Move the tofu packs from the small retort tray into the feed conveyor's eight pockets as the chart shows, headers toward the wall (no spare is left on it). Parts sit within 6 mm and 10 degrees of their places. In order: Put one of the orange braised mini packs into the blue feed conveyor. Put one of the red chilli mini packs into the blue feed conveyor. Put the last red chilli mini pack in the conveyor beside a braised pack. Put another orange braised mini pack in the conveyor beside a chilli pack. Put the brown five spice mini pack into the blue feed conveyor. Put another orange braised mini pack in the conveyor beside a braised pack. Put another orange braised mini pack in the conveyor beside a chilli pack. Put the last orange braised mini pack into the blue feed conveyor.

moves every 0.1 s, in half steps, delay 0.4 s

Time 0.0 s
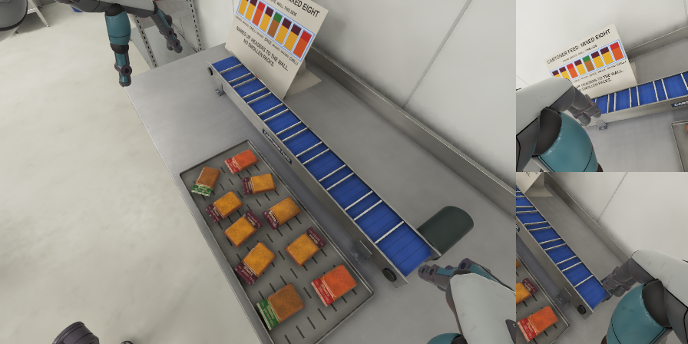C557 R547591251500600500556500583119t521486652i530630654m506630655e501575126 L440579372499600500443500418119t522514652i530370654m506370654e322571365

hold
B502500495
B508500483
B517500466
B525499450
B531498438
B535498431
B536498429
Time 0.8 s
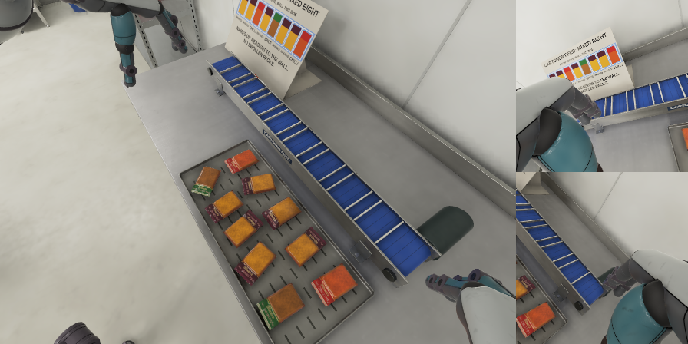C557 R549590246500600500558500581119t521486652i530630654m506630655e501575124 L446578370500600500441500419119t522514652i530370654m506370654e325571366

B534498431
B530498438
B525499450
B517499465
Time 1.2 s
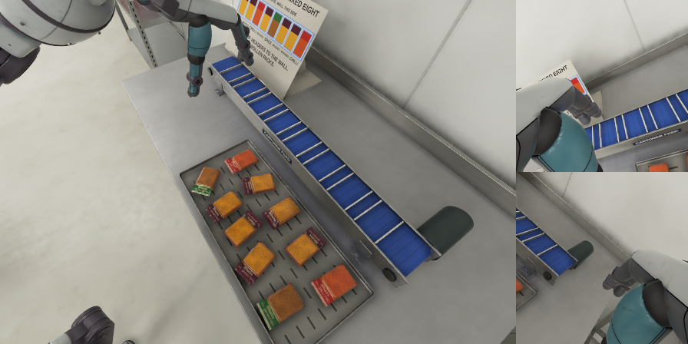C557 R563591218500600500572500570119t521486652i530630654m506630655e494575108 L484579359499600500427500431119t522514652i530370654m506370654e361571376

B509500482
hold
hold
hold
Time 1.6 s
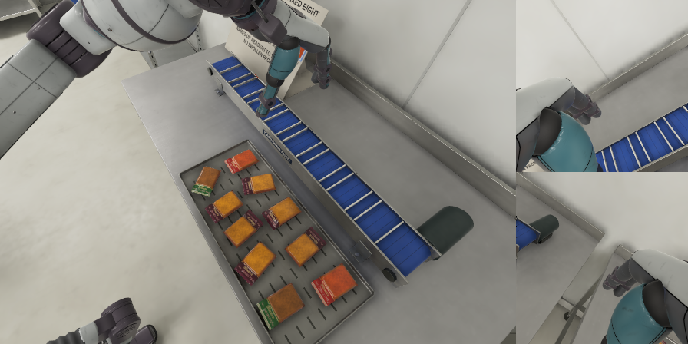C557 R572591190500600501582500557119t521486652i530630654m506630655e484576092 L517579343499600500417499444119t522514652i530370654m506370654e401571379

hold
hold
L504510491500508500500t500498501i500502501m500502500
L503520477500520500500t500495501i500506501m500506500
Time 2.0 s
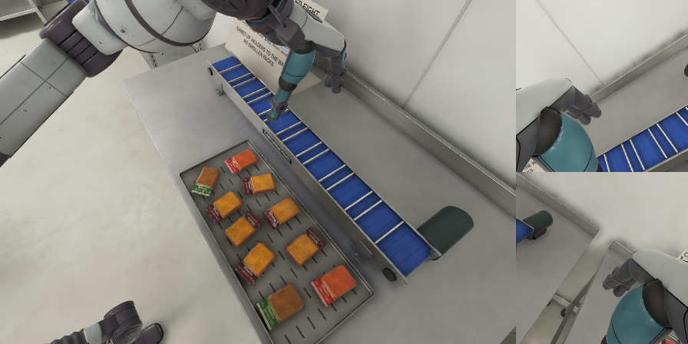C557 R571591188500600500583500555119t521486652i530630654m506630655e482575090 L519579341499600500416500446119t522514652i530370654m506370654e407571379

L504548452500546500500t500492501i500508501m500509500
L510572427500570500500t500490501i500509500m500510500
L513594408498586499500t500490500i500509500m500511500e505574504
L515598400498592499500t500490500i500510500m500511500e512576498
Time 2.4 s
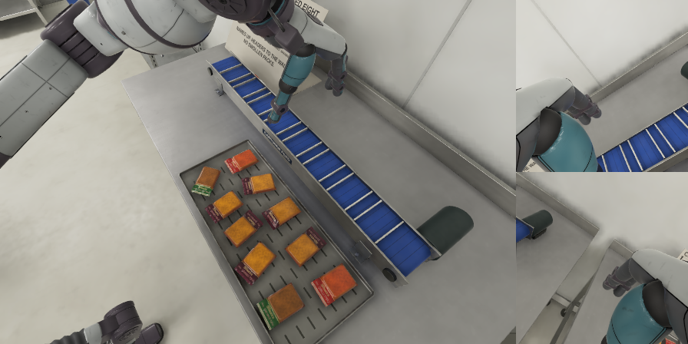C557 R572591187500600500583500555119t521486652i530630654m506630655e481575090 L520580339499600500414500449119t522512652i530372654m506371654e407572380

L514600396498594499500t499490500i500510500m500511500e521580491
L514602396497594501500t500498500i500501500m500501500e539584477
L515600398496594500500t500489500i500505500m500503500e550582466
L515600405496588500500t500499500i500502500m500503500e553576461
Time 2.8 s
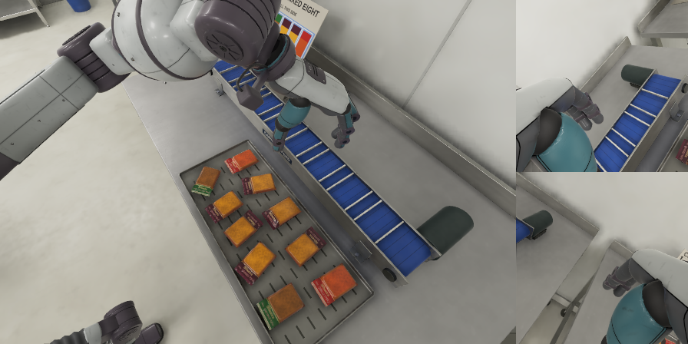C557 R572591187500600500583500555119t521486652i530630654m506630655e481575090 L522595324499600501400499497095t522499653i530385655m506385654e408582381

L510602427497568501500t500497500i500504500m500505500e543570463
L507602451497544501500t500496500i500503500m500502500e524564473
L503596476498522499500t500487500i500508500m500503500e503556486
L501586492t500500499i500501500m500501500
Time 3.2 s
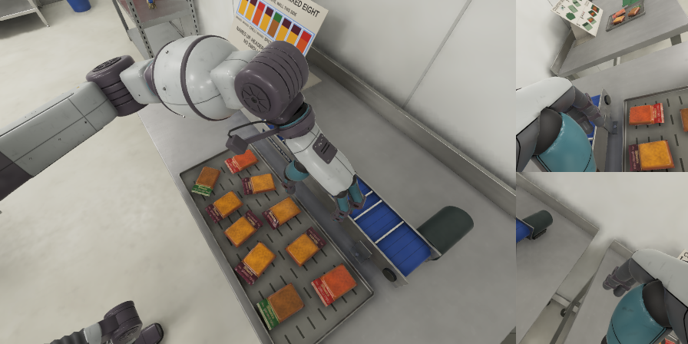C557 R572591187500600500583500555119t521486652i530630654m506630655e481575090 L525616303500600501420499559078t522490654i530392655m506391654e415598377

L498560499t500504500
L500536500
hold
Lt500501500
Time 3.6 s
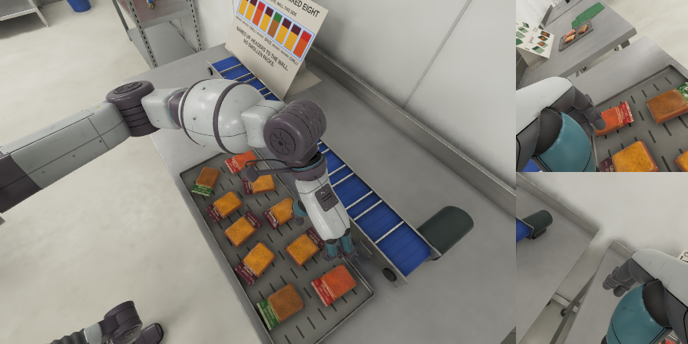C557 R572591187500600500583500555119t521486652i530630654m506630655e482575090 L527636294500600501439500580065t522482654i530398655m506395654e421611371

hold
hold
hold
hold
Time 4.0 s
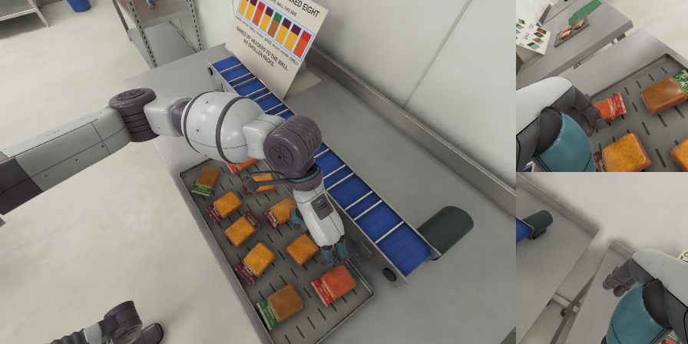C557 R572591187500600500583500555119t521486652i530630654m506630655e482575090 L527643294500600500439500579073t521489654i530396655m506395654e420616371

L498502499
L495502496
L492504493
L490502492500502500500
L492504493
L496506494
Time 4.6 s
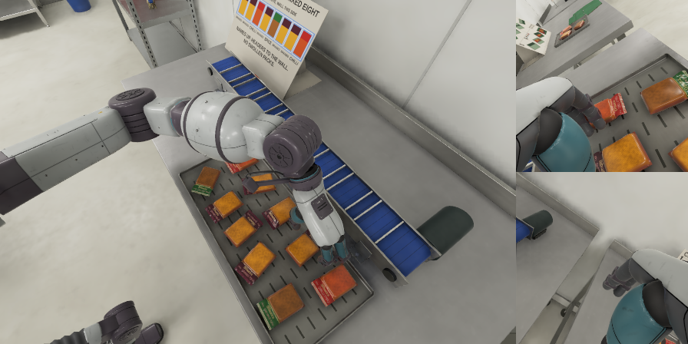C557 R572591187500600500583500555119t521486652i530630654m506630655e482575090 L526643294500600500439500579073t521489653i530396655m506395654e419616371

L497510497
L498512499
L498512499
L500514500
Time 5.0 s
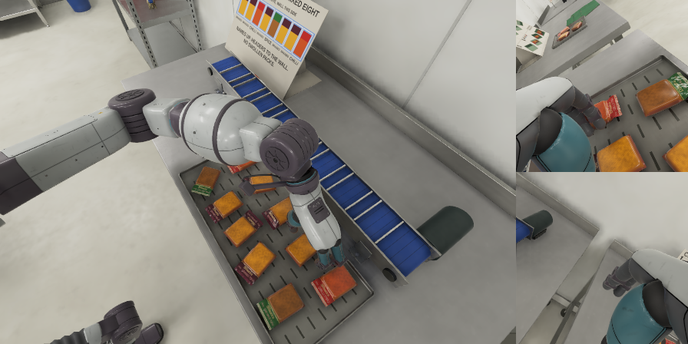C557 R572591187500600500583500555119t521486652i530630654m506630655e482575090 L525643292500600500440500580073t521489653i530396655m506395654e419617371

L500514500
L500512500
L500512500
L500512500
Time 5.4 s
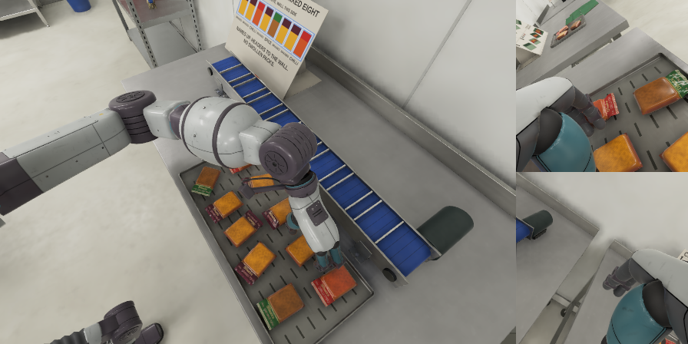C557 R572591187500600500583500555119t521486652i530630654m506630655e482575090 L524646292500600500440500580073t521489653i530396655m506395654e419618371

L500512500
L500510500
L500508500
L500508500
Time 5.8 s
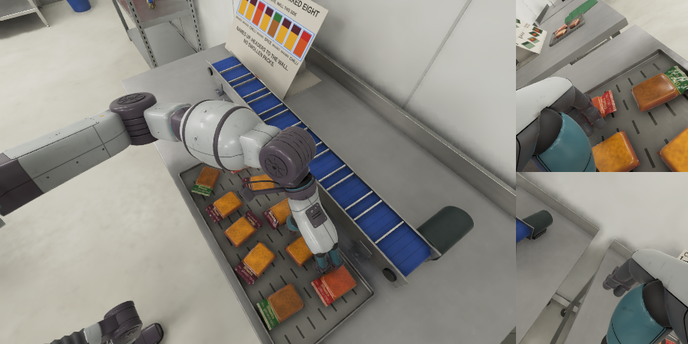C557 R572591187500600500583500555119t521486652i530630654m506630655e482575090 L524648292500600500440500580073t521489653i530396655m506395654e418620371

L500506500
L500506500
L500506500
L500508500
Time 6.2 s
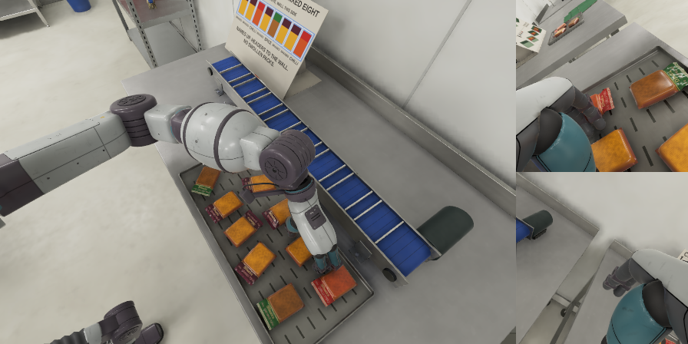C557 R572591187500600500583500555119t521486652i530630654m506630655e482575090 L524650292500600500440500580073t521489653i530396655m506395654e418621370

L500506500
L500500500
hold
hold
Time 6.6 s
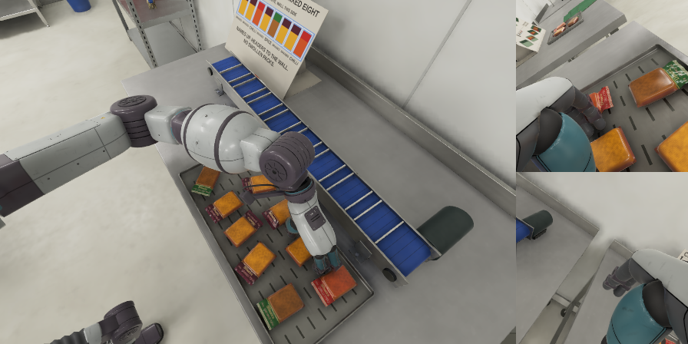C557 R572591187500600500583500555119t521486652i530630654m506630655e482575090 L524652292500600500440500580073t521489653i530396655m506395654e418622370

hold
hold
hold
L497498501t500498500i500501500m500502500
L495496502t500495500i500505500m500506500
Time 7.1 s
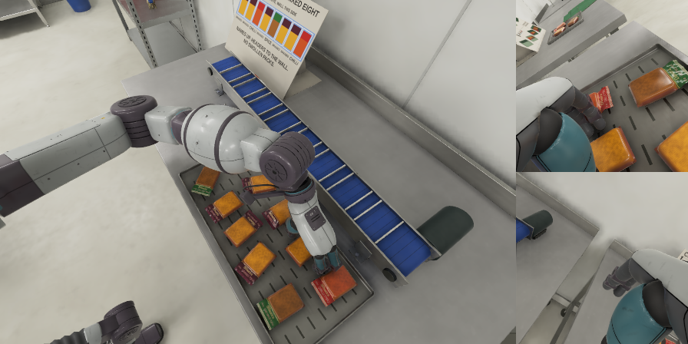C557 R572591187500600500583500555119t521486652i530630654m506630655e482575090 L524652292500600500440500580073t521489653i530396655m506395654e418622370

L497492503t500492500i500508500m500509500
L497492501t500490500i500510500m500510500
L500496500499500502500t500490500i500505500m500505500
Lt500497500i500505500m500505500
Lt500502500i500501500m500501500
Lt500499499i500503499
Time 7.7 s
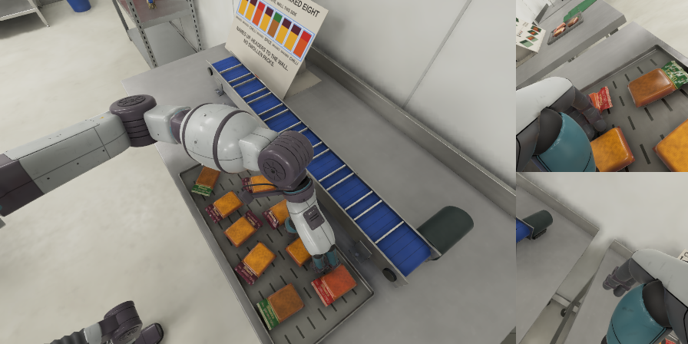C557 R572591187500600500583500555119t521486652i530630654m506630655e482575090 L524651292500600500440500580063t521484653i530400655m506401655e417621371

L500498500t500494499i500505499m500501499
L500488500t500491499i500506499m500503499
L500470500
L501436503t501491499i500507499m500504499
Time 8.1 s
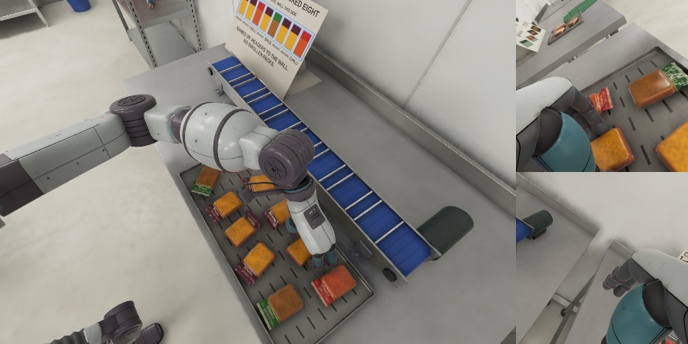C557 R572591187500600500583500555119t521486652i530630654m506630655e482575090 L524650292499600500440500580052t521479654i530407655m506407655e417621371

L509406510m500504500
L531396534500502500500e528440496
L557412562500506500500e535442488
L581444589500506500500e541454480
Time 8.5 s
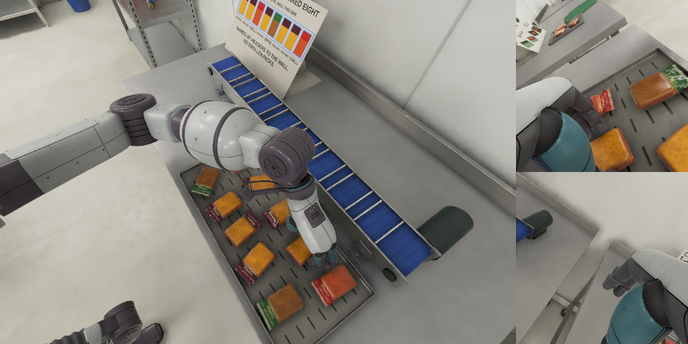C557 R572591187500600500583500555119t521486652i530630654m506630655e482575090 L524648292499600500440500580049t521477653i530408654m506408654e418620371

L591480601500506500500e546468471
L589502599500508500500
L579510588
L552514558503504499500
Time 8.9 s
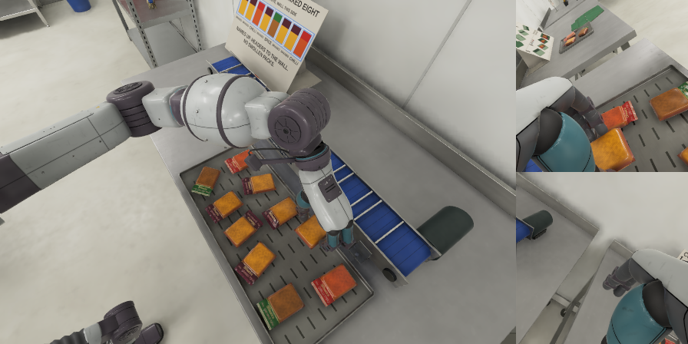C557 R571591187500600500583500555119t521486652i530630654m506630655e481575090 L530629299500600500441500581049t521478653i530409654m506409655e423610370

L525512529
L507506509
hold
hold
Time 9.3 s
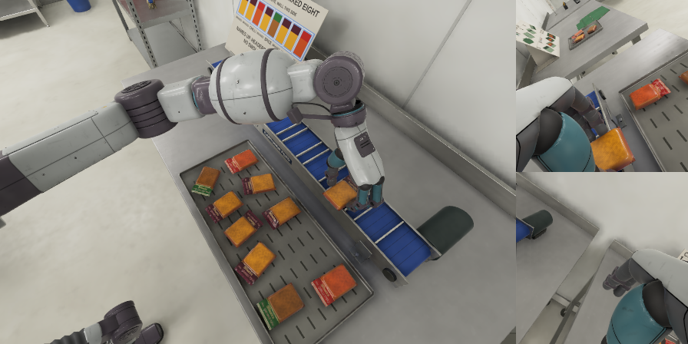C557 R572591188500600500583500555119t521486652i530630654m506630655e481575090 L547627319499600498446501584049t522478653i530409654m506409655e432605363

hold
L504508500
L507514499500502500500
L505518498
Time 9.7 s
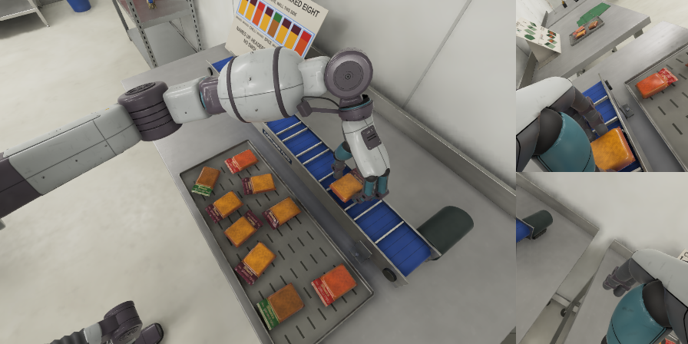C557 R572591187500600500583500555119t521486652i530630654m506630655e481575090 L551628323499600500446500584049t522478653i530409654m506409655e435604361

L501518498
L498516499
L500512500
hold
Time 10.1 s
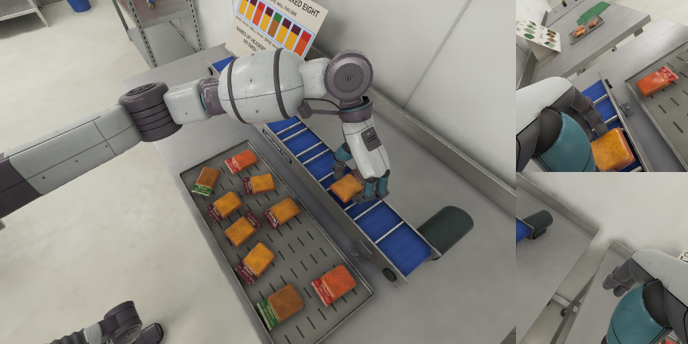C557 R572591187500600500583500555119t521486652i530630654m506630655e482575090 L551630323500600500447500585049t522478653i530409654m506409655e435605360

hold
hold
L500502500t500495500i500503500m500502500
Lt500499500i500499500m500499500
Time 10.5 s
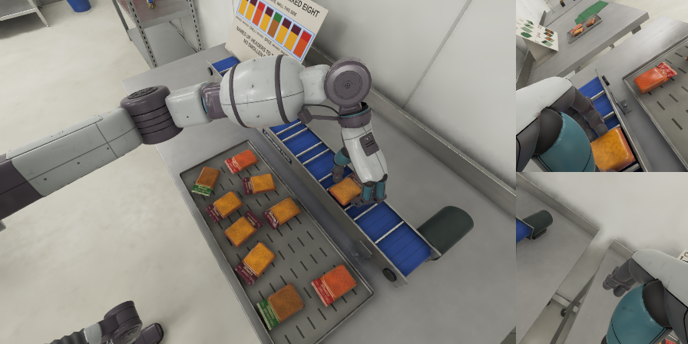C557 R572591187500600500583500555119t521486652i530630654m506630655e482575090 L551633323500600500447500585049t522478653i530409654m506409655e435607360

Lt500501500
L500500500i500499500m500499500
L501490498t500501500i500499500m500498500
L499480491i500498500e502486501
L493470463t500504500i500495500m500494500e502482501
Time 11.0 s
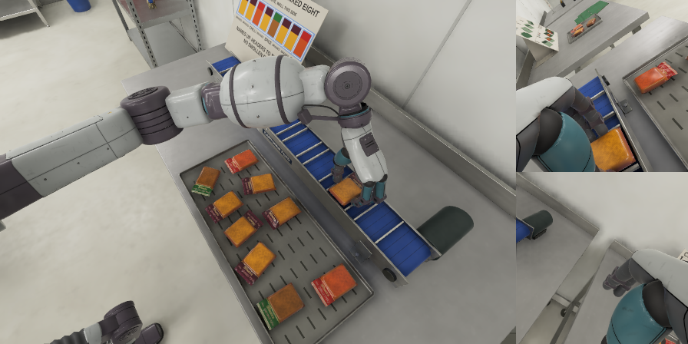C557 R572591187500600500583500555119t521486652i530630654m506630655e482575090 L551633323500600500447500585050t521479653i530409654m506409655e435607360

L485470431500502500500t500507500i500491500m500491500e503488499
L477480396500504500500e507502494
L472498372500506500500t500503500e512514487
L471526359e514526482
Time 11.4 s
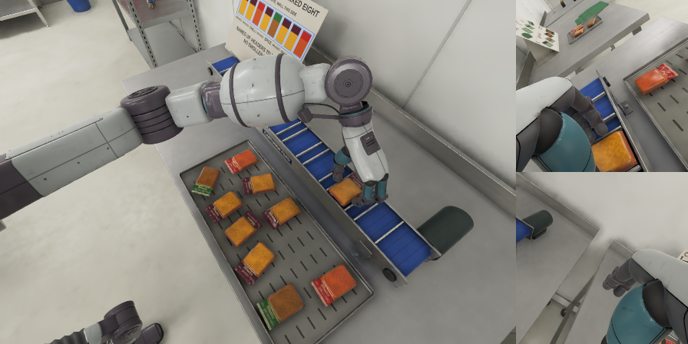C557 R572591187500600500583500555119t521486652i530630654m506630655e482575090 L551631322500600500447500585053t521480653i530407654m506407655e435606360

L470550361498504499500e513536479
L472572377497504501500e511546479
L478576400497504501500
L488562439
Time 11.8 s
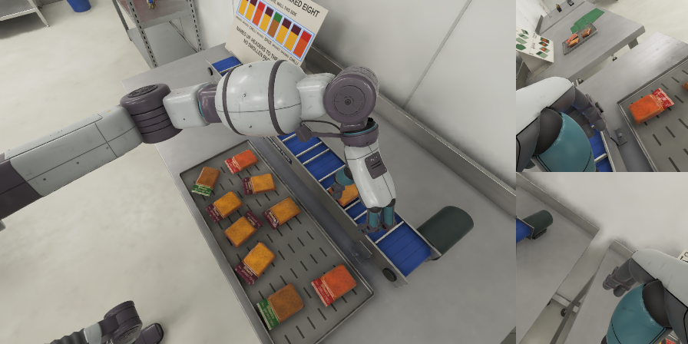C557 R572591187500600500583500555119t521486652i530630654m506630655e481575090 L547628303500600500449500586068t521486653i530399654m506398655e436605359

L495536474
L497514497
hold
hold
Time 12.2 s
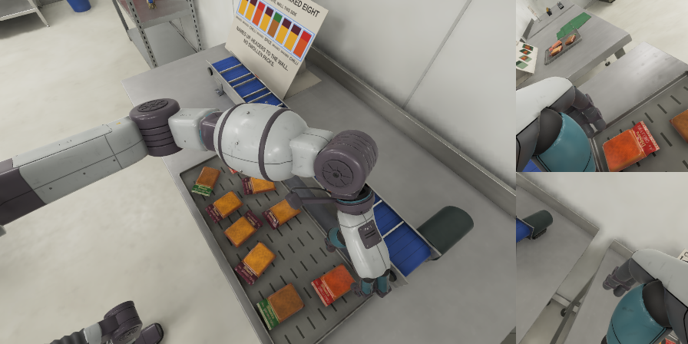C557 R572591187500600500583500555119t521486652i530630654m506630655e482575090 L542640277499600500451499587068t521486653i530398654m506398655e439613355

hold
L502514501t500497500i500502500m500502500
L503526503t500494500i500505500m500506500
L501530503t500491500i500509500m500509500
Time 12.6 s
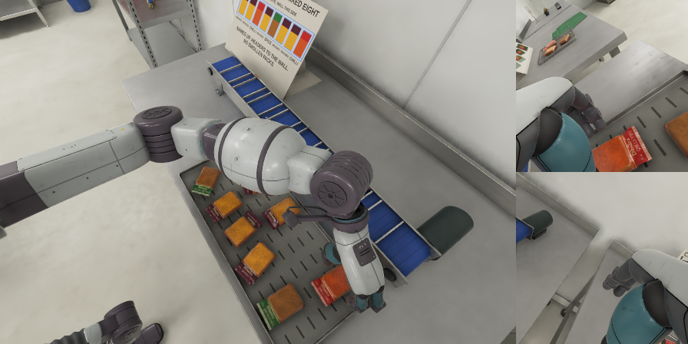C557 R572591187500600500583500555119t521486652i530630654m506630655e482575090 L541645274499600500452500587068t521486653i530398654m506398655e439617354

L502522501t500491500i500505500m500505500
L500512500501502498500t500497500i500505500m500505500
Lt500502500i500504500m500504500
Lt500499499i500502500m500501499
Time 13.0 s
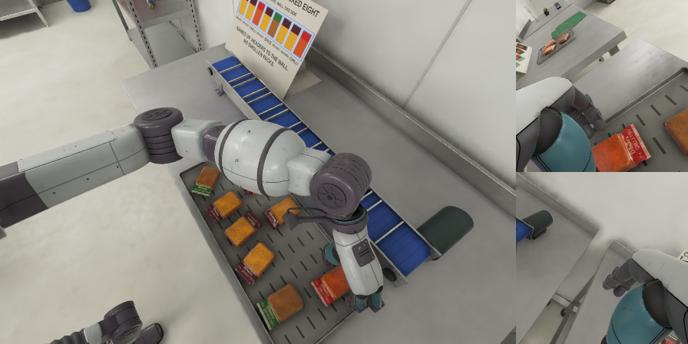C557 R572591187500600500583500555119t521486652i530630654m506630655e482575090 L541647274499600499452500588063t521484653i530400654m506400655e438618354

Lt501493499i500502500m500500499
Lt501489498i500503499m500501499
Lt501491499
L500498500t500491499i500506499m500504500
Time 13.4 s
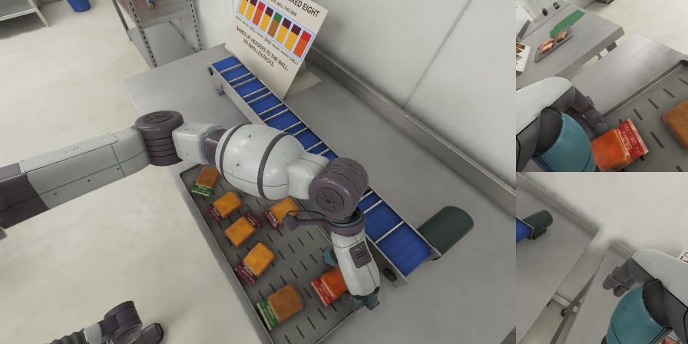C557 R572591187500600500583500555119t521486652i530630654m506630655e482575090 L541650274500600500452500588051t521479654i530407654m506407655e438620354

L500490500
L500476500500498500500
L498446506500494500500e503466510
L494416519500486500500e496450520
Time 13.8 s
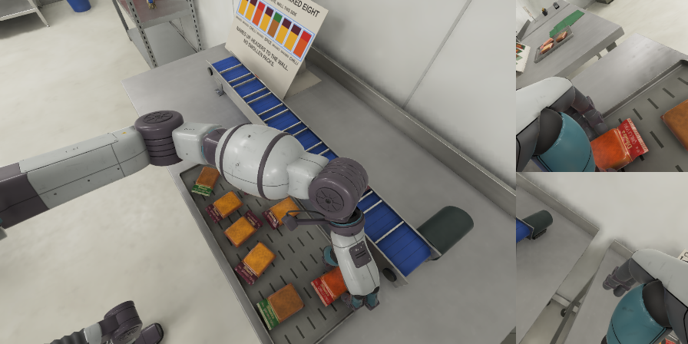C557 R572591187500600500583500555119t521486652i530630654m506630655e482575090 L541650274500600500452500588049t522476653i530407654m506407654e438620354

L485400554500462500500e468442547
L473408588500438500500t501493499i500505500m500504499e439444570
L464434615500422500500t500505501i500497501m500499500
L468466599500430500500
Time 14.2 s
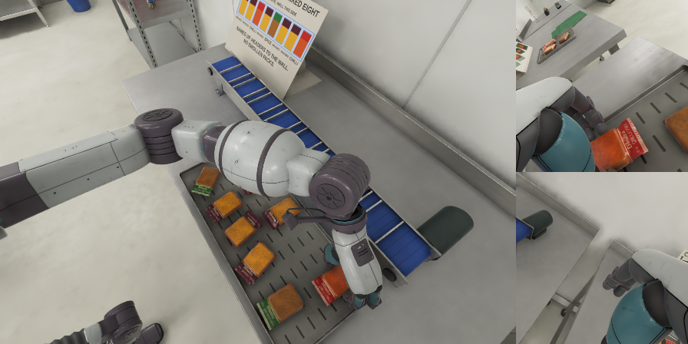C557 R572591187500600500583500555119t521486652i530630654m506630655e482575090 L541645274500600500451500587049t521477653i530408654m506407655e438617354

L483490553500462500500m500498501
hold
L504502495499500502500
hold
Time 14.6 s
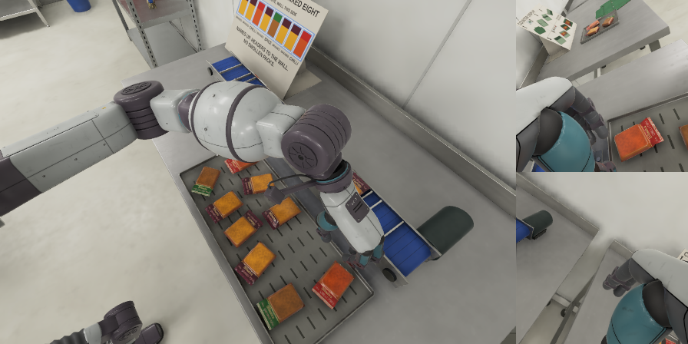C557 R572591187500600500583500555119t521486652i530630654m506630655e482575090 L536627290500600500422500562036t522468652i530413654m506411654e428606367

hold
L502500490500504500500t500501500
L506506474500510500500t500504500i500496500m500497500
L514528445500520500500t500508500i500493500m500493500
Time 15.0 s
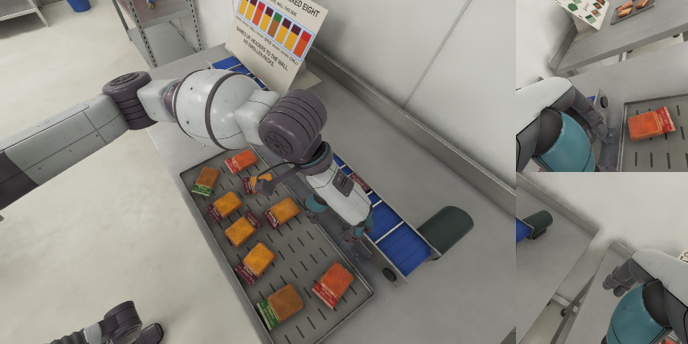C557 R572591187500600500583500555119t521486652i530630654m506630655e481575090 L534626297500600500412500548044t521474653i530410655m506409655e422605371

L521552422500530500500t500510500i500490500m500490500
L523574412501534498500t500509500i500492500m500492500
L522582418501532498500t500505500e540540454
L514566445501520498500
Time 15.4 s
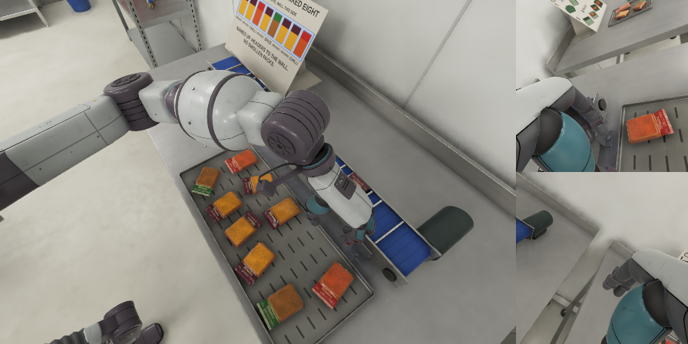C557 R571591188500600500583500555119t521486652i530630654m506630655e481575090 L535626295500600499414500550046t521475653i530409655m506409655e424605370

L507538473500510500500
L499516491
hold
hold
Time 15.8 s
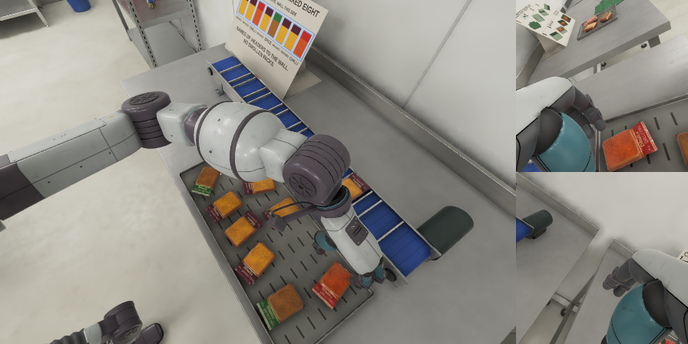C557 R572591187500600500583500555119t521486652i530630654m506630655e481575090 L539640278500600500427500568067t521486653i530399655m506399655e433613361

hold
L503512499t500497500i500502500m500502500
L505524498t500493500i500505500m500506500
L504530500i500508500m500509500
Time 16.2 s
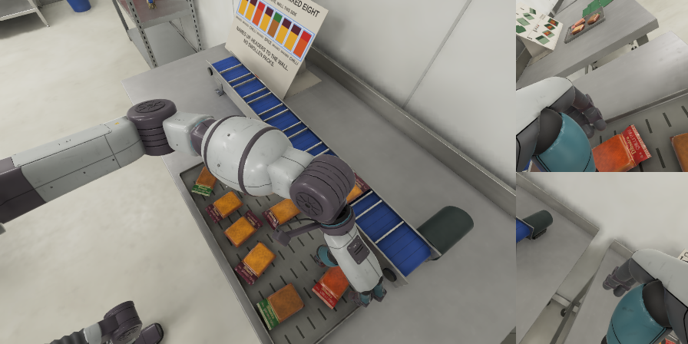C557 R572591187500600500583500555119t521486652i530630654m506630655e481575090 L540645275500600500430500571067t521486653i530398655m506398655e434615358

L502524501i500505500m500506500
L500514500t500497500i500505500m500506500
Lt500497500i500505500
Lt500496500m500501500
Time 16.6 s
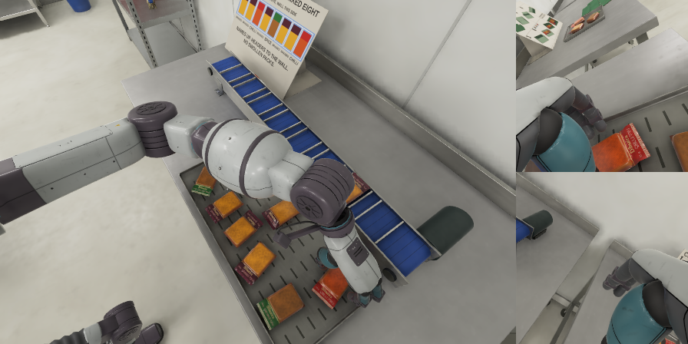C557 R572591187500600500583500555119t521486652i530630654m506630655e481575090 L540648274500600500430500571059t521482653i530402655m506402655e434617358

Lt500498500i500501500m500501499
Lt500494499i500502499m500502499
Lt501491499i500504499m500504499
L500498500
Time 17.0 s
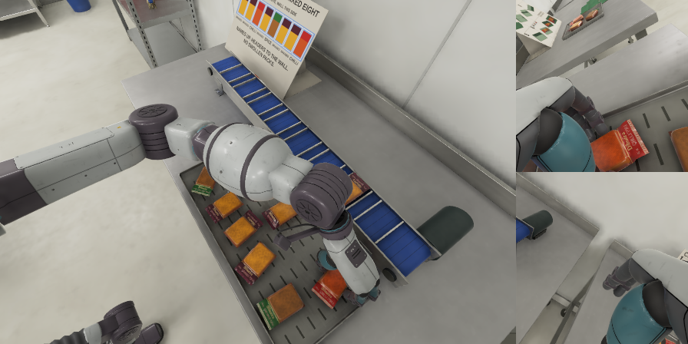C557 R572591187500600500583500555119t521486652i530630654m506630655e482575090 L541650274500600500430500571050t521479653i530408655m506408655e434619358

L500490500t500491499i500506499m500505499
L499474502
L497444507500496500500
L494418521500488500500t500490499e497452518
L485402552500466500500
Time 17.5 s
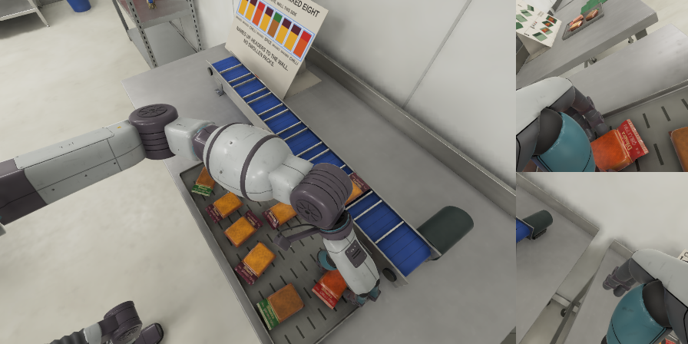C557 R572591187500600500583500555119t521486652i530630654m506630655e481575090 L541650274500600500430500571049t522478653i530408654m506408655e434618358

L474406586500444500500
L465432613500428500500
L461462622500422500500e425466562
L462486625500418500500e425476556
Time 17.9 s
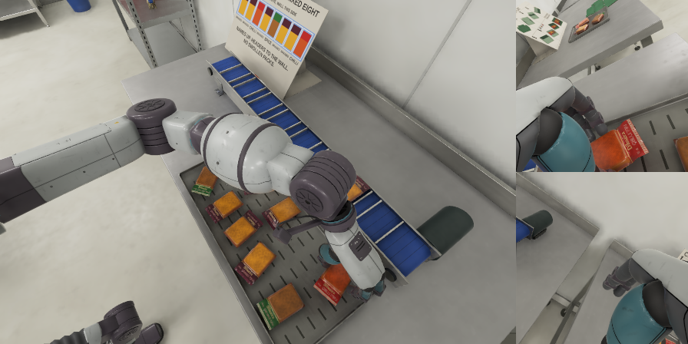C557 R572591187500600500583500555119t521486652i530630654m506630655e482575090 L540640276500600500427500569049t521478653i530409654m506409655e434613359

L464496626500416500500e437482544
L462502625502416501500e445486536
L462500627502418501500e455486527
L462500627501418503500e461486523
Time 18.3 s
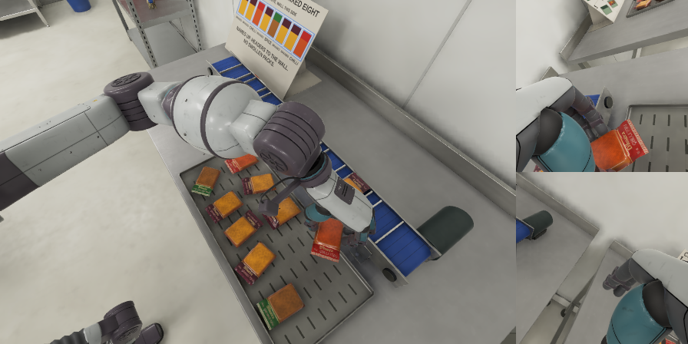C557 R572591188500600500583500555119t521486652i530630654m506630655e482575090 L533626297500600500404500528049t521478653i530409654m506409655e422604371

L462502627501418503500e472488515
L462504625503418503500e478488513
L462504625503418503500e486490507
L462504625503416503500e491490505
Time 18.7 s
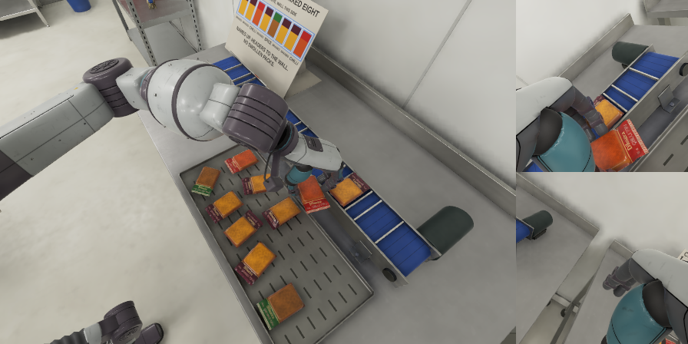C557 R572591187500600500583500555119t521486652i530630654m506630655e482575090 L526625323501600499405501469049t521478653i530409654m506409655e409601380

L464502626501416503500e491460507
L464502626501418503500e488422508
L462498627503418503500e490400504
L462500627503416503500e494398498
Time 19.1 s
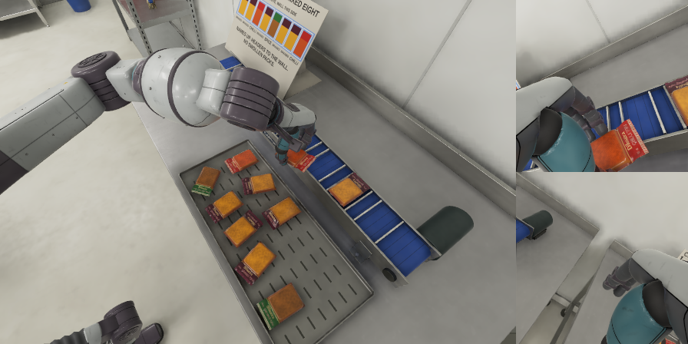C557 R572591187500600500583500555119t521486652i530630654m506630655e482575090 L518625349501600499438500421049t521478653i530409654m506409655e403599383

L462504625501418503500e501408492
L466510616501424503500e510422487
Re500500500 L471514598501436503500e518438483
L481516563501458503500e517458485
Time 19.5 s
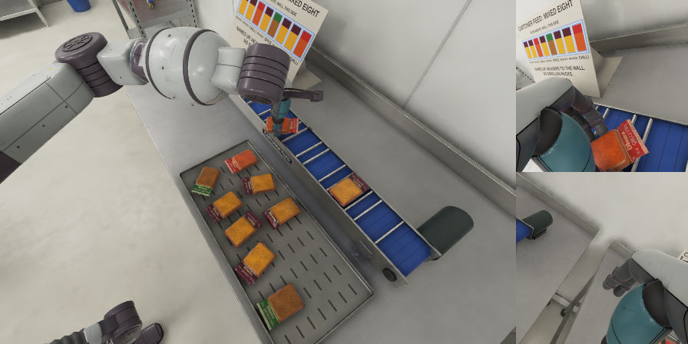C557 R572591187500600500583500555119t521486652i530630654m506630655e481575090 L510625375501600499493499400049t521478653i530409654m506409655e400587385

L491512533501480503500e510480491
L499504508502494501500e504488495
hold
hold
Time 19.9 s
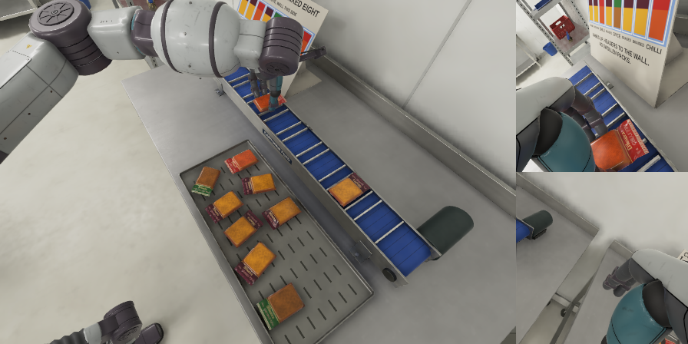C557 R572591187500600500583500555119t521486652i530630654m506630655e481575090 L503627398501600499545499411049t521478653i530409654m506409655e401571383

hold
hold
hold
L497504503
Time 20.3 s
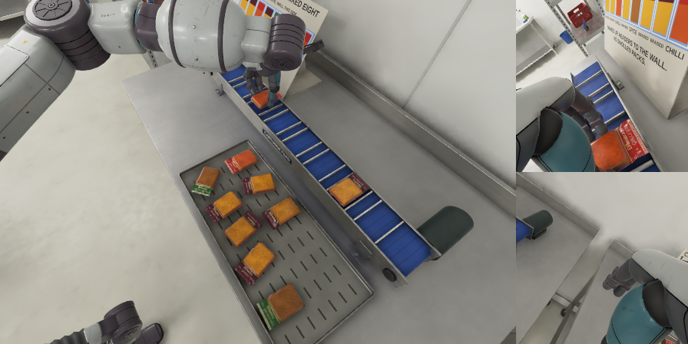C557 R572591187500600500583500555119t521486652i530630654m506630655e482575090 L501629402500600500553500415049t521478653i530409654m506409655e402568381

L492510503e493492501
L492516503e496490500
L497516501e499486497
L500516500
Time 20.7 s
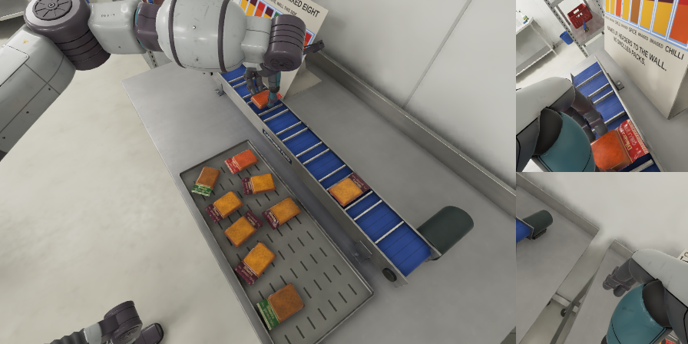C557 R572591187500600500583500555119t521486652i530630654m506630655e482575090 L501629402500600500553500415049t521478653i530409654m506409655e402568381

L501510498
hold
L500502500
hold
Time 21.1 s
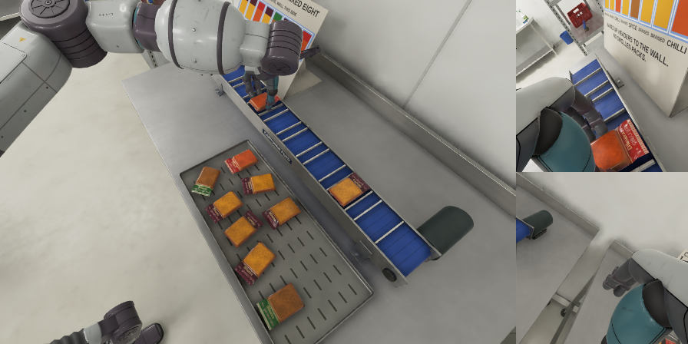C557 R572591187500600500583500555119t521486652i530630654m506630655e482575090 L500632403500600500553500415049t521478653i530409654m506409655e401566382

hold
hold
hold
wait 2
L502502501t500495499i500503500m500502500
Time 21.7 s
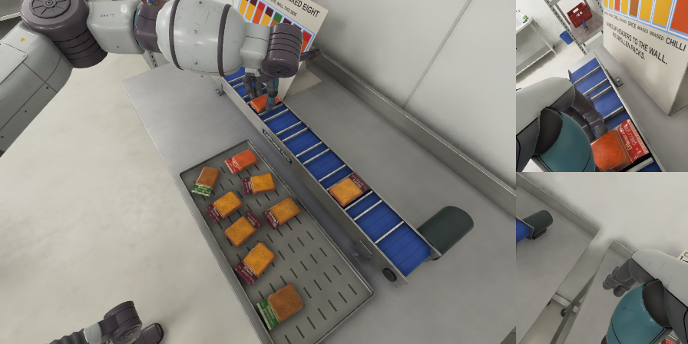C557 R572591187500600500583500555119t521486652i530630654m506630655e482575090 L500633402500600500553500415049t521478653i530409654m506409654e401566381

Lt500501500i500501500m500501500
Li500499500m500499500
L500500500
L499492497t501500500i500498500m500498500e499486497
L497482492t500501500m500498500e498472495
L490472466t500505500i500495500m500494500e490460494
L481470434t500507500i500492500m500491500e487460495
L470482404500502500500i500493500e484448491
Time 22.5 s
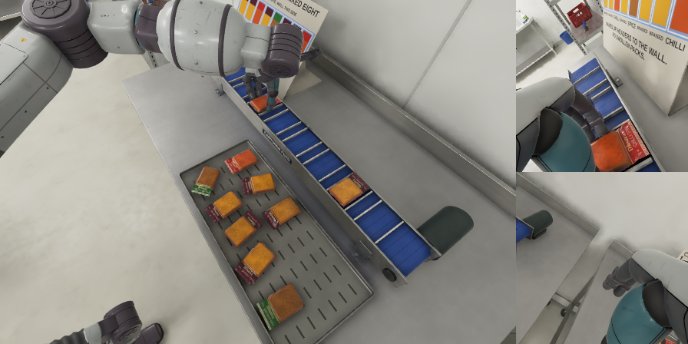C557 R572591187500600500583500555119t521486652i530630654m506630655e481575090 L500633402500600500553500415051t521480653i530408654m506408654e402566381

L463500384500504500500e488458493
L459530371t500501500i500498500e494486498
L462554375497504501500e506510500
L468570392
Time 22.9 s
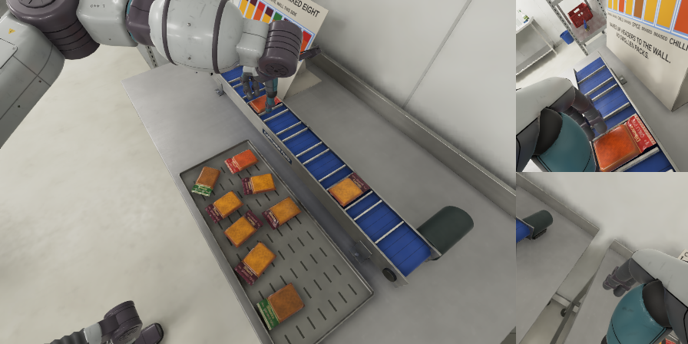C557 R572591188500600500583500555119t521486652i530630654m506630655e482575090 L498629396500600500553500415061t521484653i530402654m506402654e400560380

L475572417497502503500
L484556448
L494532478
L498512495
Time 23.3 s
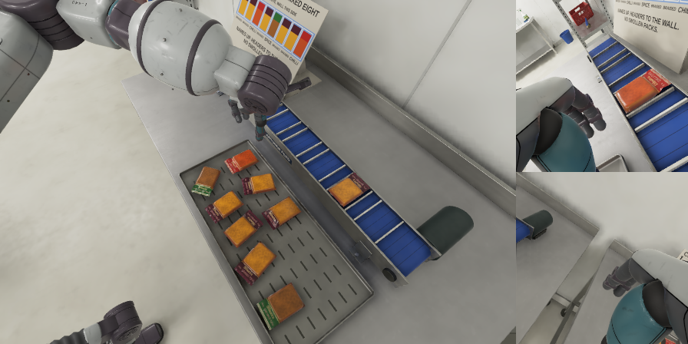C557 R572591187500600500583500555119t521486652i530630654m506630655e481575090 L491634371501600501551500414068t522487653i530398654m506398654e399555380

hold
hold
hold
L497506501t500496500i500504500m500503500
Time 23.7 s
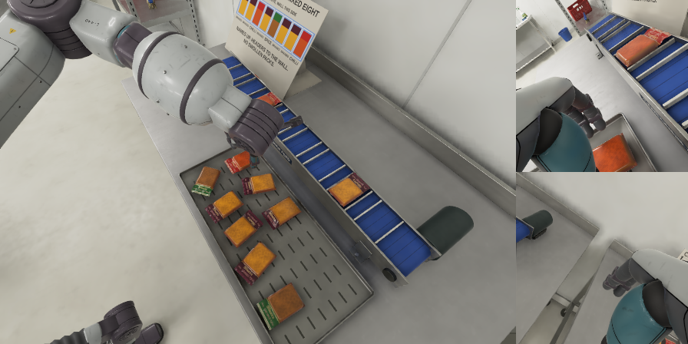C557 R572591187500600500583500555119t521486652i530630654m506630655e482575090 L487645359500600500550500413068t521487653i530398654m506398654e402560380

L495512502t500492500i500507500m500507500
L495518502t500490500i500510500m500510500
L497520501t500496500i500505500m500505500e502506501
L500520500t500497500i500505500m500505500e504506500
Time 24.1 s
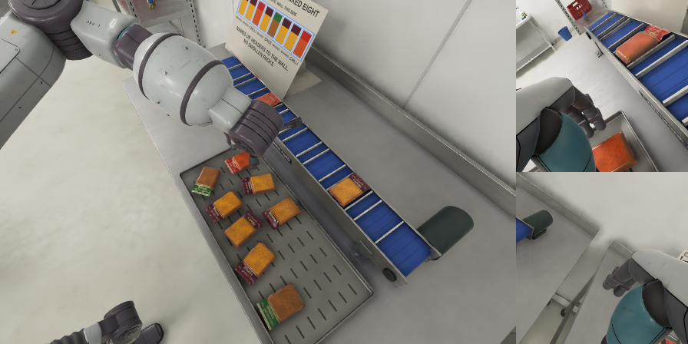C557 R572591187500600500583500555119t521486652i530630654m506630655e481575090 L487645359500600500550500413068t521487653i530398654m506398654e402560380

L500518500t500497500e502506501
Lt500501500i500499500e500500500
Lt500497500i500501500m500501500
Lt500493499i500504500
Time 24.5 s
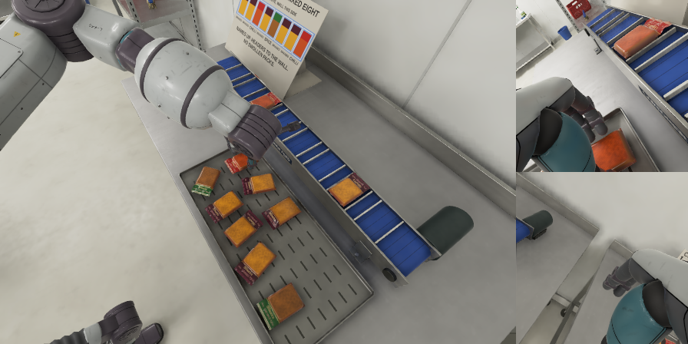C557 R572591187500600500583500555119t521486652i530630654m506630655e481575090 L486649359500600500550500413051t522478653i530407654m506407654e402562380

Lt500489498i500506499m500502499
hold
Lt501490499i499507499m500505499
hold
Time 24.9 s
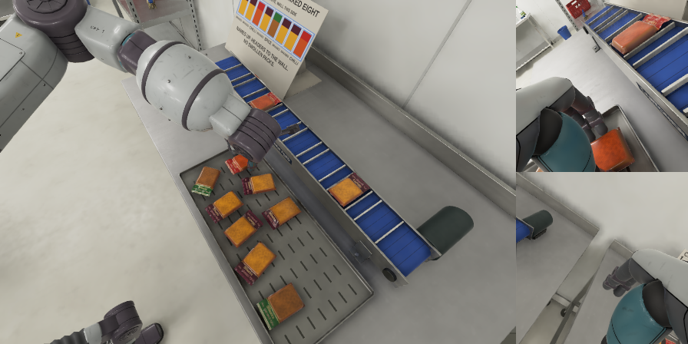C557 R572591187500600500583500555119t521486652i530630654m506630655e482575090 L486650359500600500550500413051t522479654i530408655m506408655e402562380

L500490500
L501476498500502500500
L507444494500508500500
L518418488500520500500t500491499i500506499m501503499
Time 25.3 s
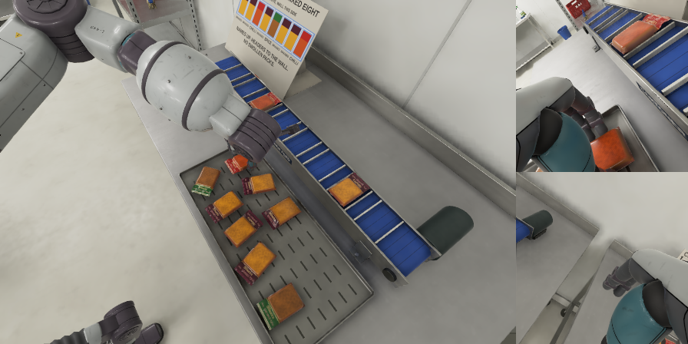C557 R572591187500600500583500555119t521486652i530630654m506630655e482575090 L486651359500600500550500413049t521477653i530409654m505408654e402562380

L541400469500546500500i500505499e493444486
L562406454500572500500e499442480
L576432440503588499500e502458484
L581464438501594498500e504482491
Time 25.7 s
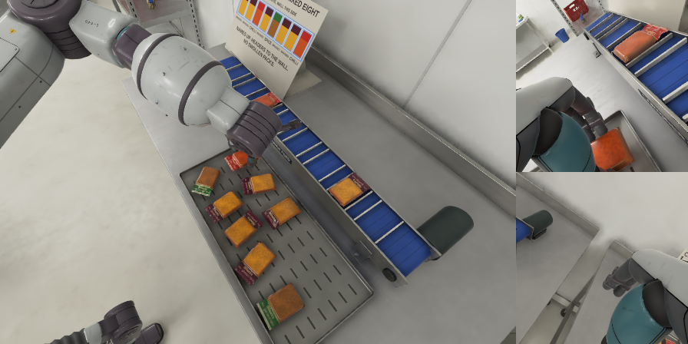C557 R572591188500600500583500555119t521486652i530630654m506630655e482575090 L487643359500600500546500411049t522478653i529409655m505409655e401560380

L583486439500596500500e500498500
L585496439499596497500e501508503
L584502437499598497500e499518508
L584502437499598497500e503524508
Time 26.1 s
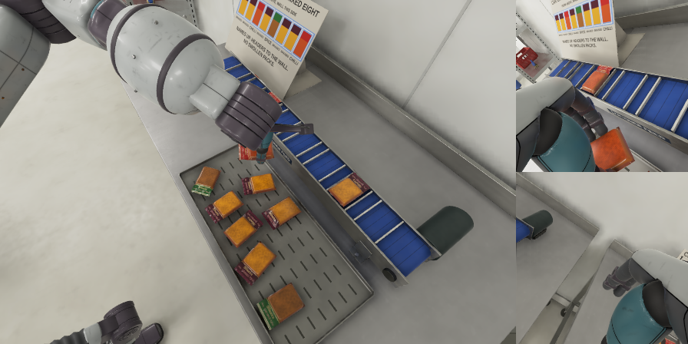C557 R572591187500600500583500555119t521486652i530630654m506630655e482575090 L500627349499600500496500400049t521478653i530409654m506409654e401550376

L583500439497598497500e508530507
L583500439497596497500e516534504
L579502444497590497500e524534499
L574502446497584497500e537528489
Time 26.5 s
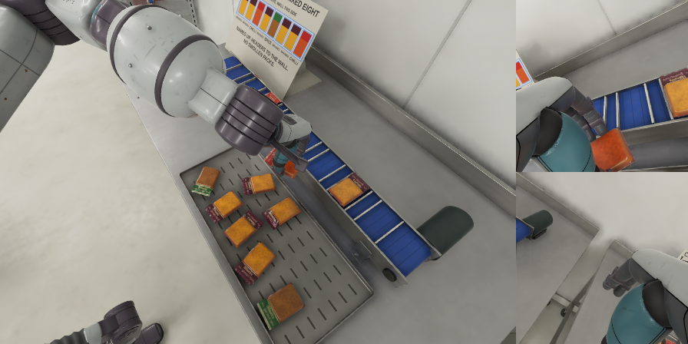C557 R572591187500600500583500555119t521486652i530630654m506630655e482575090 L517626336498600501434499425049t521478653i530409654m506409654e403550376

L570500451497578497500e537532489
L565500451497574497500e549550485
L564502455496572498500e560564479
L564504453496572498500e574596472
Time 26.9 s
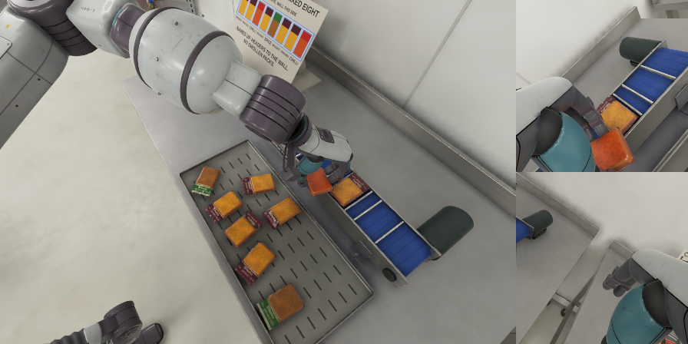C557 R572591187500600500583500555119t521486652i530630654m506630655e481575090 L534626324498600501402498482049t521478653i530409654m506409654e408555375

L567504452496574498500e586624459
L564510453498574499500e596622438
L564520455497574501500e602588414
L556520458500564500500
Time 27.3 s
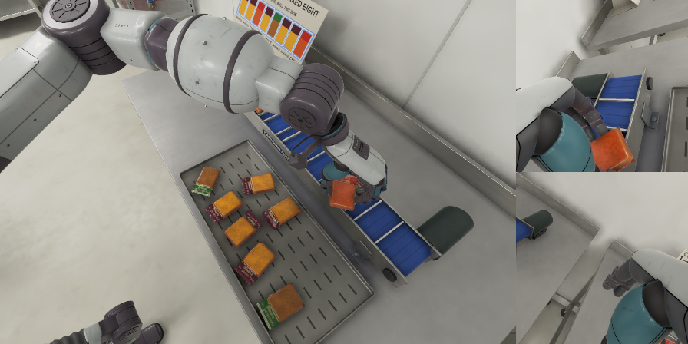C557 R572591187500600500583500555119t521486652i530630654m506630655e481575090 L547625314499600501406499535049t521478653i530409654m506409654e419564371

L535518471500540500500
L515512484500518500500
hold
hold
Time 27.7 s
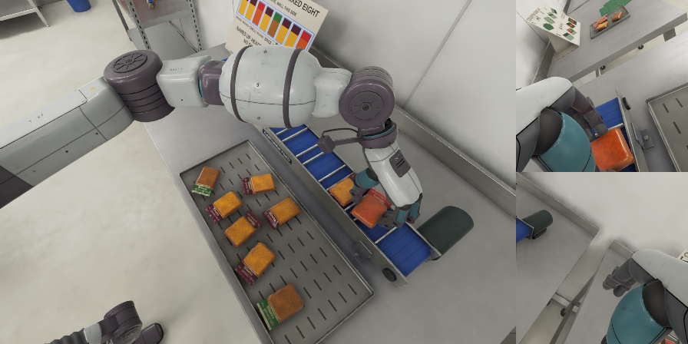C557 R572591188500600500583500555119t521486652i530630654m506630655e481575090 L561627305500600499437500577049t521478653i530409654m506409654e438585359

hold
hold
L503510499
L503518499
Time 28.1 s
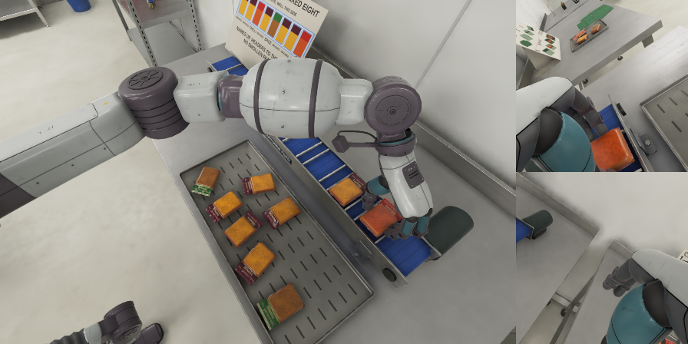C557 R572591187500600500583500555119t521486652i530630654m506630655e482575090 L564629302500600499447500585049t521478653i530409654m506409654e446589350

L503520499
L502514501
L500508500
hold
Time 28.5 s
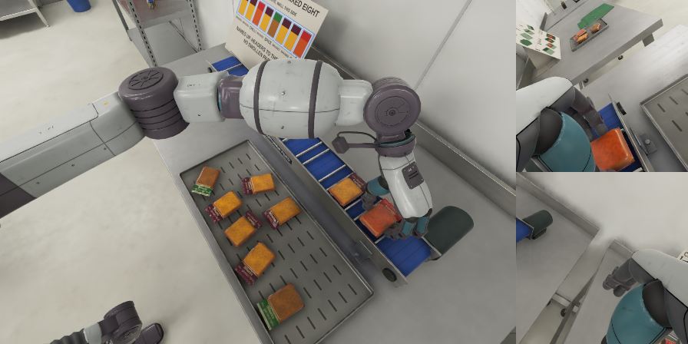C557 R572591187500600500583500555119t521486652i530630654m506630655e482575090 L564630302500600500447500585049t521478653i530409654m506409654e446589350

hold
hold
L500502500t500495500i500503500m500502500
Lt500499500i500501500m500501500
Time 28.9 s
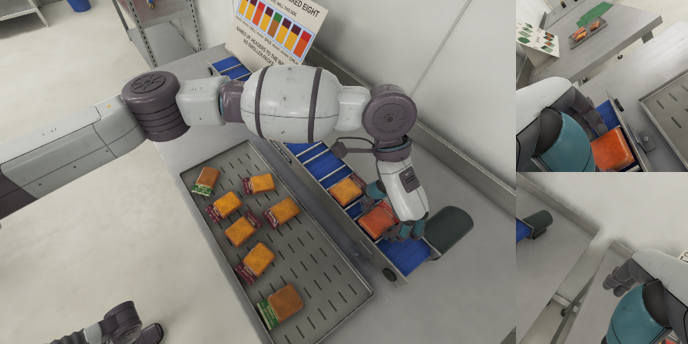C557 R572591187500600500583500555119t521486652i530630654m506630655e482575090 L564633302500600500447500585049t521478653i530409654m506409654e446591350

L500500500t500501500i500499500m500499500
L500498500
L500492500t500501500i500499500m500498500
L496482498i500498500m500498500
L476472495500498500500t500504500i500495500m500495500e482480523
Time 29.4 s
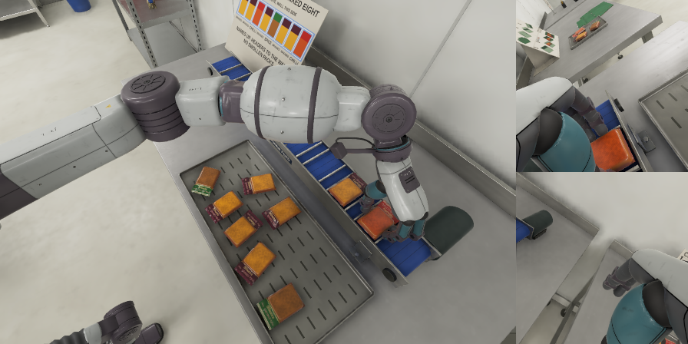C557 R572591187500600500583500555119t521486652i530630654m506630655e482575090 L564633302500600500447500585050t521479654i530408655m506409655e446591350

L448468490500494500500t500507500i500492500m500492500
L414476484500490500500i500493500m500493500
L390490479500490500500e418492581
L376498476500488500500i500498500m500498500e409490580
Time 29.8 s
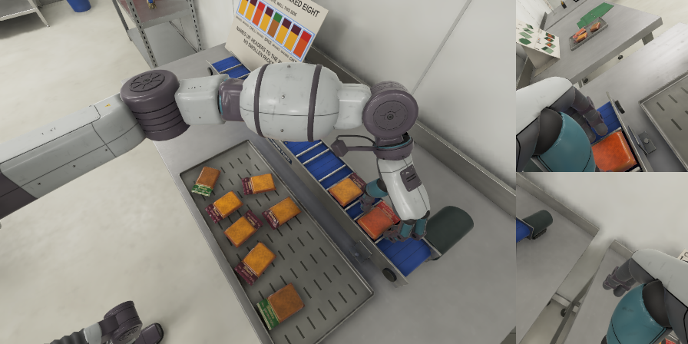C557 R572591187500600500583500555119t521486652i530630654m506630655e482575090 L564631302500600500447500585054t521480654i530406655m506406655e446591350

L372500474497486501500e405488576
L372506474497486501500e408492566
L372518474497488503500e415498556
L373536472497488501500t500499500e415504550
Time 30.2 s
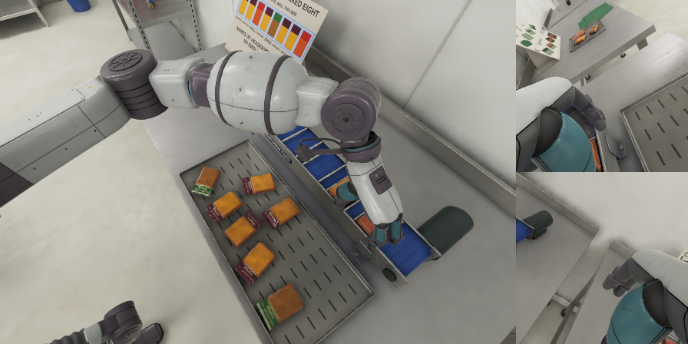C557 R572591188500600500583500555119t521486652i530630654m506630655e482575090 L545627298501600501441500581068t521486654i530399655m506398655e434587363

L374558475499488502500e414514547
L384572477498488504500e427522537
L402568480498490504500e439524529
L439552486499494502500e464520515
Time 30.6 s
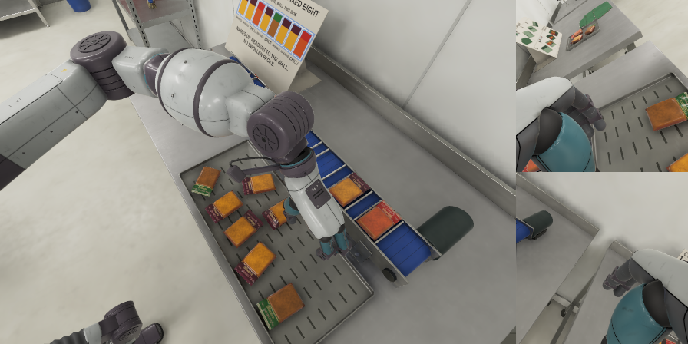C557 R572591187500600501583500555119t521486652i530630654m506630655e482575090 L519629292501600500433500575069t521487654i530398655m506398655e414585377

L471530492
L493512497
L498504499499500502500
hold
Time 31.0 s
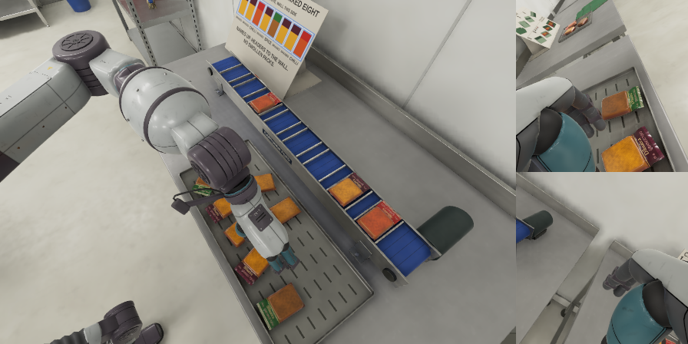C557 R572591187500600500583500555119t521486652i530630654m506630655e482575090 L497643288501600500427500569068t521486654i530398655m506398655e399588385

hold
hold
L506506496t500499500i500502500m500502500
L509510493t500496500i500505500m500505500
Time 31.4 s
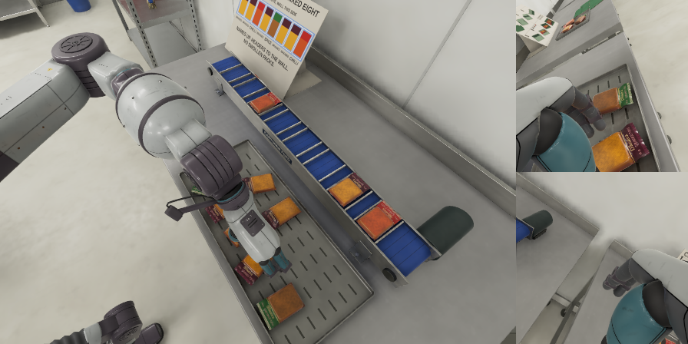C557 R572591187500600500583500555119t521486652i530630654m506630655e482575090 L495645287500600500427500568068t521486654i530398655m506398655e397590386

L507518494t500492500i500508500m500508500
L503520499t500490500i500505500m500505500
L500522500t500496500i500505500m500505500
L500516500t500497500i500505500m500505500
L500510500t500500499i500501500m500501500
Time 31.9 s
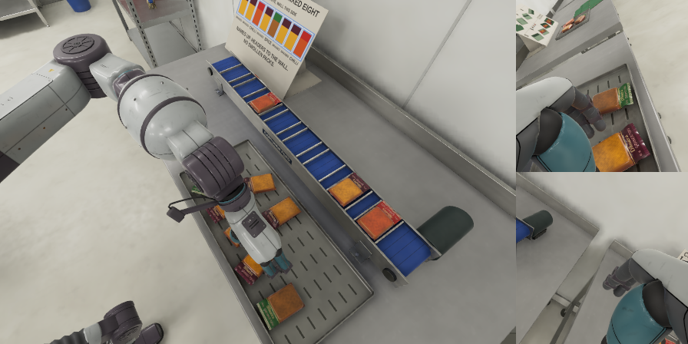C557 R572591187500600500583500555119t521486652i530630654m506630655e481575090 L496646286500600500427500568065t521485654i530400655m506400655e398591386

Lt500495499i500501500
Lt501491498i500503499m500500499
L500502500t501491499i500505499m500502499
Lt500491499i500506499m500504499
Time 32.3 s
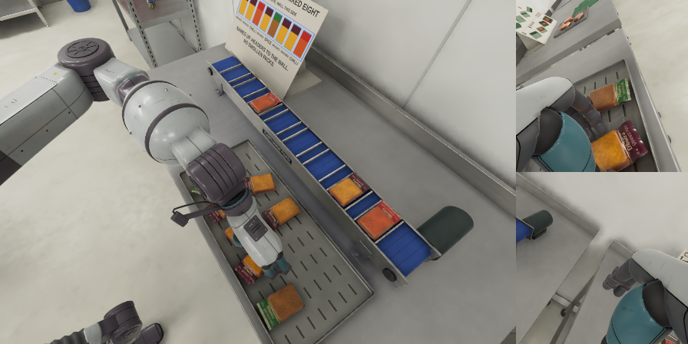C557 R572591187500600500583500555119t521486652i530630654m506630655e481575090 L496650286500600500427500568051t521478654i530407655m506407655e398593385

Li500507499
L500498500
L500490500
L499474502500498500500
L500442511500494500500e492464503
L498412525500484500500e483446506
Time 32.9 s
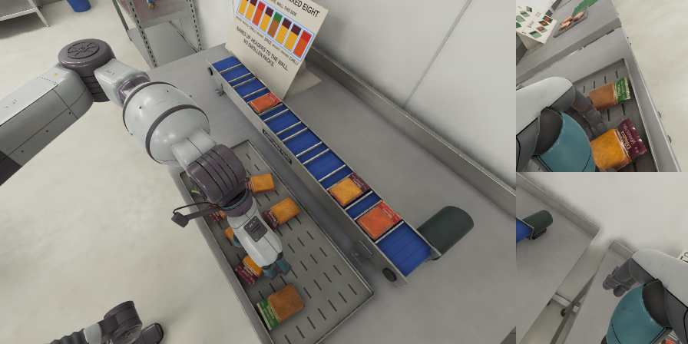C557 R572591187500600500583500555119t521486652i530630654m506630655e481575090 L496650286500600500427500568049t521476653i530407654m506407654e398593385

L497398561500462500500e455440514
L493408597500442500500e426446524
L493438624498428499500e416456522
L492468633500420500500
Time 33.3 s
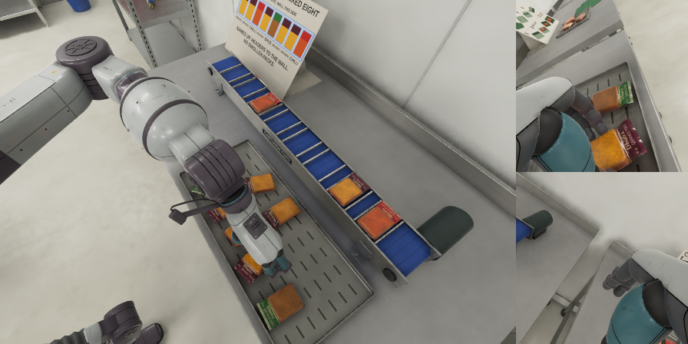C557 R572591187500600500583500555119t521486652i530630654m506630655e482575090 L496645287500600500426500567049t521476653i530408654m506407654e397590386

L492492637500416500500
L495498636502416501500
L493502635502418501500e459488505
L493500635502418501500e473488502
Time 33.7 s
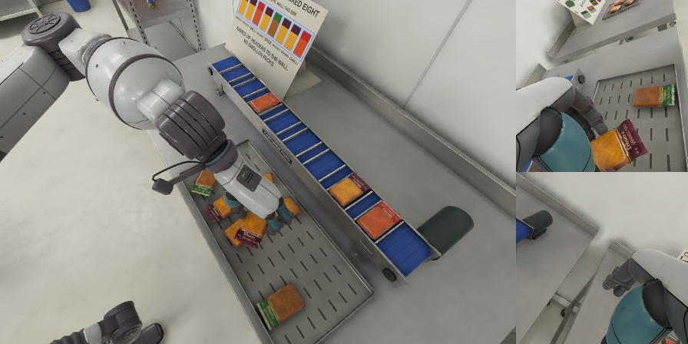C557 R572591187500600500583500555119t521486652i530630654m506630655e482575090 L495627305500600500407500536049t521476653i530408654m506407654e384579390

L492500637502416501500e482490501
L492506637502416501500e496500500
L496500639504416502500e505490498
L494502638504416502500e519494497
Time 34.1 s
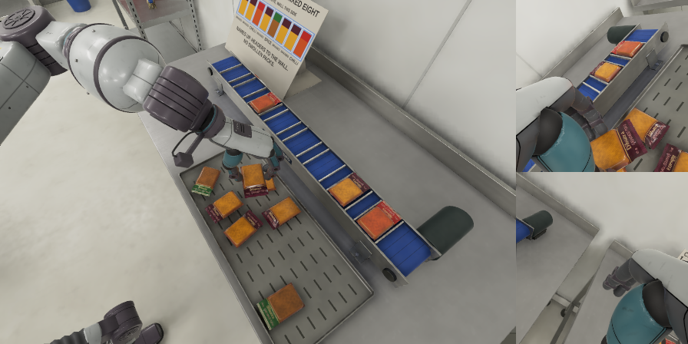C557 R572591187500600500583500555119t521486652i530630654m506630655e481575090 L493626332500600499403500478049t521476653i530408654m506407654e372578392

L495500636504416502500e521492496
L490506636503418503500e530498495
L495498636504418502500t502491499e540494492
L493506635503416503500e544502492
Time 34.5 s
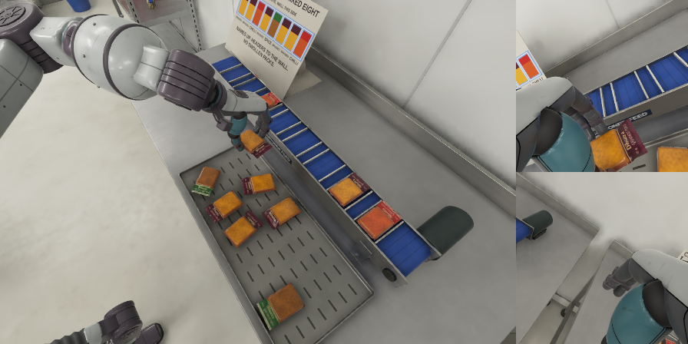C557 R572591187500600500583500555119t521486652i530630654m506630655e482575090 L492626361500600498432499427049t521476653i530408654m506407654e369577392

L495502636503416503500e557502488
L493504633503420503500e560496485
L495512614504430502500e556486484
L496518591504444502500e552486484
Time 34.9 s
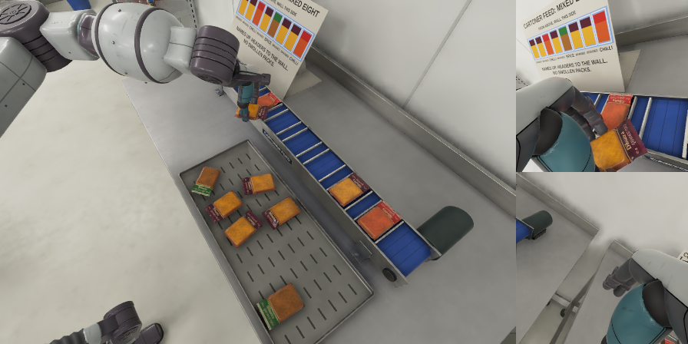C557 R572591187500600500583500555119t521486652i530630654m506630655e481575090 L490626389501600498484499401049t521476653i530408654m506407654e374576392

L498520553504466502500e532496489
L499514523502486501500
L500506504
L500502500502500501500
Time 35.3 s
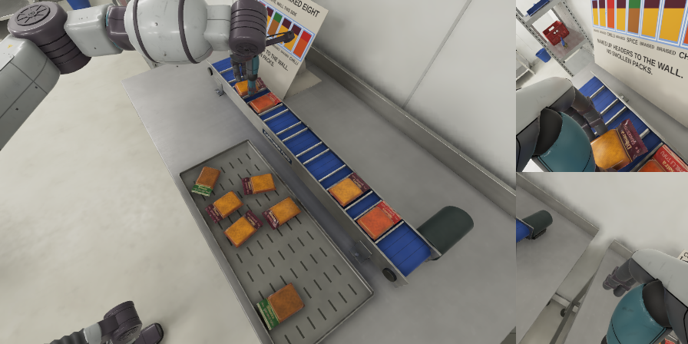C557 R572591188500600500583500555119t521486652i530630654m506630655e481575090 L488627415501600499539498408049t522477653i530408654m506407654e384575389

hold
Lt500491499
L501504498
L499510497
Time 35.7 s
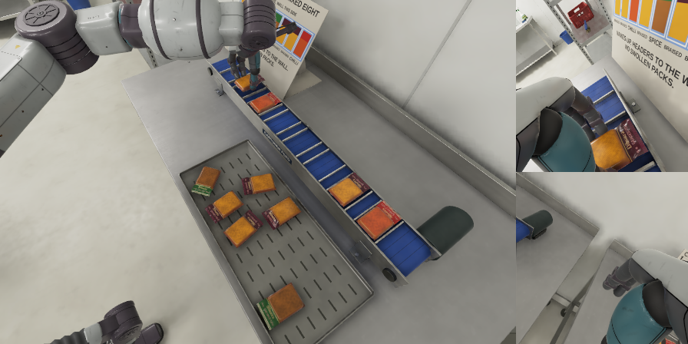C557 R572591187500600500583500555119t521486652i530630654m506630655e482575090 L488630423500600499553499415049t522477653i530408654m506407654e388575388

L497518497
L498520499
L500516500
L500508500
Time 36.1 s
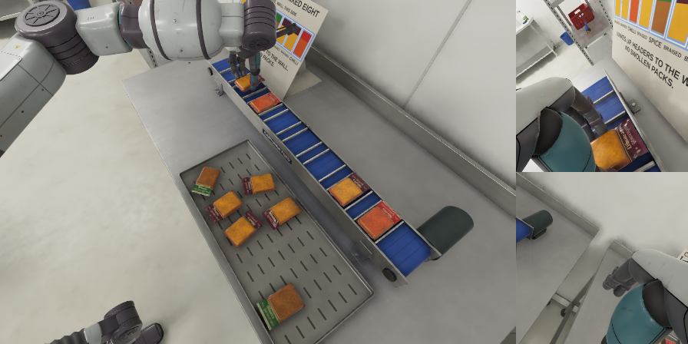C557 R572591187500600500583500555119t521486652i530630654m506630655e482575090 L488630422500600500553500415049t522477653i530408654m506407654e389575388

hold
hold
hold
L500504500t500493499i500504500m500502500
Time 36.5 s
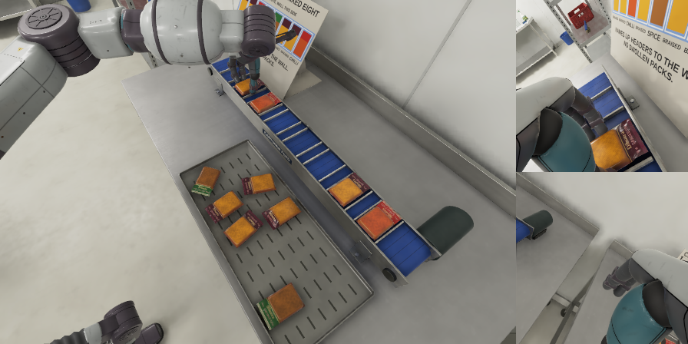C557 R572591187500600500583500555119t521486652i530630654m506630655e482575090 L488633422500600500553500415049t522477653i530408654m506407654e388577388

Lt500498500i500501500m500501500
Lt500501500i500499500m500499500
L502500501
L500494500i500499500m500499500
L499484497500502500500t500501500i500499500m500498500
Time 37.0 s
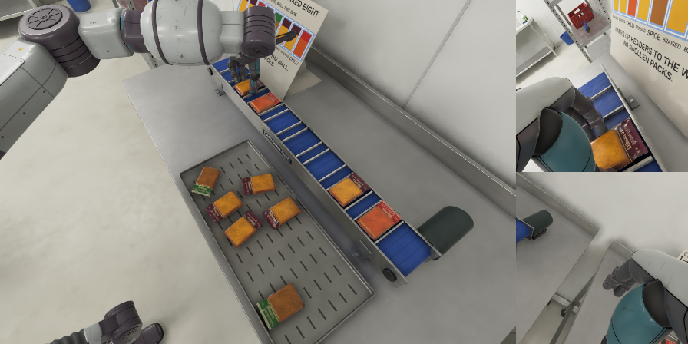C557 R572591187500600500583500555119t521486652i530630654m506630655e482575090 L487633422500600500553500415049t522477653i530408654m506408654e388577388

L493472484500514500500t500503500i500497500m500496500
L488466467500530500500t500507500i500493500m500493500
L475476438500556500500t500507500i500493500m500493501e421486520
L468490414500578500500e397490521
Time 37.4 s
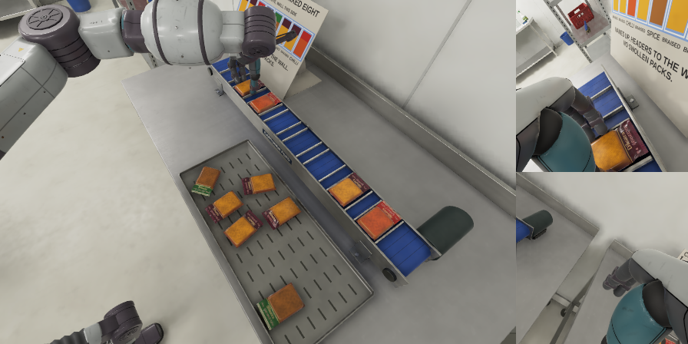C557 R572591187500600500583500555119t521486652i530630654m506630655e482575090 L488633422500600500553500415052t522478653i530406655m506407654e388577388

L461498398498590499500e380498520
L460500395498594499500e382506515
L460502395498594499500e381512510
L460502395498594499500e390520505
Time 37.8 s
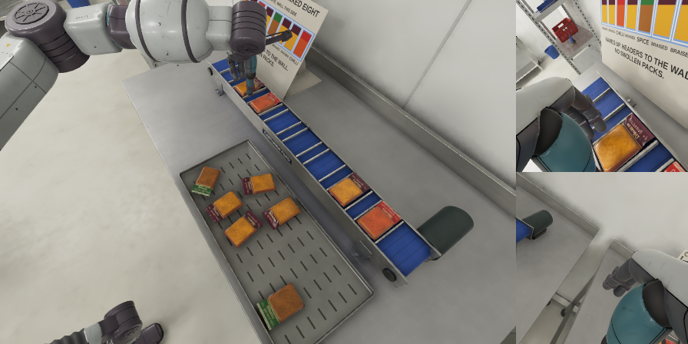C557 R572591187500600500583500555119t521486652i530630654m506630655e482575090 L485628415500600500534501406064t522484653i530400655m506400654e380574390

L461500394496596500500e397516499
L461502394496596500500
L460506395496596498500
L460514395496594498500
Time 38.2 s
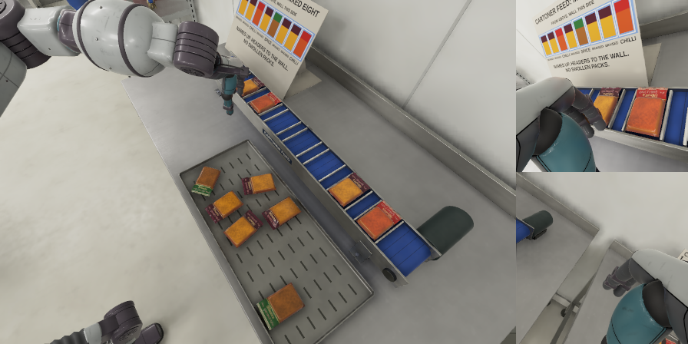C557 R572591187500600500583500555119t521486652i530630654m506630655e482575090 L478628394500600501469501405068t522486653i530398655m506398655e357575393

L460536395496594500500e439522495
L464556397496594500500e459520494
L467570407496586500500e471522497
L471570422496572500500e487524499
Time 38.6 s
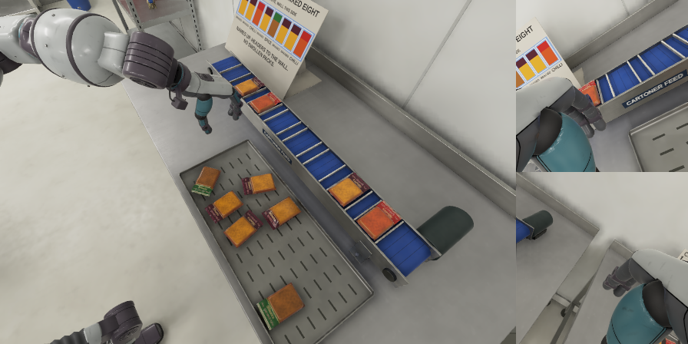C557 R572591187500600500583500555119t521486652i530630654m506630655e482575090 L470628372500600502416501445068t522486653i530398655m506398655e338578393

L482552449496548500500
L491532475497524501500
L497514492497508501500
hold
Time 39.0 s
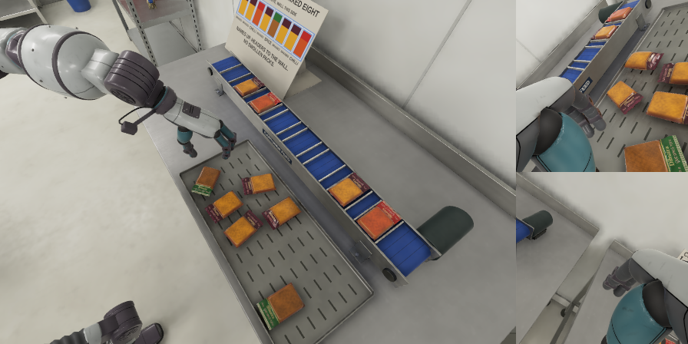C557 R572591187500600500583500555119t521486652i530630654m506630655e482575090 L462638351500600502400500507068t522486653i530398655m506398655e329583391

hold
L503514499t500496500i500502500m500502500
L504526495t500493500i500505500m500506500
L504530495i500508500m500509500
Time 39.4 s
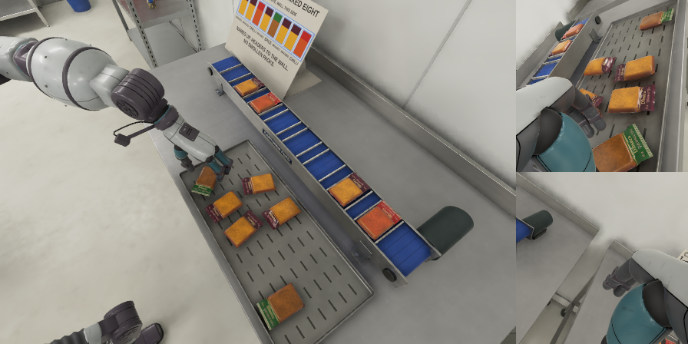C557 R572591187500600500583500555119t521486652i530630654m506630655e481575090 L459645344500600501405500530068t522486653i530398655m506398655e329585392

L501522498t499496500i500505500m500505500
L500512500t499497500i500505500m500505500
Lt500497500i500505500m500504500
Lt500496500i500504500
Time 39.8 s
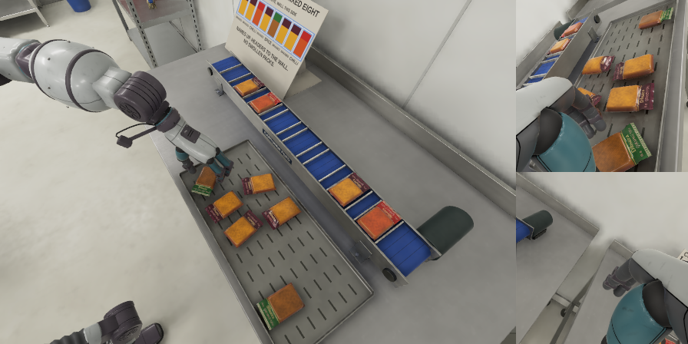C557 R572591187500600500583500555119t521486652i530630654m506630655e481575090 L460648343500600500405500530062t522483653i530400655m506400655e329586392

Lt500498500i500501500m500501500
Lt500494499i500502499m500501499
Lt501490498i500504499m500502499
hold
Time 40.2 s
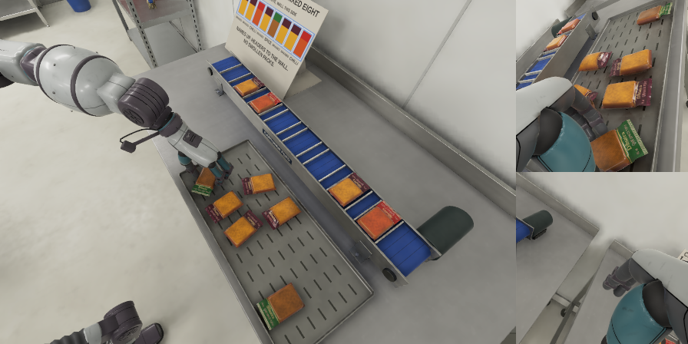C557 R572591187500600500583500555119t521486652i530630654m506630655e481575090 L460651343500600500405500530051t521479653i530408655m506407655e330587392

L500490500t500491499i500507499m500505499
L500474500
L506442502500494500500
L516416504500484500500i500506499e510468502
L537404509500460500500
L559410515500438500500
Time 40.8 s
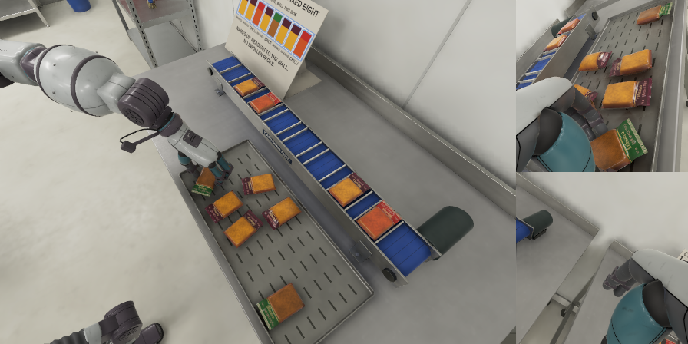C557 R572591187500600500583500555119t521486652i530630654m506630655e482575090 L460650343500600500405500530049t522477653i530408654m506408655e330587392

L574436519500422500500
L583464523500414500500
L590486523500408500500
L592496524503404499500
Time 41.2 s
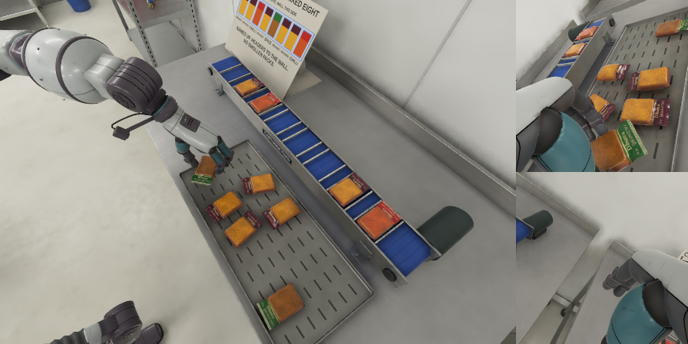C557 R572591188500600500583500555119t521486652i530630654m506630655e482575090 L463635344500600500401500517049t521478653i530409654m506409655e332582392

L593500525504402500500e663472482
L596500524504400500500e671468468
L596500524504400502500e674472454
L593504525504400502500e670486444
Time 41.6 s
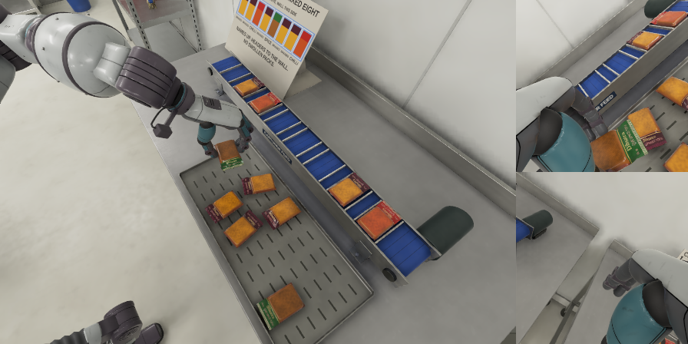C557 R572591187500600500583500555119t521486652i530630654m506630655e481575090 L479626349499600498409499459049t521478653i530409654m506409655e353575393

L593502525504402502500e664462426
L592504522502402501500e652426408
L588504523504406502500e641424397
L580512522504414502500e629446395
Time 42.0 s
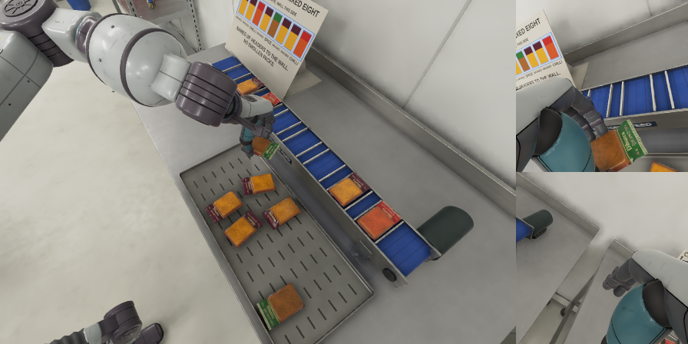C557 R572591187500600500583500555119t521486652i530630654m506630655e481575090 L498626354500600498457498410049t521478653i530409654m506409655e386570388

L560518518504436502500e597470414
L534514512503464499500e553482448
L510506506e522490479
L499502502
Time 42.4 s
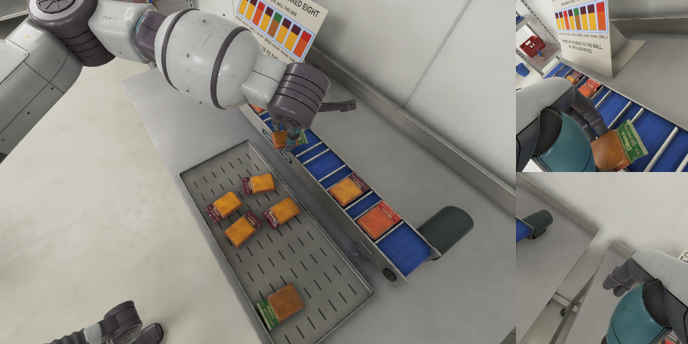C557 R572591187500600500583500555119t521486652i530630654m506630655e481574090 L517627360500600498525498403049t521478653i530409654m506409655e417559371

hold
L501502498502500501500
hold
L502500501500500500500
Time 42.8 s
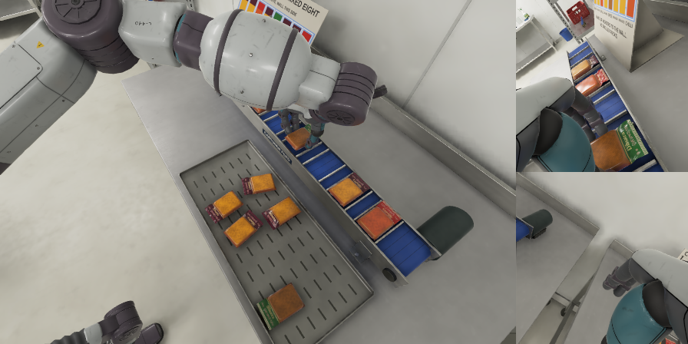C557 R572591187500600500583500555119t521486652i530630654m506630655e482575090 L526629362500600499553500415049t521478653i530409654m506409655e430555359

L501506503
L501516503
L502522501
L504518500
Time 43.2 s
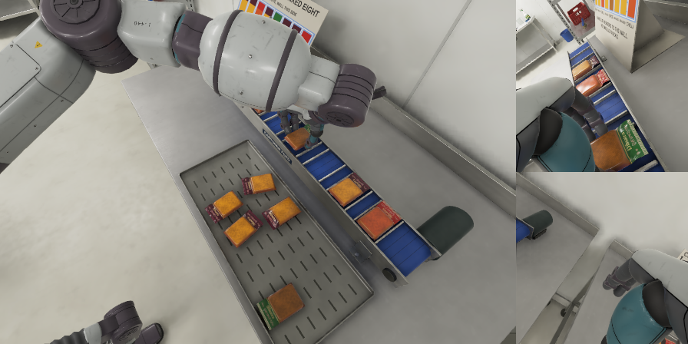C557 R572591187500600500583500555119t521486652i530630654m506630655e481575090 L525630362500600500553500415049t521478653i530409654m506409655e430555359

L503510499
hold
hold
hold
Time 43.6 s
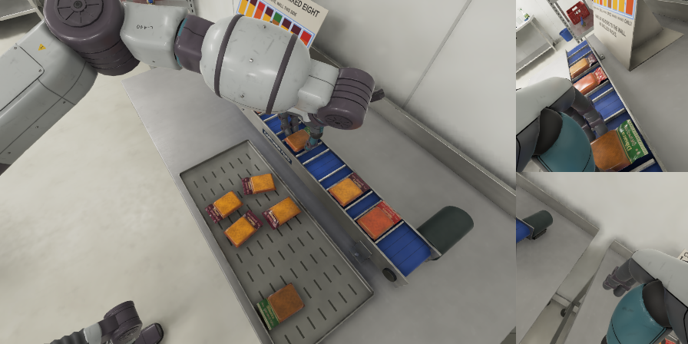C557 R572591187500600500583500555119t521486652i530630654m506630655e481575090 L526632363500600500553500415049t521478653i530409654m506409655e431556359

Lt501490499i499505500
L500504500t500495500i500502500m500502500
Lt499500500i501500500m500499500
Lt500501500i500499500
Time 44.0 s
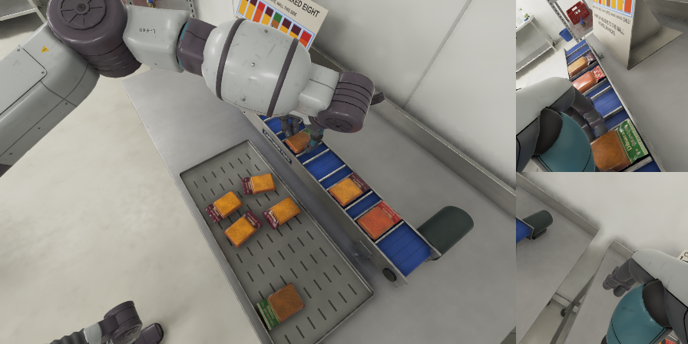C557 R572591187500600500583500555119t521486652i530630654m506630655e481575090 L526633362500600500553500415049t521478653i530409654m506409654e431557359

L499500502i500499500m500499500
L499494502t501500500i500498500m500498500
L493484495t500501500i500497500m500497500
L473472476500510500500t500505500i500495500m500494500e477470510
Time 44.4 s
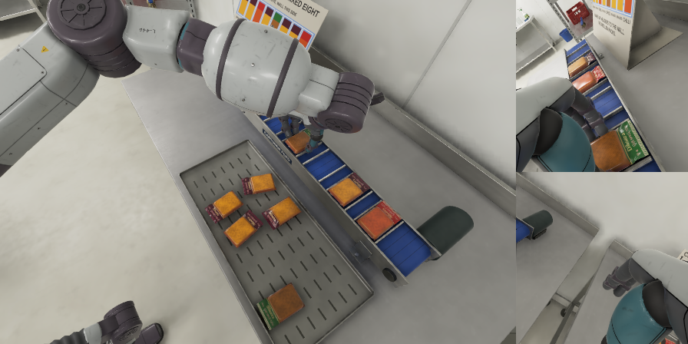C557 R572591187500600500583500555119t521486652i530630654m506630655e481575090 L526633362500600500553500415050t521479654i530409654m506408654e431557359

L452468454500520500500t500507500i500492500m500491500e457460521
L426480431500528500500t500505500i500493500m500493500e442462532
L413502417498534499500e437476539
L409532416499536502500e445488536
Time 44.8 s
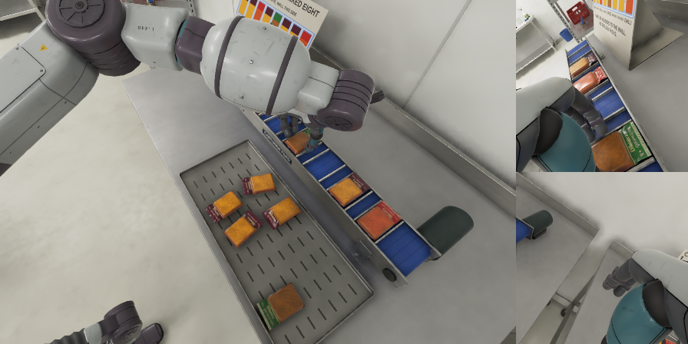C557 R572591188500600500583500555119t521486652i530630654m506630655e482575090 L525632362500600500553500415054t521480653i530406654m506406654e431556359

L419554424499532502500e463504528
L444570447498522504500e483522521
L471572471497512503500e499530513
L489558491e507524505
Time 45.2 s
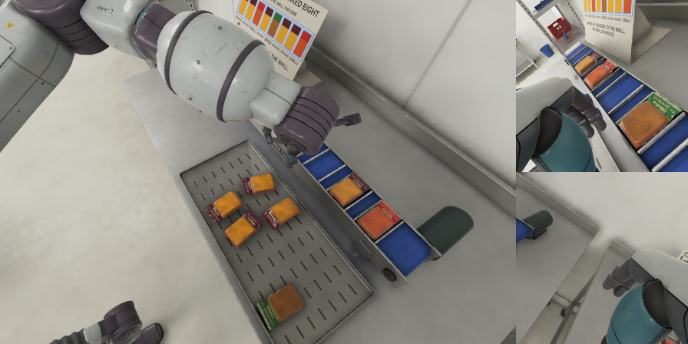C557 R572591187500600500583500555119t521486652i530630654m506630655e481575090 L510629347501600501533500406068t521486654i530399654m506398654e420549365

L497532497e506514502
L500512500
L500504500
hold
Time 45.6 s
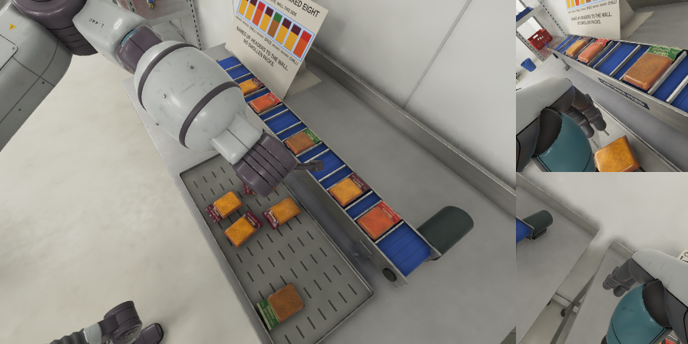C557 R572591187500600500583500555119t521486652i530630654m506630655e482575090 L499643337500600500519500402068t521486654i530399654m506398654e415552370

hold
L498504506t500497500i500502500m500502500
L495510511t500493500i500505500m500505500
L496516509500498500500t500490500i500509500m500508500
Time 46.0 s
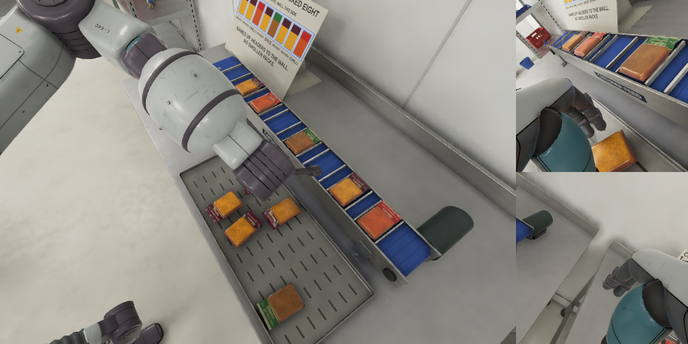C557 R572591187500600500583500555119t521486652i530630654m506630655e481575090 L499645337500600500520500402068t521486654i530399654m506398654e416554370

L498520504t500495500i500505500m500506500
L501522498t500496500i500505500m500505500
L501518498t500497500i500504500m500505500
L500510500t500500499i499500500m499500500
Lt501496499i499501500m500500499
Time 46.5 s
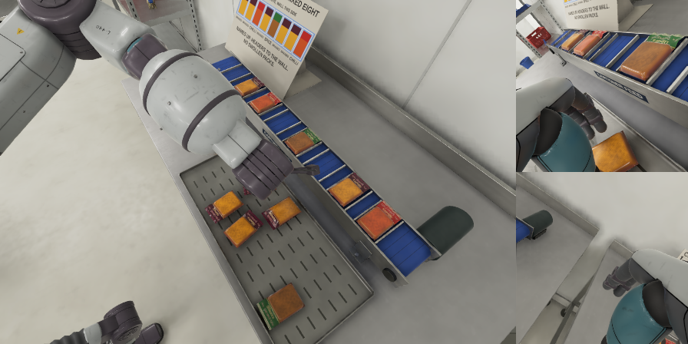C557 R572591187500600500583500555119t521486652i530630654m506630655e482575090 L499647339500600500520500402056t521480654i530404654m506403655e415555371

Lt501492498i500504499m500501499
Lt501491499i500505499m500502499
Lt500491499i500506499m500504499
Lm500504500
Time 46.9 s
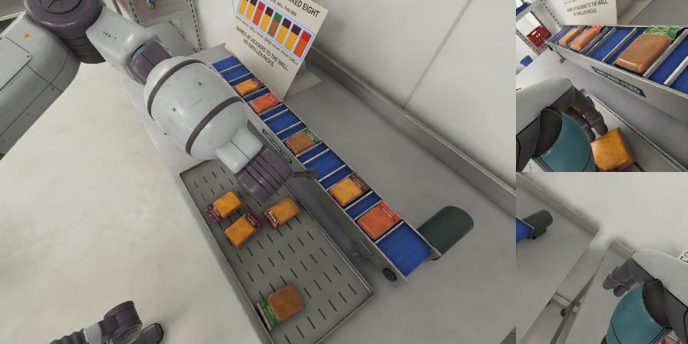C557 R572591187500600500583500555119t521486652i530630654m506630655e482575090 L499650339500600500520500402051t521478654i530407655m506407655e416557371

L500498500
L500490500
L500476500500502500500
L504444500500510500500e484466498
L511416500500522500500e473450498
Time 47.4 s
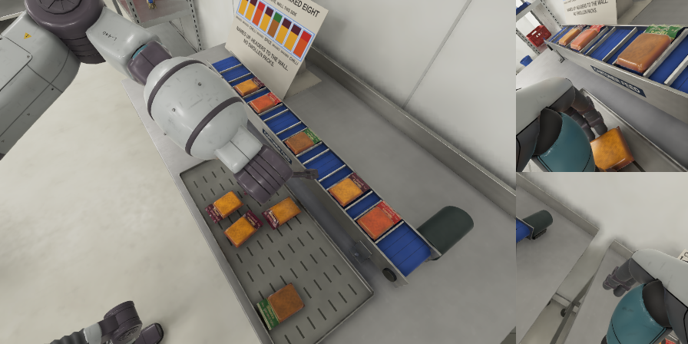C557 R572591187500600500583500555119t521486652i530630654m506630655e482575090 L499651339500600500520500402049t521476653i530408654m506407654e416557371

L523400501500546500500e457448506
L535406503500572500500e445456514
L543434507500588500500e436476526
L545464507501596498500e438500531
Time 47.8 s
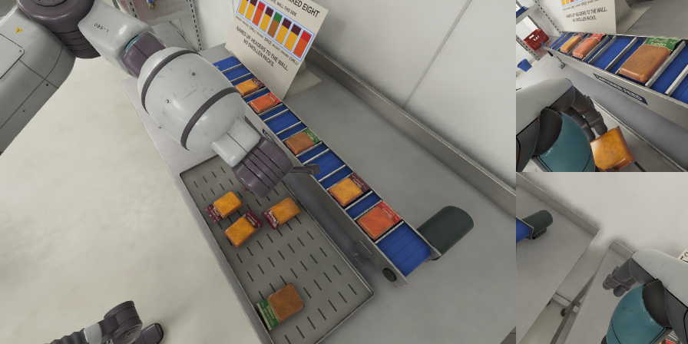C557 R572591188500600500583500555119t521486652i530630654m506630655e481575090 L500643339500600500516500401049t521476653i530408654m506407655e415554371

L546488508499598497500e435518538
L547496506499598497500e441532539
L547500506499594497500e451540536
L545500505499590497500e461544532
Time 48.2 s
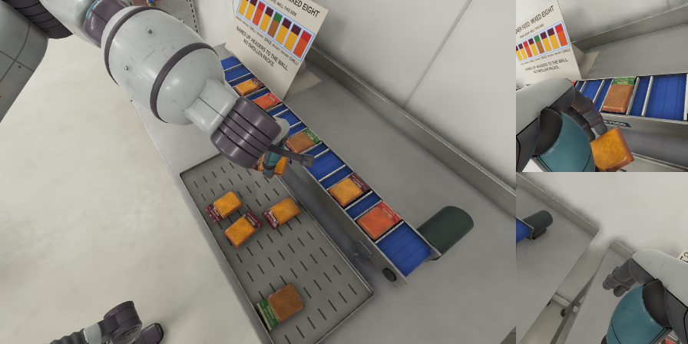C557 R572591187500600500583500555119t521486652i530630654m506630655e482575090 L507627339499600500465500406049t521476653i530408654m506407655e405545373

L540500508497582497500e473538524
L536502506497576497500e486540518
L535500505497570497500e497540514
L535504505497568497500e511546509
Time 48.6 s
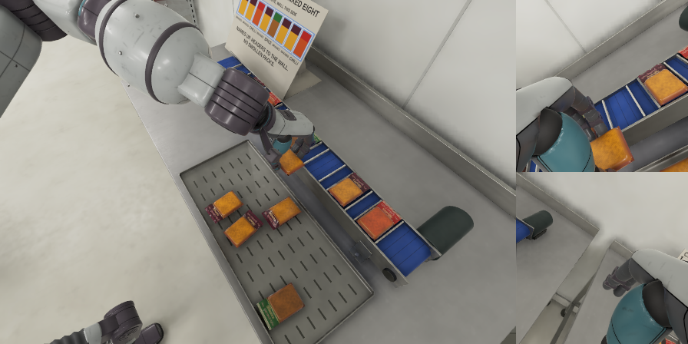C557 R572591187500600500583500555119t521486652i530630654m506630655e482575090 L517625340498600501414499449049t521476653i530408654m506407655e394550380

L535502503496568498500e523560507
L535504503498568499500e538592507
L537504504498570499500e552614499
L537508504498572499500e568622487
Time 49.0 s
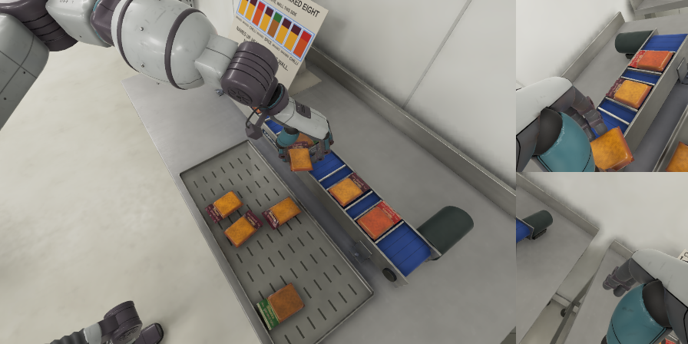C557 R572591187500600500583500555119t521486652i530630654m506630655e482575090 L524625341499600501400499501049t521476653i530408654m506407655e392557383

L537510504497574501500e586614468
L538518502499574502500
L530522501499562502500
L518518499499536502500
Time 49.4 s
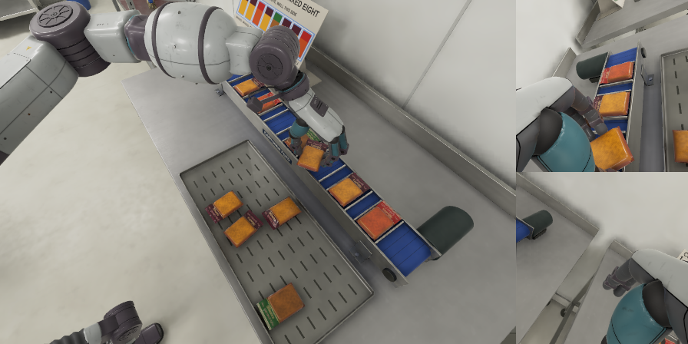C557 R572591187500600500583500555119t521486652i530630654m506630655e481575090 L531625342500600501413500549049t521476653i530408654m506407655e399574384

L507510499502516501500
L500504500502504501500t499492499
L500502500
hold
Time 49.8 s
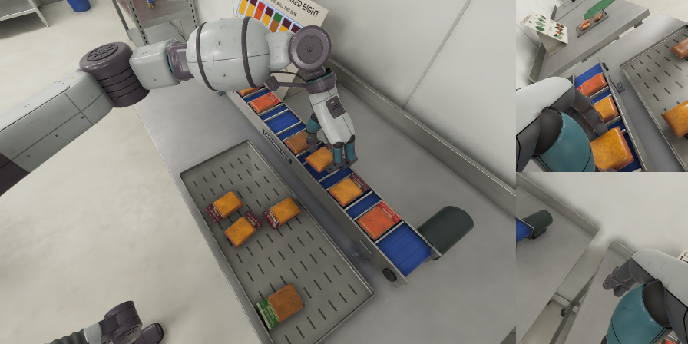C557 R572591187500600500583500555119t521486652i530630654m506630655e481575090 L538628343500600499444501583049t521477653i530408654m506407655e416590376

hold
hold
L499506497
L498510495
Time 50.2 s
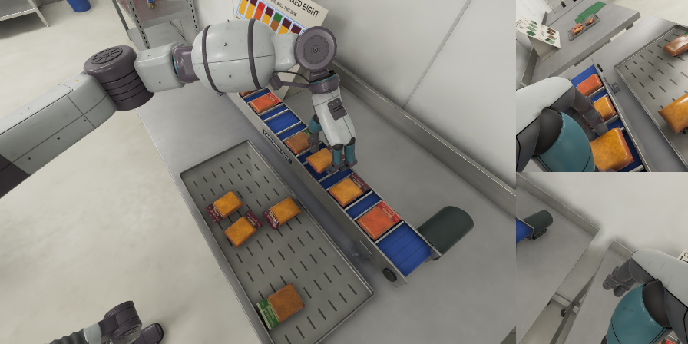C557 R572591187500600500583500555119t521486652i530630654m506630655e481575090 L539629343500600500447500585049t520477653i530408654m506407655e419591374

L500516496
L501518498
L501518498
L500512500
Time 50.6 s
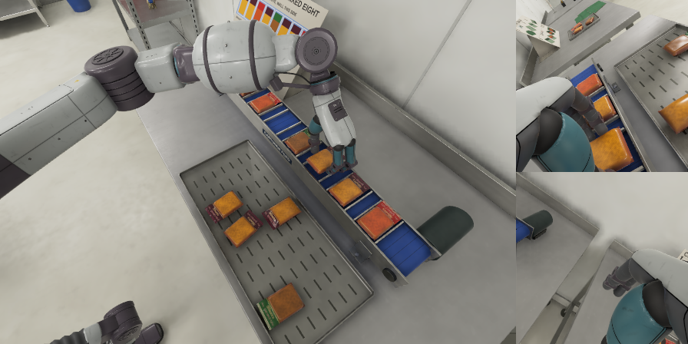C557 R572591187500600500583500555119t521486652i530630654m506630655e482575090 L539630342500600500447500585049t520477653i530408654m506407655e419591374

hold
hold
hold
L500506500t501494499i500504499m500502499
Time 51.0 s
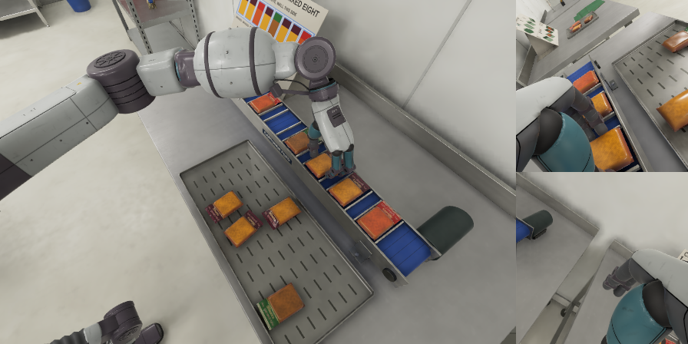C557 R572591187500600500583500555119t521486652i530630654m506630655e481575090 L539633342500600500447500585049t520477653i530408654m506407654e419594374

Lt500498500i500501500m500501500
Lt500501500i500499500m500499500
L497502501
L494494498i500499500m500498501
L487484490t500501500i500499500
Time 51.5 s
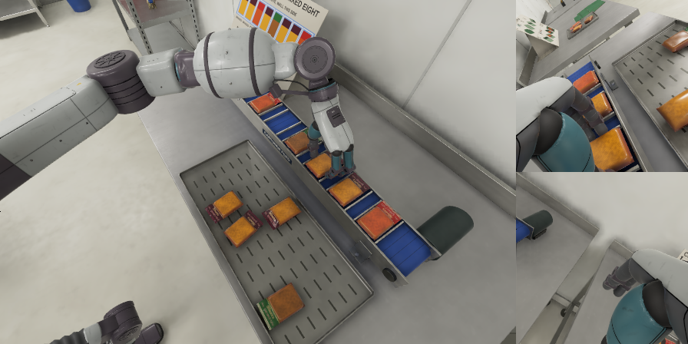C557 R572591187500600500583500555119t521486652i530630654m506630655e481575090 L539633342500600500447500585049t520477653i530408654m506407654e419594375

L459474473500498500500t500503500i500497500m500497500e462486524
L428470454500494500500t500506500i500493500m500493500e437482539
L404476439500492500500t501507500i500493500m500493500e417488546
L392490430498492499500i500495500e411496544
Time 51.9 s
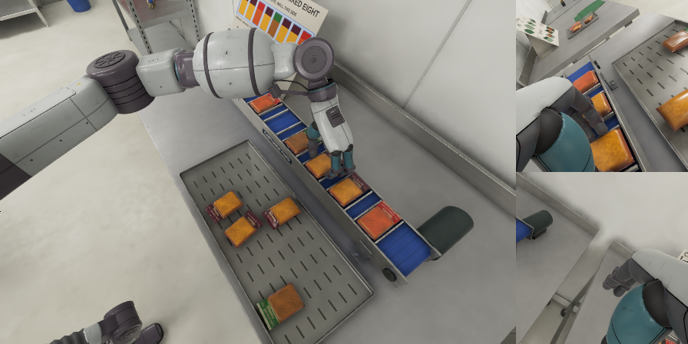C557 R572591187500600500583500555119t521486652i530630654m506630655e482575090 L538633342500600500447500585052t520479653i530407654m506406654e418594375

L387502426497490501500e411498539
L387512426497490501500e415500535
L387530426497490501500e420508528
L389552427497492501500e424518523
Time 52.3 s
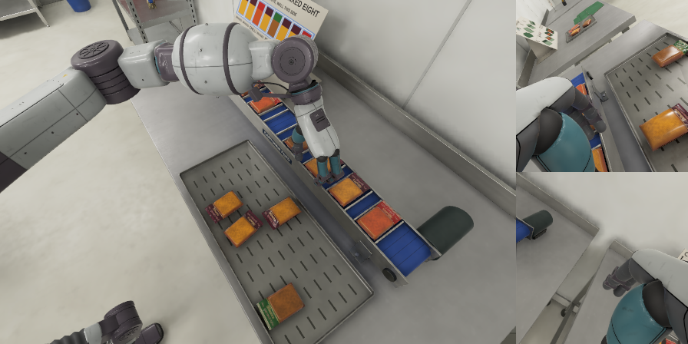C557 R572591187500600500583500555119t521486652i530630654m506630655e482575090 L526628333500600501444500583063t520484653i530401654m505400655e407591381

L398566433497492501500e432522518
L411574442497494501500e443526513
L442552461497496501500
L471532482
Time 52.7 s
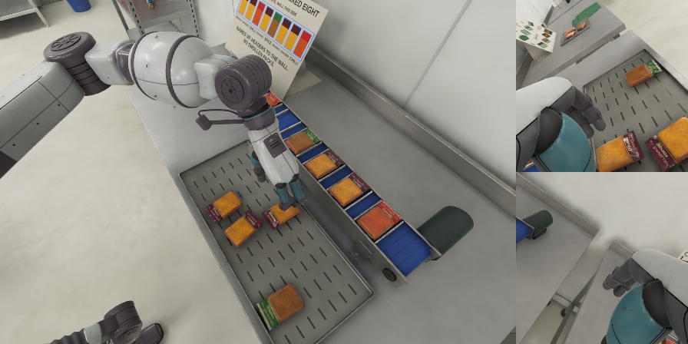C557 R572591187500600500583500555119t521486652i530630654m506630655e482575090 L503631318501600501438500578068t521486653i530399654m505398655e389591389

L491514494
L498504499499500502500
hold
hold
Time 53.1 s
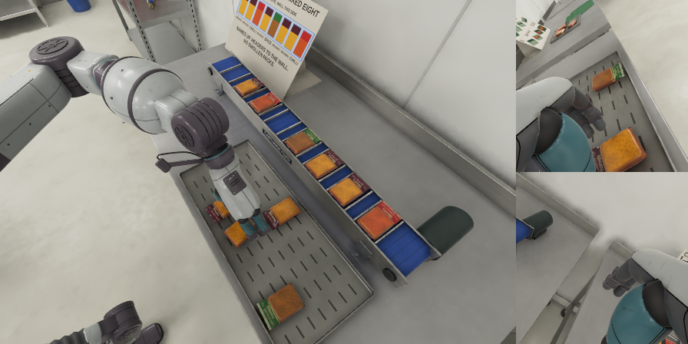C557 R572591187500600500583500555119t521486652i530630654m506630655e482575090 L485643307501600500434500575068t521486653i530399654m505398655e377595392

L505502493
L509504489
L508506490
L504508495
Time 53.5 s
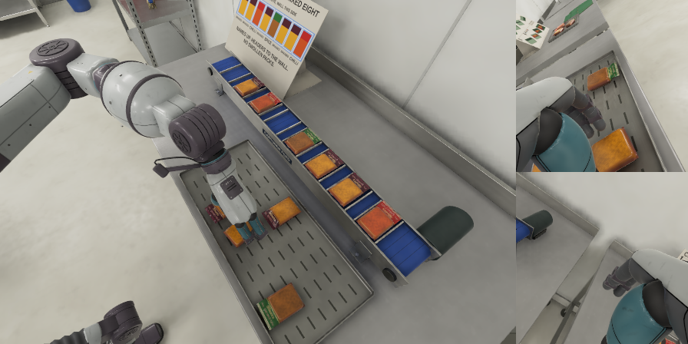C557 R572591187500600500583500555119t521486652i530630654m506630655e482575090 L484645306500600500434500575068t521486653i530399654m505398655e377596392

L501512498
L498516499
L500520500
L500518500
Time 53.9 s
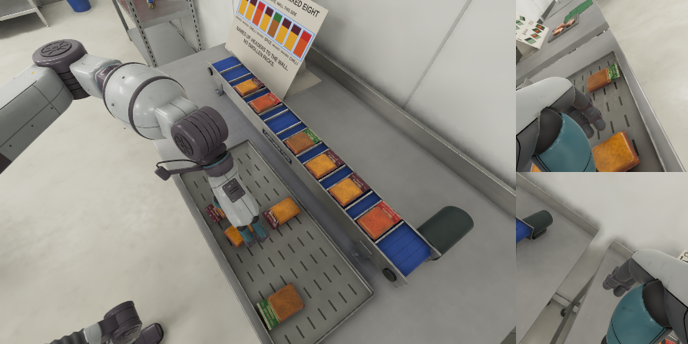C557 R572591187500600500583500555119t521486652i530630654m506630655e481575090 L485646304500600500434500575068t521486653i530399654m505398655e379596391

L500512500
hold
L500500500
hold
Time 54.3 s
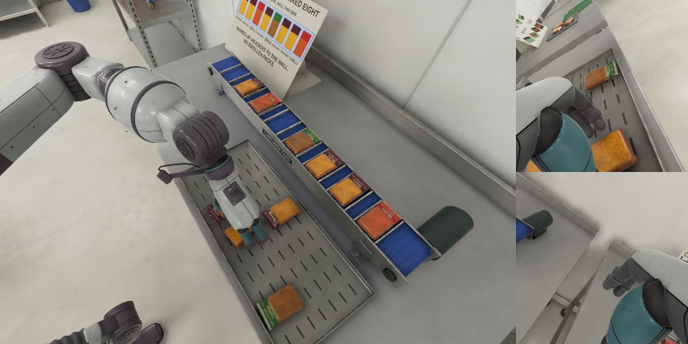C557 R572591187500600500583500555119t521486652i530630654m506630655e481575090 L485649304500600500434500575068t521486653i530399654m505398655e379598391

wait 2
Lt500495500i500504500m500504500
Lt500491500i500507500m500507500
Lt500494500i500510500m500510500
Lt500496500i500505500m500505500
L500502500t500497500i500504500m500504500
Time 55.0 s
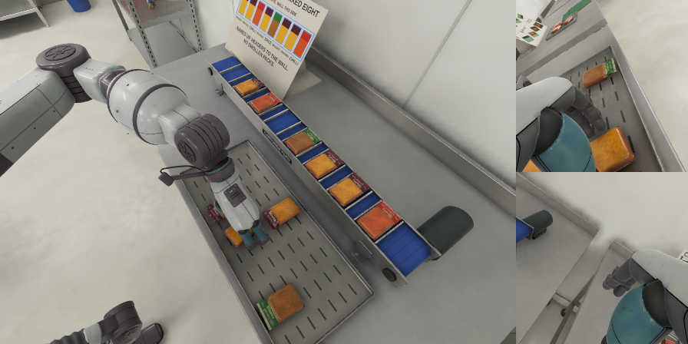C557 R572591187500600500583500555119t521486652i530630654m506630655e482575090 L485650304500600500434500575068t521486653i530399654m505398655e379599391

Lt500501500i500499500
Lt500498500i500501500
L500500500t501494499i500504499m500502499
Lt501491499i500506499m500502499
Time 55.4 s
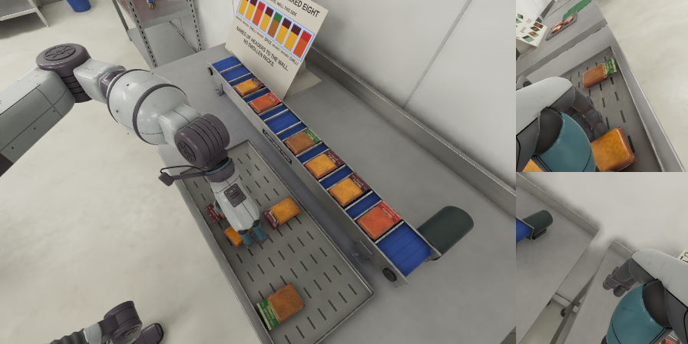C557 R572591187500600500583500555119t521486652i530630654m506630655e481575090 L485650304500600500434500575052t521479653i530407654m506407655e379599391

hold
Lt500491499i500506499m500504499
L500500500
hold
Li500506500
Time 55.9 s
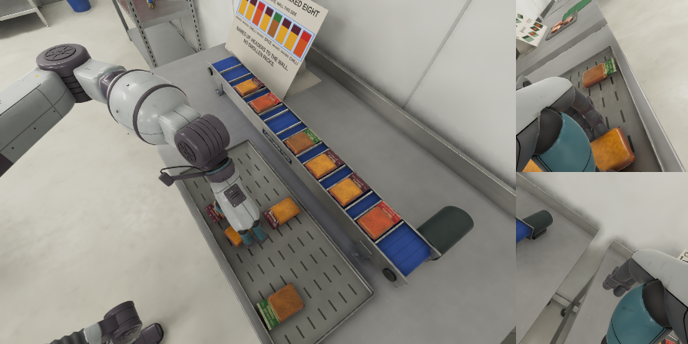C557 R572591187500600500583500555119t521486652i530630654m506630655e482575090 L485650304500600500434500575049t521478653i530409654m505409654e379599391

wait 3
L500492500
L500478500
L500448500e501470503
L502422505e501458503
L509406525e499458502
L520408551500502500500e497466501
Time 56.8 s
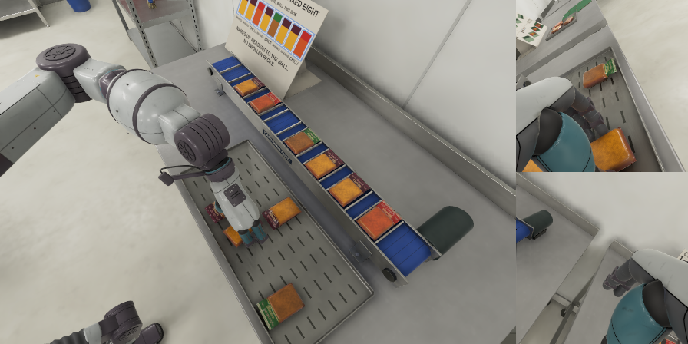C557 R572591187500600500583500555119t521486652i530630654m506630655e481575090 L485649304500600500434500575049t521478653i530409655m505409654e379599391

L531434584500506500500e496478500
L540462609499506502500
L544486619499506502500
L544498621500508500500
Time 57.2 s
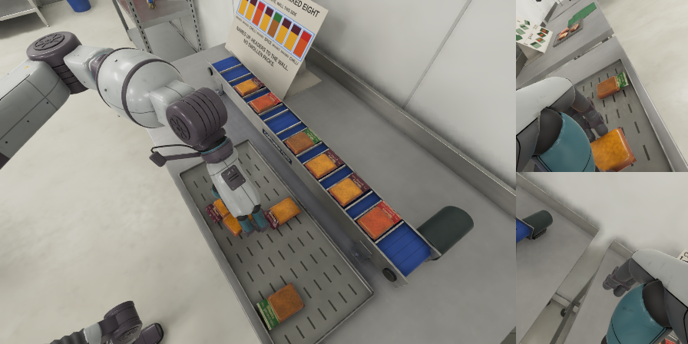C557 R572591187500600500583500555119t521486652i530630654m506630655e481575090 L486634307500600500434500575049t521478653i530409655m505409654e379592391

L544502619502508501500e514504497
L544502619502506501500e521496496
L545498618502506501500
L544500619502508501500
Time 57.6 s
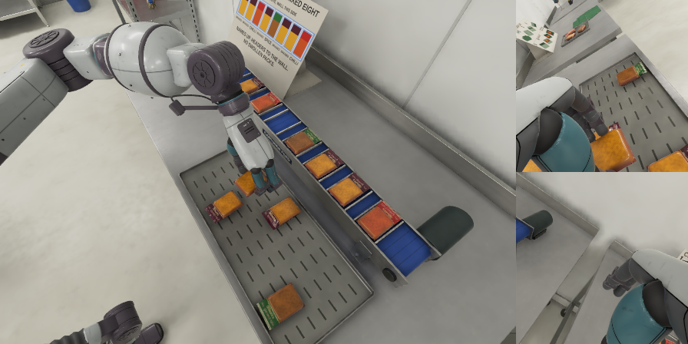C557 R572591187500600500583500555119t521486652i530630654m506630655e482575090 L494626329500600499438501579049t521478653i530409655m505409654e378590392

L544504619504508502500
L543508617504506500500e554498485
L541512607503506499500e550492484
L532516591
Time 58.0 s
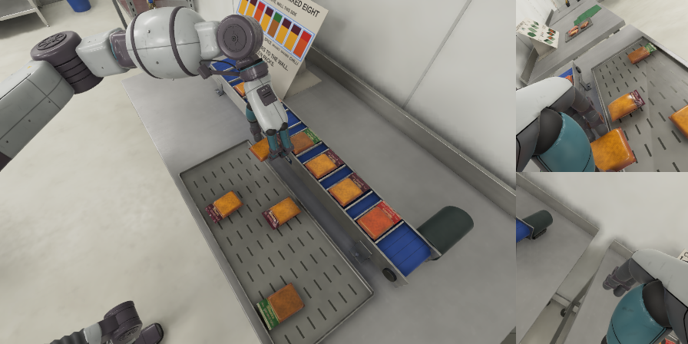C557 R572591187500600500583500555119t521486652i530630654m506630655e481575090 L503626354500600498442501582049t521478653i530409655m505409654e382591391

L522516557504502502500
L511514526
L503506508
L500502500503500499500
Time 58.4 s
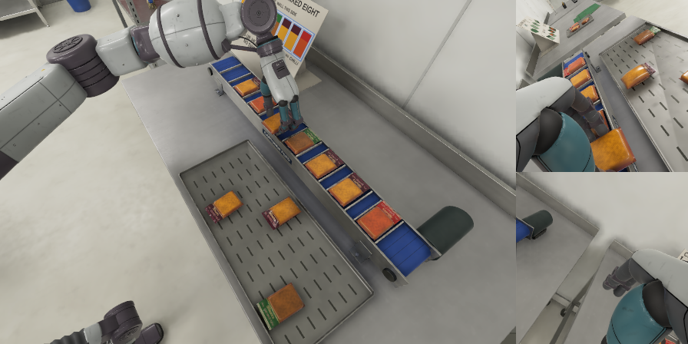C557 R572591187500600500583500555119t521486652i530630654m506630655e482575090 L512628377500600498447502585049t521478653i530409655m505409654e392592388

L501498498
hold
hold
L500502496
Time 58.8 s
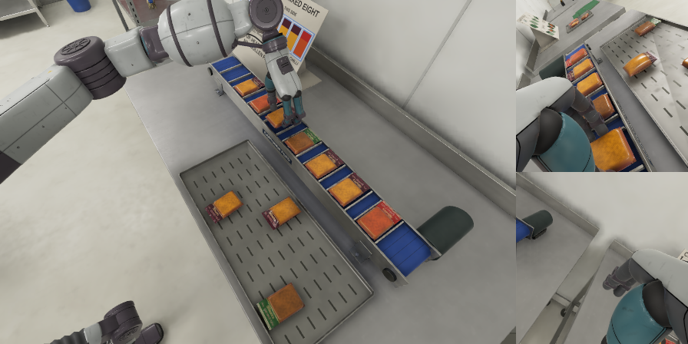C557 R572591187500600500583500555119t521486652i530630654m506630655e482575090 L514630383500600499447500585049t521478653i530409655m505409654e397592386

L499504493
L500510496
L500516500
L500516500
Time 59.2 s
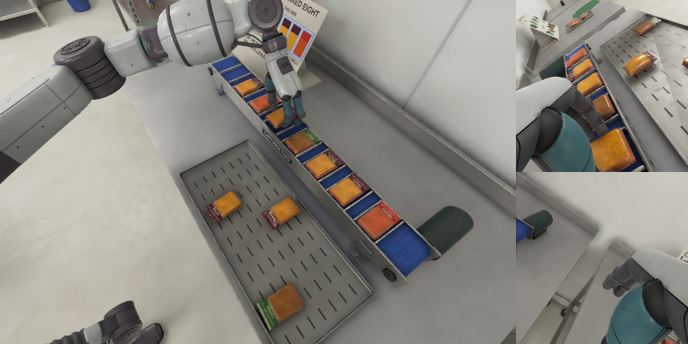C557 R572591187500600500583500555119t521486652i530630654m506630655e481575090 L514630383500600500447500585049t521478653i530409655m505409654e397592386

L500512500
hold
L500502500
hold
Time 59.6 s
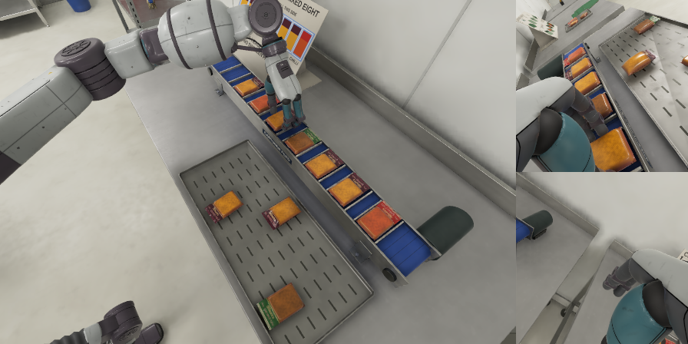C557 R572591187500600500583500555119t521486652i530630654m506630655e481575090 L514633382500600500447500585049t521478653i530409655m505409654e396593386

hold
L500504500t500495499i500503499m500501500
Lt500499500i500500501m500500501
Lt500501500i500499500m500499500
L499500502i500499500
L500494500t500501500m500498500
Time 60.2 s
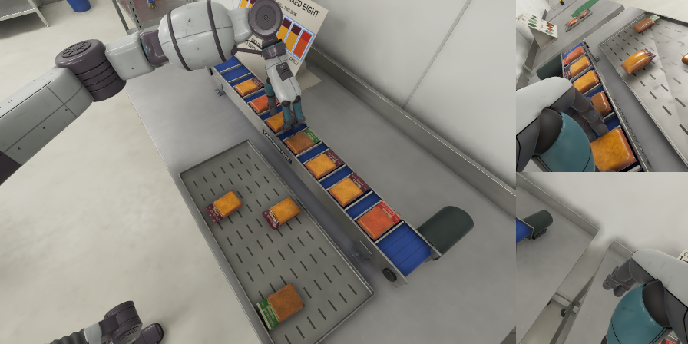C557 R572591187500600500583500555119t521486652i530630654m506630655e481575090 L514633382500600500447500585049t521478653i530409655m505409654e396594386

L497484497i500498500m500498500
L487472478500498500500t500505500i500495500m500494500
L472466456t500507500i500490500m500491500e464484514
L453476429500496500500t500505500i500492500e444486521
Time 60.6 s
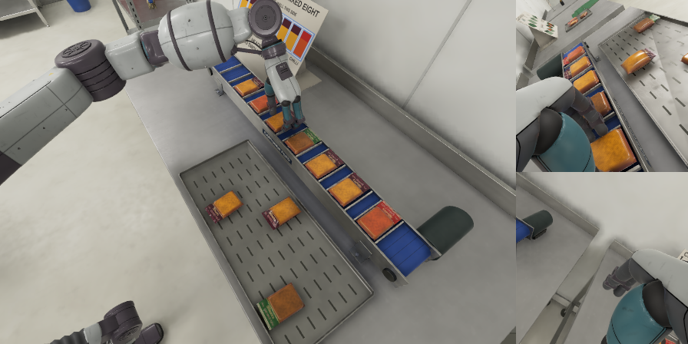C557 R572591187500600500583500555119t521486652i530630654m506630655e482575090 L513633382500600500447500585052t521480653i530408655m505408654e396594386

L438488408500496500500e428496523
L430500396498496499500e425506521
L430502392497496501500e429506516
L430506392497496501500e436502513
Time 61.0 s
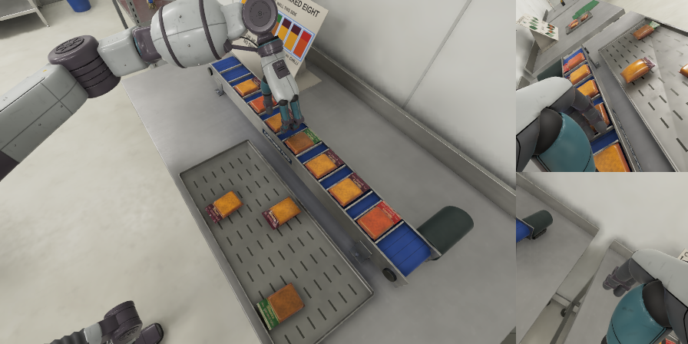C557 R572591187500600500583500555119t521486652i530630654m506630655e482575090 L510628376500600500446500584065t521485653i530400655m505401654e392592388

L430514390497496501500e437504511
L428538391497494501500m500499501e442514509
L429558393e448522507
L436570403497496501500e457526504
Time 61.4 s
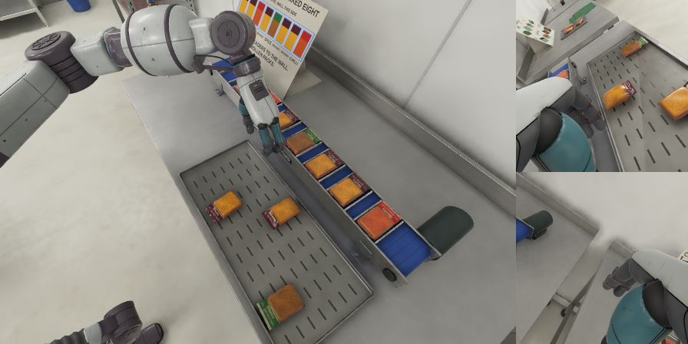C557 R572591187500600500583500555119t521486652i530630654m506630655e482575090 L496627354500600501443499582068t521486653i530398655m505398654e378592392

L448568416e469524502
L466552445496498498500e480516501
L483530474e492512499
L494512493
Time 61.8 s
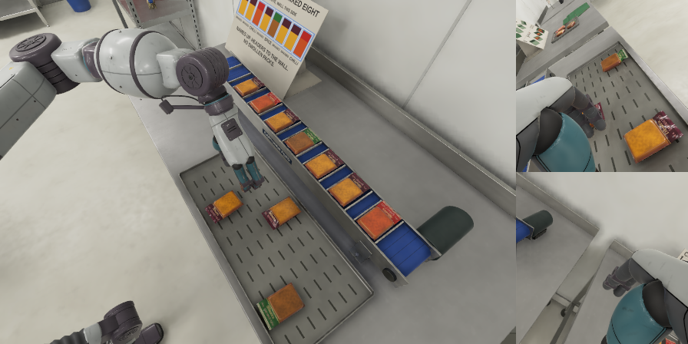C557 R572591187500600500583500555119t521486652i530630654m506630655e482575090 L482636332500600501441499580069t521487653i530398655m505397655e366594393

L498504499499500502500
hold
hold
L500512500t500498500i500501500m500502500
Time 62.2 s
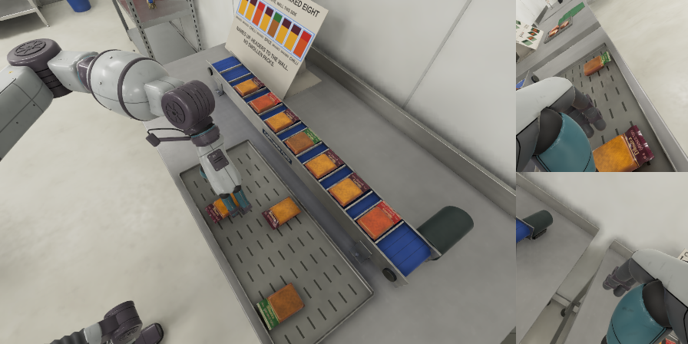C557 R572591187500600500583500555119t521486652i530630654m506630655e482575090 L475645322501600500439500579069t521487653i530398655m505397655e362597394

L498524499t500494500i500505500m500506500
L498528499t500491500i500508500m500509500
L500522500t500490500i500510500m500506500
L500514500t500497500i500505500m500506500
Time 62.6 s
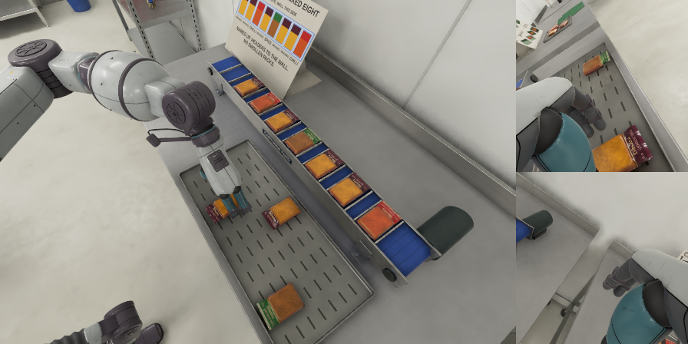C557 R572591187500600500583500555119t521486652i530630654m506630655e482575090 L475645322500600500439500579068t521486653i530398655m505397655e362597394

Lt500502500i500504500
Lt500499499i500502499m500501499
Lt501493499i500503499m500500499
Lt501489499i500504499m500501499
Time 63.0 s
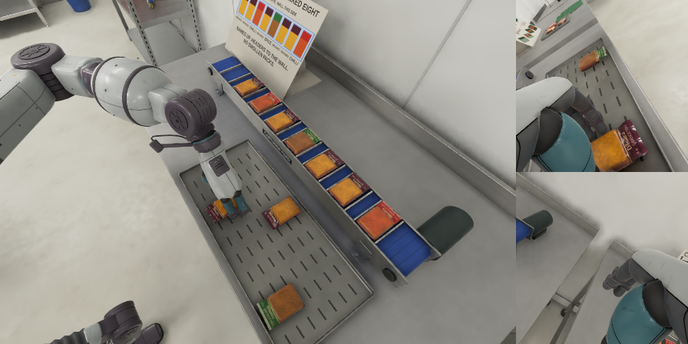C557 R572591187500600500583500555119t521486652i530630654m506630655e482575090 L475650322500600500439500579051t521478653i530407655m505406655e361599394

Lt501491500
Li500506499m501504499
Lt500492499i500507499
L500494500
L500486500
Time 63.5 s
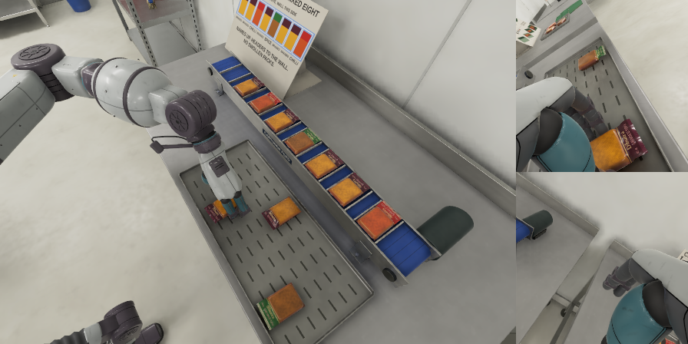C557 R572591187500600500583500555119t521486652i530630654m506630655e482575090 L475651322500600500439500579049t521477653i530408654m505407654e361600394

L501462507500496500500
L500430515500488500500e490468503
L500408543500468500500e464454505
L498404579500442500500e436450504
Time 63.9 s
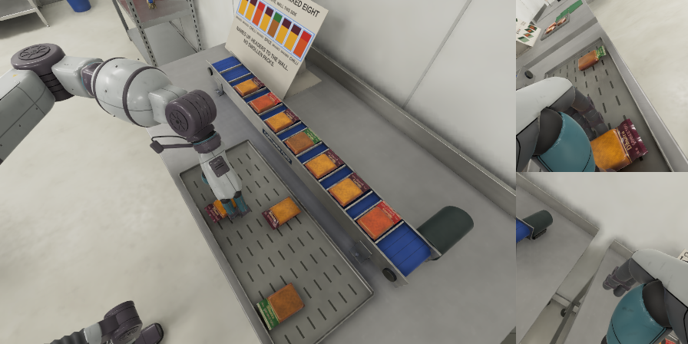C557 R572591187500600500583500555119t521486652i530630654m506630655e482575090 L475650322500600500439500579049t521477653i530409654m506408654e361600394

L499420610498422499500e422456501
L499450625498412499500
L501476630500406500500
L501494632502404501500
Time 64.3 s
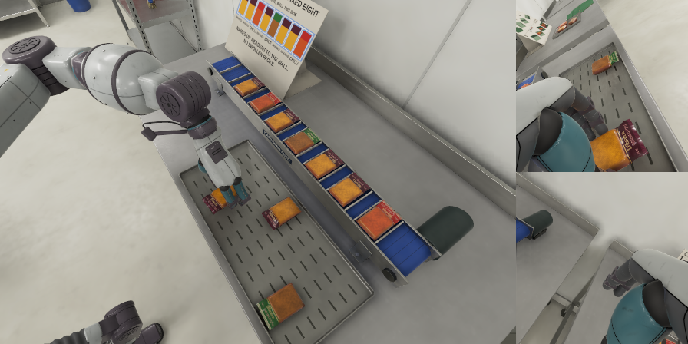C557 R572591187500600500583500555119t521486652i530630654m506630655e481575090 L475638326500600500431500573049t521477653i530409654m506408654e358594394

L501500630503404499500
L501502630503404499500t502491499m499503500e490490498
L501500630503404499500e506490500
L502500633504404502500e523490503
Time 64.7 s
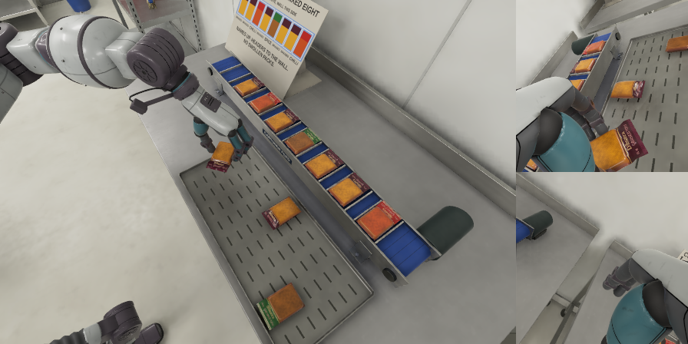C557 R572591187500600500583500555119t521486652i530630654m506630655e482575090 L475626351499600499402500521049t521477653i530409654m506408654e344588394

L502502633504406502500e540494503
L503502631504406502500e555492503
L501504630504404502500e566496503
L501502630503404503500e577496501
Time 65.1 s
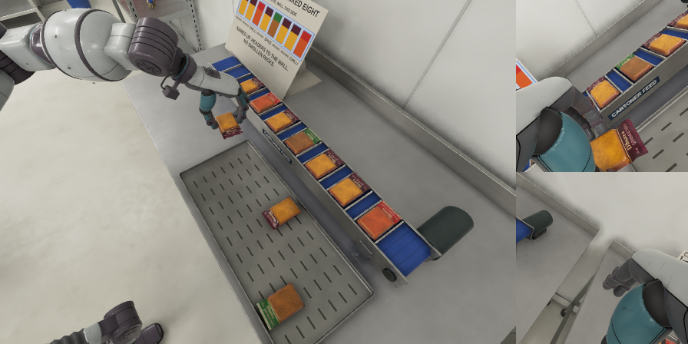C557 R572591187500600500583500555119t521486652i530630654m506630655e482575090 L475626377500600498411499454049t522477653i530409654m505408654e340586393

L501504630503404503500e591498498
L503502631503404503500e597494494
L502510622503410503500t500491499e603494490
L501518610503418503500e600500487
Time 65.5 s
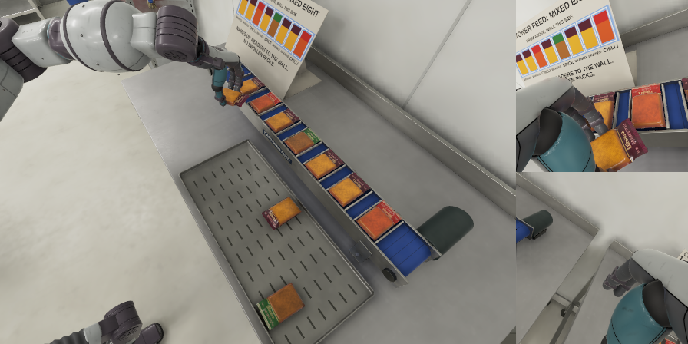C557 R572591187500600500583500555119t521486652i530630654m506630655e481575090 L475626405501600498460499409049t522477653i530409654m505408655e349585394

L501520582503438503500e577504486
L499520545503464503500
L500510517504486502500
L500506504504496502500
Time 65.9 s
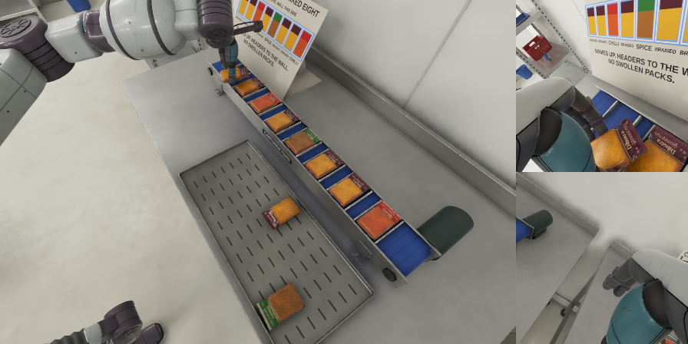C557 R572591187500600500583500555119t521486652i530630654m506630655e481575090 L475627431501600498525498403049t522477653i530409654m505408655e368584393

L500502500
hold
hold
L500502496
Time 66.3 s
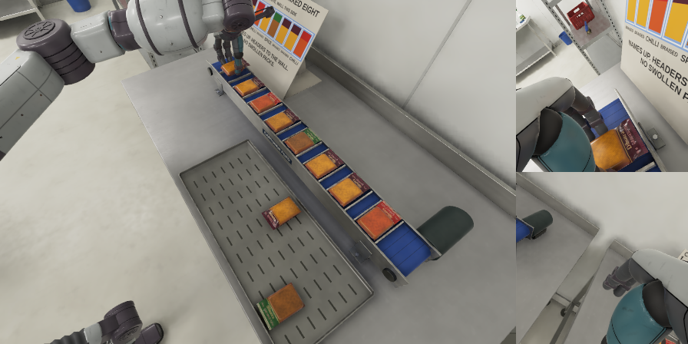C557 R572591188500600500583500555119t521486652i530630654m506630655e482575090 L475630443501600499553498415049t522477653i530409654m505408655e378585391

L499504493
L498510495t499491498i500505499m501502499
L501514498
L500516500
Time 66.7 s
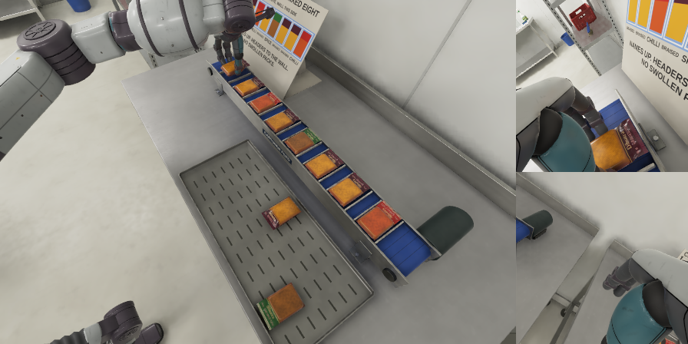C557 R572591187500600500583500555119t521486652i530630654m506630655e481575090 L475630443500600500554500416049t522477653i530409654m505408655e379585391

L500512500
L500506500
hold
hold
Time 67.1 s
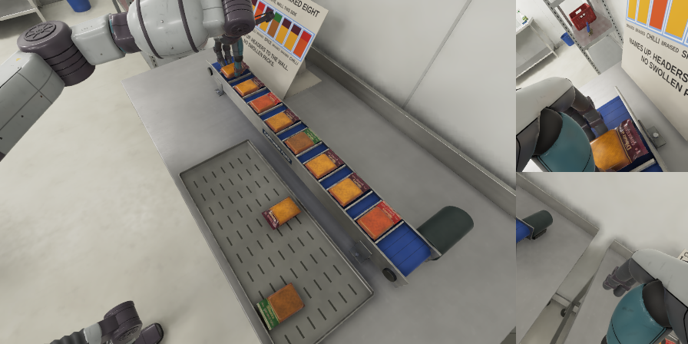C557 R572591187500600500583500555119t521486652i530630654m506630655e481575090 L475632442500600500554500416049t521477653i530409654m506408654e378586391

hold
L500502500t501496500i500503500m500502500
Lt500501500i500501500m500501500
Li500499500m500499500
L498500499500502500500
L493488495500506500500t500500499i500498500m500498500
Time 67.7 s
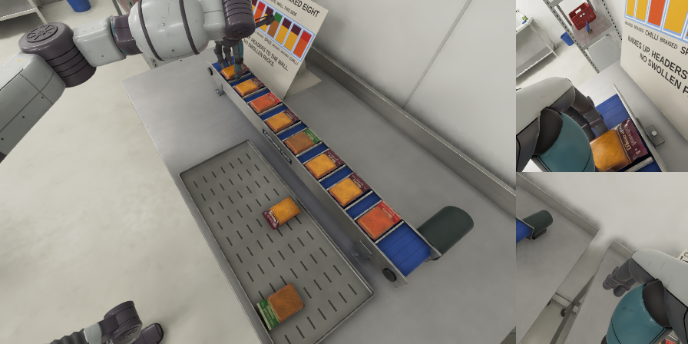C557 R572591187500600500583500555119t521486652i530630654m506630655e481575090 L475633442500600500554500416049t520477653i530408654m506407654e378587391

L484470491500512500500t500501500m500498500
L461434478500526500500t500505500i500495500m500495500e435472510
L439402464500542500500t500508501i500491500m500492500e398462513
L426384455498550499500t501510500i500489500m500489500e380464509
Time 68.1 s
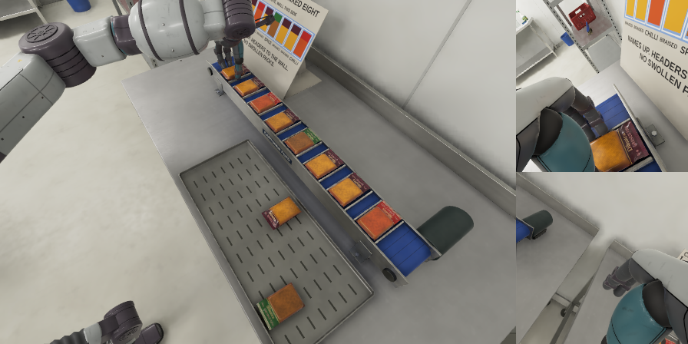C557 R572591187500600500583500555119t521486652i530630654m506630655e481575090 L475633442500600500553500415052t521479653i530407654m506407654e378587391

L424388454498550499500t501509500i500490500m500490500e386470504
L444418467498538499500m500494500
L469452481498524499500
L488484493i499499500
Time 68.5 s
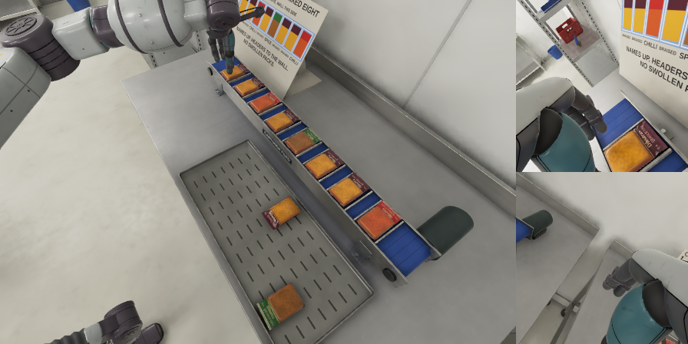C557 R572591188500600500583500555119t521486652i530630654m506630655e482575090 L468622438500600501537501407061t521483653i530402654m506401654e366582393

L498494499497504501500
L500500500
hold
hold
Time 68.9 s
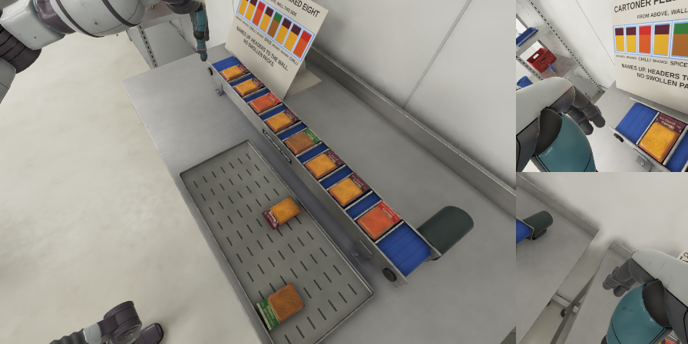C557 R571591187500600500583500555119t521486652i530630654m506630655e481575090 L456604430501600501510501401080t521492653i530392654m506392654e348578393

hold
hold
hold
hold
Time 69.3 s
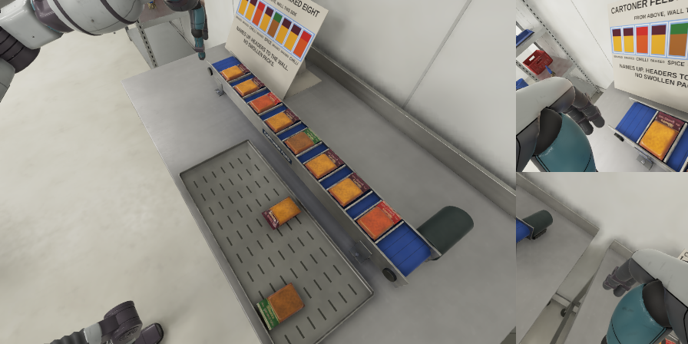C557 R572591187500600500583500555119t521486652i530630654m506630655e482575090 L456603430500600500509500400080t521492653i530392654m506392654e347578393

hold
hold
hold
hold
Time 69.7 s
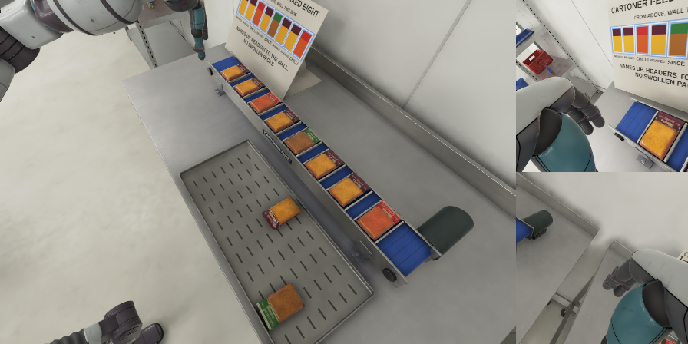C557 R572591187500600500583500555119t521486652i530630654m506630655e481575090 L456603430500600500509500400080t521492653i530392654m506392654e347578393

hold
hold
hold
hold
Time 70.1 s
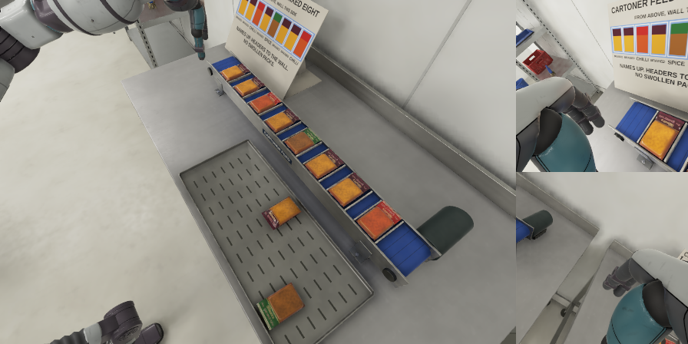C557 R572591187500600500583500555119t521486652i530630654m506630655e481575090 L456603430500600500509500400080t521492653i530392654m506392654e347578393

done
